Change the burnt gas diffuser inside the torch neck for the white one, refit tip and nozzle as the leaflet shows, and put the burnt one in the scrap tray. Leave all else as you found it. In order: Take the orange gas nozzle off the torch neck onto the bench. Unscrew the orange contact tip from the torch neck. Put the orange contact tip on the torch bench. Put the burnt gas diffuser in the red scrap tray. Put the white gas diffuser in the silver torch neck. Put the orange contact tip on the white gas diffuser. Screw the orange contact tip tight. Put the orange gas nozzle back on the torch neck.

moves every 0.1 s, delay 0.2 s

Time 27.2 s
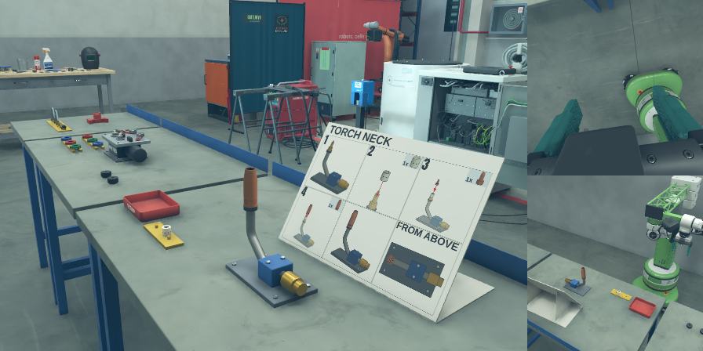C517 R334550520500600500553500415094e266529493

hold
B503499500
B511497500
R501500500 B520495500
B527493500
B531492500
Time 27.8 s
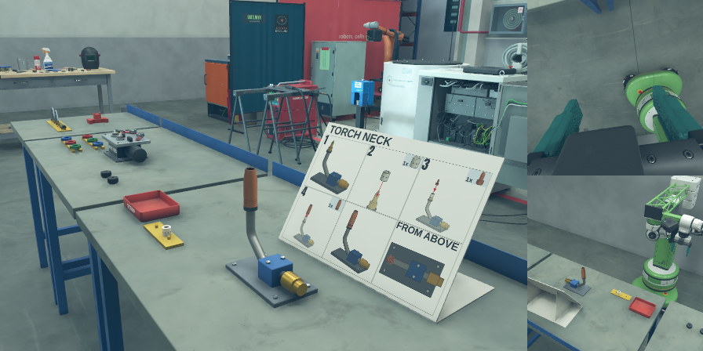C517 R339550521500600500553500415094e271529495

B531492500
B526494500
B519496500
hold
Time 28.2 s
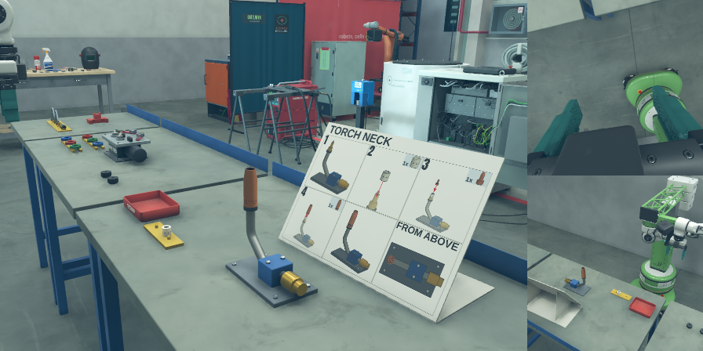C517 R352550526500600500553500415094e283529499

hold
hold
hold
hold
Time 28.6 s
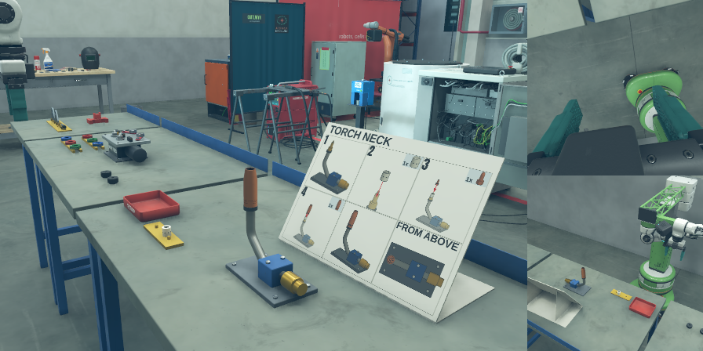C517 R354550526500600500553500415094e285529500

hold
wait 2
R500500500e499499500
Re498498501
hold
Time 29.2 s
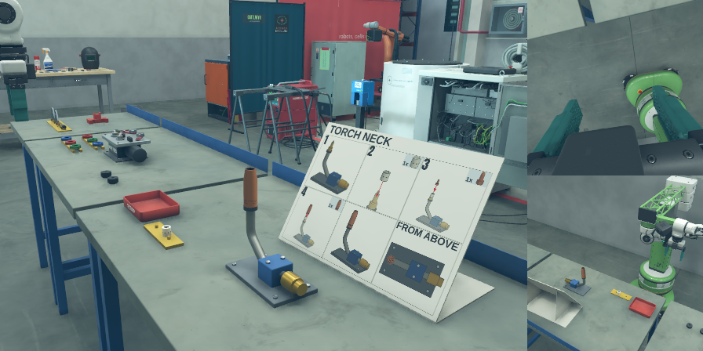C517 R354550526500600500553500415094e285529500

Re498497500
Re497496500
Re497494501
R500501500e496495501
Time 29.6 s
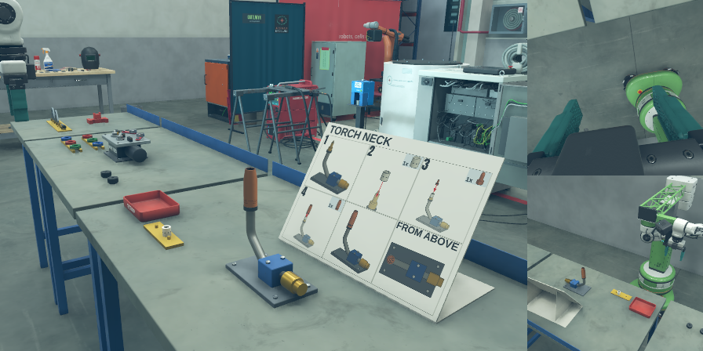C517 R354550526500600500553500415094e285527500

Re496495501
Re496494501
Re496493501
Re496493501
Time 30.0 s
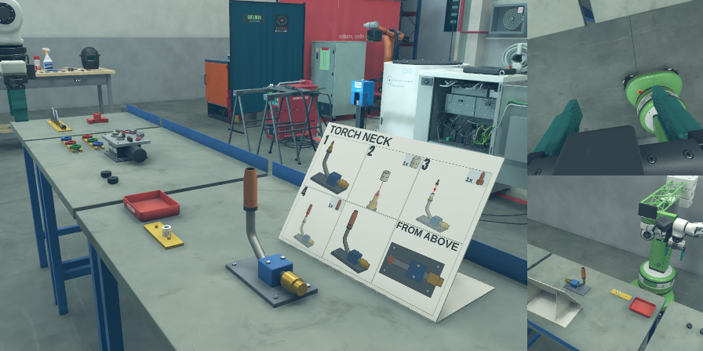C517 R354550526500600500553500415094e283526500

Re496493501
Re496492501
Re496491501
Re496491500
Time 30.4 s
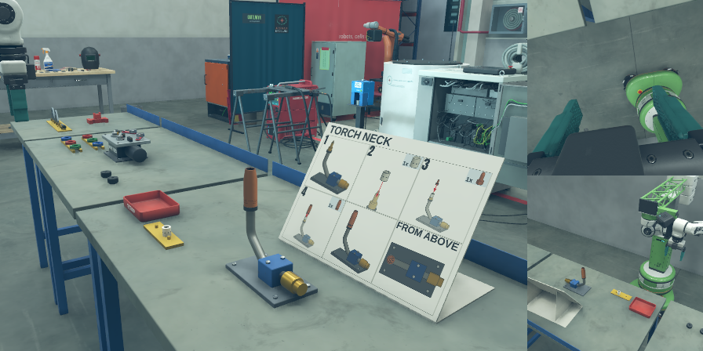C517 R354550526500600500553500415094e281522501

Re497492500
Re497494500
Re498494501
Re497493500
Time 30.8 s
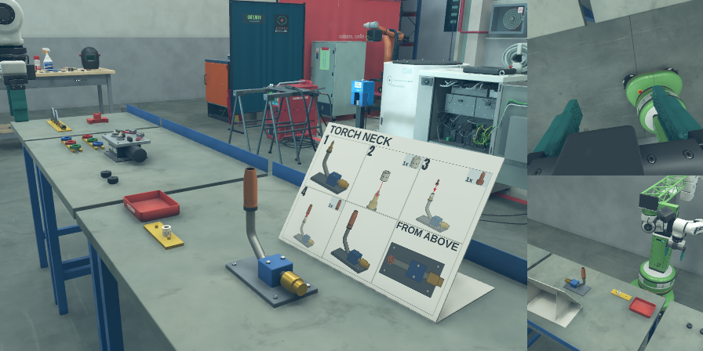C517 R354550526500600500553500415094e280519501

Re497493500
Re497492500
Re497491500
Re498492500
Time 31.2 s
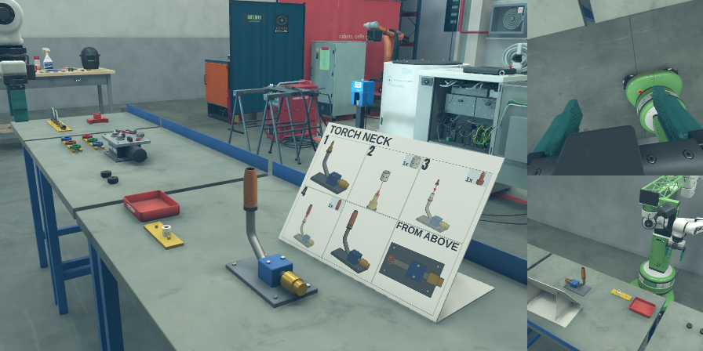C517 R354550526500600500553500415094e279515501

Re497491499
Re498491499
Re498492499
Re498493499
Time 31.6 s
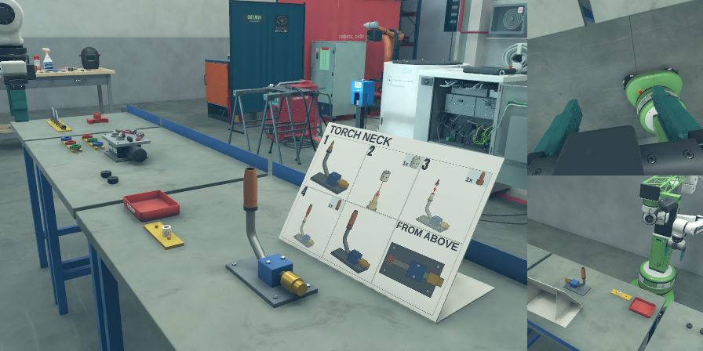C517 R354550526500600500553500415094e278512501

Re498493499
Re498492499
Re499491499
Re498492498
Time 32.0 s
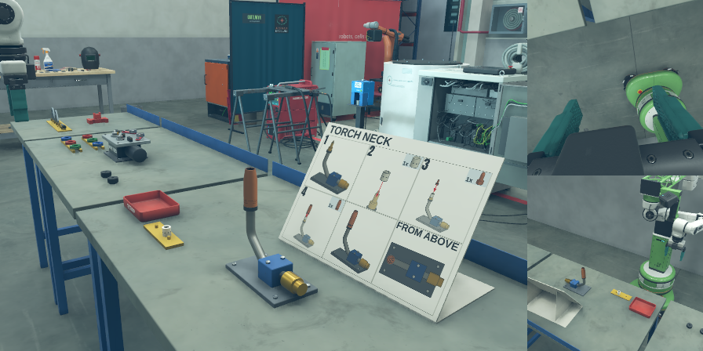C517 R354550526500600500553500415094e277508500

Re498492498
Re500493499
R500499499
Re499496499
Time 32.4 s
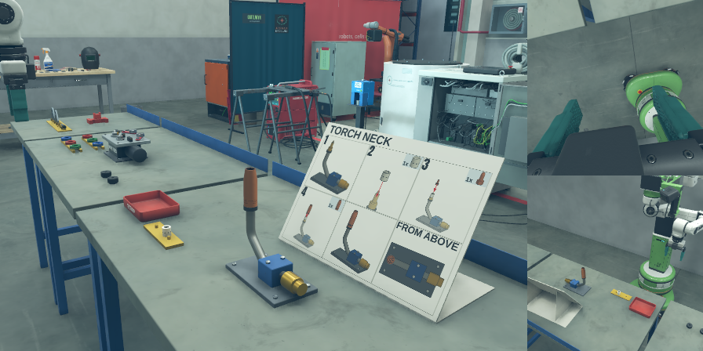C517 R354550526500600500553500415094e277505500

Re499496499
hold
Re499498499
hold
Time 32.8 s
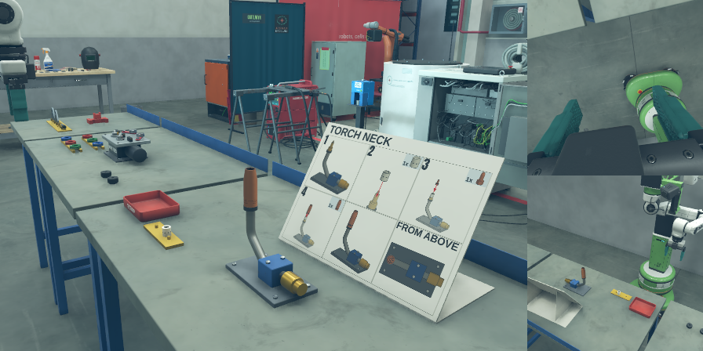C517 R354550526500600500553500415094e277504499

hold
hold
hold
R502508501500503500500
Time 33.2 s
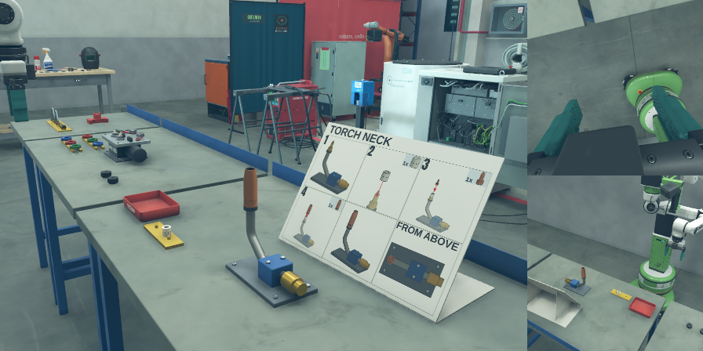C517 R354550526500600500553500415094e277503499

R506519501500507500500
R519528496500513500500
R532530491500519500500
R541526487500523500500e531511521
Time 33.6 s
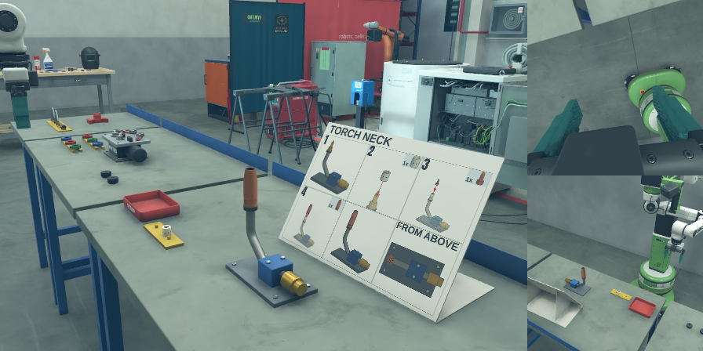C517 R357557526500600500544500410094e279507501

R545518484500526500500e535506523
R549512481501529500500e541504524
R551509479500531500500e546503524
R551506478500533500500e548501522
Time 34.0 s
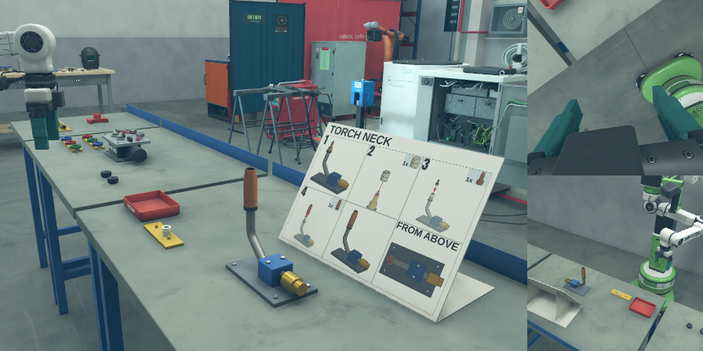C517 R376566519500600500508500400094e295511511

R550504478500535499500e550499519
R550502479500536499500
R550502479500537500500
R550500478500538500500
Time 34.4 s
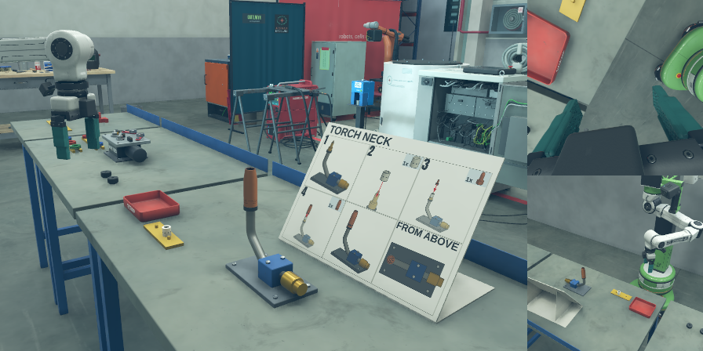C517 R398568510500600500458500409094e316511519

R549500477500539499460
R550499477500539499460e554494503
R550499477500540499460e556492499
R550498478500540500500
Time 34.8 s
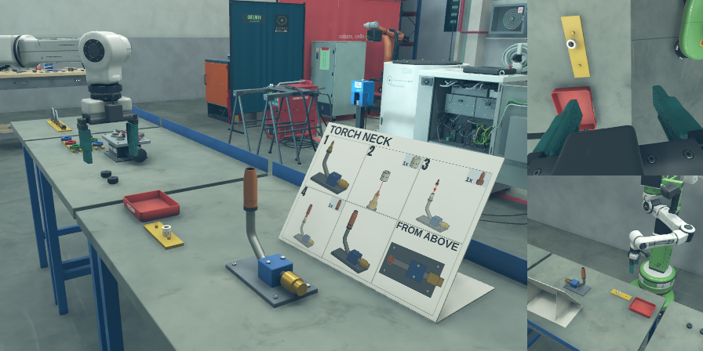C517 R417568502500600500419500441094e334511522

R550496479500539499465
R550495479500538499500
R550493479500538499500
R549490479500537499500e550489483
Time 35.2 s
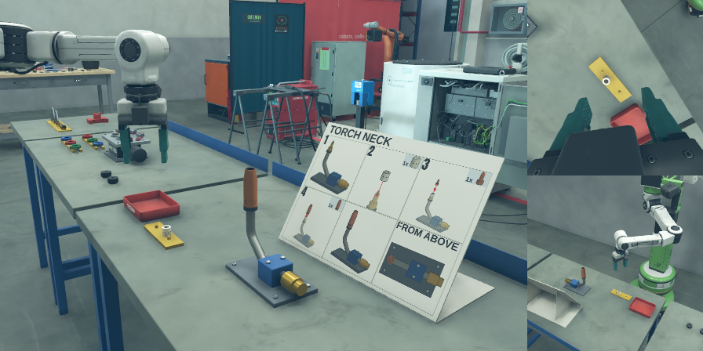C517 R441567492500600500400500503058e363508519

R547487479500535499500e547487481
R547484479501534499500e546487478
R549483479501532499500e547488474
R550482480500530500500e546487470
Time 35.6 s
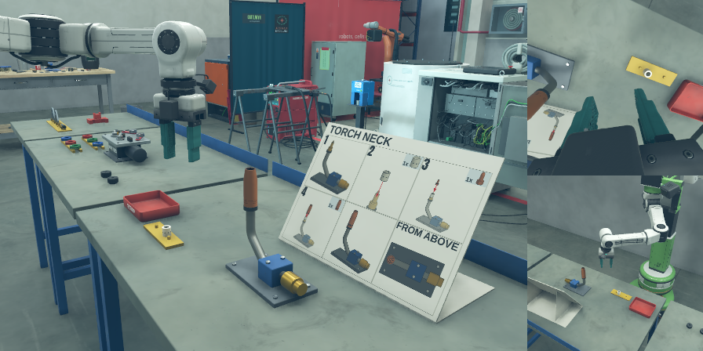C517 R462562483500600500415500553050e384503511

R550484481500527500500
R549488481500524499500
R545493481500521499500
R535496485500515499500
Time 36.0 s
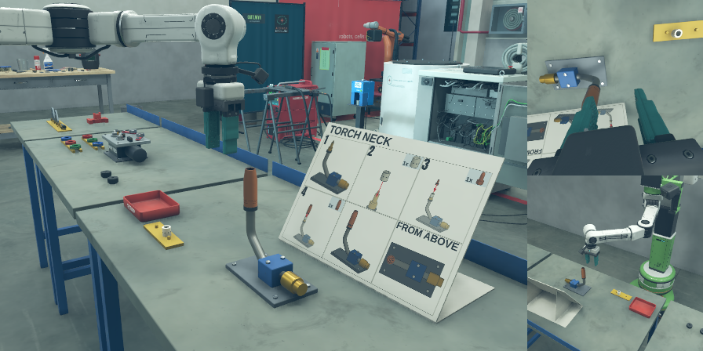C517 R483556475499600500444500583050e404499497

R524499491500509499500
R512500497
hold
R500499500501500500500
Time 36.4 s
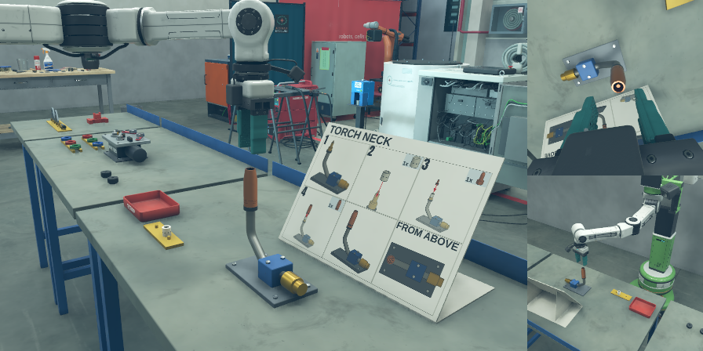C517 R494555470500600499457500590050e413498486

hold
R499500500
hold
R499501501
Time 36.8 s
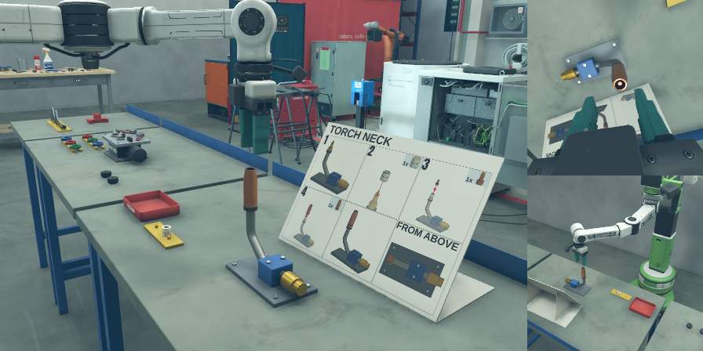C517 R494555470500600500457500590050e414498485

R498509501
R496518503
R495526504e495511505
R496529503
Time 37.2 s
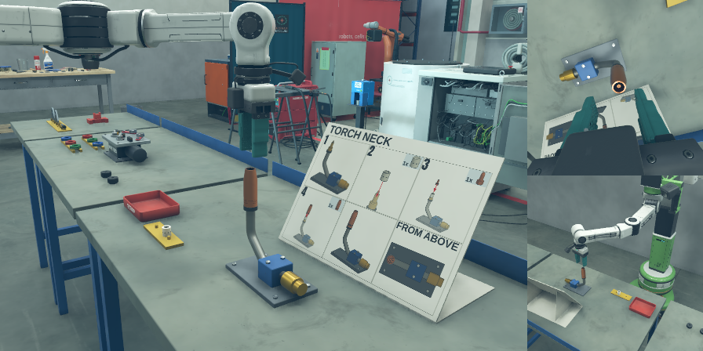C517 R494558470500600500457500590050e413499486

R498530501
R500529500
R500524500
R500519500500500499467
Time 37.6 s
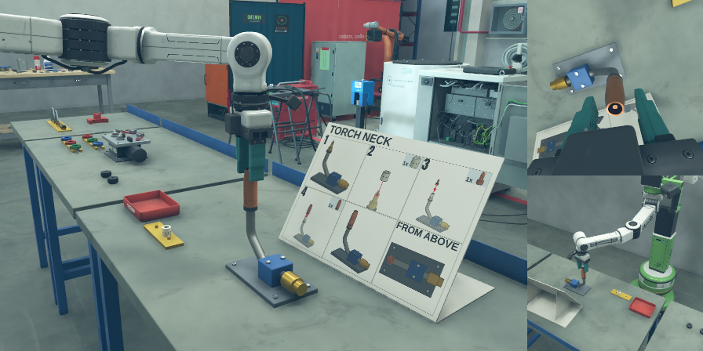C517 R493572472500600500457500590050e412507487

R500512500
R500505500
hold
hold
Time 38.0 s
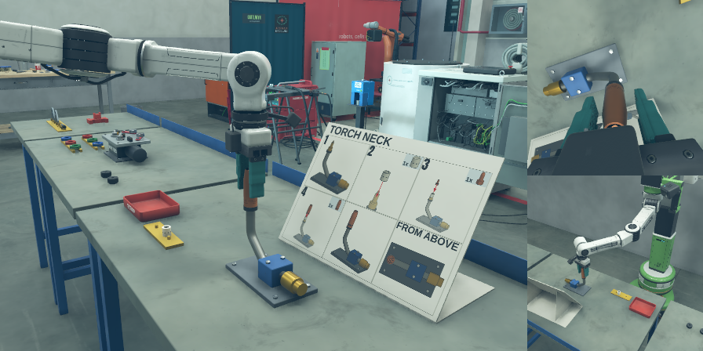C517 R493577472500600500457500590050e412510486

hold
hold
hold
hold
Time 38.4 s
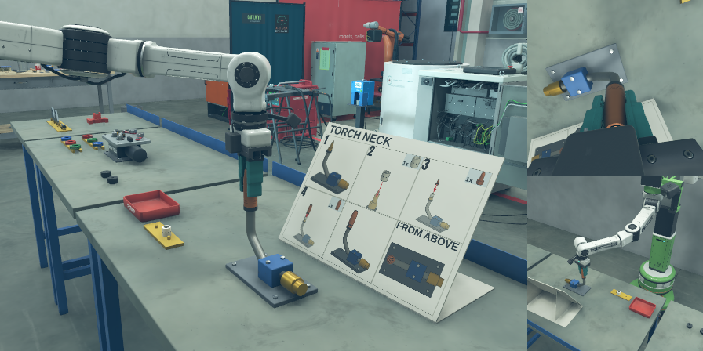C517 R493577472500600500457500590027e412510486

hold
R500494500
R500487500
R499479500
R499471500500500500500
R499464500e501478503
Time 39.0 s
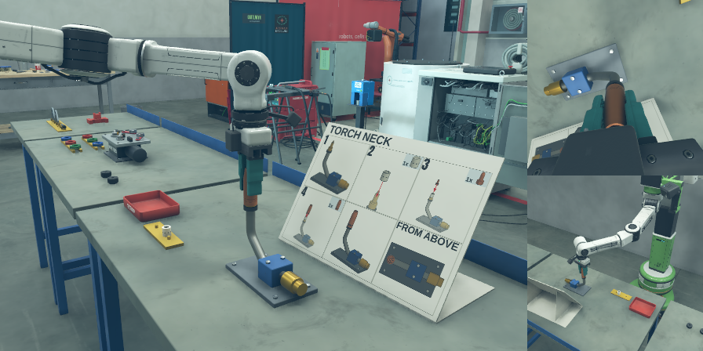C517 R493574472501600500457500590027e412508487

R500458499500499500500e501475503
R500451499500493500500e500473502
R498453495499484501500e501477500
R492466479499472501500
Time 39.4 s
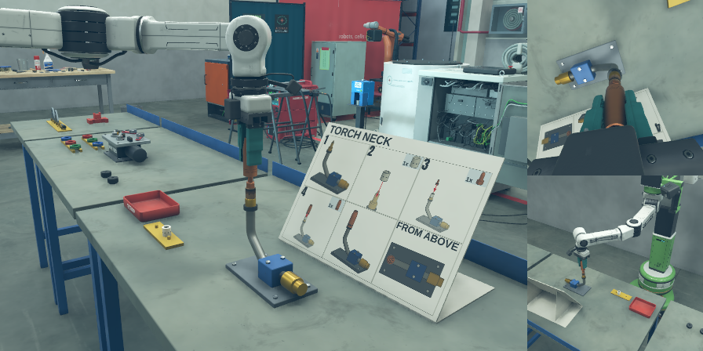C517 R493559471501600500456500590027e412501488

R485485462500462500500e497493503
R482501456501456500500e498502503
R482509459500454500500e501506500
R486522466499451501500e500513499
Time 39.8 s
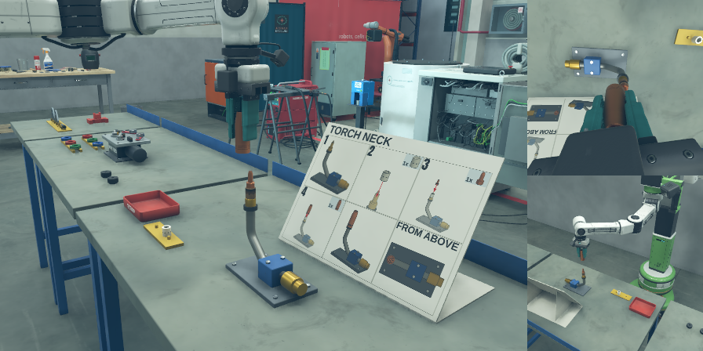C517 R488548458501600501416500554027e411495489

R489535475499449501500e501519498
R492543482500449500500
R494546487500450500500
R496548491500454500500
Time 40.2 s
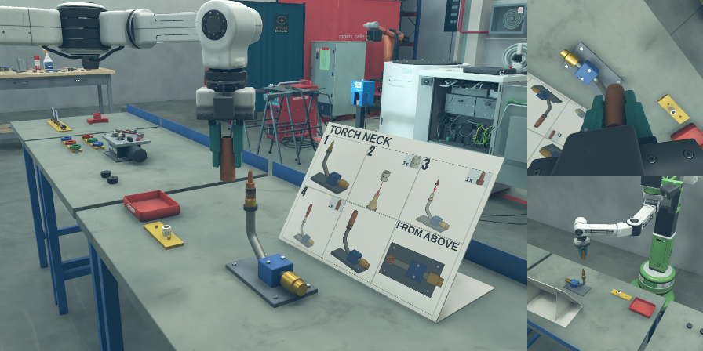C517 R483562447500600500401500484027e411502488

R498549493500461500500e500527494
R499550495500474500500e499526493
R499551497500487500500e499527492
R499551498e498527491
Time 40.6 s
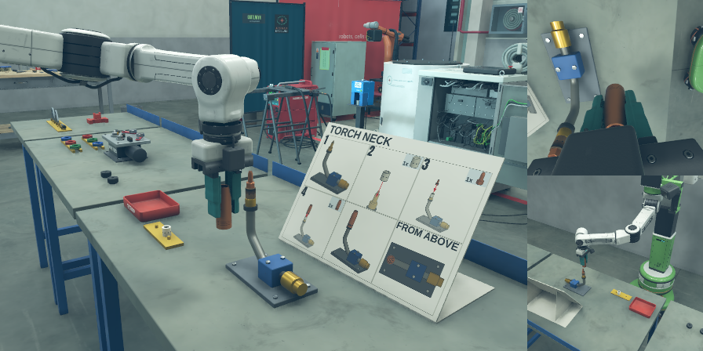C517 R482583444499600500425500434027e411514485

R499548499500499499500e498525490
R500538499e498519492
R500528500
R500514500
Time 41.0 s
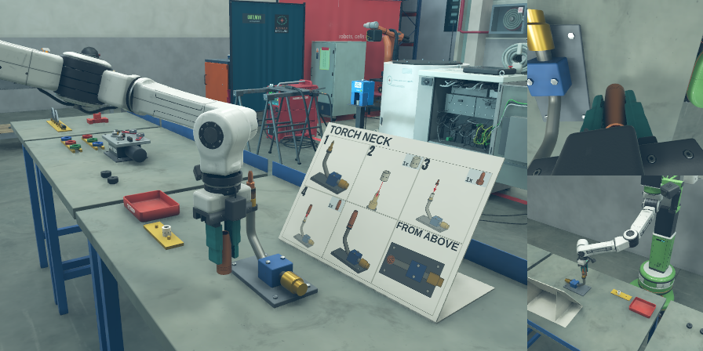C517 R481603443500600500427500431027e411525481

hold
R500499500
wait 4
R500498500
hold
hold
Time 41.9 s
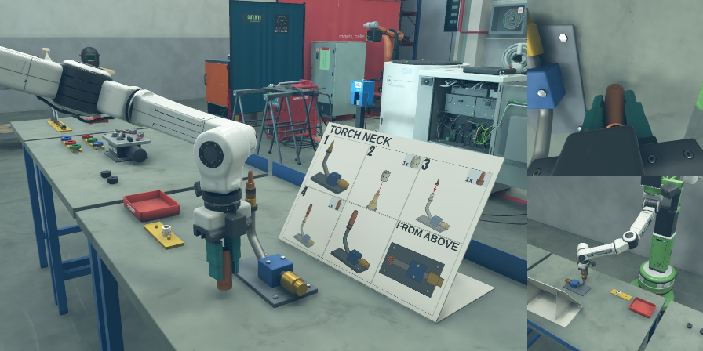C517 R482607443500600500427500431027e411527480

hold
R500504500
R500508500
R500510500
R500509500500500500515
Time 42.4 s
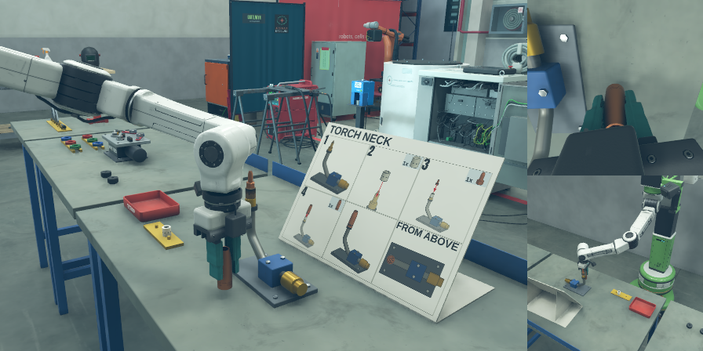C517 R482607443500600500427500431027e411527480

R499505499500500500513
hold
R500499500
hold
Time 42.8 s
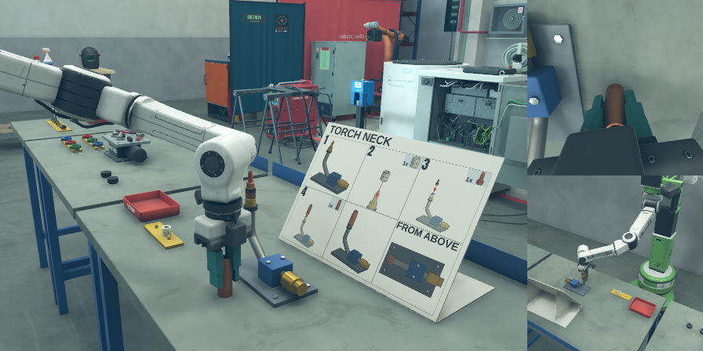C517 R481611443500600500427500431027e411529479

hold
hold
hold
R500490500
R500478500
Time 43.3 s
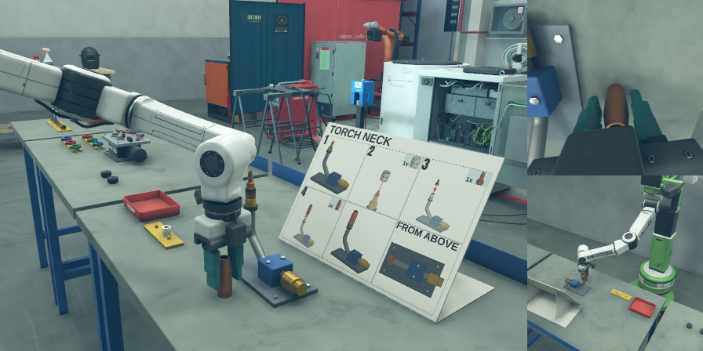C517 R482611443500600500427500431040e411529479

R500464501e501480510
R500455501e501475512
R500449501e502473511
R500447501500503500500e501473510
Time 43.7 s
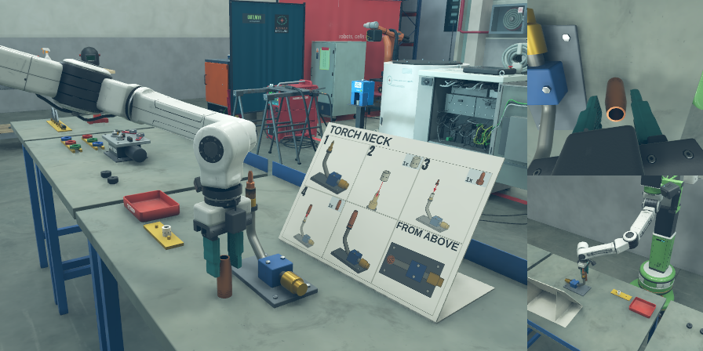C517 R482600443500600500427500431040e411522483

R502445503500514500500e502470508
R503446505500527501500e502470506
R505448510500539501500e501471505
R508452518500547500496e500472505
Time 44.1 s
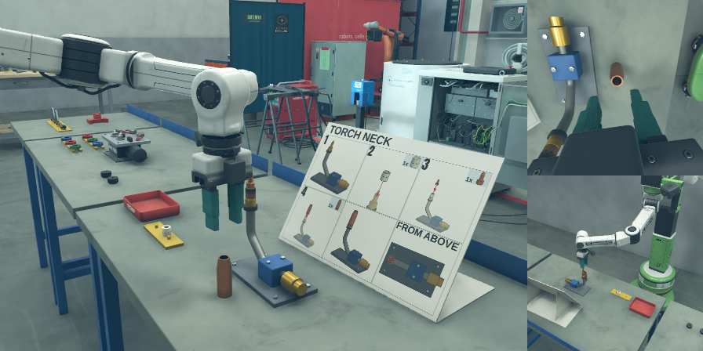C517 R482577444501600500418501442040e411509487

R512464529500549500500e499479504
R514478537500548500500e499487503
R516491543500545500506e501492501
R517500545500541500500
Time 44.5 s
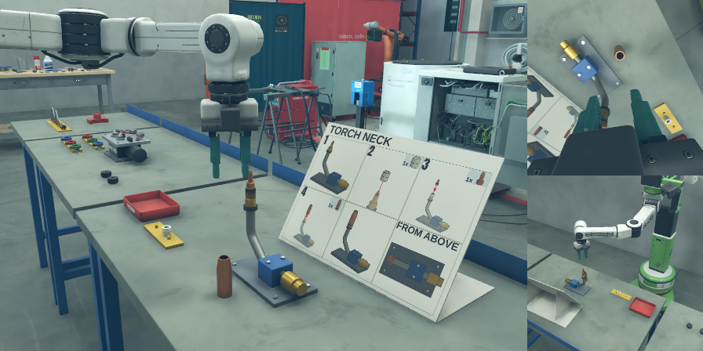C517 R485560452500600500400500497040e411501488

R513507534500531500500
R507512519501519499500
R503510507501509499500
hold
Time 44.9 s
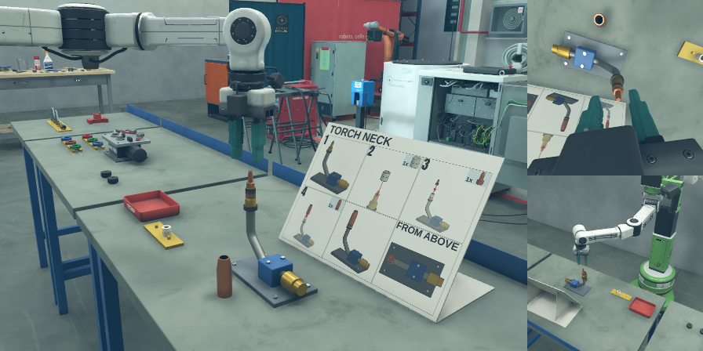C517 R492560470499600499416500555036e412501488

hold
R499500499
hold
hold
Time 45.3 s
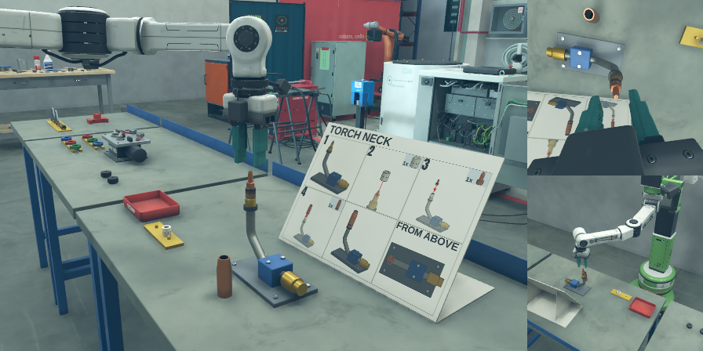C517 R492562471500600500419500559036e412501488

R500506501500508500500
R501513501500517500500
R500517501500522500500
R500517501500523500500
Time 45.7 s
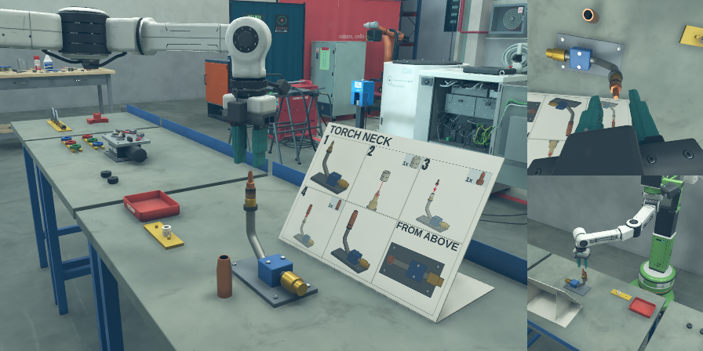C517 R492563471500600500422500562036e412502488

R499518501500516500500
R499518500500507500471e498506500
R499511500
R500504501
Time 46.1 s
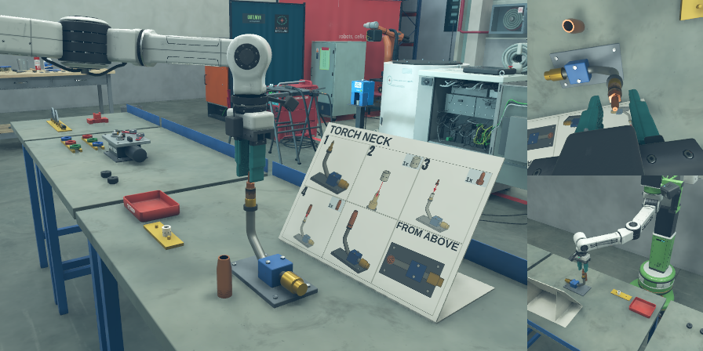C517 R492572471500600500444500583036e412507487

hold
hold
hold
hold
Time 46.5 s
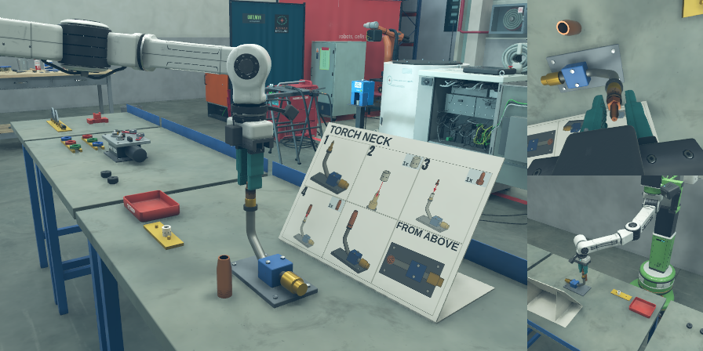C517 R492574472500600500444500583023e412507487

hold
R499499501500477500500
R499499501500453500500
R499499501500443500500
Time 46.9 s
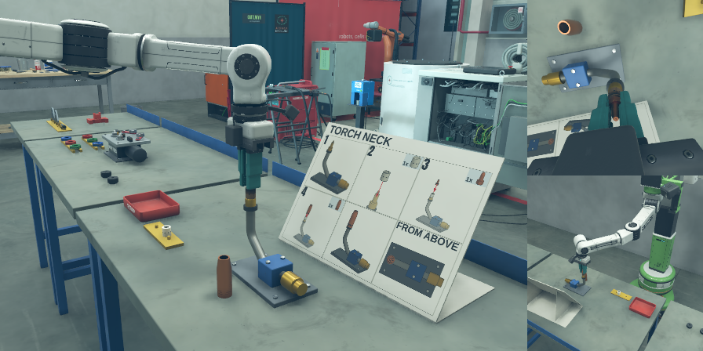C517 R493574471500600500441500581015e412507487

R499499501500442500500e500499501
R499499501500442500500e500497501
R499499501500442500500e499499501
R499499501500442500500e500501500
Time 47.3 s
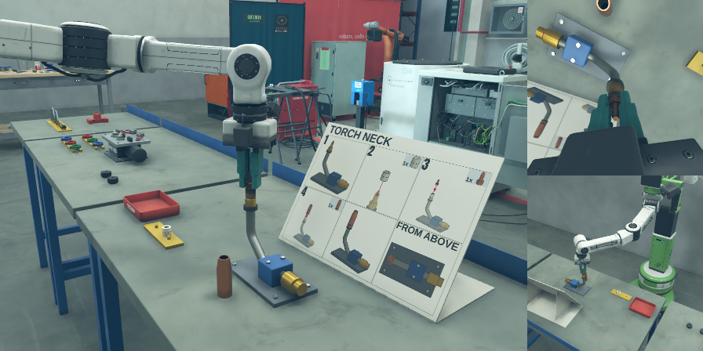C517 R493574471500600500403500524015e412508487

R499499501500442500500e500501500
R499499501500442500500e500501501
R498499501500442500500e500501501
R498499501500442500500e499501501
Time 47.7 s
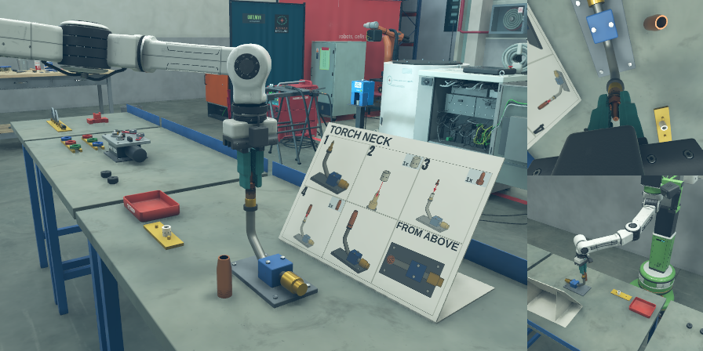C517 R493574471500600500424500435015e412508487

R498499501500442501500e499501500
R498499501500441501500e500502500
R498499500499441500500e499501502
R498499501499442500500
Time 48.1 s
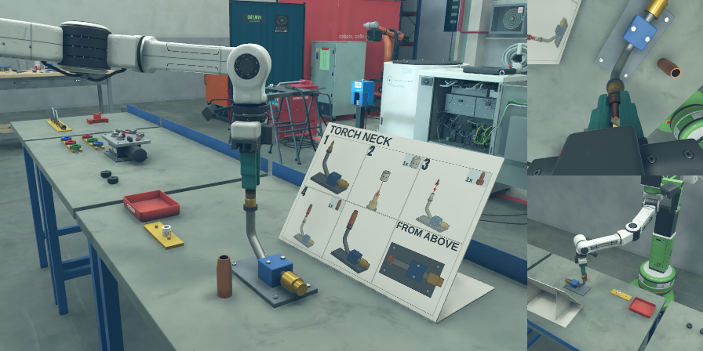C517 R493574471500600500498500400015e412509487

R498499501499442501500
R498499500500442501500
R498499500500442501500e500500500
R498499500500442500500e500499501
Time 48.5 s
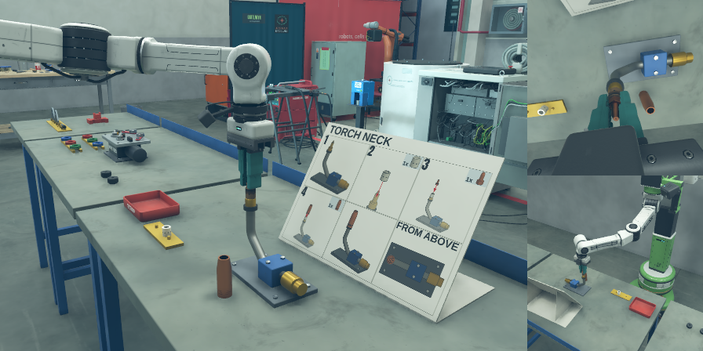C517 R493574472500600500574500433015e411510487

R498499500500442500500e499500501
R499499500499442500500e500501500
R499499500499442500500e500502500
R499499500500442500500e500502500
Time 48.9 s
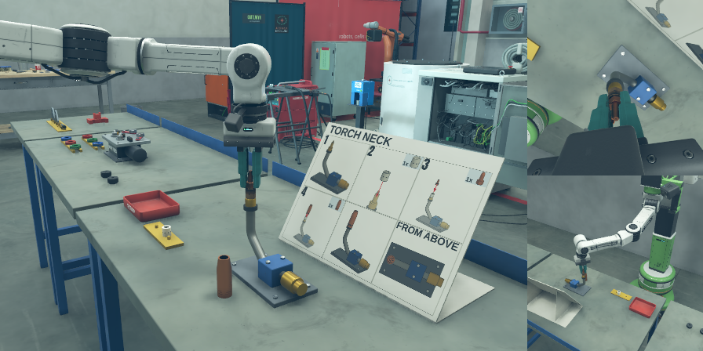C517 R493574472500600500599500510015e412510487

R499499500500446500515e500502500
R500499500500466500511
hold
R500499500500498500500
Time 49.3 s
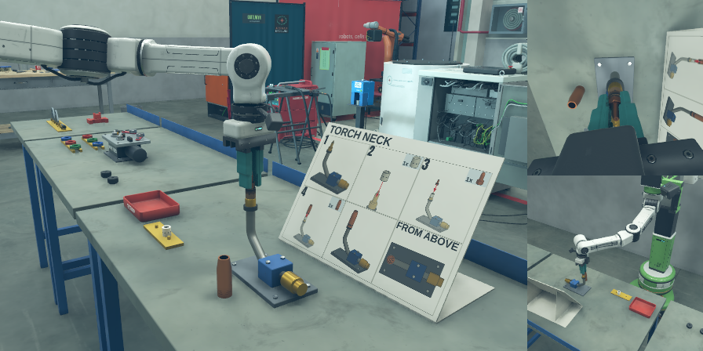C517 R493574472500600500563500578015e411510486

hold
hold
R500499500500505500500
R500499500500525500500
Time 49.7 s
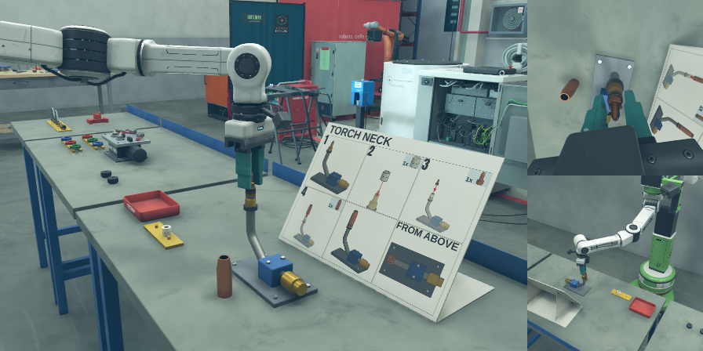C517 R493574472500600500559500581026e411510486

R499500500500546500500
R499500500500556500500e500498501
R500500500500559500500e500496501
R500499500500559500500e501496500
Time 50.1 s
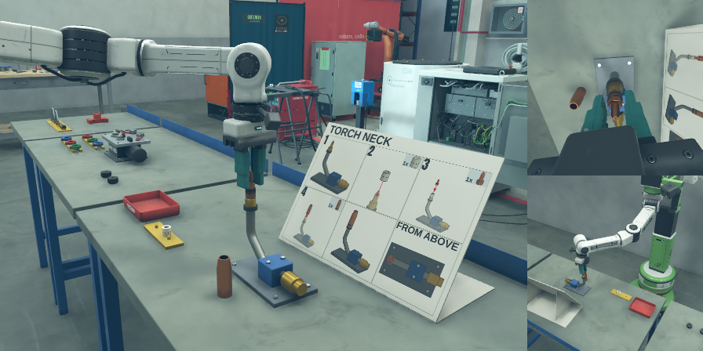C517 R493574472500600500588500547026e411510487

R499500500500559500500e500498501
R500500500500559500500e500498500
R500500500500559500500e501499500
R500499500500559500500e501499500
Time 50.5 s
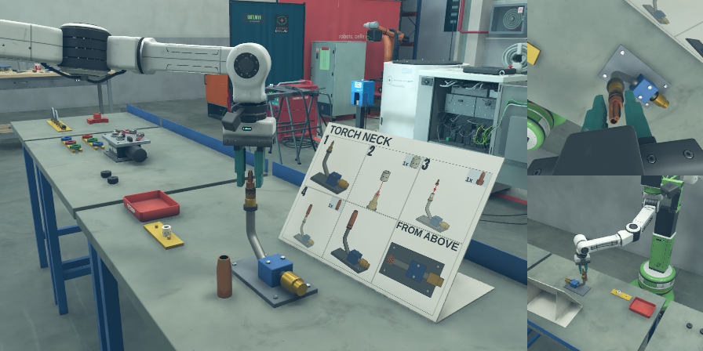C517 R493574472500600500593500463026e411509487

R499499500500559500500e500499500
R500499500500559500500e501498499
R500500499500560500500e501498499
R500500499500560500500e501499500
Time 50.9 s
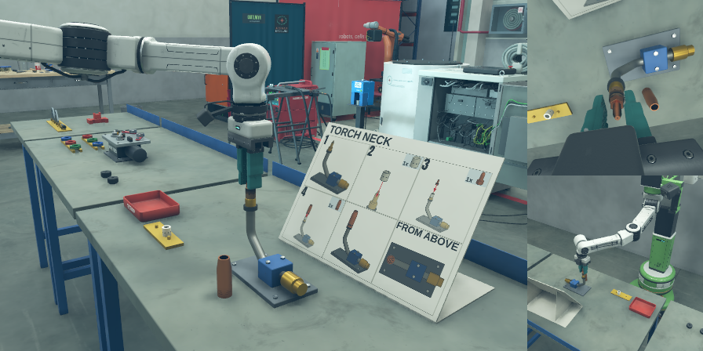C517 R493573472500600500531500405026e411508487

R500498500500559500500e500498500
R500499500500559500500e499499500
R500499500500559500500e499499500
R499501500500559500500e500500500
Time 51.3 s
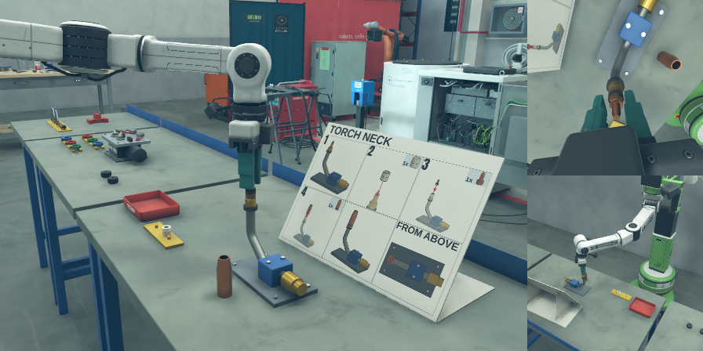C517 R493573472500600500457500410026e412508487

R499500500500559500500e499499501
R499500500500559499500e499498502
R500499500500559499500
R500499500500559500500
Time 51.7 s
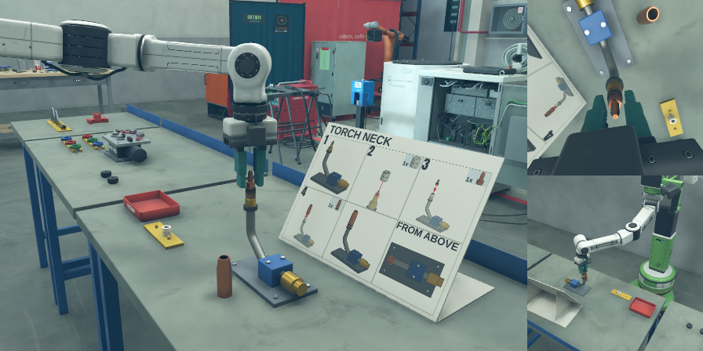C517 R492574472500600500401500486026e412508487

R500500499500559500500
R500499499500559500500e500498500
R500499499500555500482e500496500
R500500500500535500500
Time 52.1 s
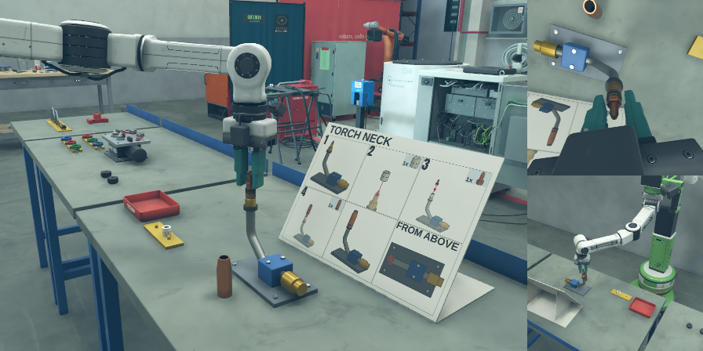C517 R492573472500600500425500567026e412507487

R500500500500513500500
hold
hold
hold
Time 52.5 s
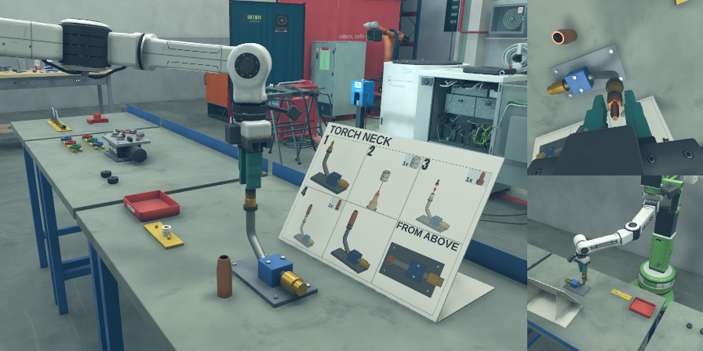C517 R492574472500600500459500591026e412507487

hold
hold
hold
hold
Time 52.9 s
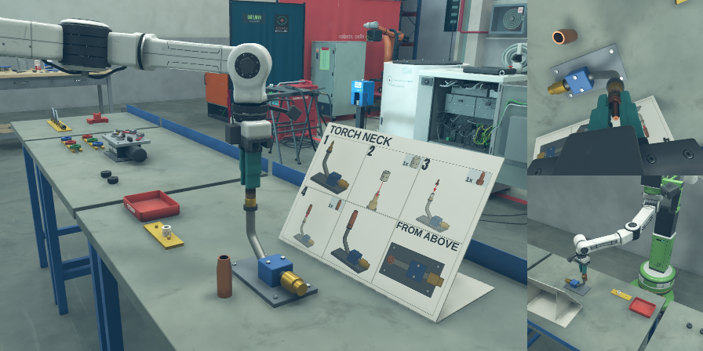C517 R493574471500600500459500591015e412507487

R499499500500496500500
R499499500500476500500
R499500501500454500500
R499500501500443500500e499500501
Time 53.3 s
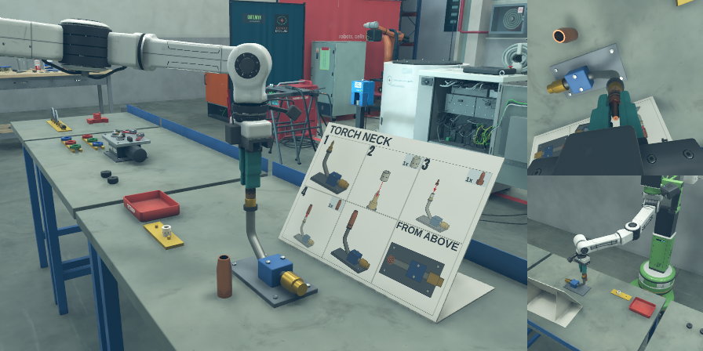C517 R493574471500600500447500585015e412507487

R499500501500441500500e499498501
R499500501500440500500
R499500501500440500500
R499499501500440500500
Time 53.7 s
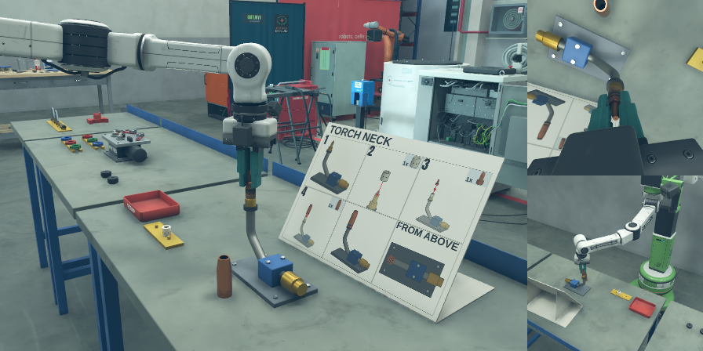C517 R493573471500600500404500527015e412507487

R499499501500440500500e500499501
R499499501500440500500e500498501
R499499501500440501500e500500500
R498499501500440501500e500501500
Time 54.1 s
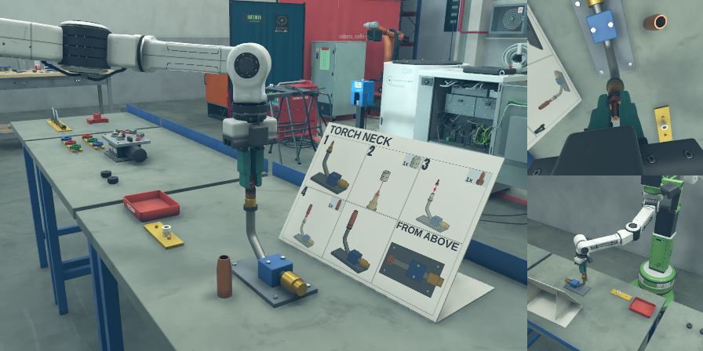C517 R493573471500600500417500444015e412508487

R498499501500440501500e499501500
R498499501500440501500e500501500
R498499501500440501500e500501500
R498499501500440500500e500501501
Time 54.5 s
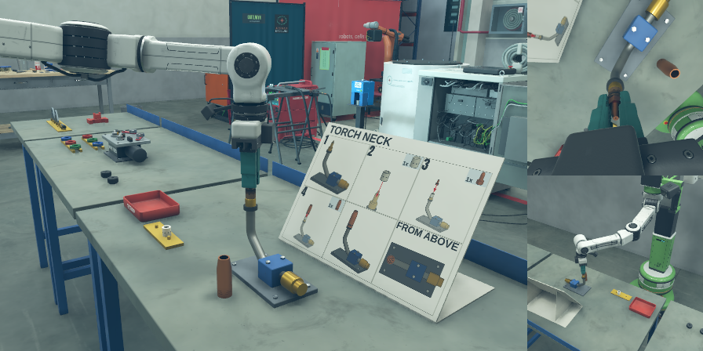C517 R493573471500600500501500400015e412508487

R498500501500440500500e499501501
R498500501500440500500e500502500
R498500501499440501500e499502500
R498500500499440500500e499502501
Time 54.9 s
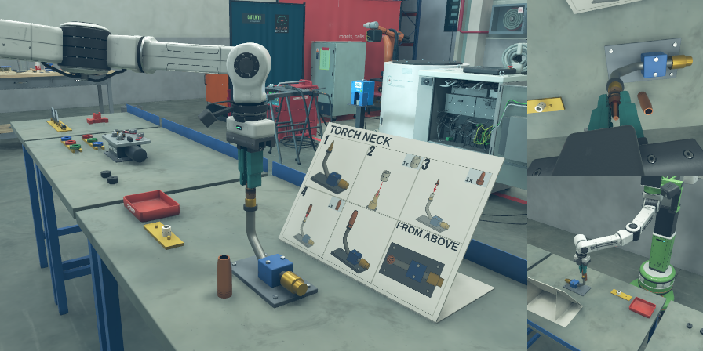C517 R493573472500600500577500437015e412509487

R498500500500440500500e499502501
R499500500500440501500e500502499
R499500501500440500500e500503500
R499500501500440500500e499502501
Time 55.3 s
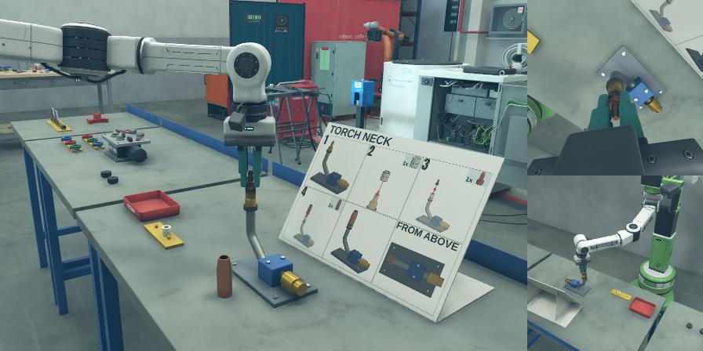C517 R493573472500600500598500519015e412509487

R499500501500445500514e499502500
R499500501500465500511e499502500
Re499500501
R499500500
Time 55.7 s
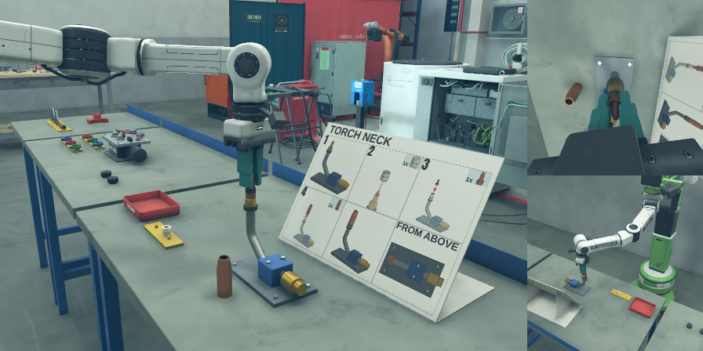C517 R493573472500600500561500580018e411510486

R500499499500500500500
hold
hold
hold
hold
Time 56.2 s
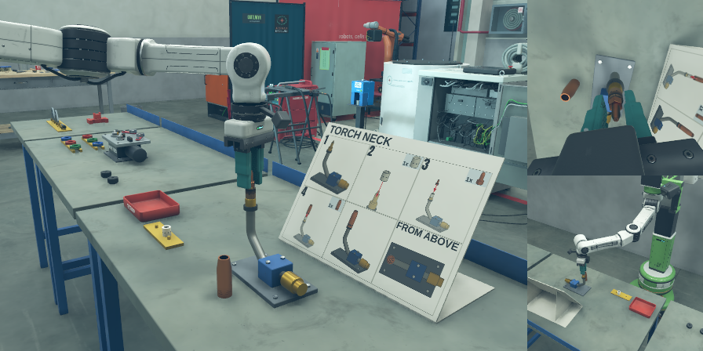C517 R492573472500600500559500581026e411510487

hold
R500500500500524500500
R500500500500548500500
R500499499500558500500
R500499499500559500500e500496500
R500499500500560500500e501495500
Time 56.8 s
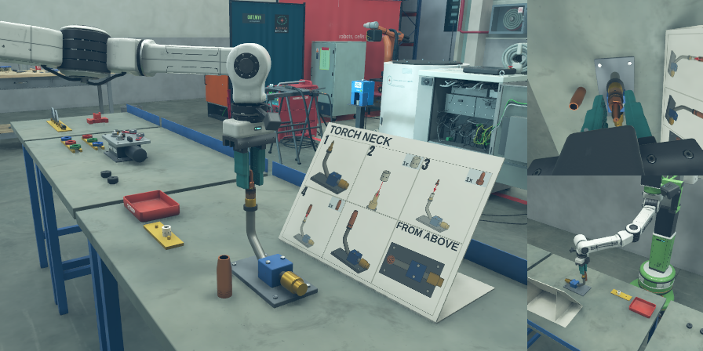C517 R493574472500600500588500547026e411511487

R500499500500559500500e501497500
R499501500500559500500e500499501
R499500500500559500500e500498501
R500499500500559500500e501498500
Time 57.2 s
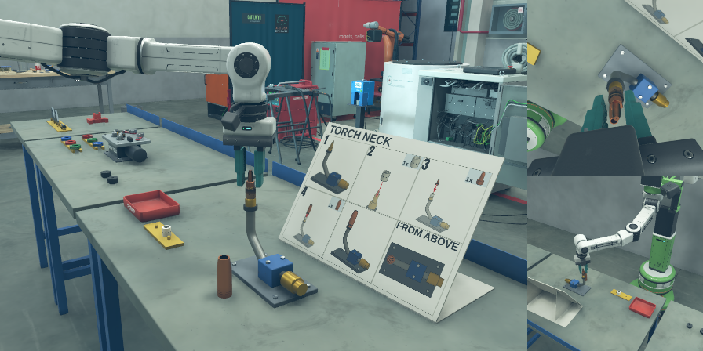C517 R493573472500600500593500463026e411509487

R500499500500559500500e502499499
R500499500500559500500e501498499
R500499500500559500500e501498499
R500500500500559500500e501499500
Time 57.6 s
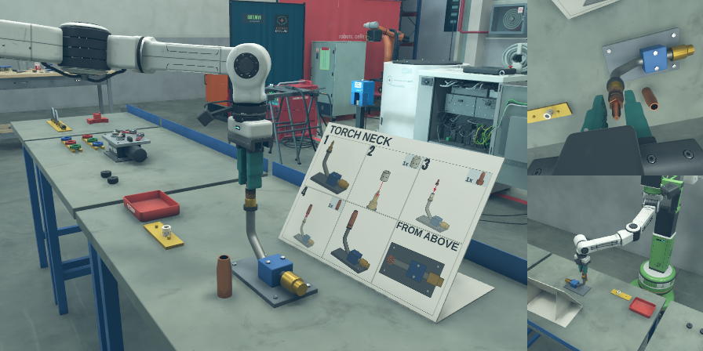C517 R493573472500600500531500405026e411508487

R500499500500560500500e500499500
R500499500500560500500e500499500
R500500499500559500500e500499499
R499501500500559500500e500499500
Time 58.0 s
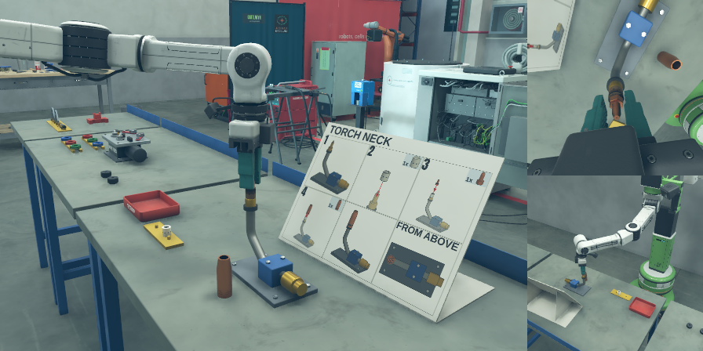C517 R493573472500600500447500415026e412508487

R500499500500559499500e499498501
R500500500500559499500e500500501
R500499500500559500500e500499500
R500500500500559500500e501499500
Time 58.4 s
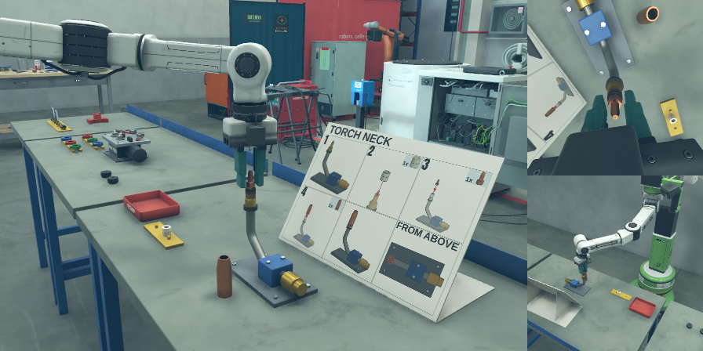C517 R493573472500600500401500486026e412507487

R500499500500559500500e500499500
R500499499500559500500e499499500
R500499499500555500482e499499500
R499500500500535500500e499500501
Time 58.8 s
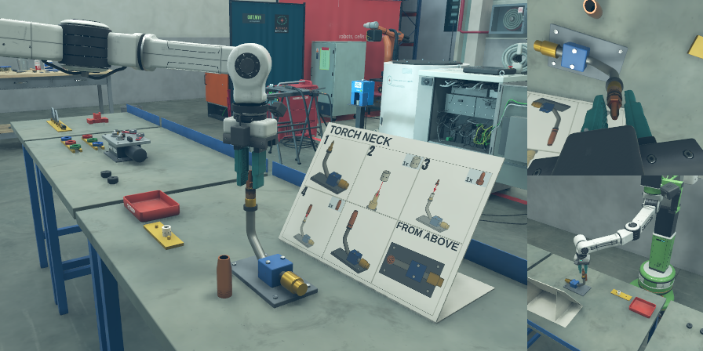C517 R493573472500600500426500567026e412507487

R499500500500513500500
R500499500
hold
hold
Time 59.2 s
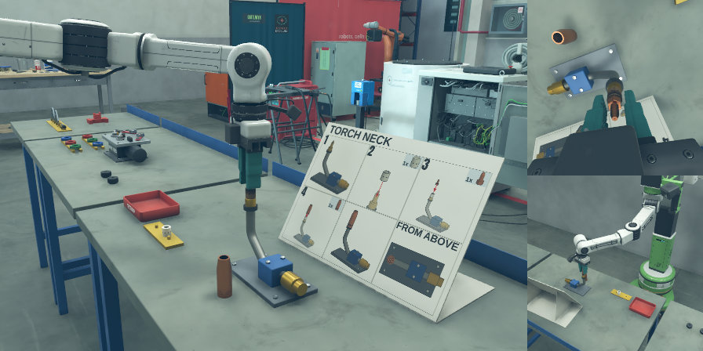C517 R492573472500600500460500591023e412507487

hold
hold
R500500501500496500500
R500500501500476500500
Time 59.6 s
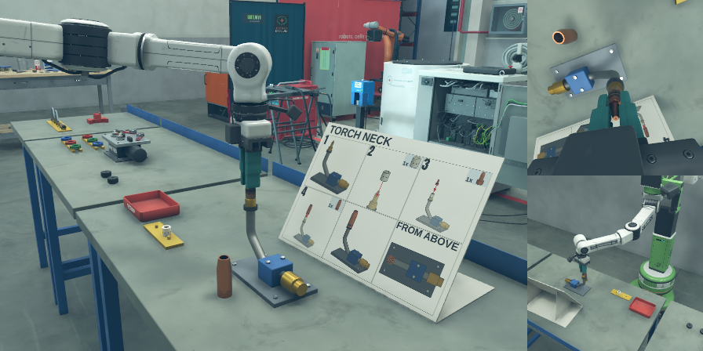C517 R493573471500600500459500591015e412507487

R500500500500454500500
R500499500500443500500e498499501
R499499501500441500500e499498501
R499499501500441500500e499499501
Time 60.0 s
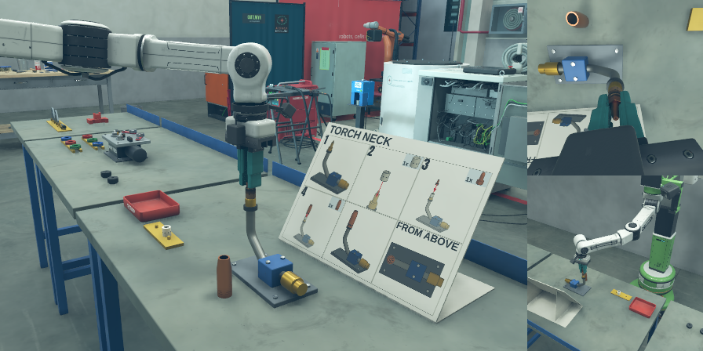C517 R493573471500600500417500556015e412507487

R499499501500440500500e499501501
R499499501500440500500e500501501
R499499501500441500500e500501501
R499499501500441500500e500501501
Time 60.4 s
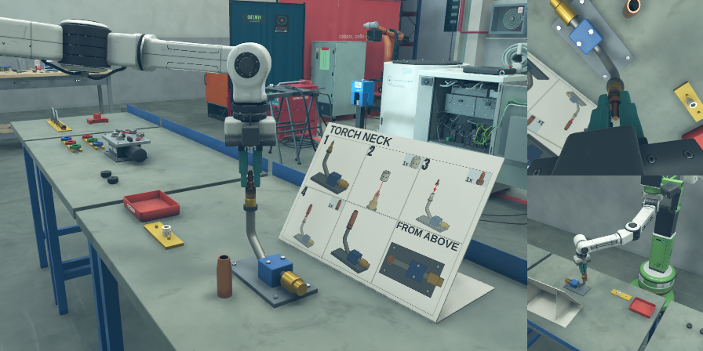C517 R493573471500600500404500473015e412507487

R499499501500440501500e499501500
R499499501500440501500e500501499
R499499500500441501500e500501499
R499499500500441501500
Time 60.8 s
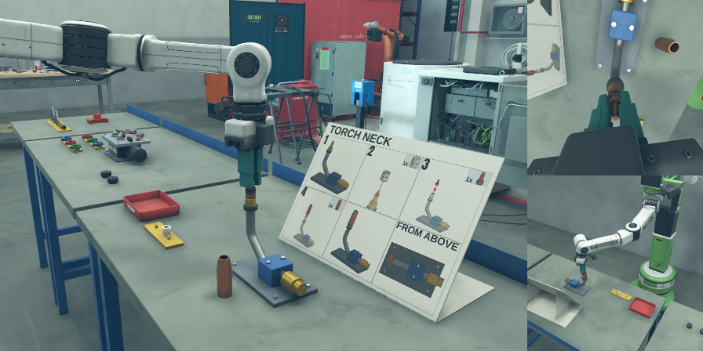C517 R493573471500600500459500409015e412508487

R499499500500441500500
R499499500500441500500e500500500
R499499500500441500500e500498500
R499499500500440500500
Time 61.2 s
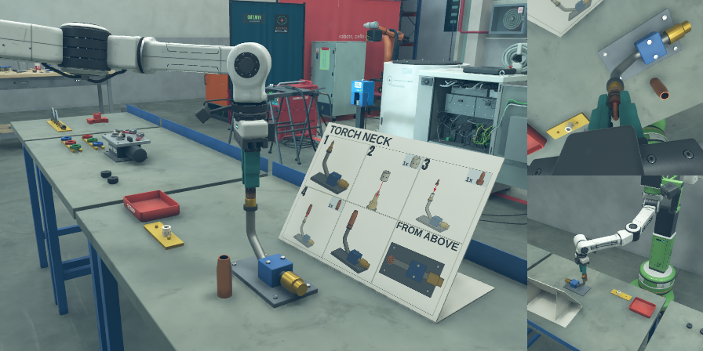C517 R493573471500600500543500410015e412509487

R499499500499440500500
R499499500499441500500e500501501
R499499500500441500500e501499500
R499499500500441500500e500501500
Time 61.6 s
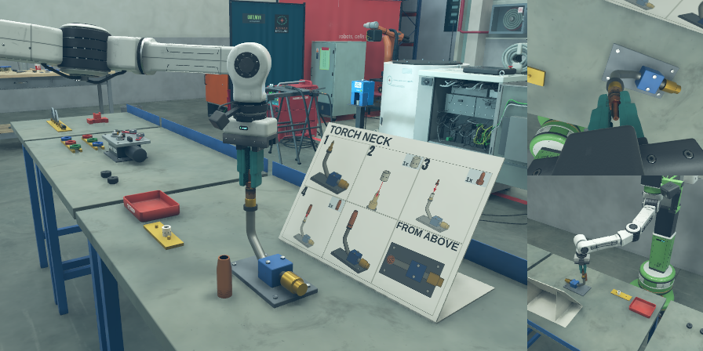C517 R493573472500600500597500476015e412509487

R499499499500441500500e500502500
R499499499500441500500e500502500
R499499500499445500515e501501500
R499499500499465500511
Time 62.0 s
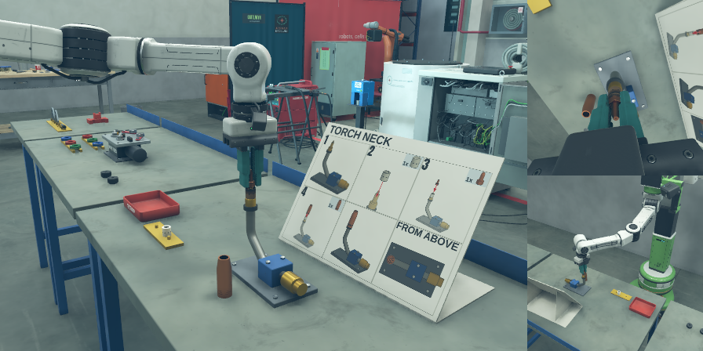C517 R493573472500600500581500559015e412510487

R499499500500487500500
hold
R500500499500504500500
R500500499500524500500
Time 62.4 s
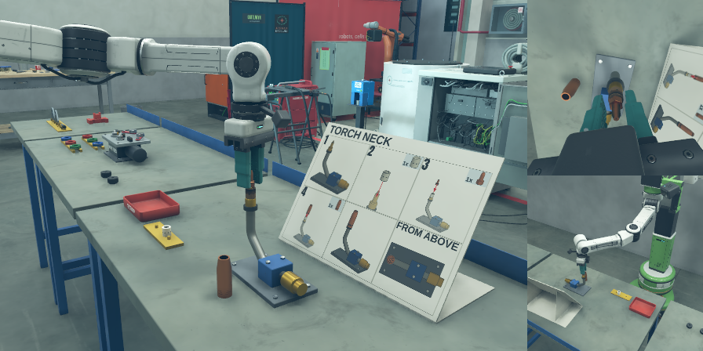C517 R492573472500600500559500581029e411510487

R500499500500546500500
R500499500500557500500
R500499500500559500500e500496501
R500500500500559500500e500495501
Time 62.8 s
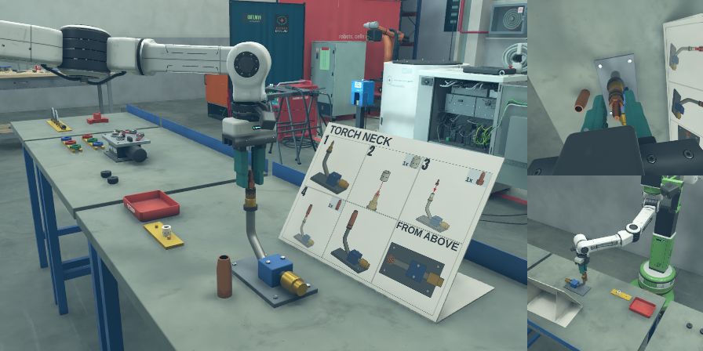C517 R493573472500600500588500547026e411510487

R500499500500559500500e500497500
R500499500500559500500e500498500
R500500500500559500500e500499500
R499500500500559500500e500499500
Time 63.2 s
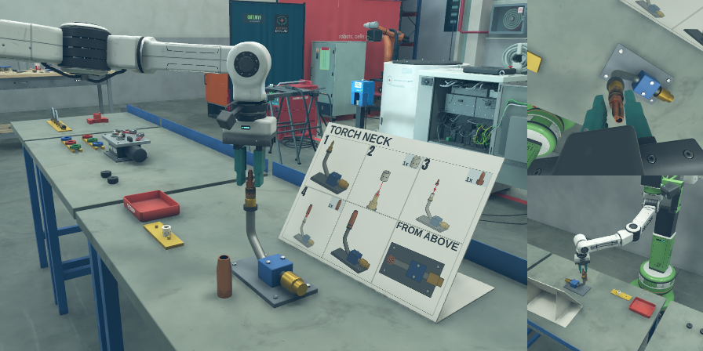C517 R493573471500600500588500453026e412509487

R499500500500559500500e500498500
R500500500500560500500e500498500
R500500500500560500500e501499500
R500498500500559500500e500499500
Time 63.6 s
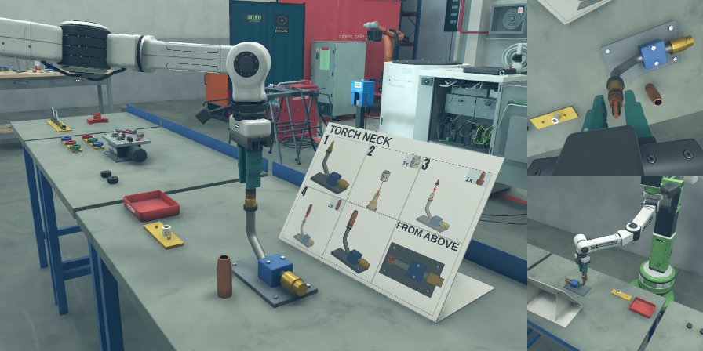C517 R493573472500600500520500402026e411508487

R500499500500559500500e500499500
R500500500500559500500e500499500
R500500500500559500500e500499500
R499499500500559500500e499498501
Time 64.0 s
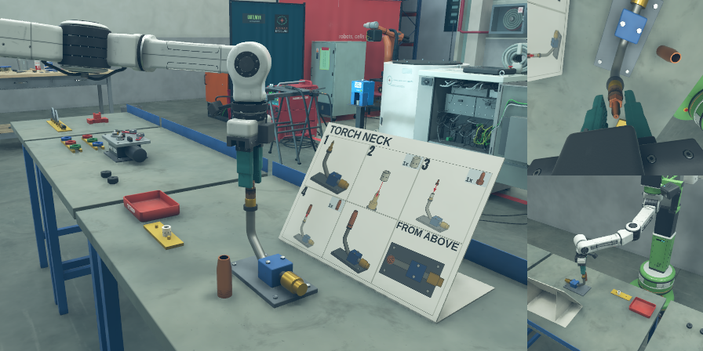C517 R493573472500600500447500415026e412508487

R499500500500559500500e498499501
R500500499500559499500e501499500
R500500499500559500500e499499500
R500500500500559500500e500499500
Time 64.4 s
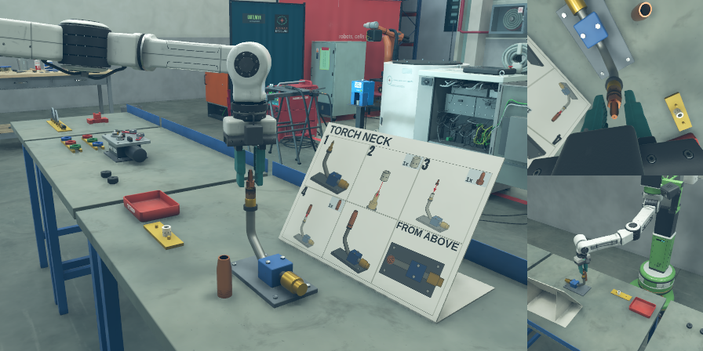C517 R492573471500600500400500497026e412507487

R500499500500559500500e500499500
R500499500500559500500e500499500
R500500500500555500482
R500500500500535500500
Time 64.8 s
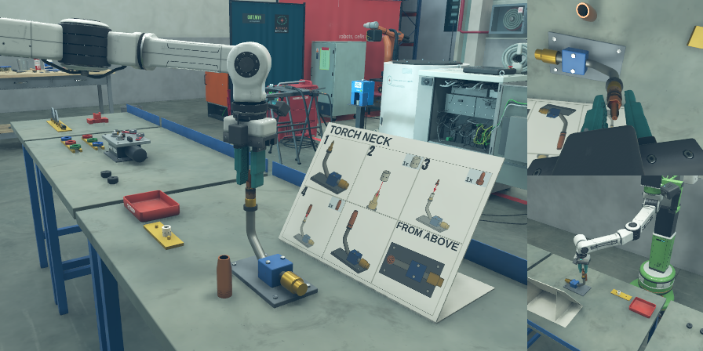C517 R492573472500600500426500567026e412507487

R500499500500513500500
hold
hold
R499499500500500500500
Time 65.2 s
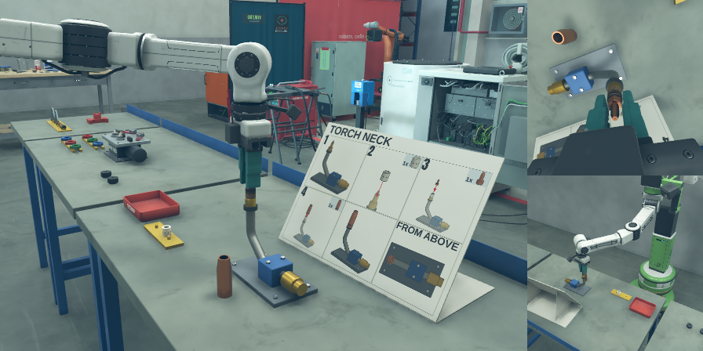C517 R493573471500600500460500591016e412507487

hold
hold
R499499500500476500500
R499500500500451500500e500499500
R499500500500441500500e500498500
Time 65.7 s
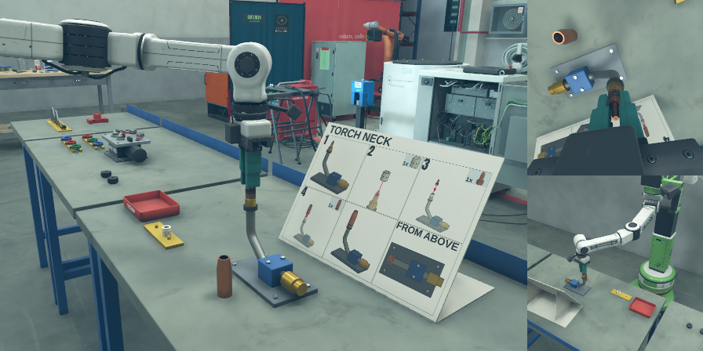C517 R493573471500600500460500592015e412507487

R499500500500440500500e499500501
R499499500500440500500e499502501
R499499500500440500500e499501501
R499499501500440500500e499500501
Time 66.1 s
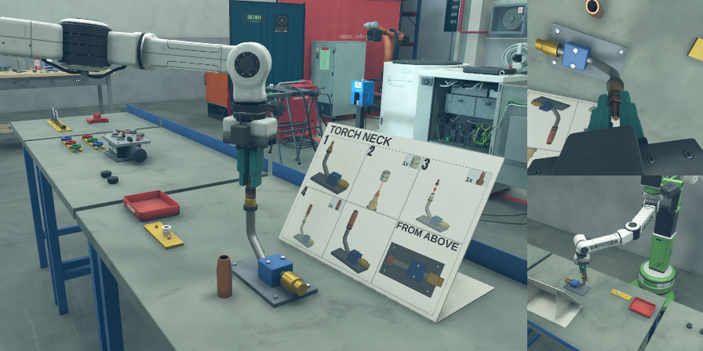C517 R493573471500600500404500527015e412507487

R499499501500440500500e500501500
R499499500500440500500e500501500
R499499500500440500500e500501500
R499499500500440500500e500501501
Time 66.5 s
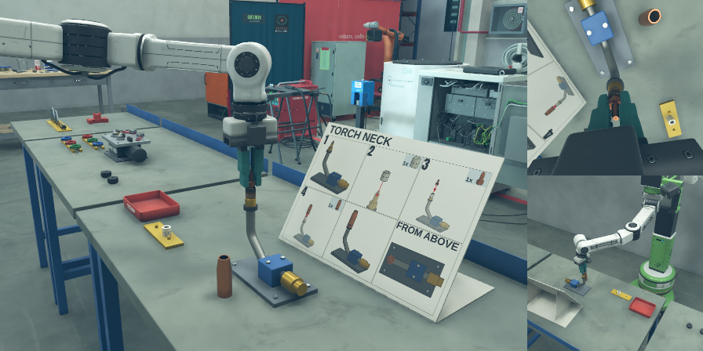C517 R493573471500600500417500444015e412508487

R499499501500440500500e500501501
R499500501500440501500e500502499
R499500501500440500500e500501500
R499499500500440500500e500501500
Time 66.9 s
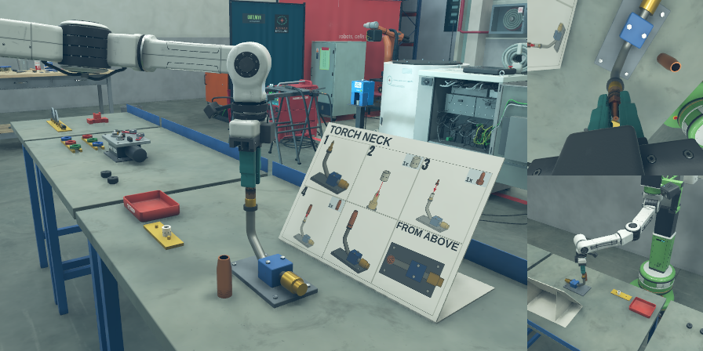C517 R493573471500600500490500400015e412508487

R499499500500440500500e500501500
R499499500500440500500e500501500
R499499500499441500500e500502500
R499499500499441500500e499502501
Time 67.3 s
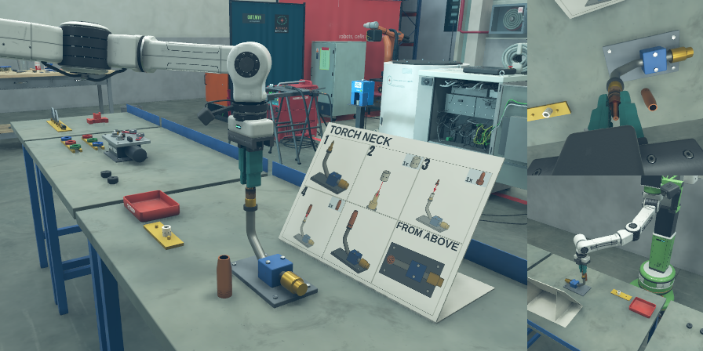C517 R493573472500600500570500429015e412508487

R499499500500440500500e499502501
R499499500500440500500e500502501
R499499500500441500500e499501500
R499499500500441500500e499501500
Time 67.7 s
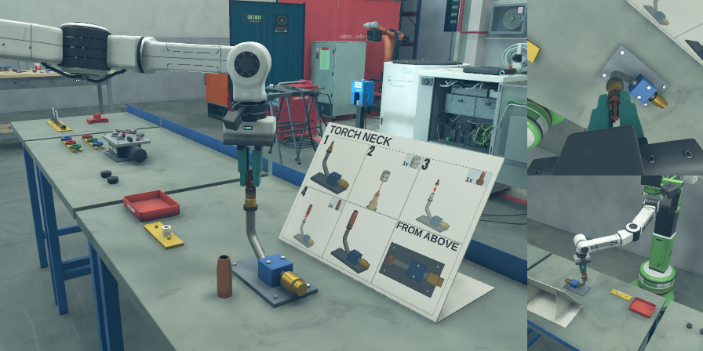C517 R493573472500600500600500508015e412509487

R499499500500445500515e500501500
R499499500500465500511
R499499500500487500500
hold
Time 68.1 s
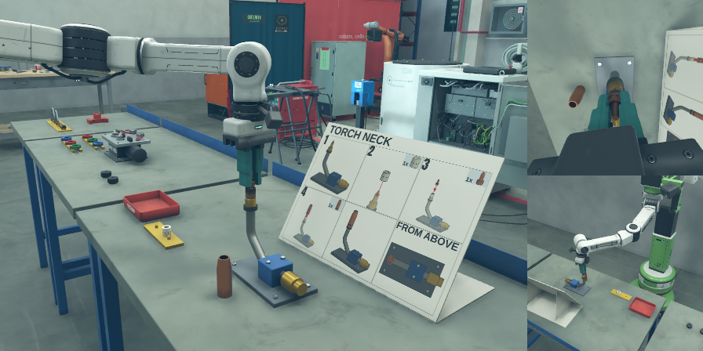C517 R493573472500600500563500578015e411510487

hold
hold
R500500500500504500500
R500500500500524500500
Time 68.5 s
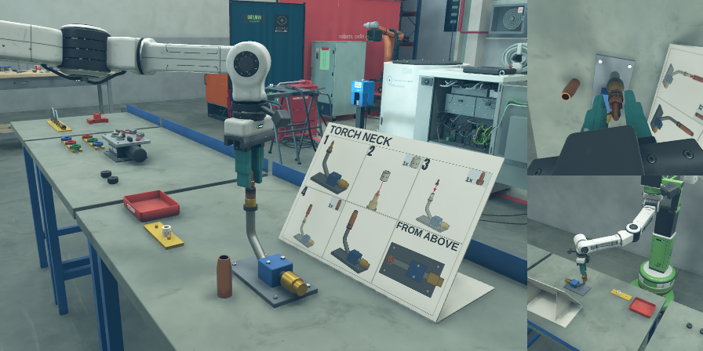C517 R492573472500600500559500581026e411510487

R500500500500546500500
R500499500500557500500e500497500
R500499500500559500500e501496500
R500499500500559500500e501497500
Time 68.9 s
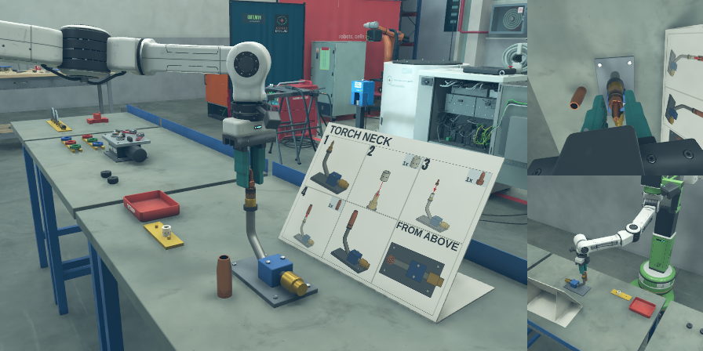C517 R493573472500600500583500556026e411510487

R499500499500559500500e501499500
R500499500500559500500e501498500
R500499500500559500500e501498500
R500500499500559500500e501499500
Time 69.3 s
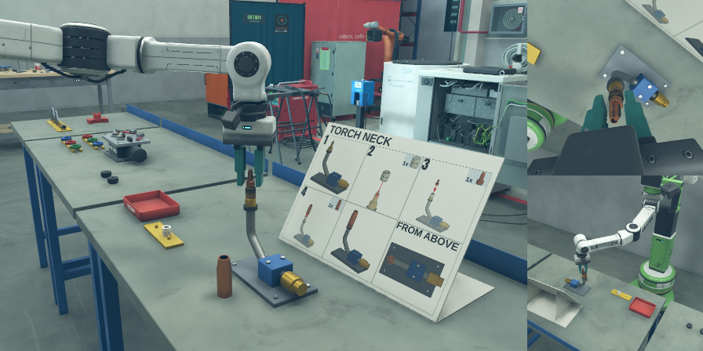C517 R493573472500600500593500462026e411509487

R500499499500559500500e501498499
R500500500500559500500e500499499
R500500500500559500500e500499500
R499501500500559500500e500499500
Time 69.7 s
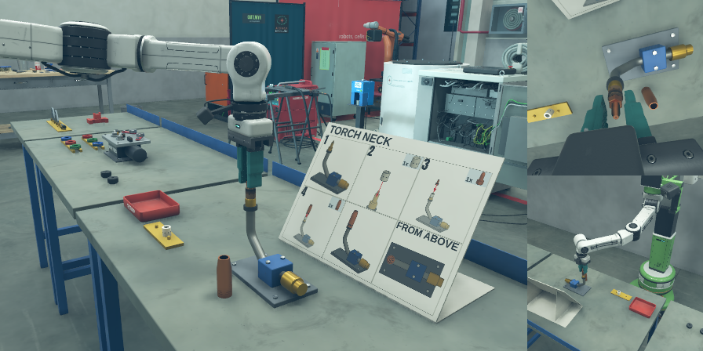C517 R493573471500600500531500405026e412508487

R500499500500560500500e500499500
R500499500500560500500e500498500
R500501499500559500500e500499500
R500499500500559499500e500498501
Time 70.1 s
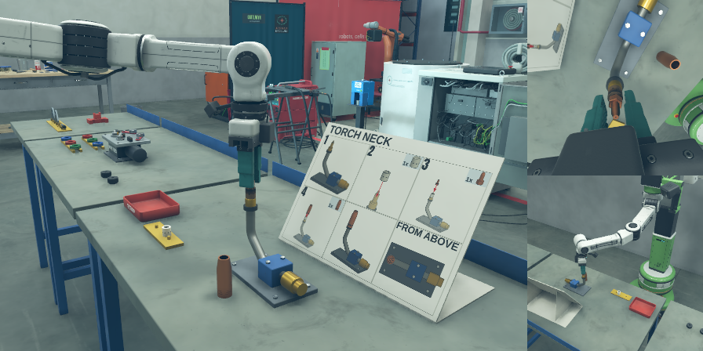C517 R493573471500600500456500410026e412508487

R500499500500559500500e499499500
R499499500500559500500e500499500
R499500500500559500500e500499500
R500499500500559499500e499499501
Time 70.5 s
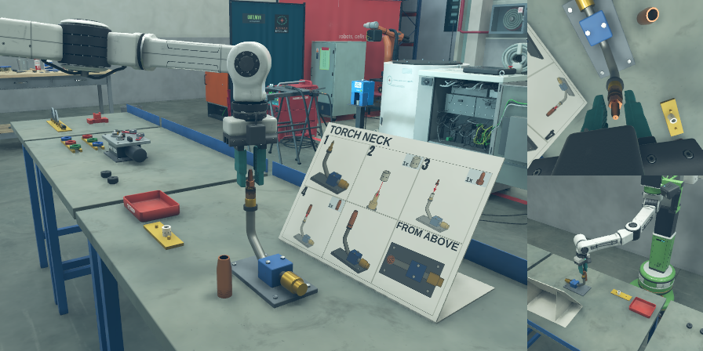C517 R493573471500600500401500486026e412507487

R500500500500559500500e500500500
R500500500500559500500e500499500
R500499500500555500482e500499500
R500499500500535500500
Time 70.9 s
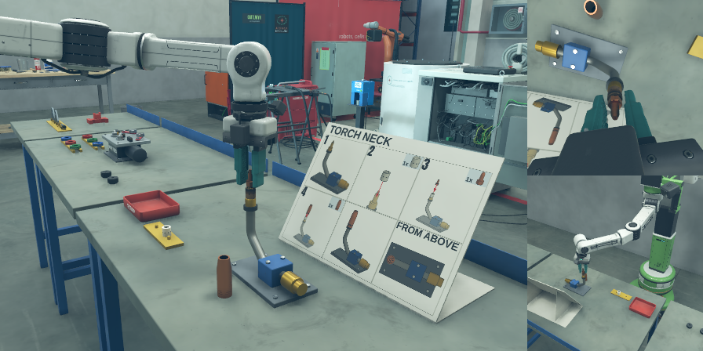C517 R492573472500600500419500558026e412507487

R499500500500513500500
hold
hold
R500499500500500500500
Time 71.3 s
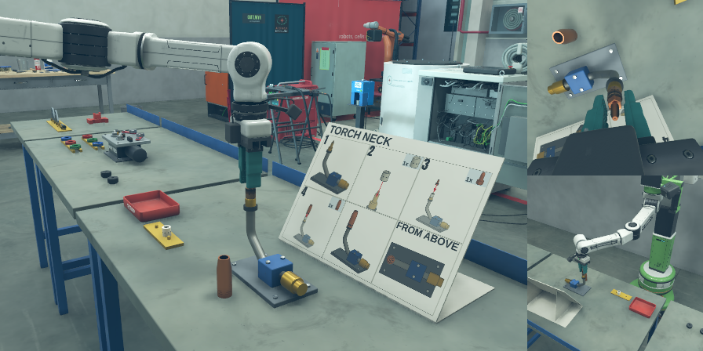C517 R492573472500600500460500591021e412507487

R500499500500496500500
R500499500500477500500
R500499500500456500500
R500499500500446500500e500499500
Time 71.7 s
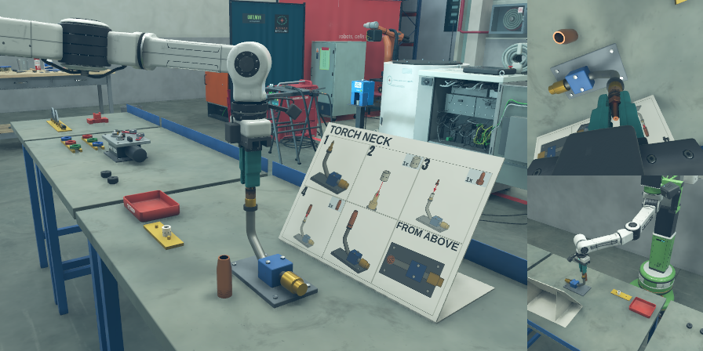C517 R492573471500600500454500589015e412507487

R499499500500444500500e500497501
R499498500500444500500
R499498501500443500500
R499498501500443500500
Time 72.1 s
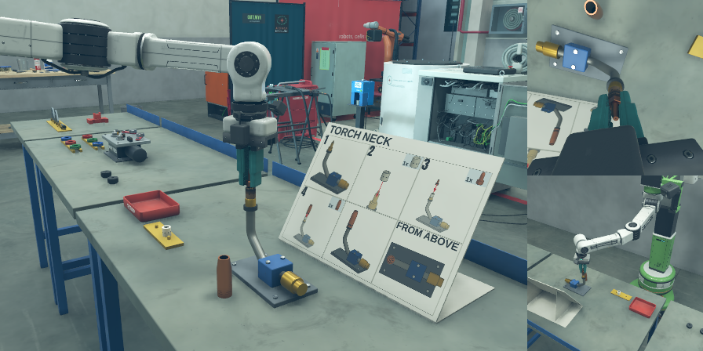C517 R493573471500600500405500531015e412507487

R499498500500444500500e501499500
R499498500500444501500e501497499
R499498500500443501500e501499499
R499498501500443500500
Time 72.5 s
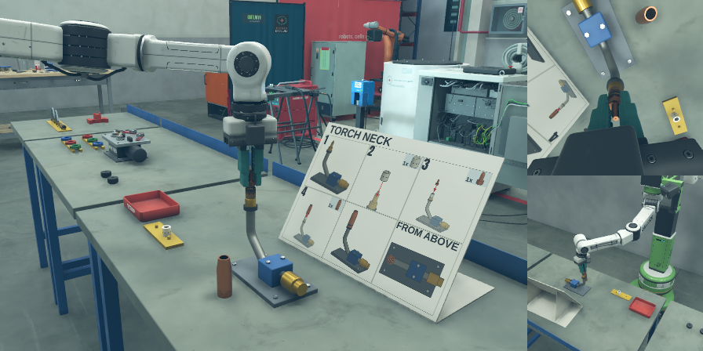C517 R493573471500600500413500450015e412507487

R499498501500444500500
R499497501500444501500e500499499
R499497501500444501500e500498499
R498497500500444500500e500498501
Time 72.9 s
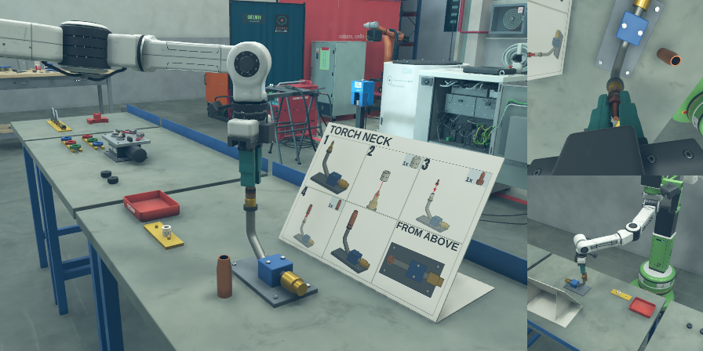C517 R493573471500600500478500402015e412508487

R498497500500443500500e500499501
R499497500500443500500
R499497500499444500500
R499497500499444500500e500500501
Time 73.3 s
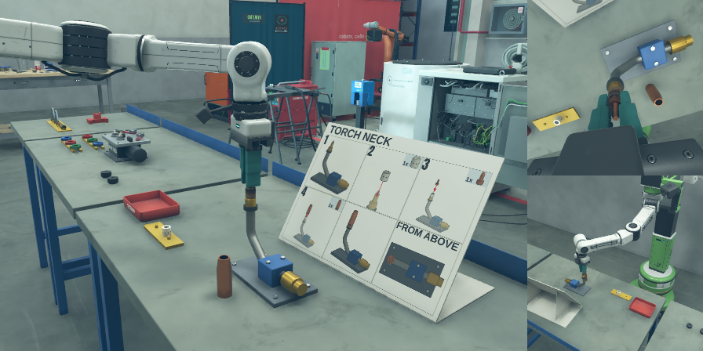C517 R493573472500600500558500418015e412508487

R499497500500443500500e500498501
R499497500500443500500e500499500
R499497500499444500500
R499496500500444500500
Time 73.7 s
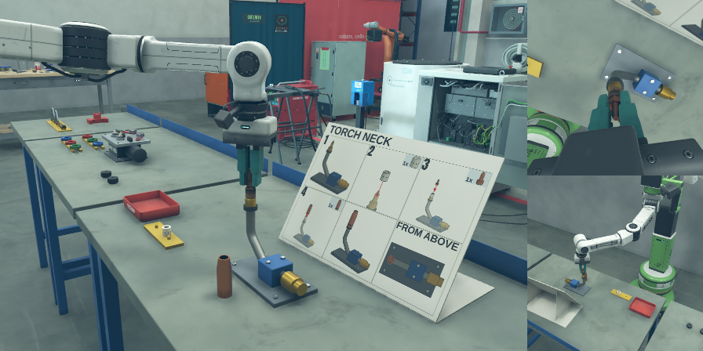C517 R493573472500600500599500488015e411509487

R499496500500448500500
R500499500500467500500e501499500
R500500500500487500500
hold
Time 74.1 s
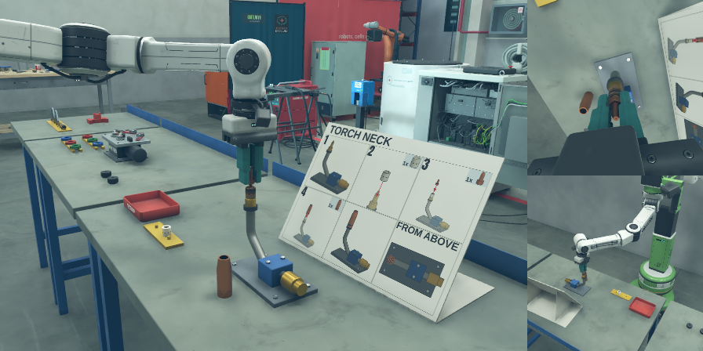C517 R493572472500600500580500560015e411509487

R500500499
hold
hold
R499490500
R496480500
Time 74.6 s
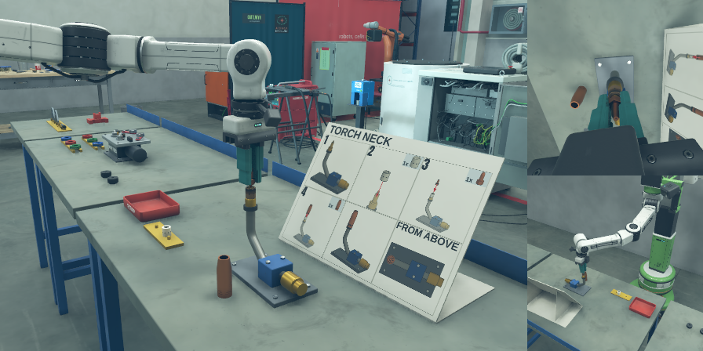C517 R493572472500600500577500564015e411509487

R481479498
R464486495
R453495494e467503534
R450505493e466506531
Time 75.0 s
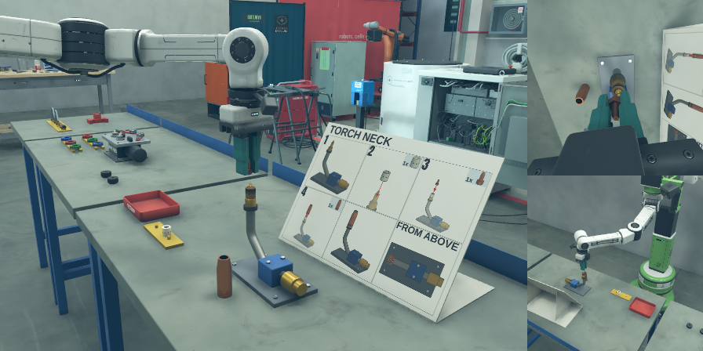C517 R487565471501600500577499564015e405507494

R458522494e471515522
R468538495e478524512
R479548496e485528505
R486552498e489528500
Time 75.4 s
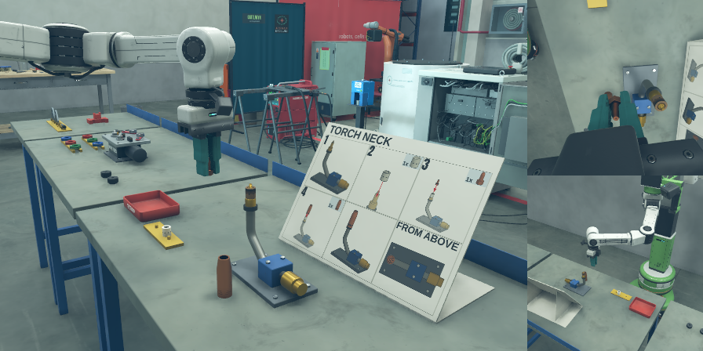C517 R469571469501600500577499564015e393513504

R491552498e492528496
R494551499e494527494
R497552499e497527492
R498549500e498524491
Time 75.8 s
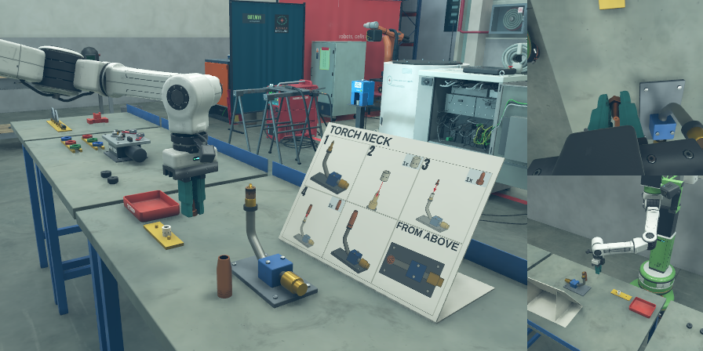C517 R464593467500600500577500564015e390525503

R499537500
R500525499
R500513499
hold
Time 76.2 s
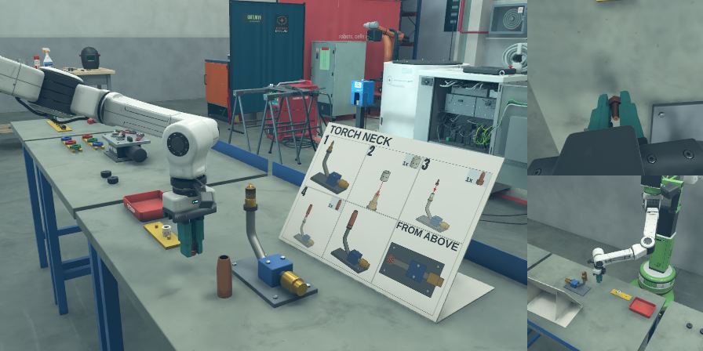C517 R463611467500600500577500564015e389533499

R500499500
hold
R500500500
R500503500
R500507499
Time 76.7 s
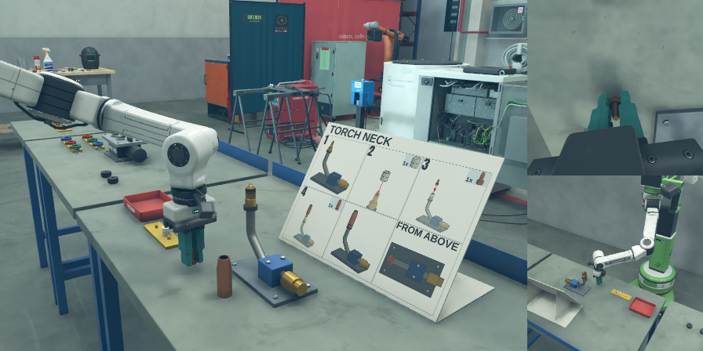C517 R463613467500600500577500564015e389534499

R499509499
R499509499500500500514
R500505500500500500513
hold
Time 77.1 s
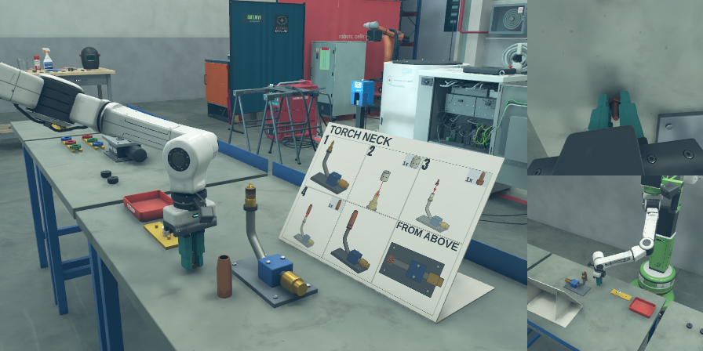C517 R463617467500600500577500564015e389536497

hold
hold
hold
hold
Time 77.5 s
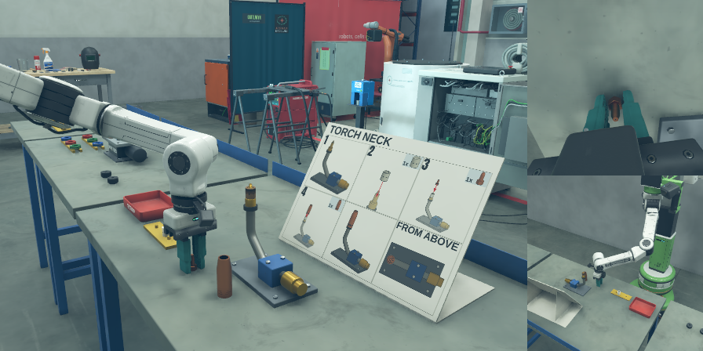C517 R463618467500600500577500564028e389536497

hold
R499490500
R499479499e500488507
R500464500500501500500e500480510
R500454500e500476512
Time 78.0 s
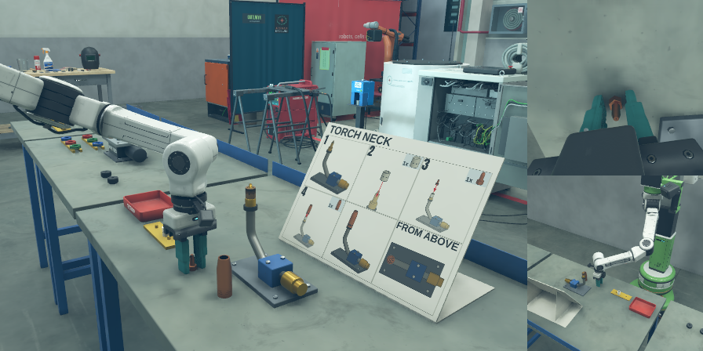C517 R463615467500600500577500564028e389534499

R501447500500501500500e501474511
R503447500500502501500e504473509
R506447500500503501500e507472506
R509448500499504500500e508473503
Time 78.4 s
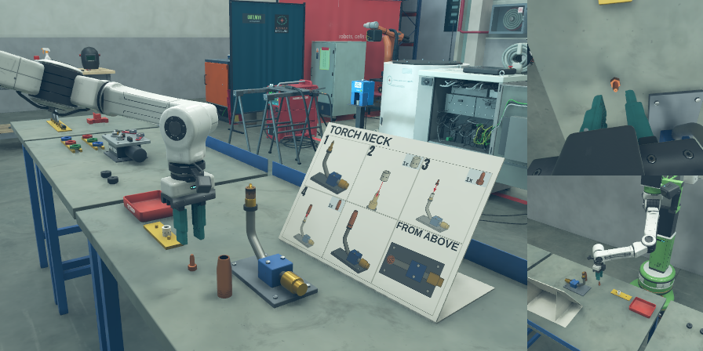C517 R463595467500600500578500563028e390523503

R515450503500503500500e512472499
R522455505500503500511e518473493
R533466505500503500500
R542478506500503500500
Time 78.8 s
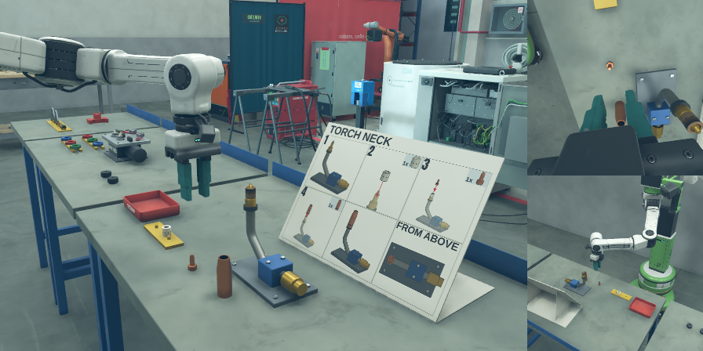C517 R467576468500600500581500559028e393514504

R547493506
R546503506500502500500
R532511505
R516514504
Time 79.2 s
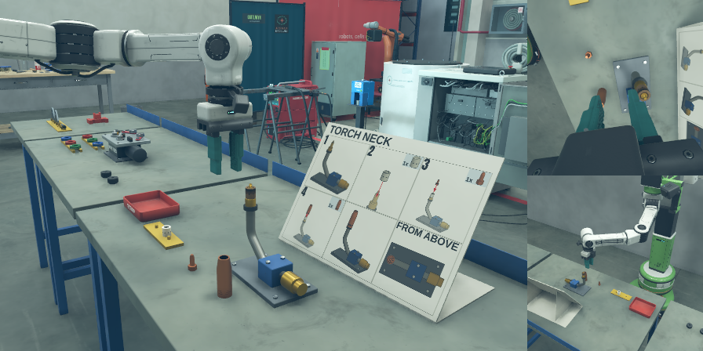C517 R484566470500600499583501556039e405508495

R506511502
hold
R500501500
hold
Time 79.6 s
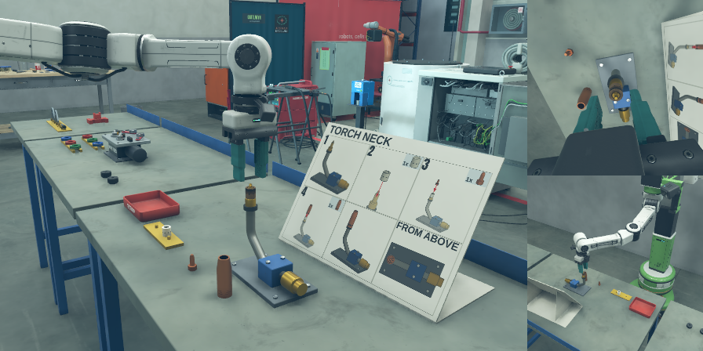C517 R493570472500600499584501555039e412509487

hold
hold
R500507500
R500514499
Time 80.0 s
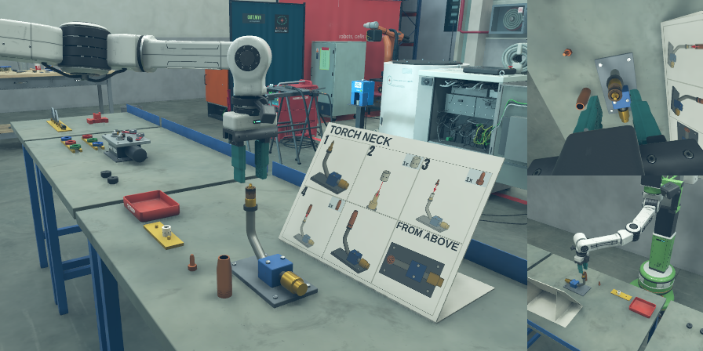C517 R493570472500600499584500555039e412509487

R500516499e500505498
R500513499500500500476
R499508500
R499505500
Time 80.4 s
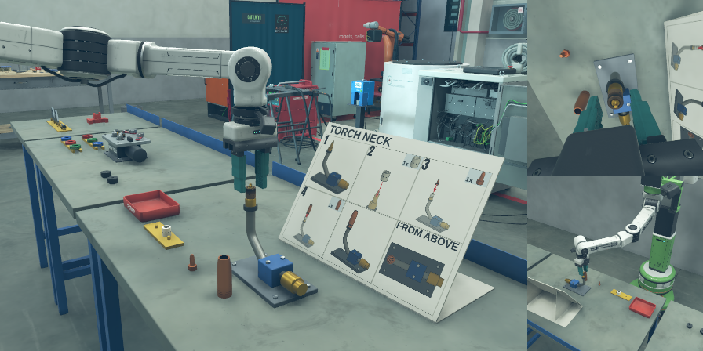C517 R493576472500600499584501555039e412511486

hold
hold
hold
hold
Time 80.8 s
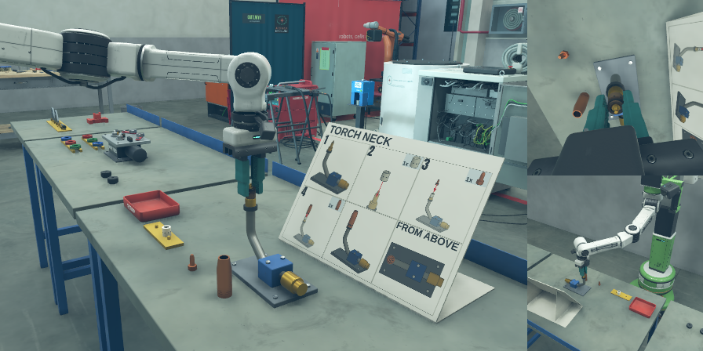C517 R493578472500600499584501555020e412512486

R500490500
R500478500
R500464500
R497459503
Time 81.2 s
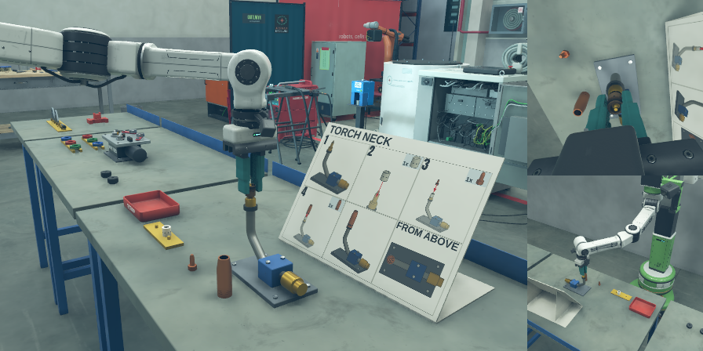C517 R493573472500600499584500555019e412510486

R485470517e486484520
R471486532e472492533
R463495541
R463497541
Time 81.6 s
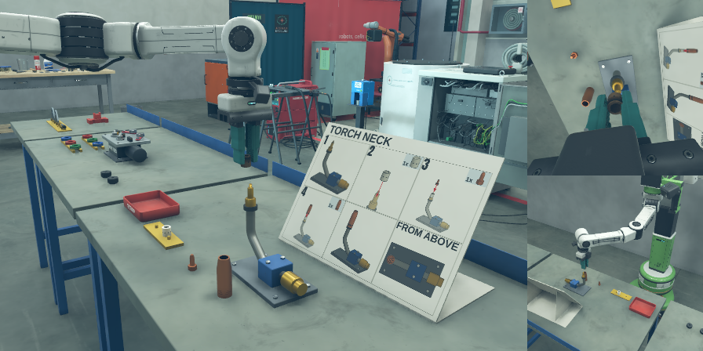C517 R487561479500600500584500555019e405504495

R464500539
R464500538e463501526
R464499539e463498524
R464498540e463498522
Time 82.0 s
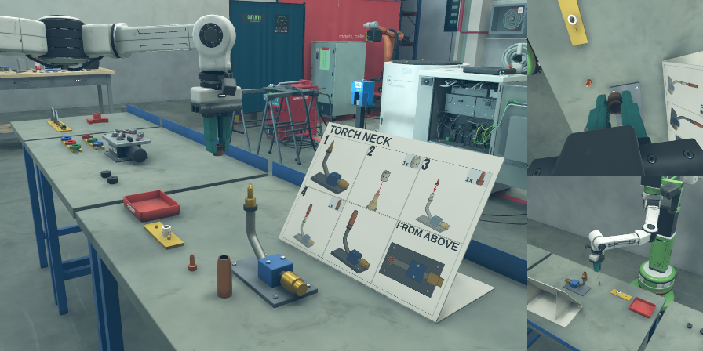C517 R471561495500600499584500555019e389505508

R464499541e463501519
R464499541e462500517
R464502541e463501514
R463506541e464504512
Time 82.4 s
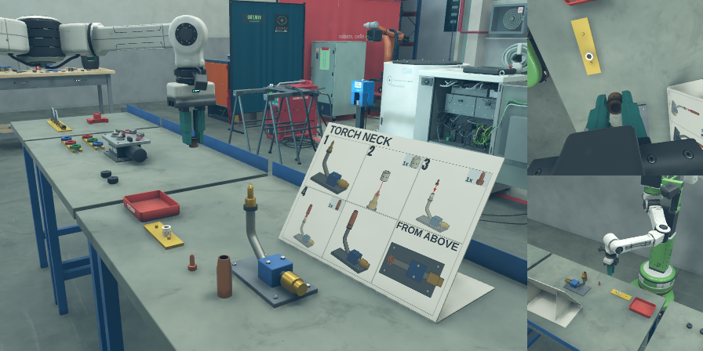C517 R456560513500600499584500555019e373505516

R464510539e465504510
R465516537
R468519536
R470525535
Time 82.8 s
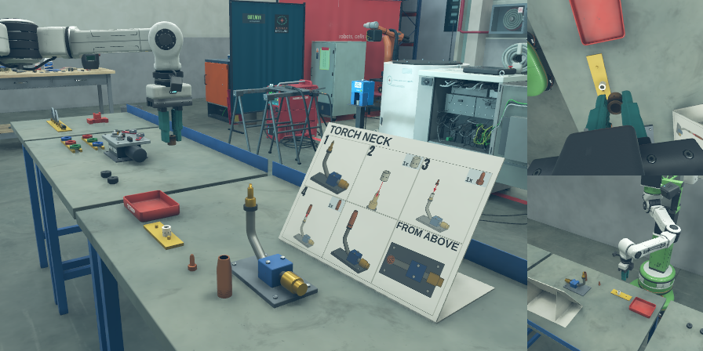C517 R442564528500600499584501555019e361506520

R474533530
R478538526501500500500e484517499
R482544520e490518497
R487548515e495522495
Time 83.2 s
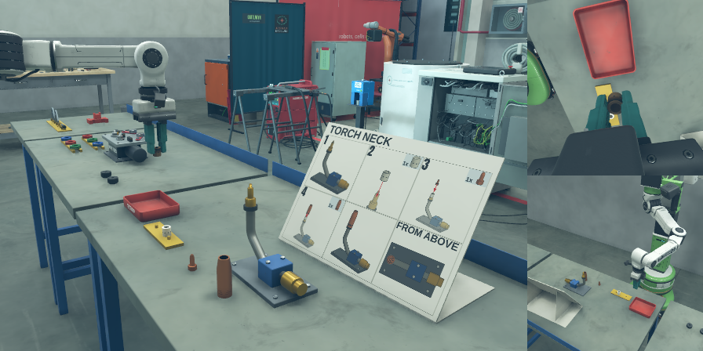C517 R429578543500600499584501555019e349514521

R491549509e499525494
R495546504e502524493
R497536501e503518494
R499525500e503512495
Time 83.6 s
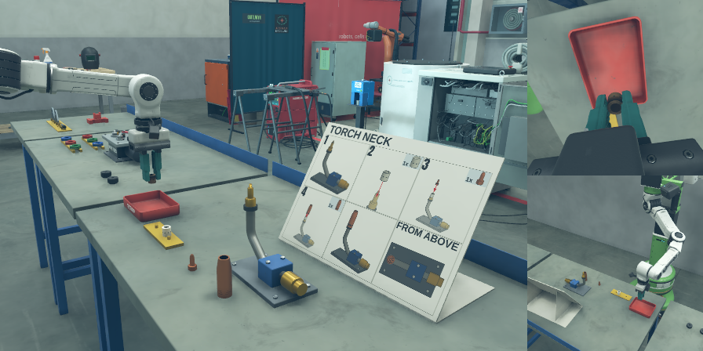C517 R424599547500600499584501555019e349524518

R499513500
hold
hold
hold
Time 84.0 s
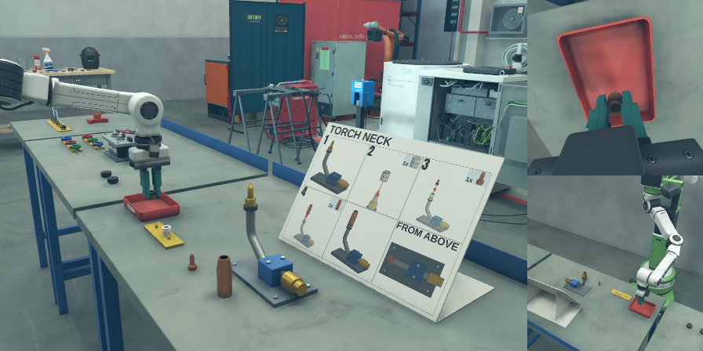C517 R424606547500600500584500555019e350527517

R501505500
R501512500
R501517500
R500517500
R500514500
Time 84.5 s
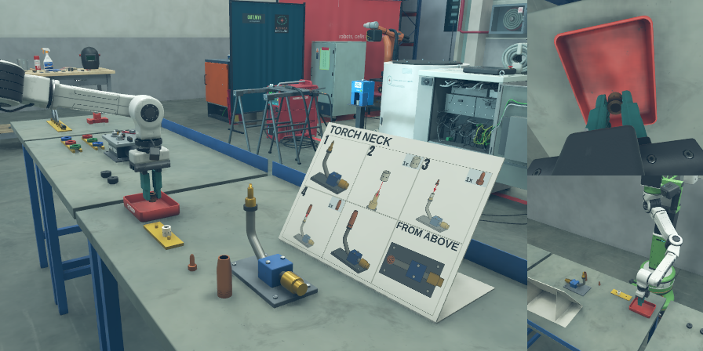C517 R424609547500600500584500555019e351530516

R499510500500500500515
R499504500500500500513
hold
hold
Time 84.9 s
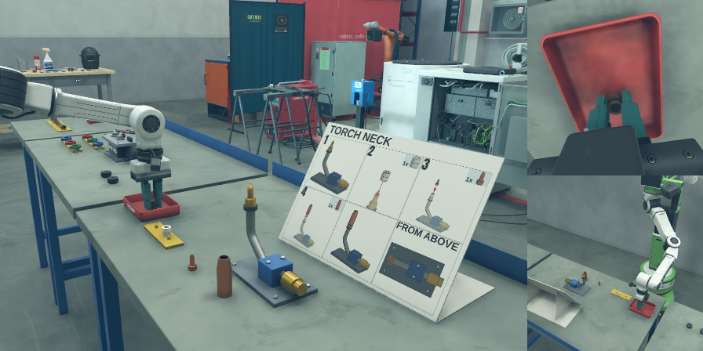C517 R424614548500600500584500555019e352532515

hold
hold
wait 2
R500491500
R500480500
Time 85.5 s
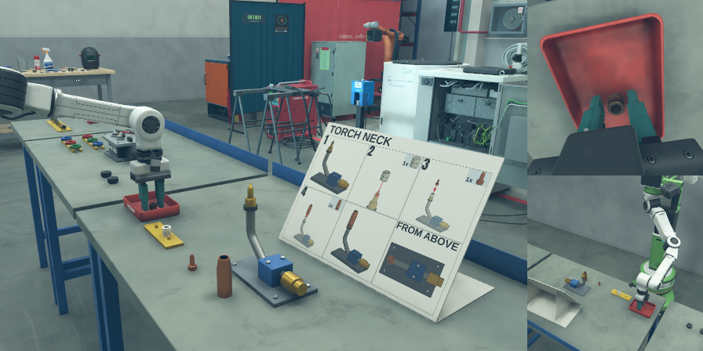C517 R424615548500600500584500555032e352532515

R501469498e493483508
R504466491e493481508
R510474475e497488504
R516487459500500500506e502497500
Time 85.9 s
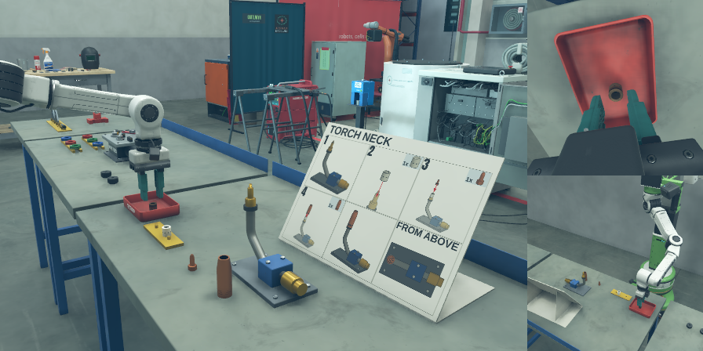C517 R425604546500600500584500555032e349526518

R520496452e507503498
R520500451e512505497
R519501451e514505496
R518502452e516505495
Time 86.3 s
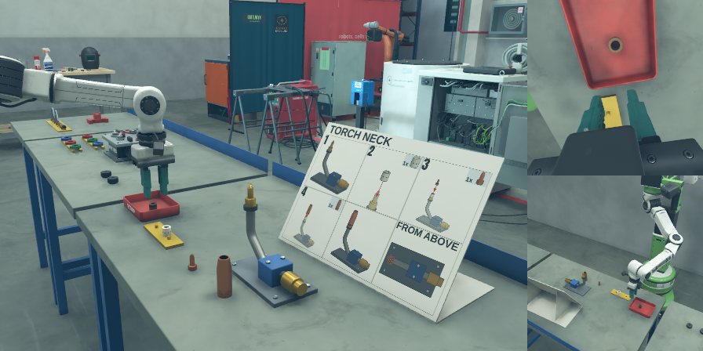C517 R431600530500600500584500555033e350526518

R518506454e518507494
R516509459e518509493
R511512473e513509493
R505513487
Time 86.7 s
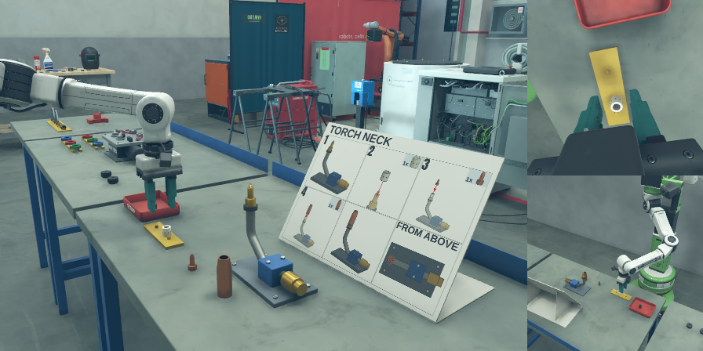C517 R440603508500600500584500555038e359529515

R502509496
hold
hold
hold
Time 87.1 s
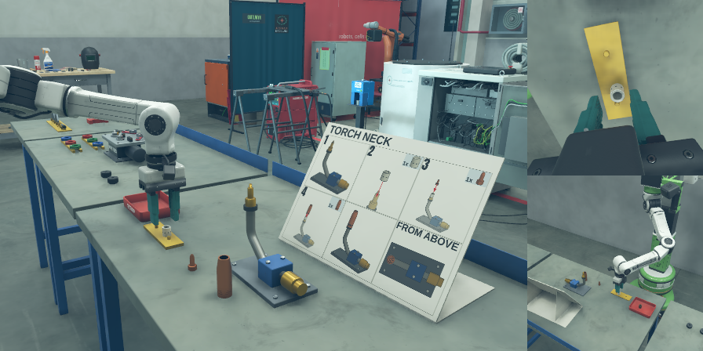C517 R442607505500600500584500555038e361532513

R500506500
R501512500
R501515500
R501513501500500500477
R500508500
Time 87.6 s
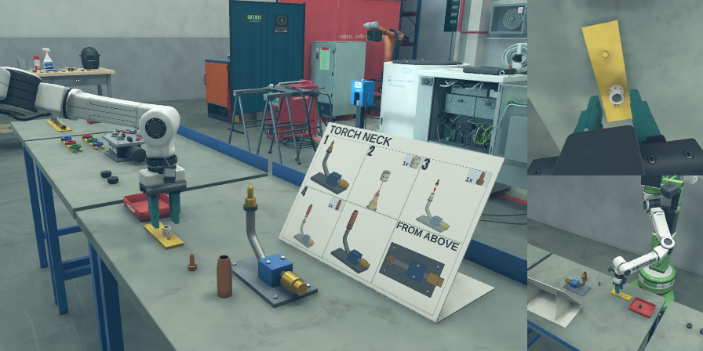C517 R442609505500600500584500555038e361533513

R500503500
hold
hold
hold
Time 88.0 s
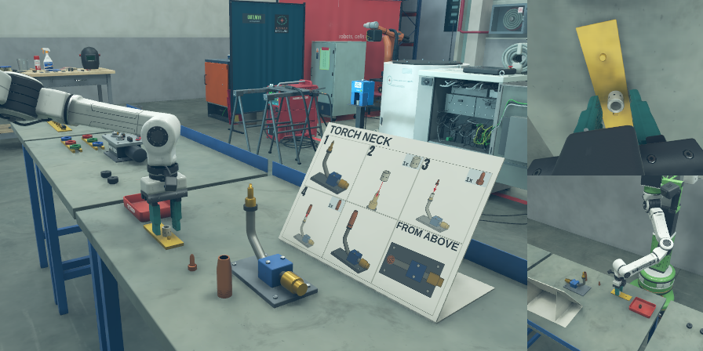C517 R442613505500600500584500555031e362535511

hold
hold
R500500500500500500495
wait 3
R500490500
R500479500e498488506
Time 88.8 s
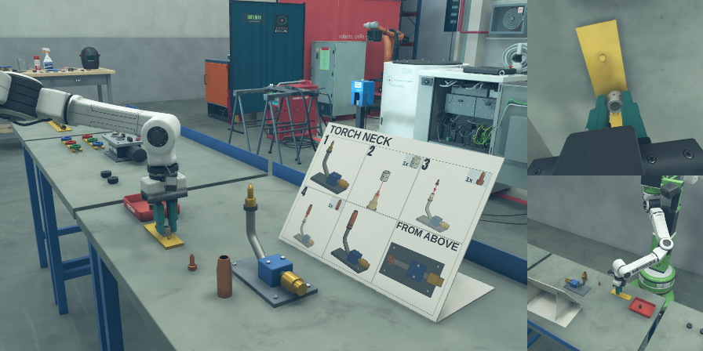C517 R442613505500600500584500555019e362535511

R500464500e498481509
R501454500e499477510
R504448498e502474509
R507447495e507473507
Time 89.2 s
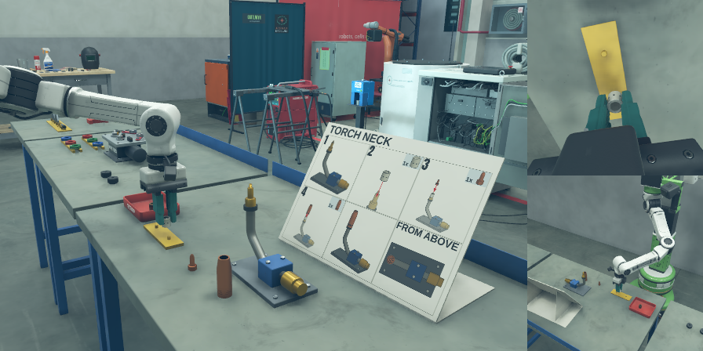C517 R442602505500600500584500555019e361528515

R512449491e512474504
R515452488e517476502
R521455485e524476498
R528459482e530478494
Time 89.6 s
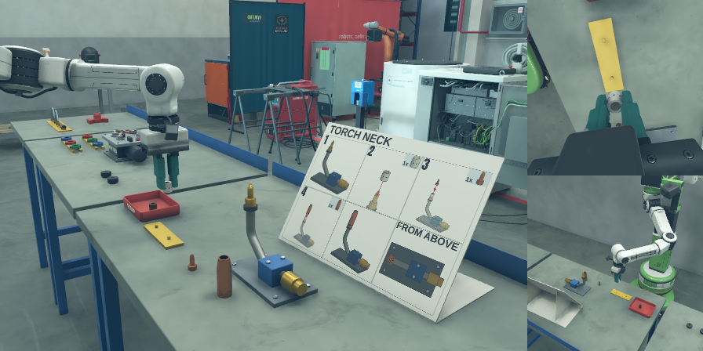C517 R446580502500600500584500555019e366517517

R534467478e537481488
R538477474e541486483
R542487471e543490478
R544495470e544494474
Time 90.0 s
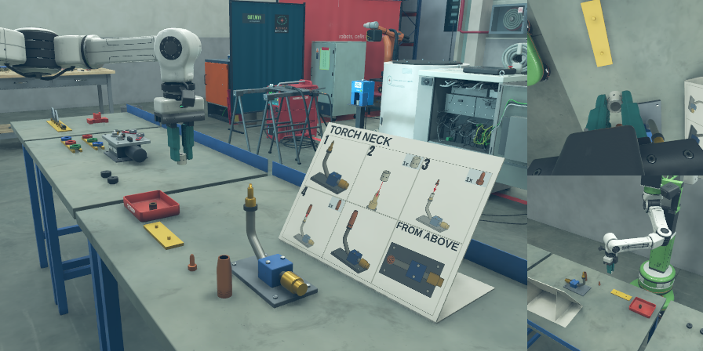C517 R459564494500600500584501555019e381509512

R545499469e544495470
R544502469e542497467
R543505470e540498464
R539508472e535500464
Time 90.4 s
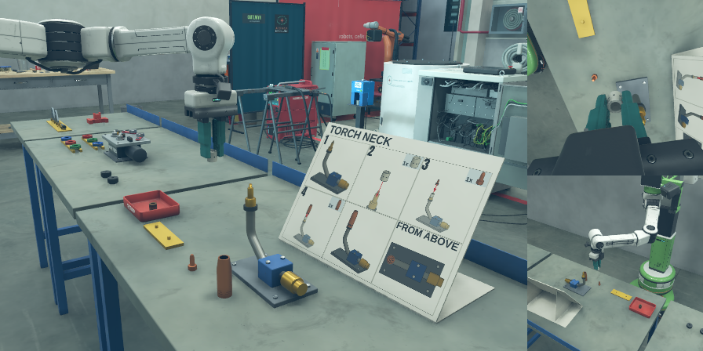C517 R475562483499600500584501555019e395507503

R527511481
R515513491
R506509498
hold
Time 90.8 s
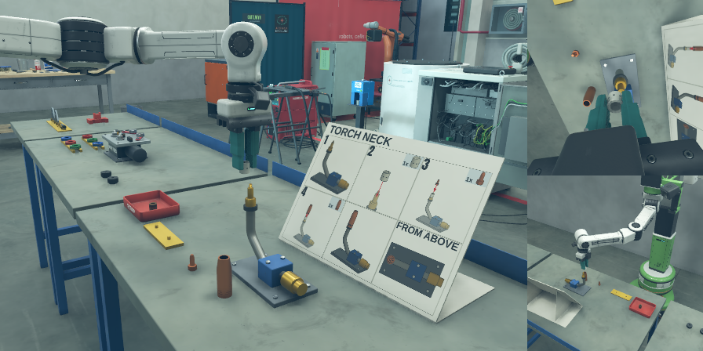C517 R491565472499600500584501555019e410507489

hold
hold
R500501500
R500502501
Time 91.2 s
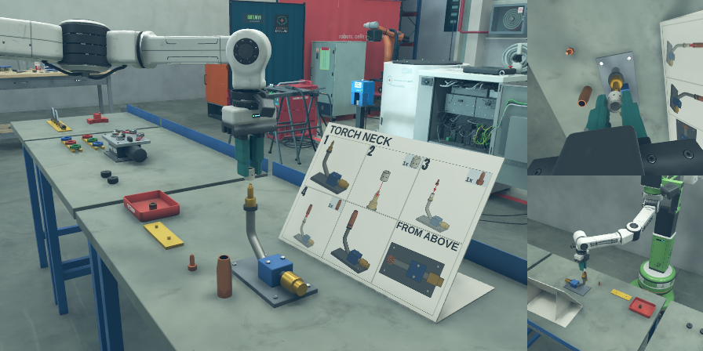C517 R492567471500600500584500555019e411508487

R500504501
R500505501
R500505501
R500504500
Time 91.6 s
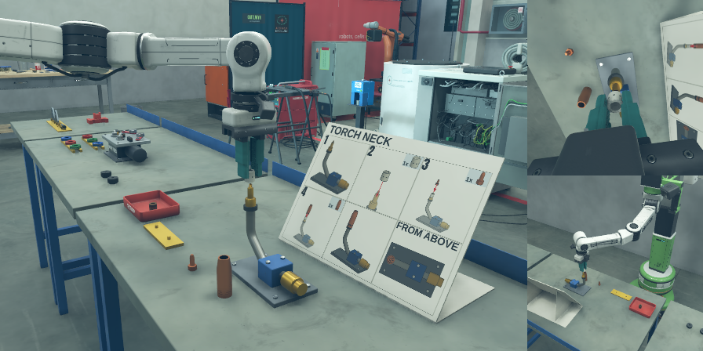C517 R492569472500600500584500555019e411509487

R500504500
R499505500
R499505500
R499505500
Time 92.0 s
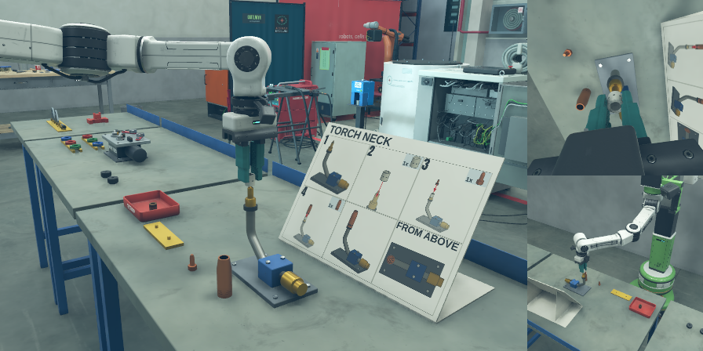C517 R493571472500600500584500555019e411510487

R500505499
R500506500
R499506500
R499505500
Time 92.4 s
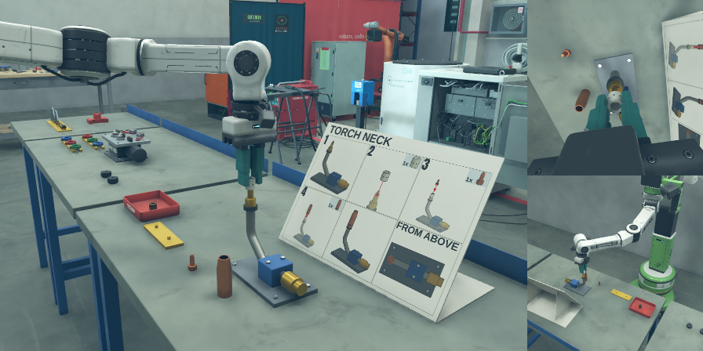C517 R493573472500600500584500555019e411511486

R499505500
R499506500
R499505500
R499505500
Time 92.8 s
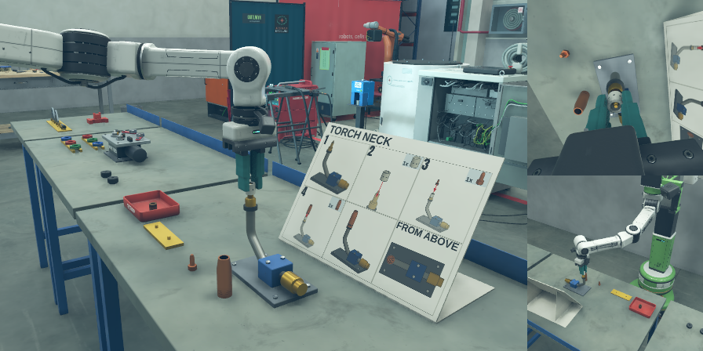C517 R493576472500600500584500555019e411512486

R499505500
hold
hold
R499501500500500500515
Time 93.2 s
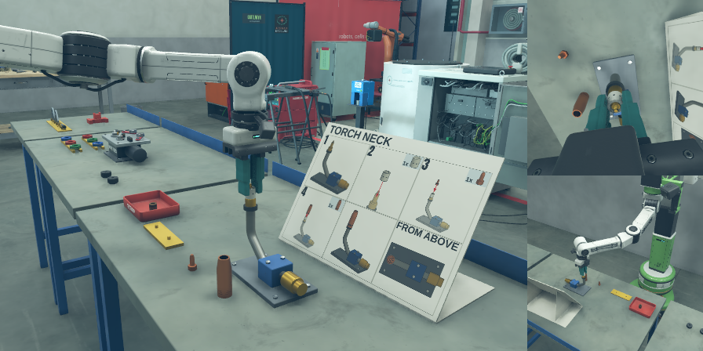C517 R493577472500600500584500555019e411513486

R499501500500500500513
hold
hold
hold
hold
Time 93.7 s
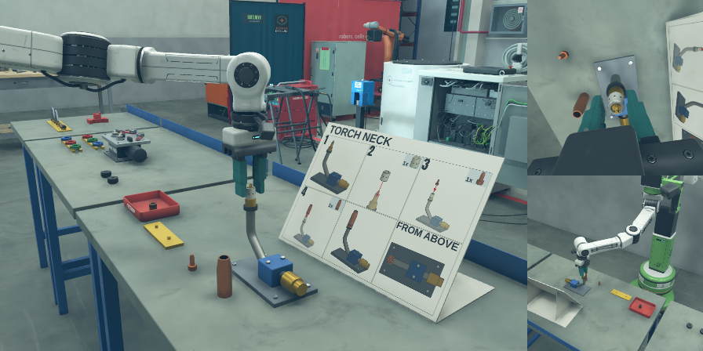C517 R492578472500600500584500555034e411513486

hold
hold
R500489501
R500477501
R497464499e498479507
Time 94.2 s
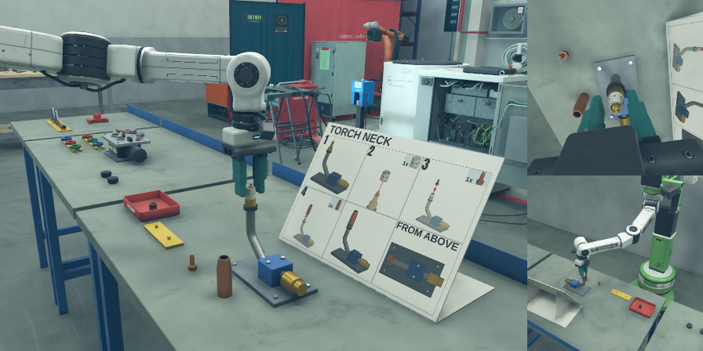C517 R492577472500600500584500555032e411513486

R490458497500499500504
R472469495500497500500
R455488494500496501500
R450506494499496501500e465511532
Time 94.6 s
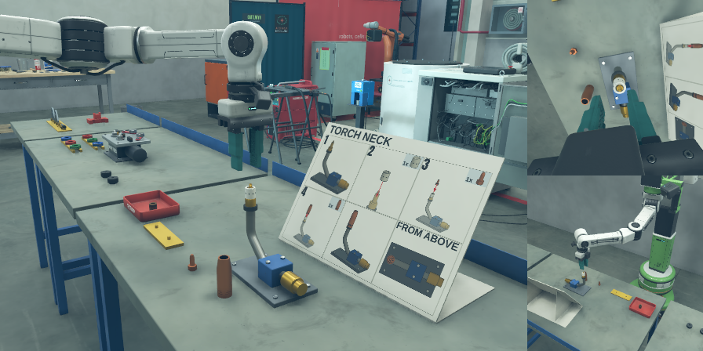C517 R487562471501600500583499556032e407506493

R454520493499495500500e467517526
R464537494500495500500e474524516
R474549495500496501500e481530507
R483554497e486531502
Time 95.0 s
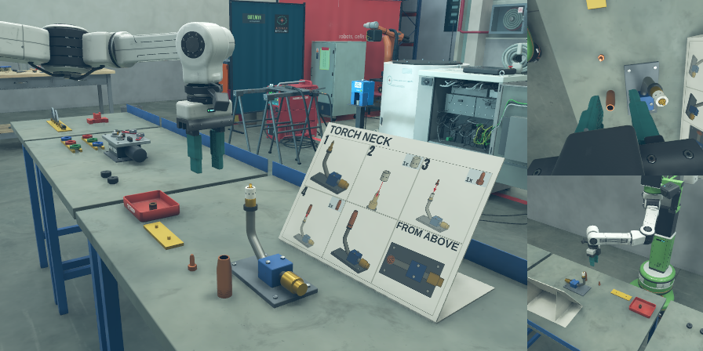C517 R468569468501600500579499562036e394513504

R487555499e489530499
R492554500e492529495
R497551499e495526492
R499541499e498520492
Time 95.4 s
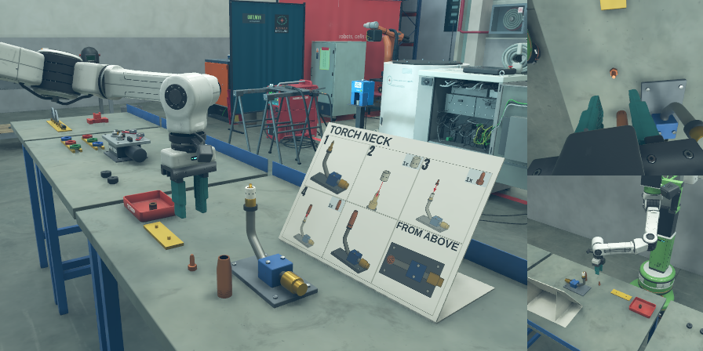C517 R463590467500600500577500563036e390522504

R499527499e499513495
R500513499
hold
hold
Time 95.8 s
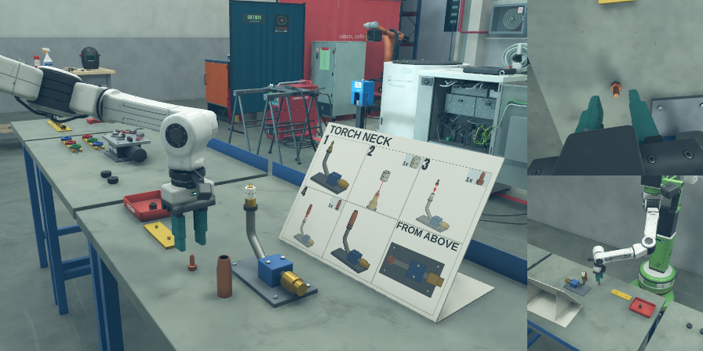C517 R462606467500600500577500563036e388532500

hold
R500506501500498500500
R500513501500497500500
R500518500500496500500
R501520500500496500500
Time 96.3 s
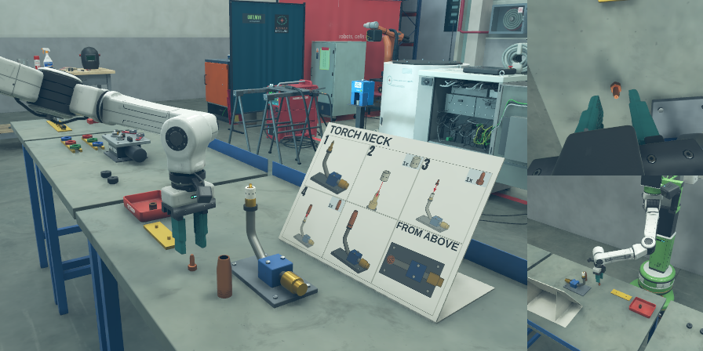C517 R462607467500600500576500565036e388533500

R500518500
R500514500500499500471
R500509500
hold
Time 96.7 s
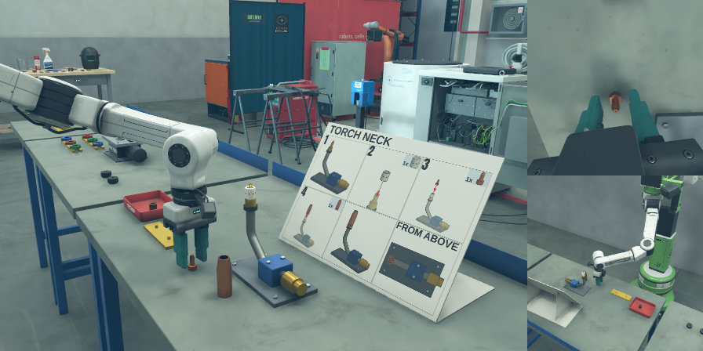C517 R463615467499600500574501568036e388538497

hold
hold
hold
hold
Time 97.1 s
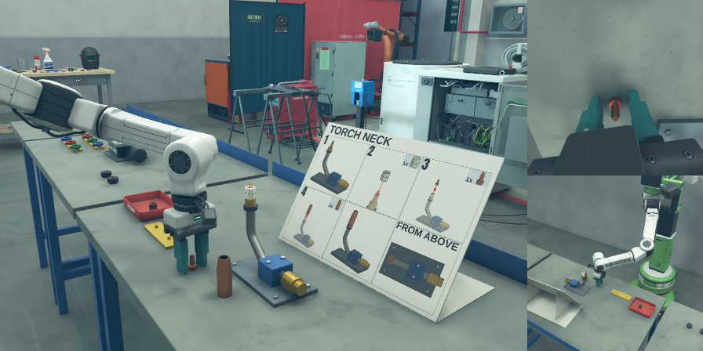C517 R463617467500600500573500568027e388538497

hold
hold
hold
R500490500e501492504
R501478500
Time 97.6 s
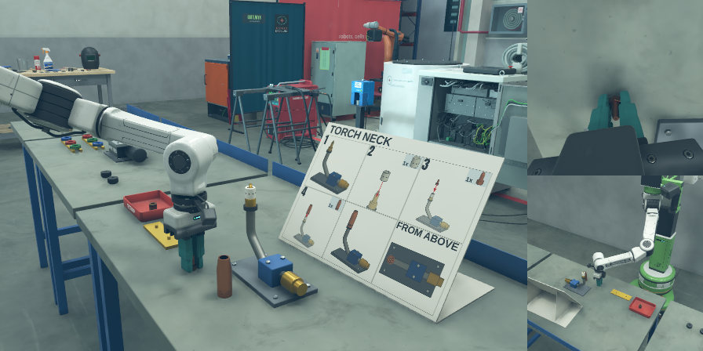C517 R463617467500600500573500568015e388538497

R501463501
R500453501
R501447501e502473511
R504446500500500500500e505471509
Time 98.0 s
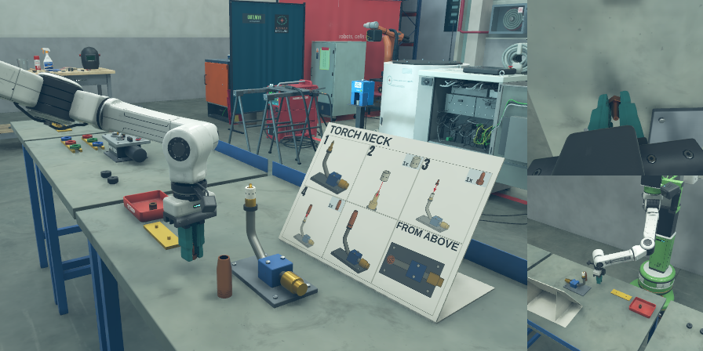C517 R463608467500600500573500568015e389534499

R507447500500499500500e508472506
R509448501500498500500e509473503
R514447502500496500500e513471499
R520450503500495500500e518472494
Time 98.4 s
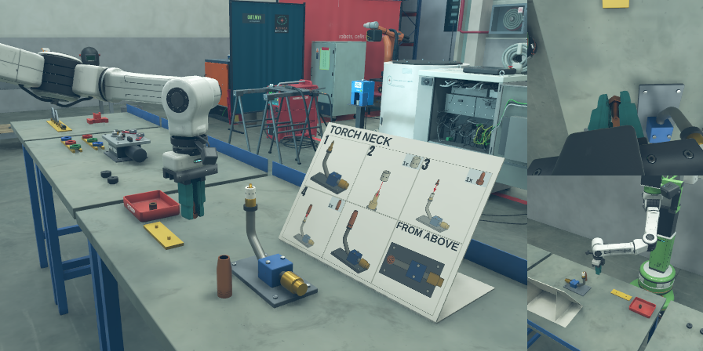C517 R464586468500600500573500568015e390522503

R531462504500496500500e525476486
R542475506500496500500e532481477
R548492506500497500500e534488470
R546505506500498499500e533494467
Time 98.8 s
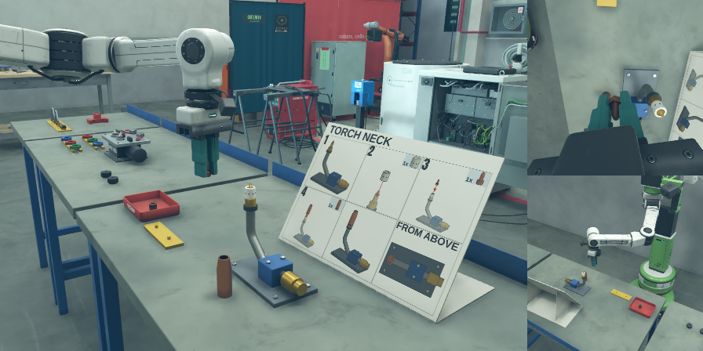C517 R476564470500600500568500573015e401509498

R532513504501499499500
R516516503
R506512502
hold
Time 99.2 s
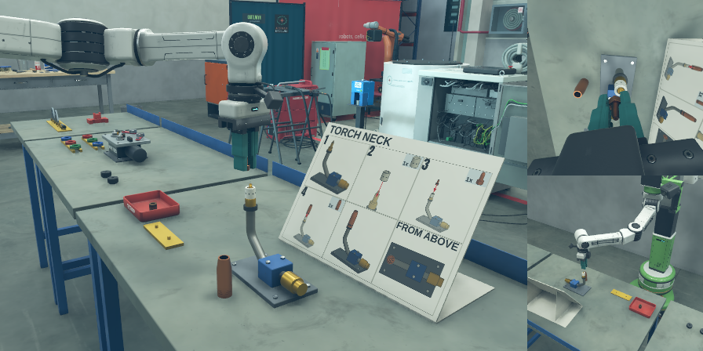C517 R492566471499600499566501575015e411508487

hold
hold
hold
hold
R499501500
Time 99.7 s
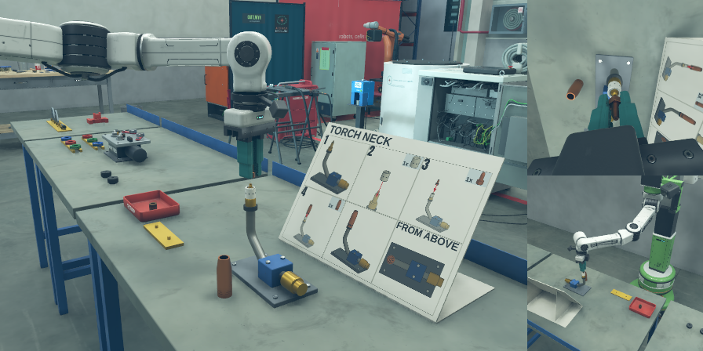C517 R493568472500600500566500575015e411509487

R499504500
R500505500
R500505500
R500505499
R500505500
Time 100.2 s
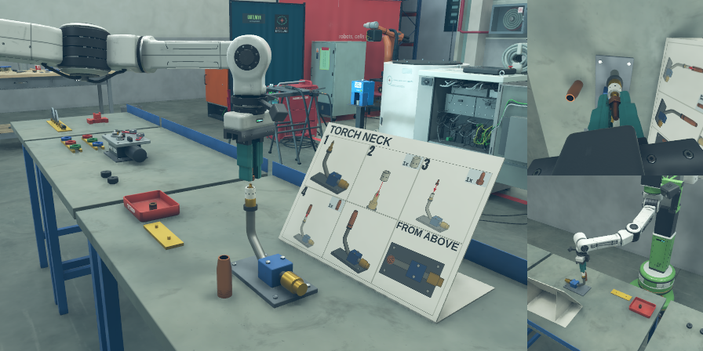C517 R493570472500600500566500575015e411510487

R500504500
R499503500
R500503500
hold
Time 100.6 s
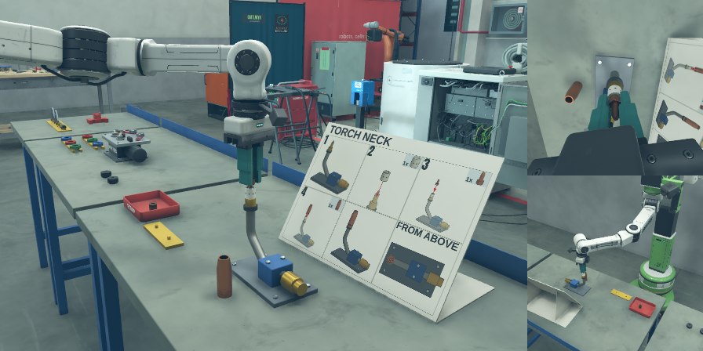C517 R493572472500600500566500575015e411511486

hold
R500501501500523500500
R500501501500547500500
R500501500500557500500e500497501
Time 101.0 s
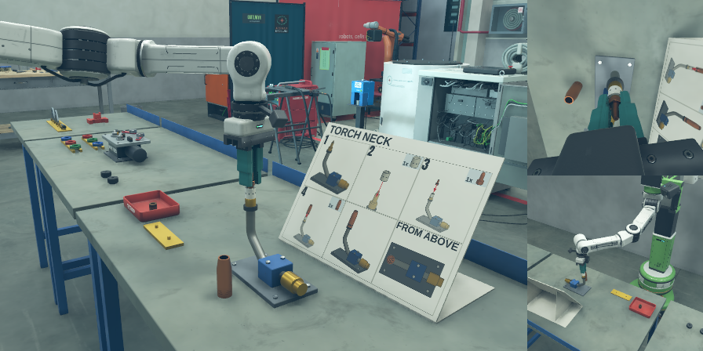C517 R493573472500600500575500566015e411511486

R500501500500558500500e500496501
R500501500500558500500e500497500
R500501500500558500500e500498500
R500501500500558500500e500499500
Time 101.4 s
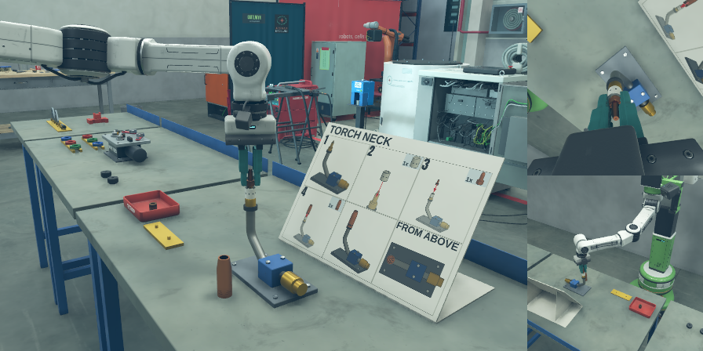C517 R493573472500600500599500488015e412510487

R499501500500557500500
R499501500500557500500
R499501500500558500500
R499501500500558500500e500497501
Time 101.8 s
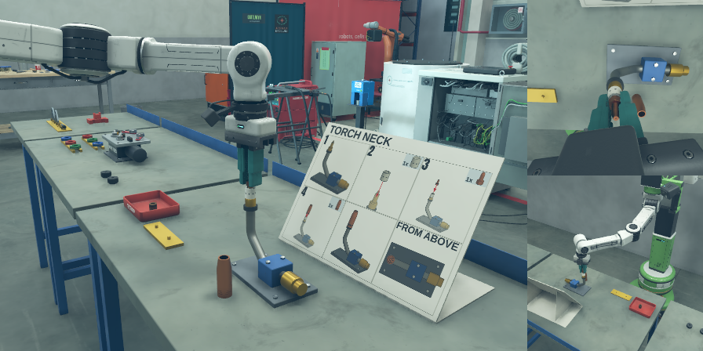C517 R493573472500600500557500418015e412510487

R499501500500557500500e500496501
R499501500500557500500e500498500
R499500500500558500500e500499500
R499500500500558500500e500499500
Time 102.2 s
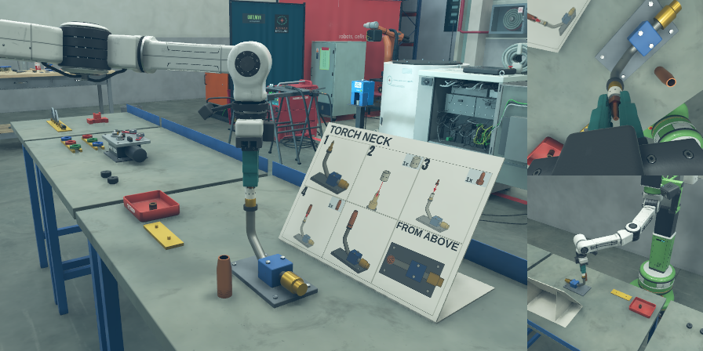C517 R493573471500600500476500403015e412509486

R500500500500557500500e500499500
R499500500500557500500e500499501
R499500500500558500500e499499501
R499501501500558500500e499499501
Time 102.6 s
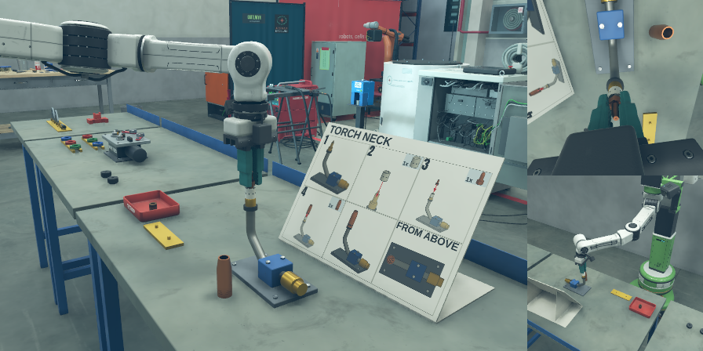C517 R493573471500600500411500454015e412508486

R500501501500558500500e499499500
R500501501500557500500e499500500
R500501500500557499500e499500501
R499501501500558499500e499500502
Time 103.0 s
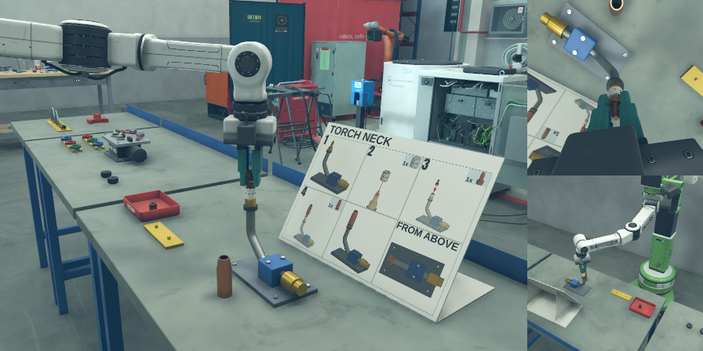C517 R493573471500600500407500537015e412508486

R499501501500554500514e499500501
R499501501500534500511e500500501
hold
R500501500500502500500
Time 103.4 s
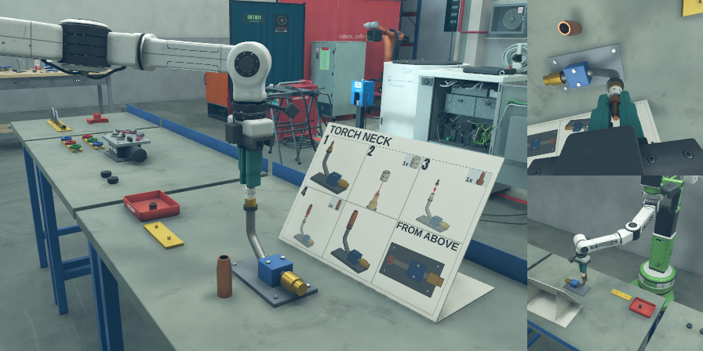C517 R492573471500600500451500587015e412507487

hold
hold
R499500500500496500500
R499500500500476500500
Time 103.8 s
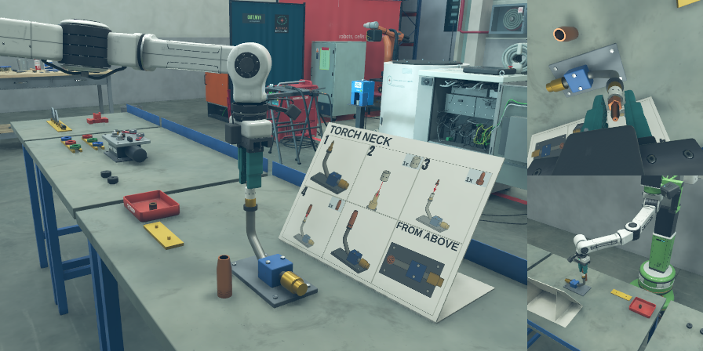C517 R493573472500600500455500589026e412507487

R500499500500454500500
R500499500500443500500e500500500
R500500500500441500500e500499500
R501499500500441500500
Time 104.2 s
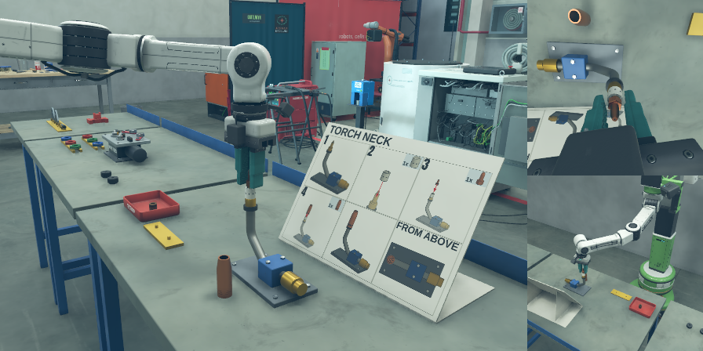C517 R492573471500600500415500552026e412508487

R501500500500440500500
R500499500500440500500e500500500
R499499500500441500500e500499501
R499498500500441500500e500499501
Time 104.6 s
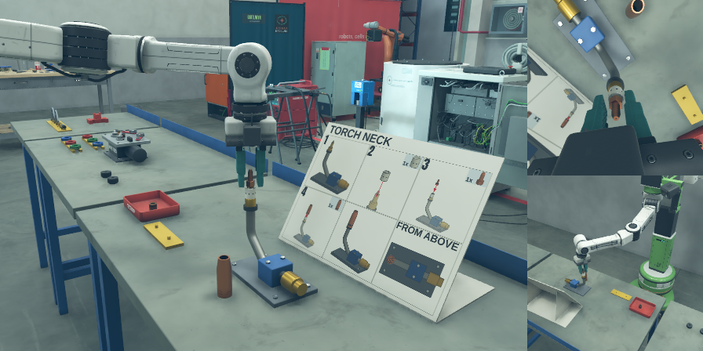C517 R493573472500600500403500478026e412509487

R500499500500441500500e500501500
R500499500500441500500e501501499
R500500499500441501500e501502498
R500500499500441500500e501501499
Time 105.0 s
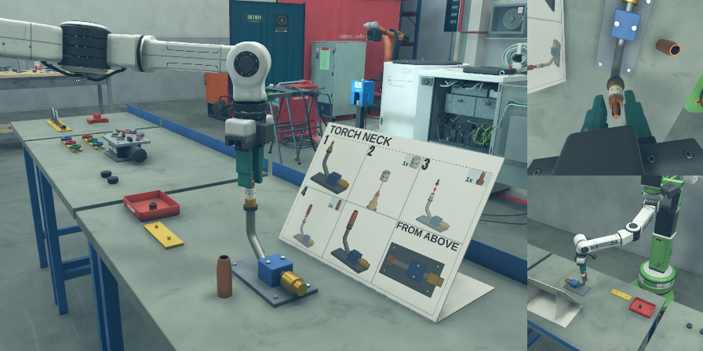C517 R493573472500600500464500407026e411509487

R500499500500441500500e500501500
R500499500500441500500e500501500
R500500500500441500500e500502500
R500499500500441500500e500502500
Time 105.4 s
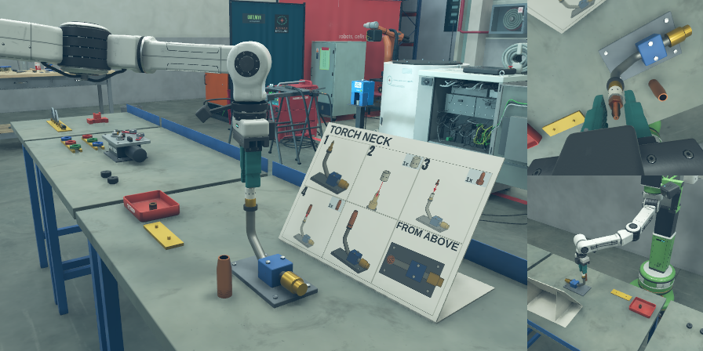C517 R493573472500600500539500408026e412509487

R499498500500441500500e499501500
R499500500500441500500e500502500
R500499500500441500500e499501500
R500500500500441500500e500503499
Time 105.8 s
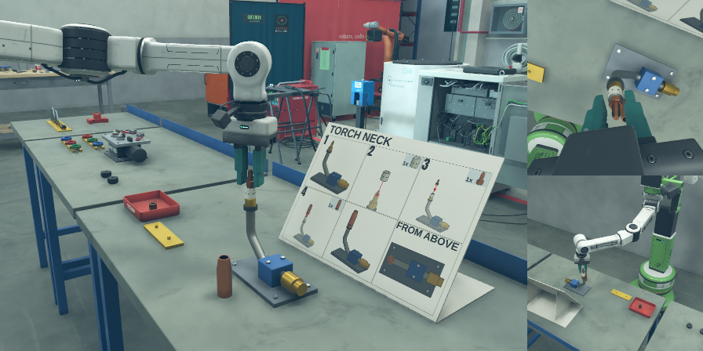C517 R493573472500600500598500481026e412510486

R500499499500441500500e500502499
R499501499500441500500e499502500
R499500500500444500482e499502501
R500499501500465500500
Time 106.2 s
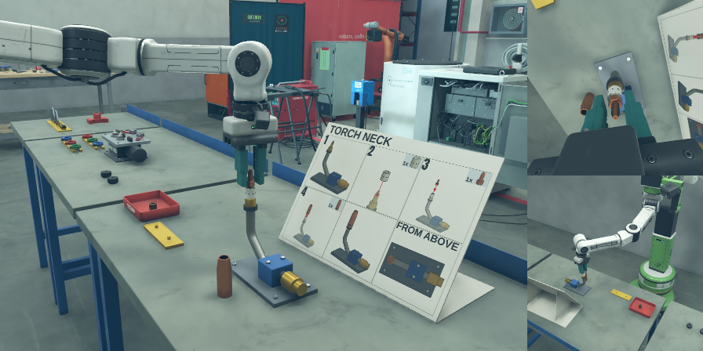C517 R493573472500600500578500563026e412511486

R500499500500487500500
hold
hold
hold
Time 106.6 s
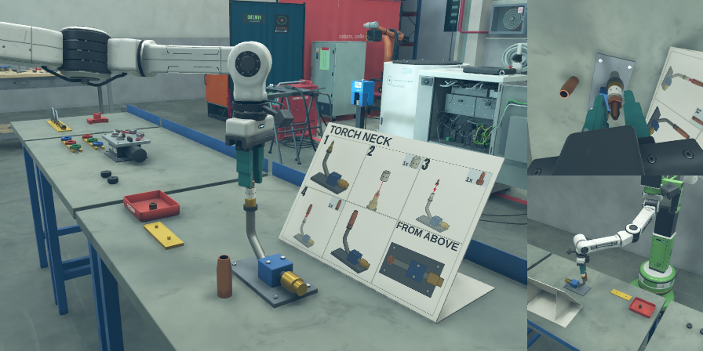C517 R493573472500600500555500584016e412511486

R500500500500504500500
R500500500500524500500
R500500500500546499500
R500500500500557499500e499497502
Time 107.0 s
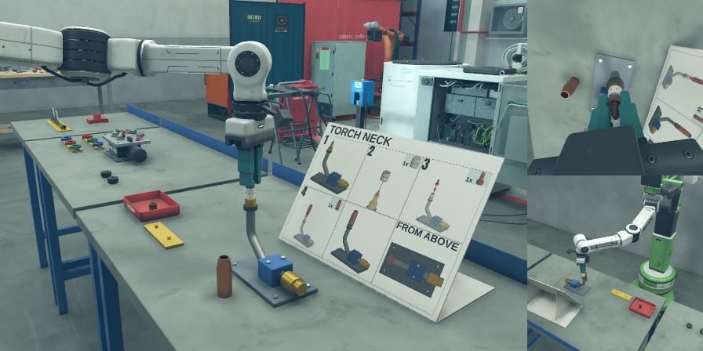C517 R493573472500600500566500575015e412511486

R500500500500559500500e500496500
R500500500500559500500e501497500
R500500500500559500500e500498500
R500500500500559500500e500498500
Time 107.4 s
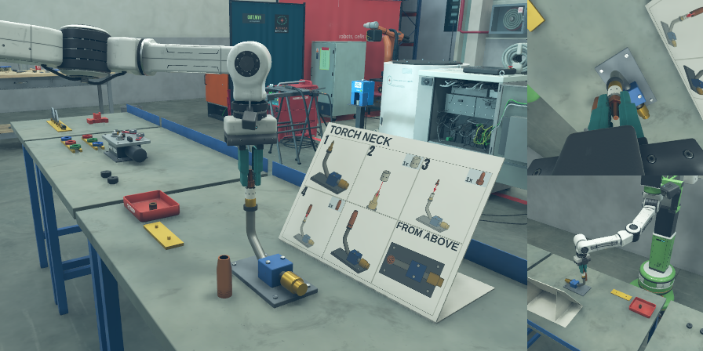C517 R493573472500600500600500500015e412510487

R500500500500559500500e500498500
R499500500500559500500e500499501
R499500500500560500500e499499501
R499500500500560500500e500499500
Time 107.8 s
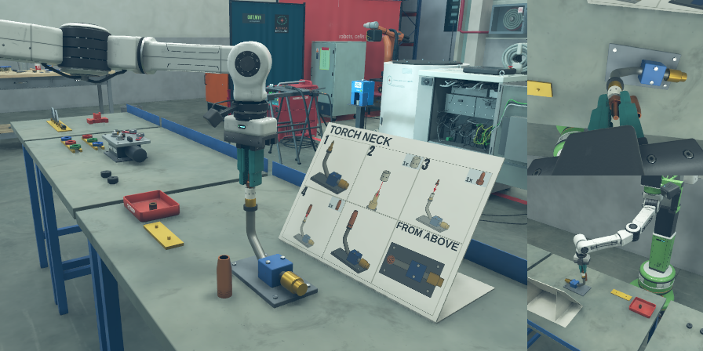C517 R493573472500600500564500423015e412509487

R499500500500559500500e500499500
R499500500500559500500e499499501
R499500501500559500500e499499501
R499500501500559500500e499499501
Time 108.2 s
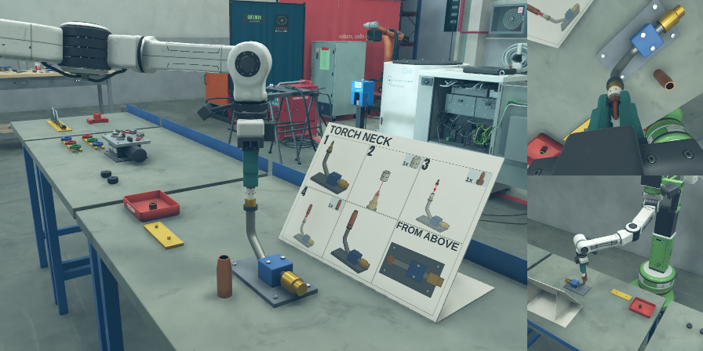C517 R493573471500600500482500402015e412509486

R499500501500559500500e499498501
R499500501500559500500e500499501
R500500501500559500500e499499500
R500500501500559500500e500499500
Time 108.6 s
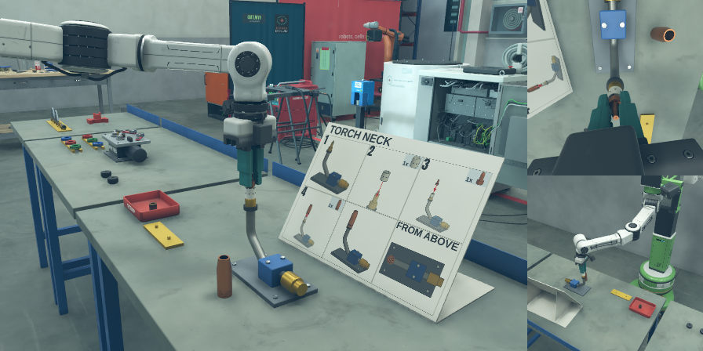C517 R493573471500600500413500450015e412508487

R500500501500559500500e500499500
R500500501500559500500e498500501
R500500501500559500500e499499500
R500500501500559500500e499499500
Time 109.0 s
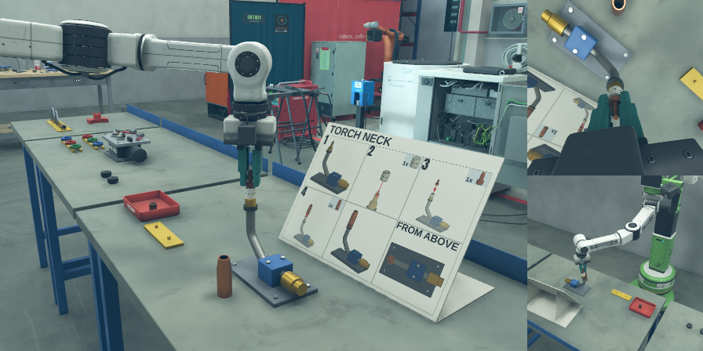C517 R493573471500600500406500535015e412508487

R500500501500555500514e499499501
R500500501500535500511e499499501
R500500501500513500500
hold
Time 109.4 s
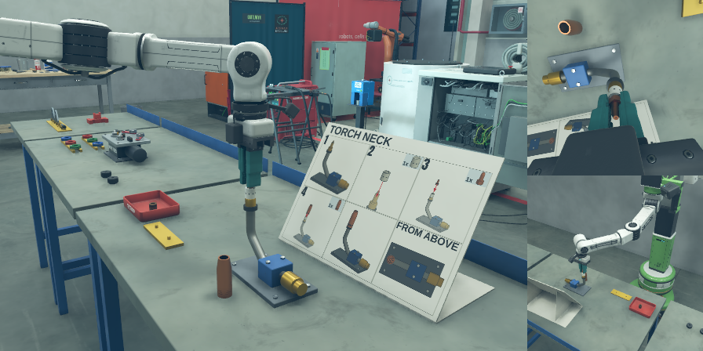C517 R493573471500600500453500588015e412507487

hold
hold
hold
hold
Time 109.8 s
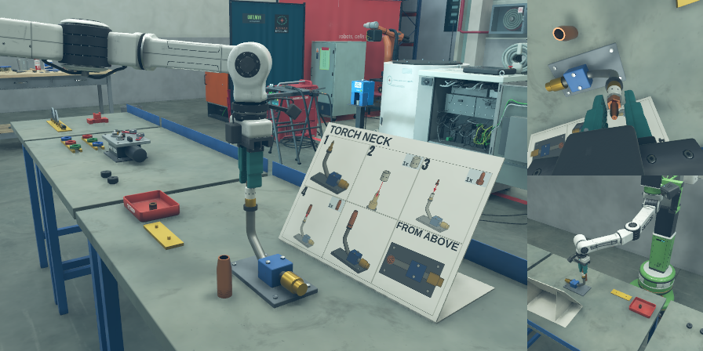C517 R493573472500600500455500589026e412507487

R500499500500476500500
R499499500500452500500
R499499499500442500500e499501501
R500500499500441500500e499499500
R500500500500441500500
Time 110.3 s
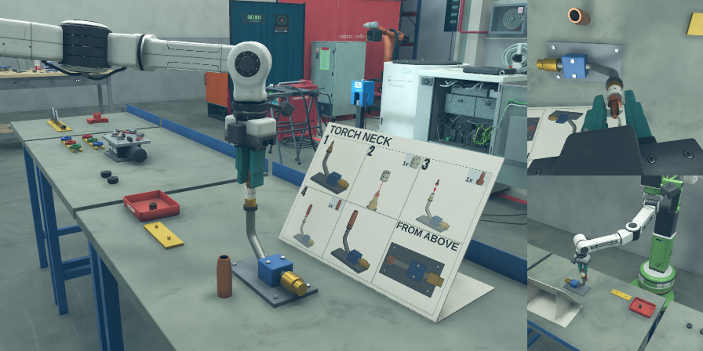C517 R492573472500600500414500552026e412508487

R500500500500441500500
R499500500500441500500e499501501
R500499499500441500500e499499501
R500499500500441500500
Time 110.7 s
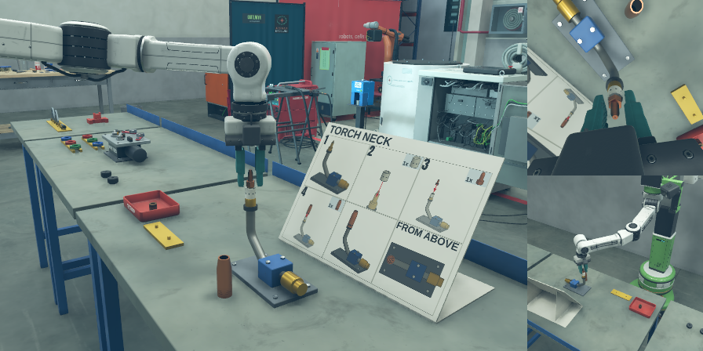C517 R493573471500600500405500468026e412508487

R500500500500441500500
R500500500500440500500e501500499
R500500500500440500500e501499499
R500499500500441500500e501500499
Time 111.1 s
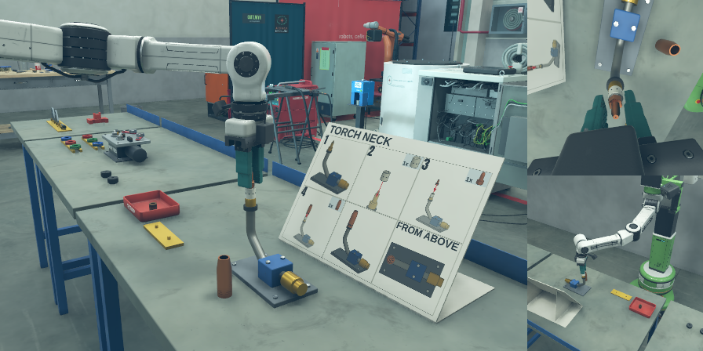C517 R493573471500600500464500407026e411509487

R499500499500441500500e500502500
R499500499500441500500e500502500
R500500500499441500500e500502500
R500499501499441500500e500502500
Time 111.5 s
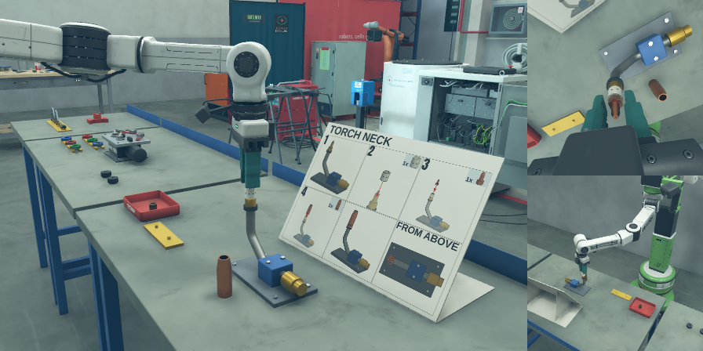C517 R493573471500600500548500413026e411509487

R500500500500441500500e501502499
R500500500500441500500e500502500
R500499500500441500500e500502499
R499499500500441500500e500502500
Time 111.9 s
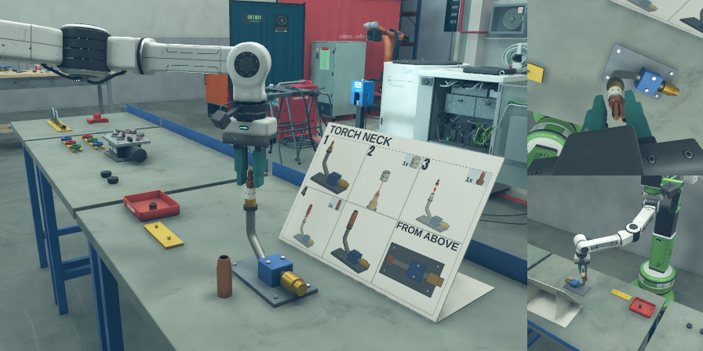C517 R493573472500600500598500481026e411510487

R500499499500441500500e500501500
R500500500500441500500e500502500
R500499500500445500482e500502499
R499500500500465500500e499501500
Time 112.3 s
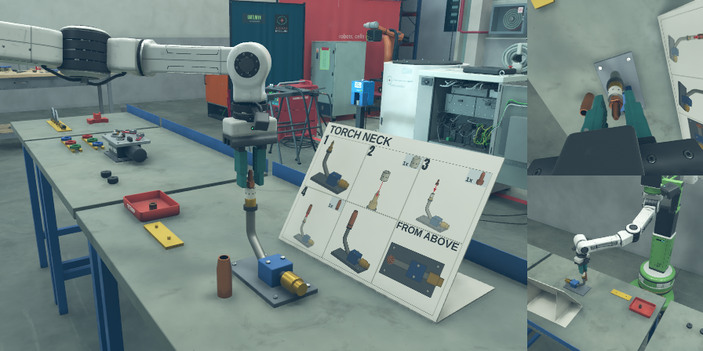C517 R493573472500600500578500563026e412511486

R500500500500487500500
hold
R500499500
hold
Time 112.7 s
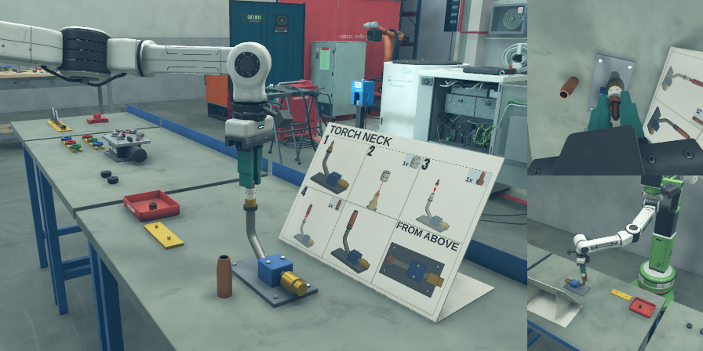C517 R493573472500600500555500584015e411511486

R500499500500504500500
R500499500500524500500
R500499500500546500500
R500499500500557500500
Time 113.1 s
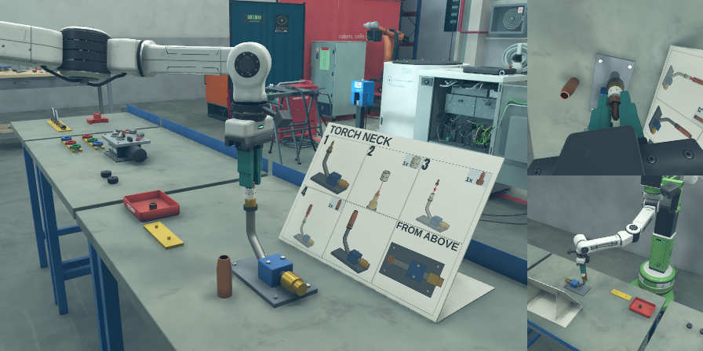C517 R493573472500600500566500575015e411511486

R500499500500559500500e500496501
R500499499500559500500e500495501
R499499500500559500500e500497501
R499499499500559500500e500498501
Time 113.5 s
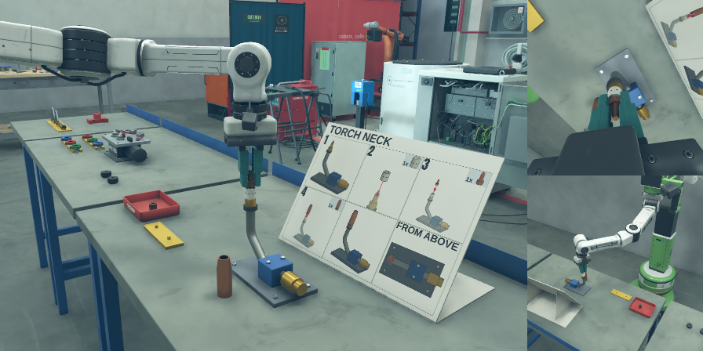C517 R493573472500600500600500500015e412510486

R499499499500559500500e500498501
R499499499500559500500e500498501
R499499499500559500500e500498500
R498499500500560500500e500499501
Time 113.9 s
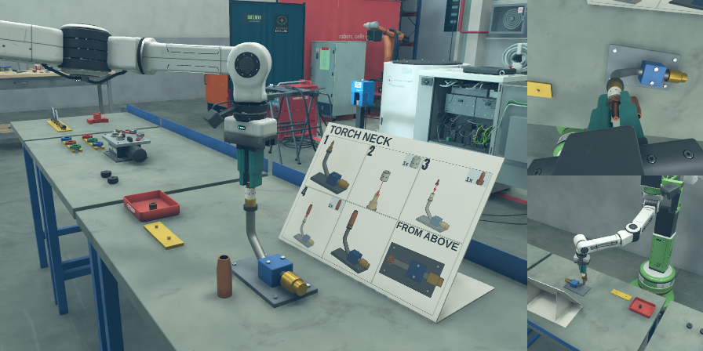C517 R493573472500600500564500423015e412509487

R498499500500560500500e500498501
R499499500500559500500e500499500
R499499500500559500500e500498500
R499499500500559500500e500498501
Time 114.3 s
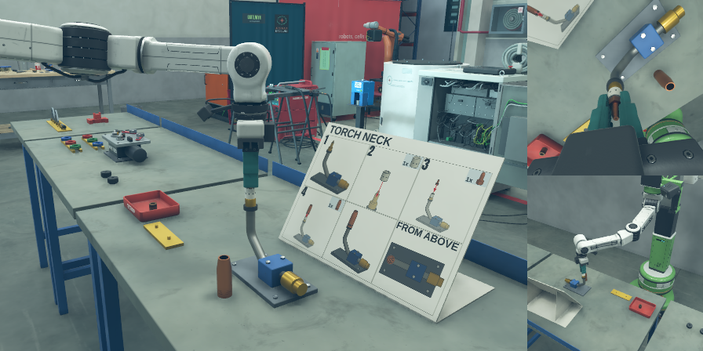C517 R493573471500600500482500402015e412509487

R499499500500559500500e500499501
R498499501500559500500e499499501
R498499501500559500500e499498501
R499499501500559500500e500498500
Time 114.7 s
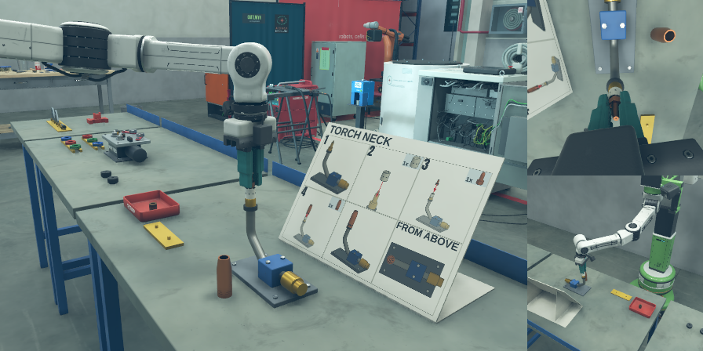C517 R493573471500600500419500441015e412508487

R499499501500559500500e499499501
R499499501500559500500e499499501
R499499501500559499500e499499502
R499499501500559499500e499499502
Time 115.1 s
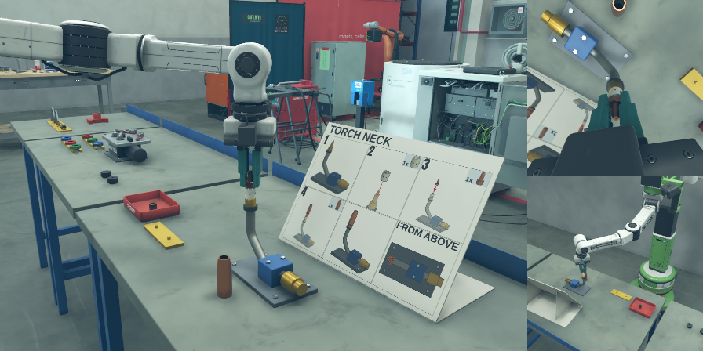C517 R493573471500600499406500534015e412508487

R499499501500555499515e499499502
R499499501500535500511
R500499501500513500500
hold
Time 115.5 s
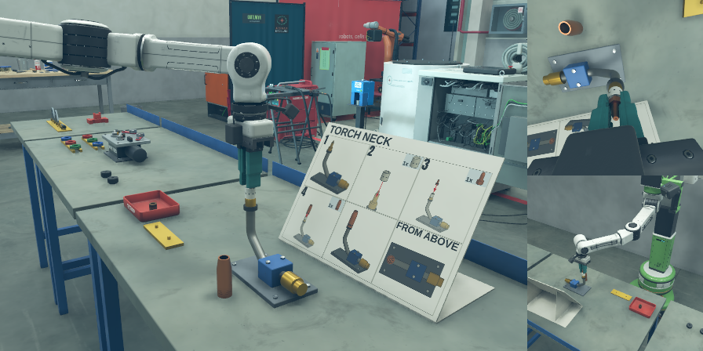C517 R492573471500600499453500588017e412507487

R500500499500496499500
R499500499500476500500
R499500500500454500500
R500500500500443500500e500500500
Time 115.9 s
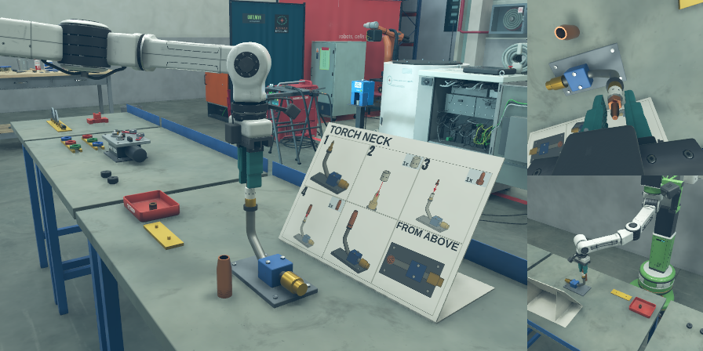C517 R492573472500600499443501582026e412508487

R500500500500441500500e501498500
R500499500500441500500e501499500
R500500500500441501500e500501499
R500499500500441501500e501501498
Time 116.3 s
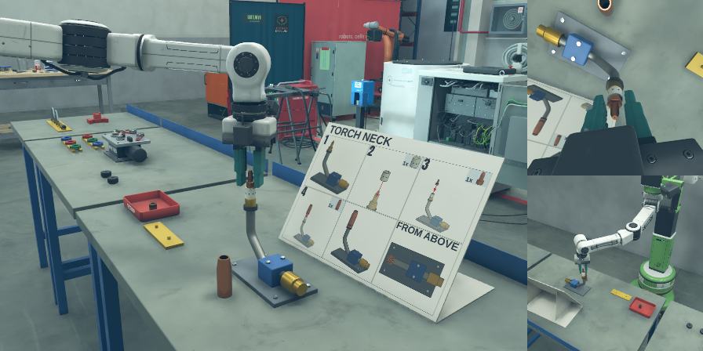C517 R492573471501600500401501511026e411508487

R500499499500441500500e501502499
R499500499500441500500e499501501
R499500500500441500500e501501500
R500499500500441500500e500501500
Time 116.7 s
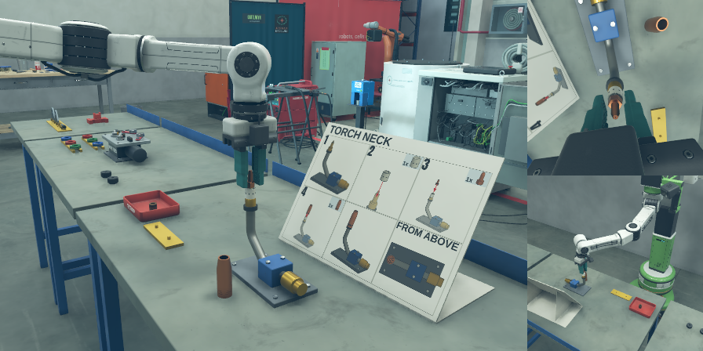C517 R492573471500600500428500431026e411508487

R500499500500440500500e500501500
R500500500500440500500e500502500
R500499500500441500500e501502499
R500500500500441500500e500502499
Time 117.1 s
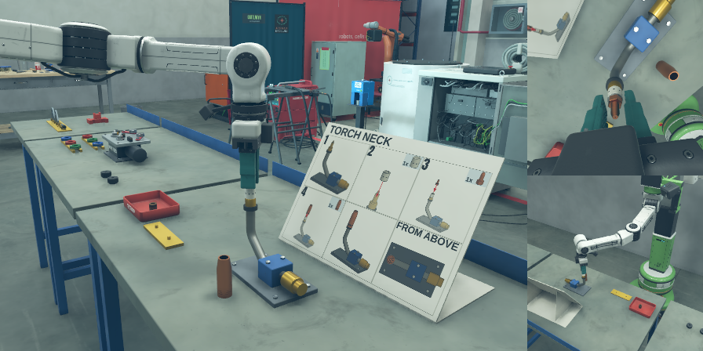C517 R493573471500600500507500400026e411509487

R500500500500441500500e500502499
R500500500500441500500e500502500
R499500499499441500500e500502501
R499500500499441500500e500502500
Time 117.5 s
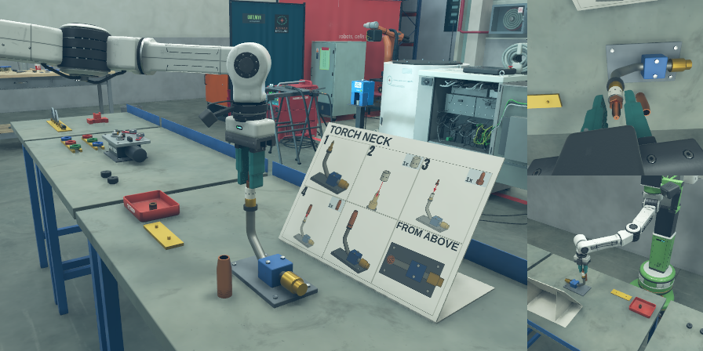C517 R493573472500600500581500441026e412510487

R500499500500441500500e500501499
R500500499500441500500e501502499
R500499499500441500500e500502500
R500498500500441500500e500501500
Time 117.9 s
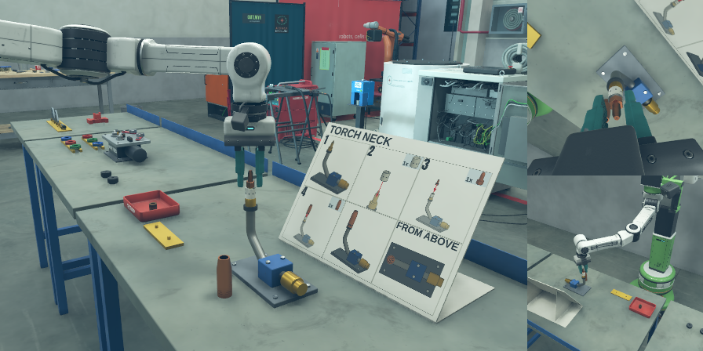C517 R493573472500600500599500513026e411510487

R500499500500445500482e501502499
R500500500500465500500e500502499
R500500500500487500500
hold
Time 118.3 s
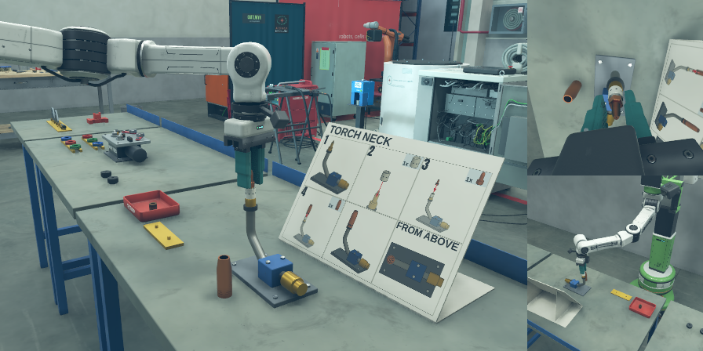C517 R493573471500600500559500581026e411511486

R500500500500500500500
hold
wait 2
R499500500500524500500
R499500500500548500500
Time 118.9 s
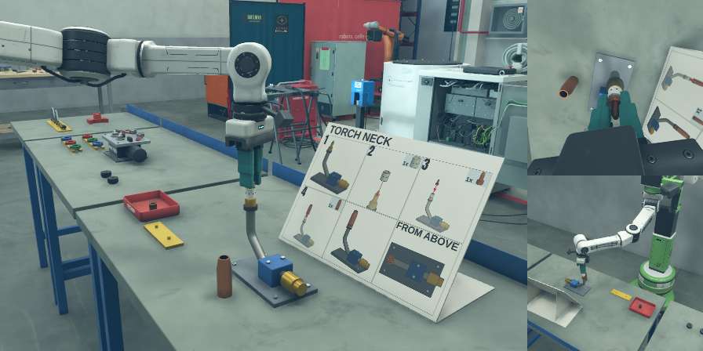C517 R493573472500600500555500584015e411511486

R499500500500558500500e500497501
R499500500500559500500e500496501
R499500500500560500500e500497501
R499500500500559500500e500498501
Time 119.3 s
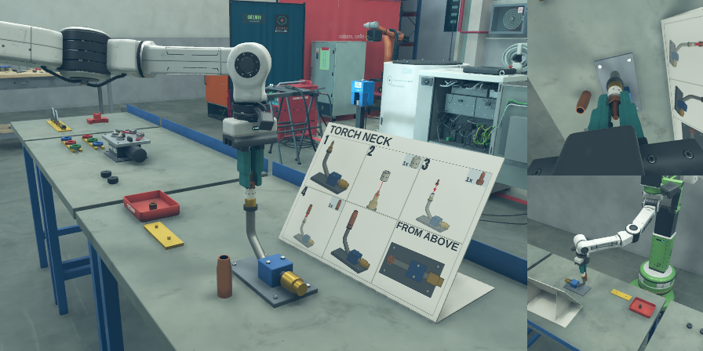C517 R493573472500600500591500542015e411511486

R499500500500559500500e500499501
R499500500500559500500e499499501
R499500500500559500500e499498501
R499500500500559500500e499498501
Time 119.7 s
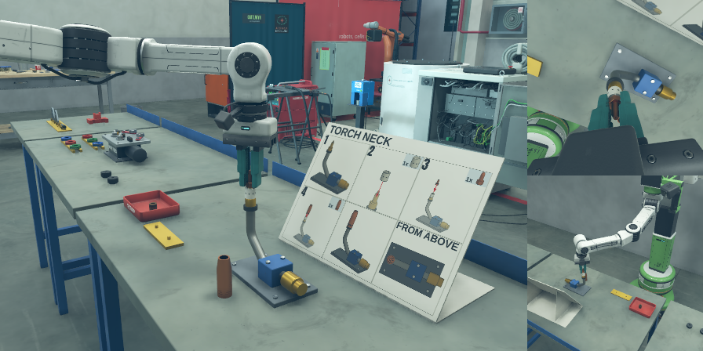C517 R493573471500600500585500448015e412510486

R499500500500559500500e499499501
R499500500500560500500e499499501
R499500500500560500500e499499501
R499500500500559500500e499499501
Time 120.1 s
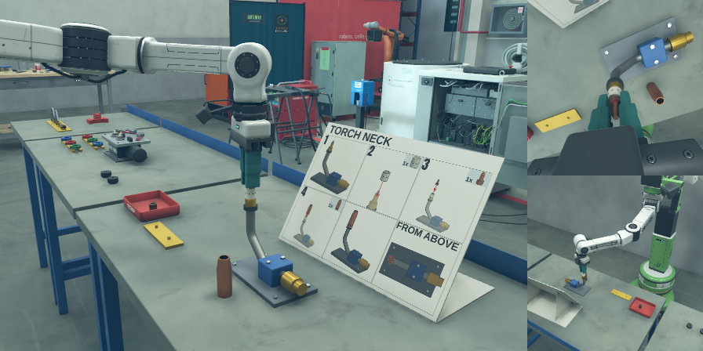C517 R493573471500600500515500401015e412509487

R499500500500559500500e499499501
R499500500500559500500e499499501
R499500500500559500500e499499501
R499500500500559500500e499499501
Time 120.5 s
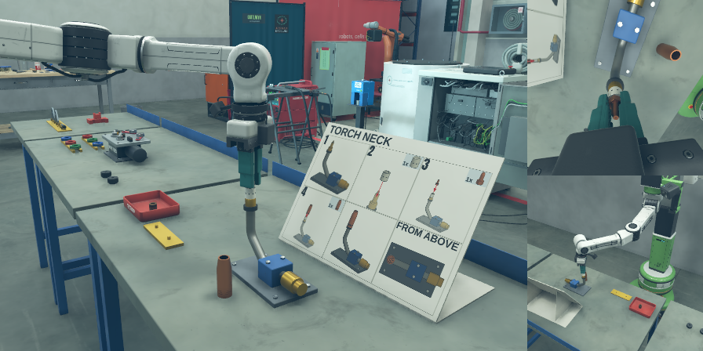C517 R493573471500600500434500425015e412508487

R499500500500559500500e499499501
R499500500500559500500e499499501
R499500500500559500500e499499501
R499500500500560500500e499499501
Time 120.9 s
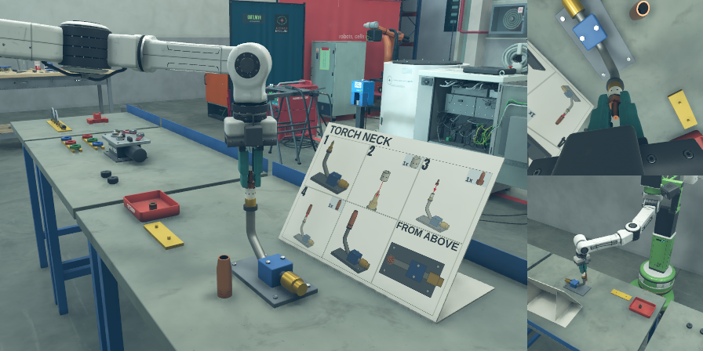C517 R493573471500600500400500502015e412508487

R499500500500560500500e499499501
R499500500500555500515e499499501
R499500500500535500511
hold
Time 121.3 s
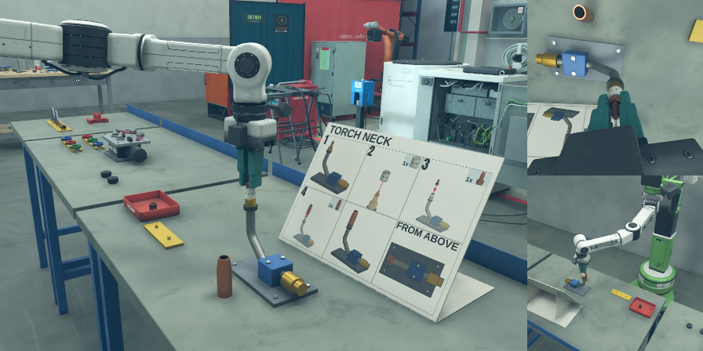C517 R493573471500600500430500571015e412507487

hold
hold
hold
R500499500500496500500
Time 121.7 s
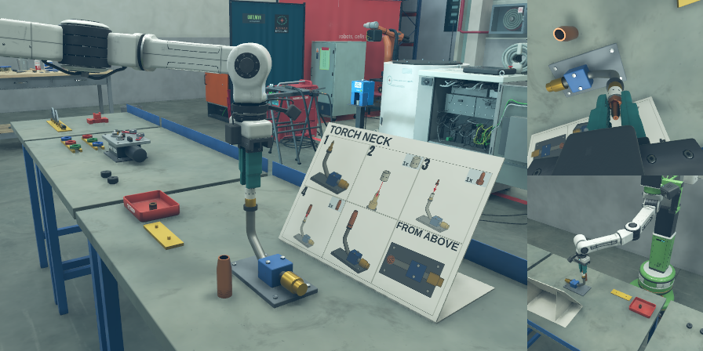C517 R492574471500600500455500589022e412507487

R500499500500476500500
R500500500500454500500
R500500500500443500500e500500500
R500500500500441500500e500499500
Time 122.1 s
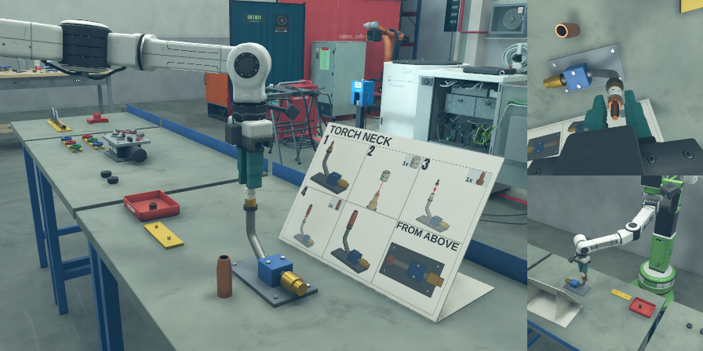C517 R492573472500600500435500576026e412508487

R500499500500441500500
R499499499500441500500
R499500499500441500500e499500500
R500499500500441500500e500499500
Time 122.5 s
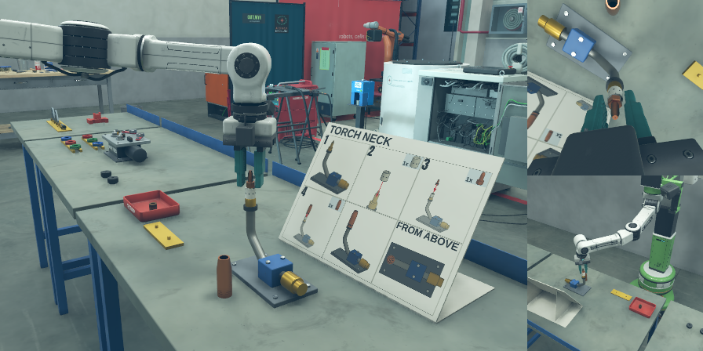C517 R493573472500600500400500500026e412509487

R500499501500441500500
R500500500500441500500
R500499500500441500500e500499500
R500500500500441500500e501498499
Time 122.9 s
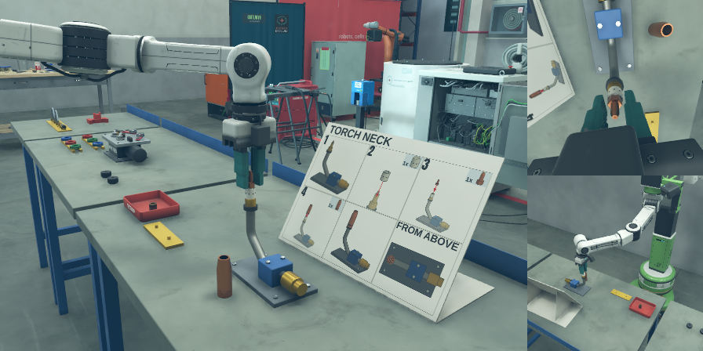C517 R492574471500600500428500431026e411509487

R500499500500440500500e501500499
R500500499500440500500e500502499
R500500500500441500500e500502500
R500499500499441500500e500501500
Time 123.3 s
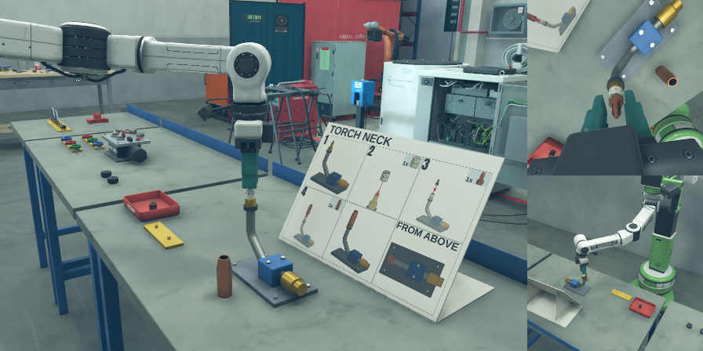C517 R493573472500600500518500402026e412509487

R500499500499441500500e500502500
R500500500500441500500e500502499
R499501499500441501500e500503499
R499499499500441500500e500501500
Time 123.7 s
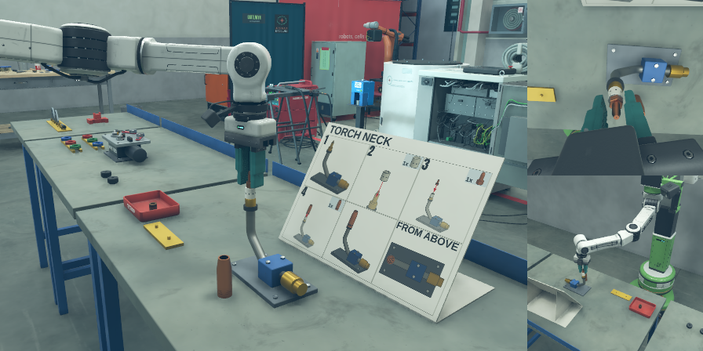C517 R493573472500600500587500450026e411510487

R500500500500441500500e499502501
R500499500500441500500e500502500
R500500500500441500500e500502500
R500499500500445500482
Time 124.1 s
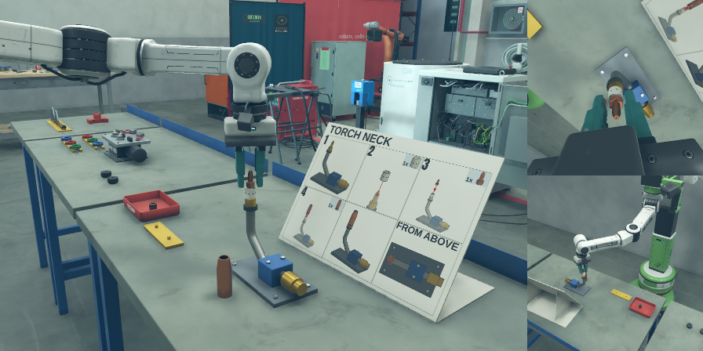C517 R493574472500600500594500535026e412511486

R499500500500465500500
R500499500500487500500
R500499500
hold
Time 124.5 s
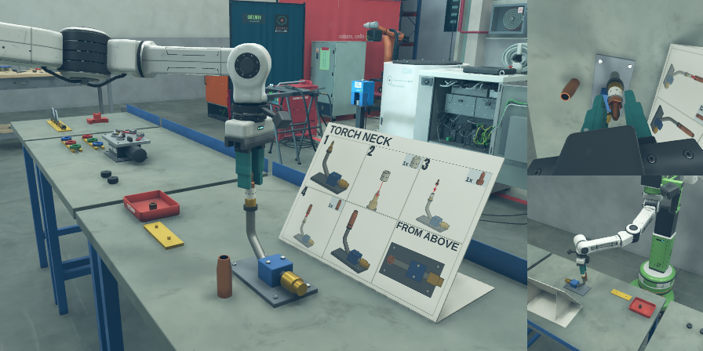C517 R493574472500600500555500584022e411511486

hold
hold
hold
R500500500500523500500
R500500500500546500500
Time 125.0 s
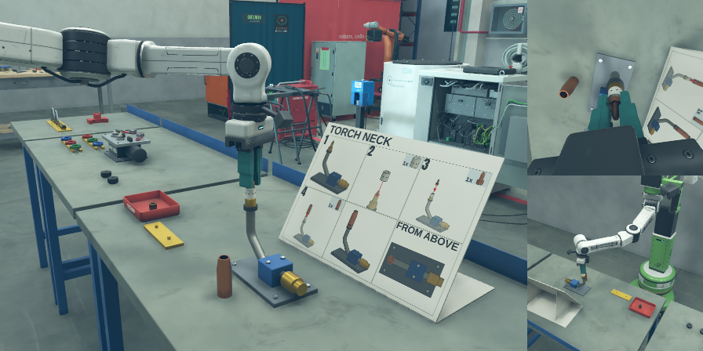C517 R493573472500600500555500584015e411511486

R499500500500556500500e500497501
R499500500500556500500e499495502
R499500500500556500500e499497501
R499500499500557500500e499499500
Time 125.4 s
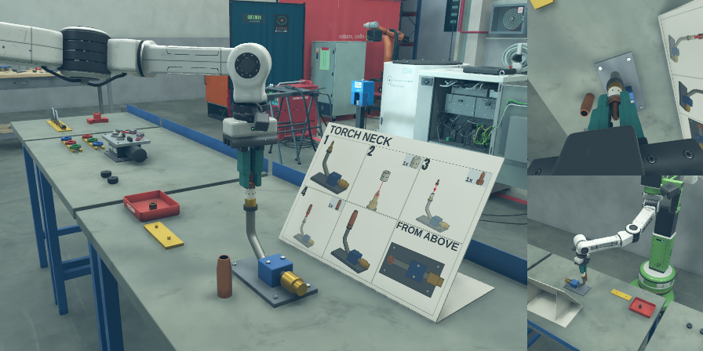C517 R493573472500600500597500525015e412510487

R499500499500557500500e499498501
R499500499500557500500e499499501
R498500500500557500500e500499501
R498500500500556500500e499499501
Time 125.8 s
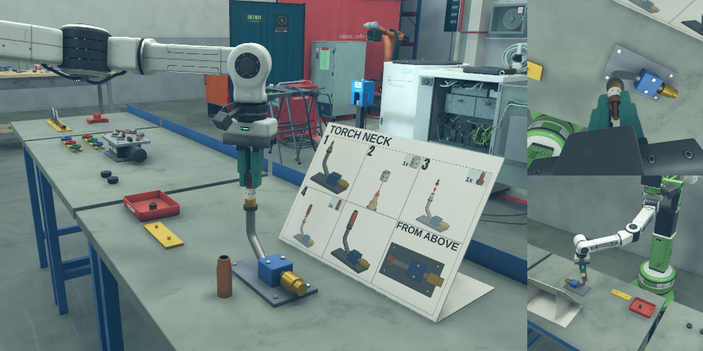C517 R493573472500600500583500445015e412510486

R498500500500556500500e499499501
R498500500500557500500e500499501
R498500500500557500500e501498501
R498499500500556500500
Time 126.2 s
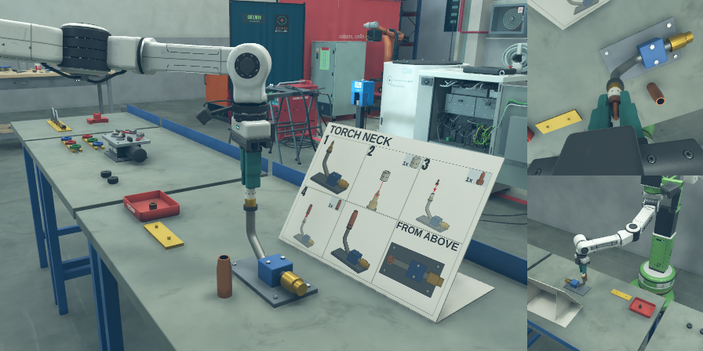C517 R493574471500600500515500401015e412509487

R498499500500556500500
R498499500500557500500
R498499501500557500500e500497501
R499500501501557500500e500496501
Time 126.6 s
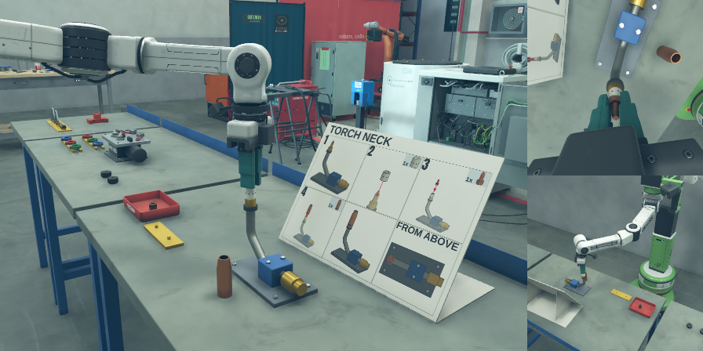C517 R493574471500600500437500423015e412509487

R499499501501556500500e500497501
R499499501501554500500e499499501
R499499501500542500500e499499501
R499500501500529500500e500499500
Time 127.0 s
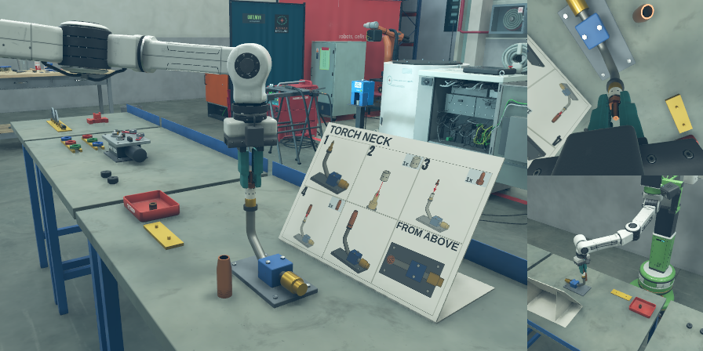C517 R493574471500600500400500494015e412508487

R499500501500523500500
R499499501500521500500
R499499501500521500500
R499499501500520500500
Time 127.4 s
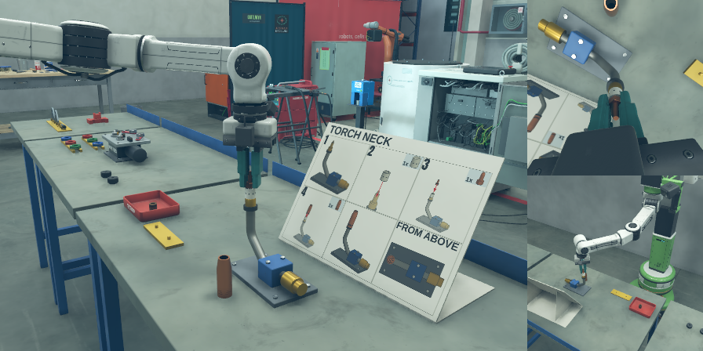C517 R493574471500600499405500532015e412508487

R499499501501516500500
R499499501501511500500
R500499500500496500500
hold
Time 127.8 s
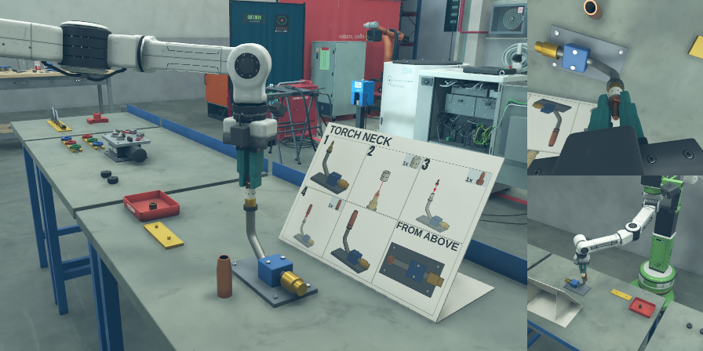C517 R493574471500600500415500552015e412508487

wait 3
R500499500500499500514
R500499500500499500513
hold
hold
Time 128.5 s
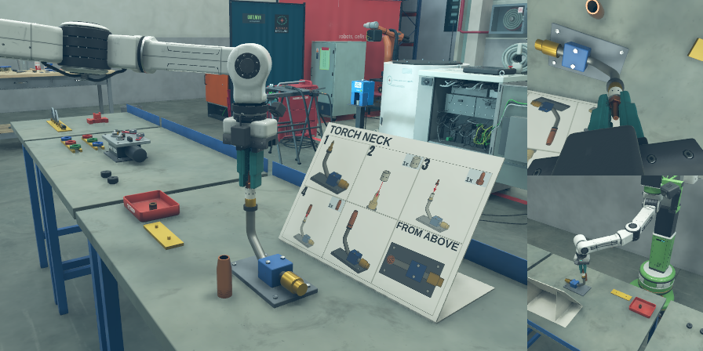C517 R493574471500600500412500547015e412508486

hold
hold
hold
hold
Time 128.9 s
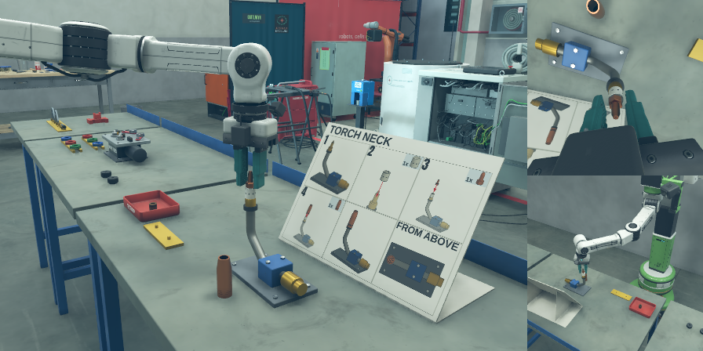C517 R493573471500600500411500546028e412508486

R499500500
R499499500
R499491500
R500480499500498500500
R499466498500488500500
R497459496500476500500
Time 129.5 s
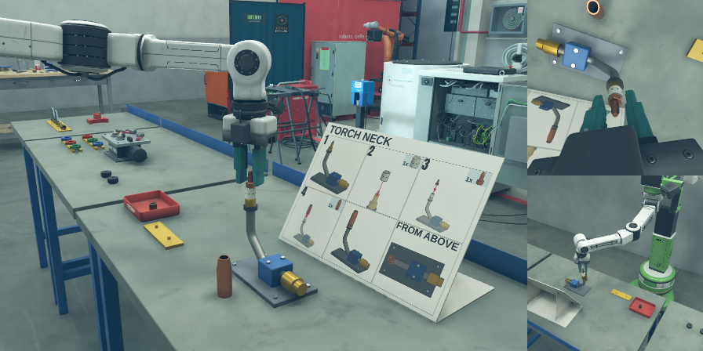C517 R492571471500600500411500546028e412508487

R492467484500465500500e498482505
R487484469500458501518e498491503
R485497462500454501500e499500501
R485503462500453501500e500505499
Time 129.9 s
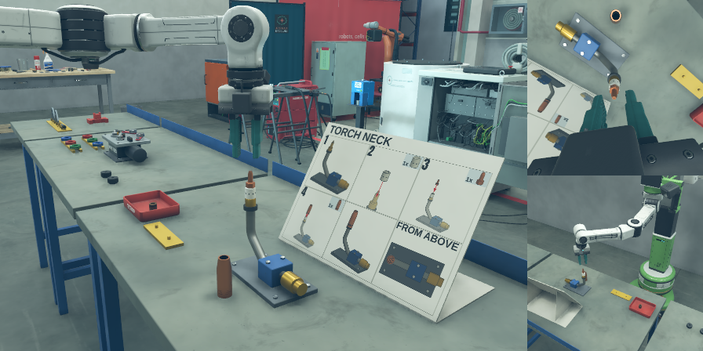C517 R490557464500600500400500500028e411500489

R486510464499455500500e501509498
R487526466499461500500e502517496
R489540472500471501500
R492549480500485501500
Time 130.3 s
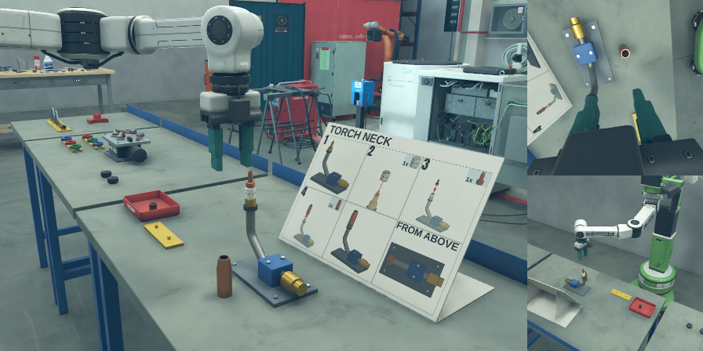C517 R484562449501600500420500440046e411504488

R495552488
R498552494e499527493
R499546498e499522493
R499534499e499517495
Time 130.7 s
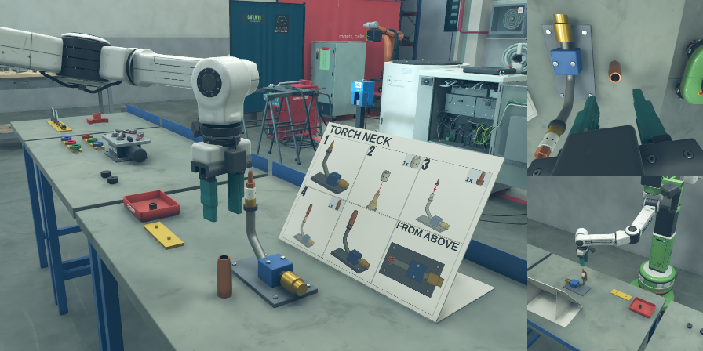C517 R481581443499600500429499430046e411514486

R499521499e499511497
R500510499e499505498
hold
hold
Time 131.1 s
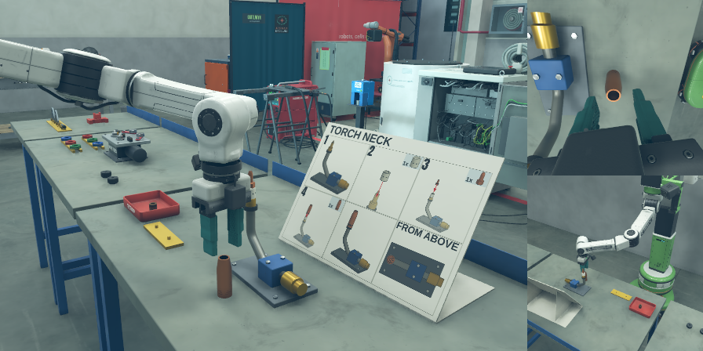C517 R481595442500600500428499430046e411522483

hold
hold
R500508501
R501518501
R500527500
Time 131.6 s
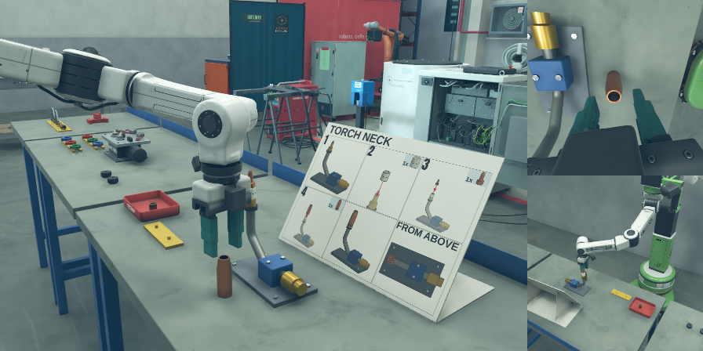C517 R481595442500600500428499430046e411522483

R500528500
R499526500
R500520500500500499471
R500513500
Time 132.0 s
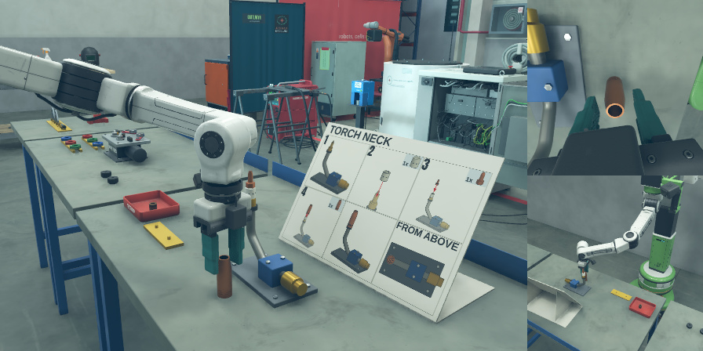C517 R482606443499600499428499430046e410528480

R501505500
hold
hold
hold
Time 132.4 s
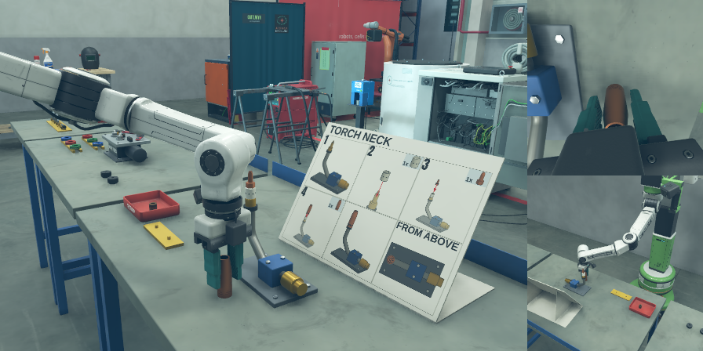C517 R482611443500600500428500430031e410530479

R500491500
R500480500e502487506
R500465500
R501455500
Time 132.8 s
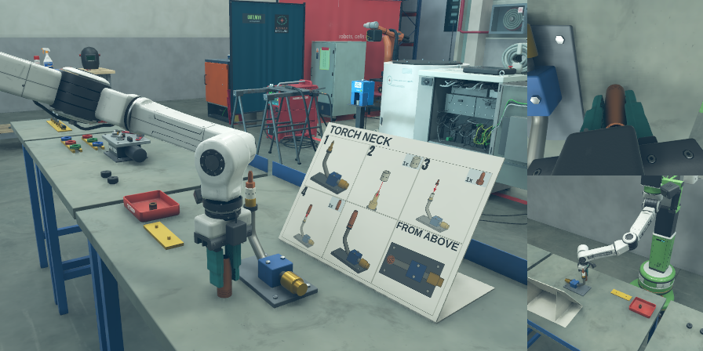C517 R482608443500600499428500430027e410528480

R501450502
R500450504500500501500e502473510
R501449505e502472509
R502449504e502473506
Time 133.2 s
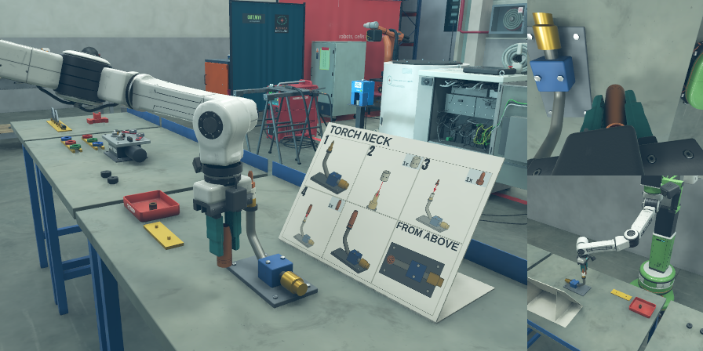C517 R482590443501600499428500430027e411518485

R504450507e502474505
R505450511e501473505
R505451516e499473506
R506453521
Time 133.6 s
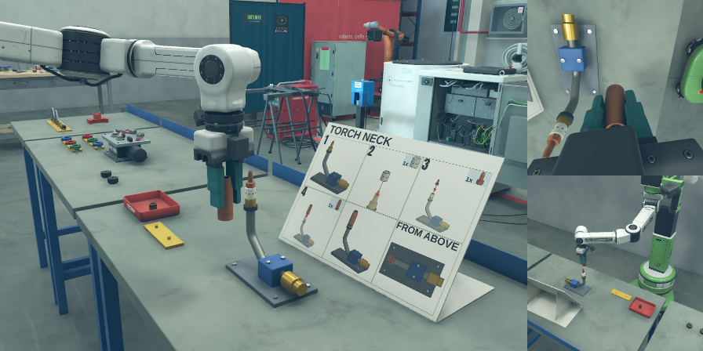C517 R483571445500600499428500430027e411509487

R510466531
R514481540
R516495543
R515505540
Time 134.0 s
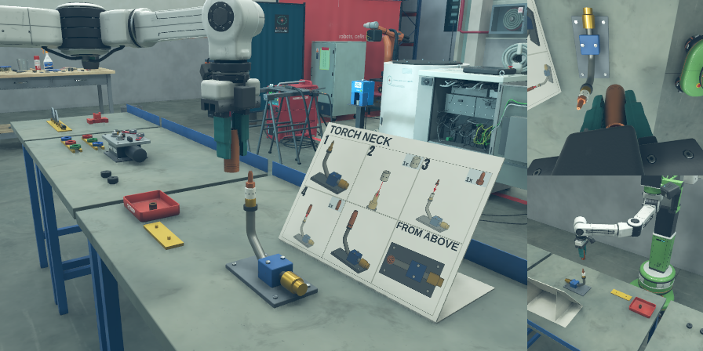C517 R487552457500600499428499430027e411498489

R510513527
R505516513
R502511504
R500504501
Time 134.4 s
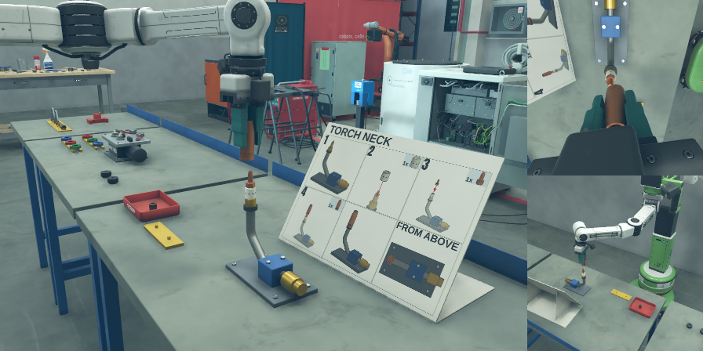C517 R492553471499600499428499430027e411499488

hold
hold
hold
hold
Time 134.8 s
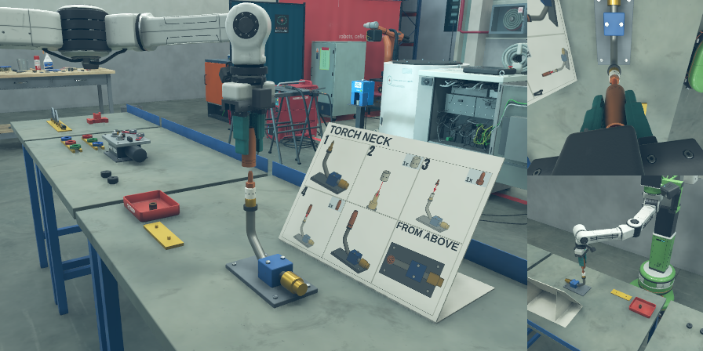C517 R492557472500600499428499430027e411501488

hold
hold
R499500500
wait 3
R500506498e501500499
R501514497e501504498
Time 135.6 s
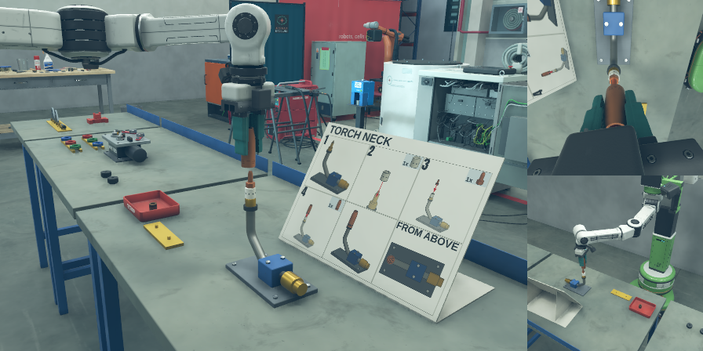C517 R492557472500600499428499430027e411501488

R501517498
R500515499
R500507499
R500502499
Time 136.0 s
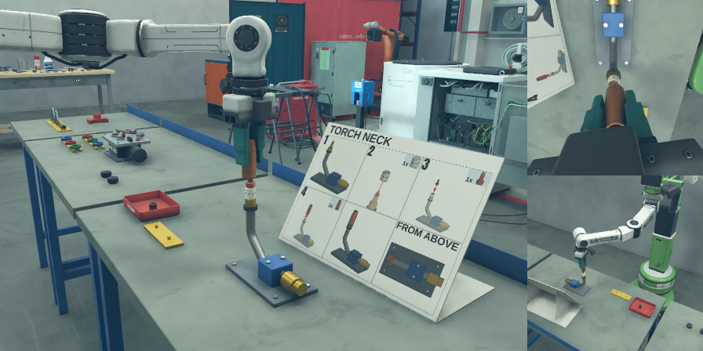C517 R492563471500600499428499430027e412503488

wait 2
R500500500
R501502500
R502504500
R501505500
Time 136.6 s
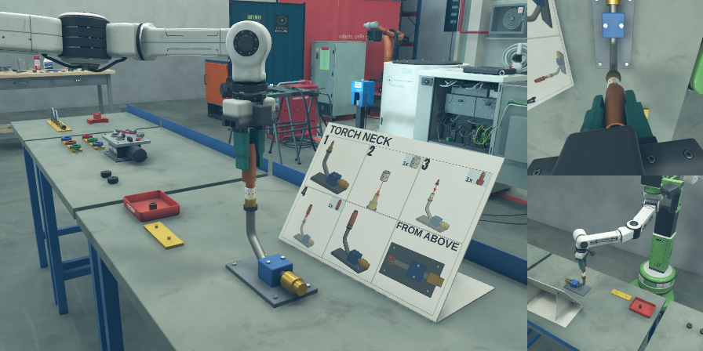C517 R492564471500600499428499430027e412504487

R500505500
R500505500
R500504499
R500504499
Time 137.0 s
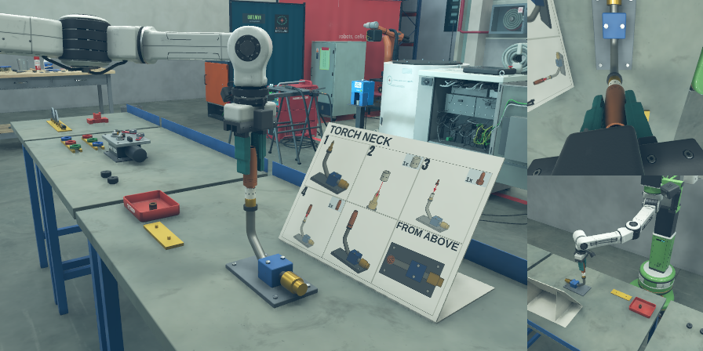C517 R493567471500600499428499430027e412506487

R499505499
R499505500
R500505500
R500505500
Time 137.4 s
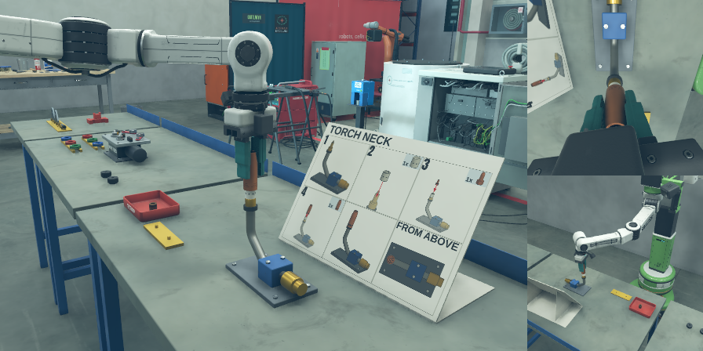C517 R493569471500600500428499430027e412507487

R500505499
R500504500
R500504500
R500505500
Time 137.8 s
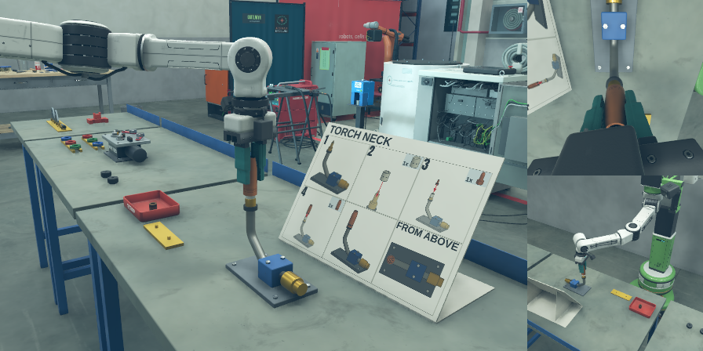C517 R493571471500600499428499430027e412508486

R499505500
R499505500
R499505500
R499505499
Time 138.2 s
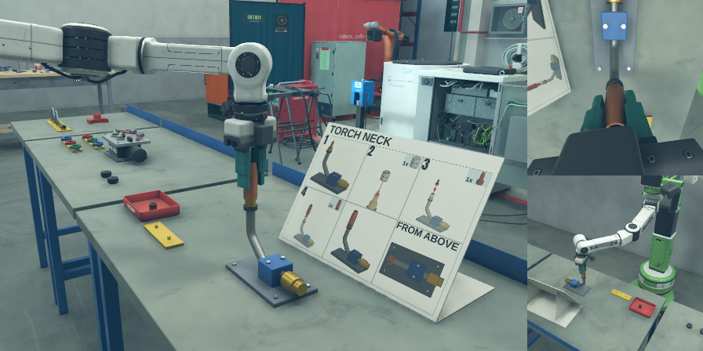C517 R493573471500600500428500430027e412509486

R499506499
R499507499
R499507499
R499508499
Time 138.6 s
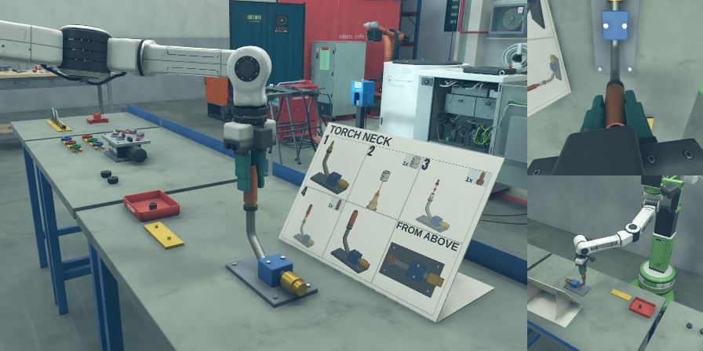C517 R493576471500600500428500430027e412511486

R499509499
R499510499
R499510499
hold
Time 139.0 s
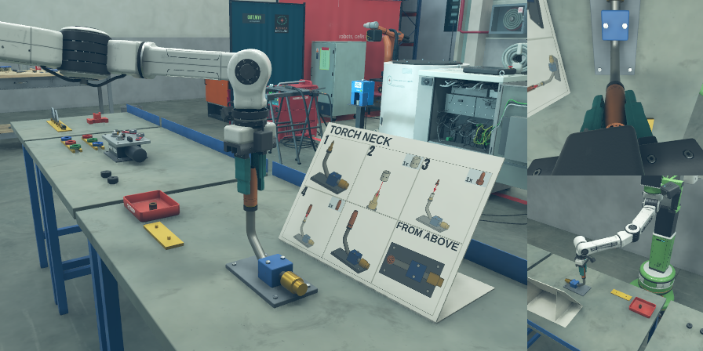C517 R493576471500600500428500430027e412511486

hold
R499505499
R499502500
R499500500
R499499499
R499498499
hold
hold
R499499499500501500517
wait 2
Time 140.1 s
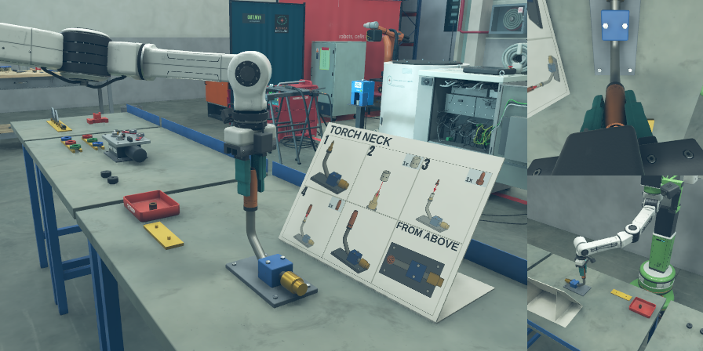C517 R493577471500600500428500430027e412512486

R499499499500500501500
R500499500
hold
R500495500e500494501
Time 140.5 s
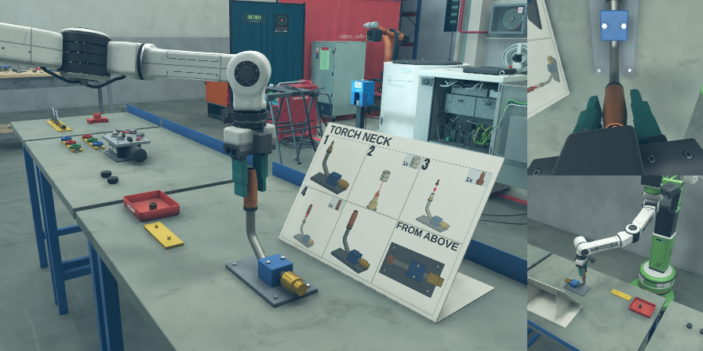C517 R493577471500600500428500431044e412511486

R500488500
R500477500
R499467500
R499459497
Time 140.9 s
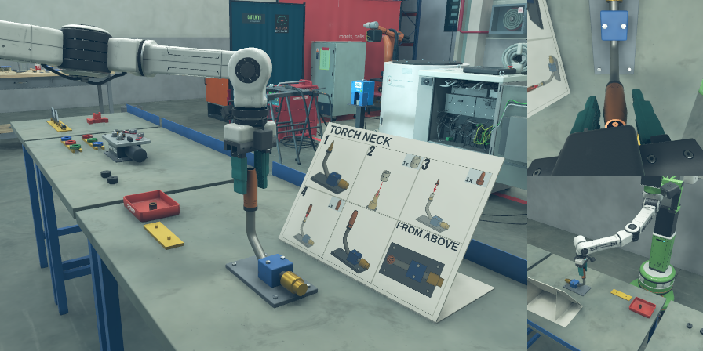C517 R493573471500600500428500431044e412508486

R499457492
R498463482e502479499
R496475470
R496487468
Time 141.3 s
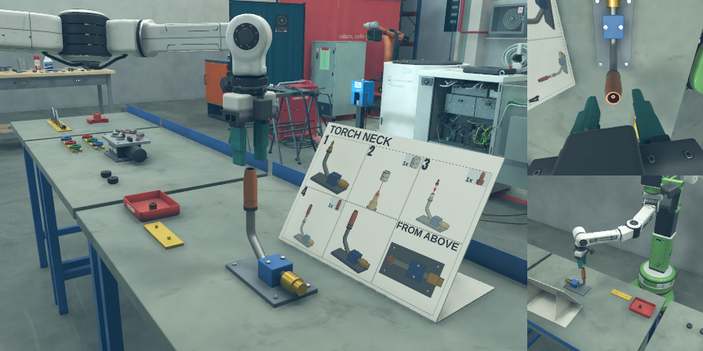C517 R493559469500600500428500431044e412502487

R498495475
R499499486
R500500493
R500500498
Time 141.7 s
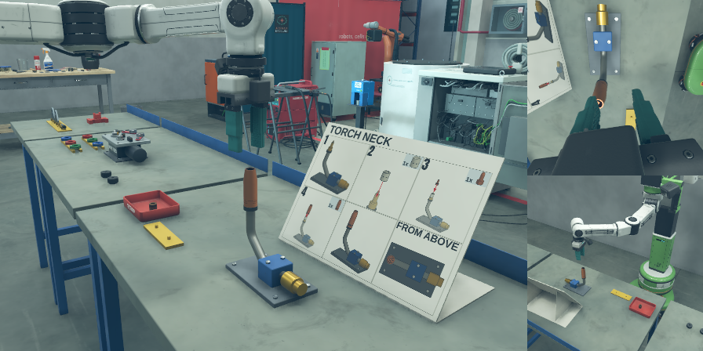C517 R491552457500600500428500431044e414498485

hold
hold
hold
hold
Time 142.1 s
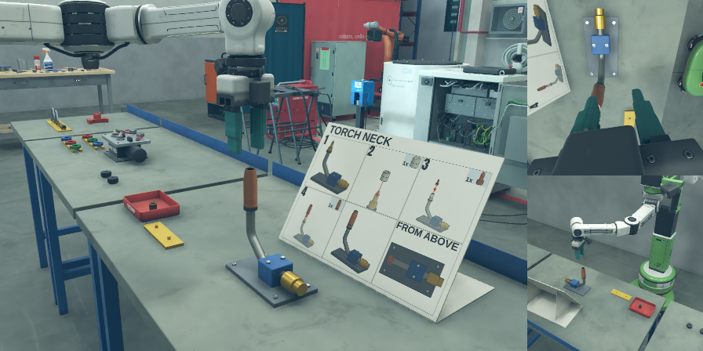C517 R491552456500600500428500431044e414498485

hold
hold
hold
hold
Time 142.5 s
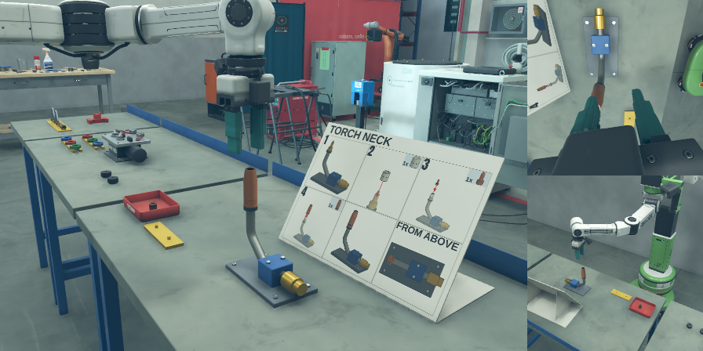C517 R491552456500600500428500431044e414498485

hold
hold
hold
hold
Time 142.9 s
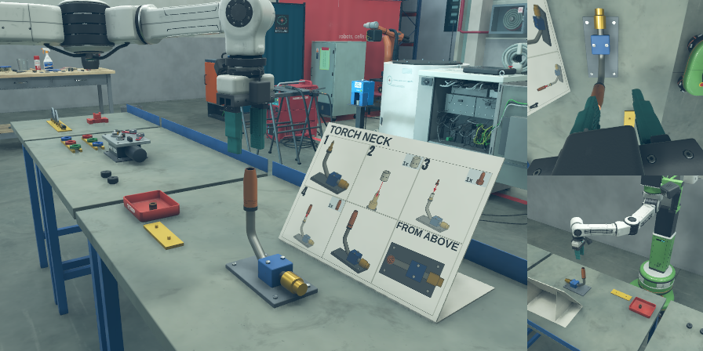C517 R491552456500600500428500431044e414498485

done
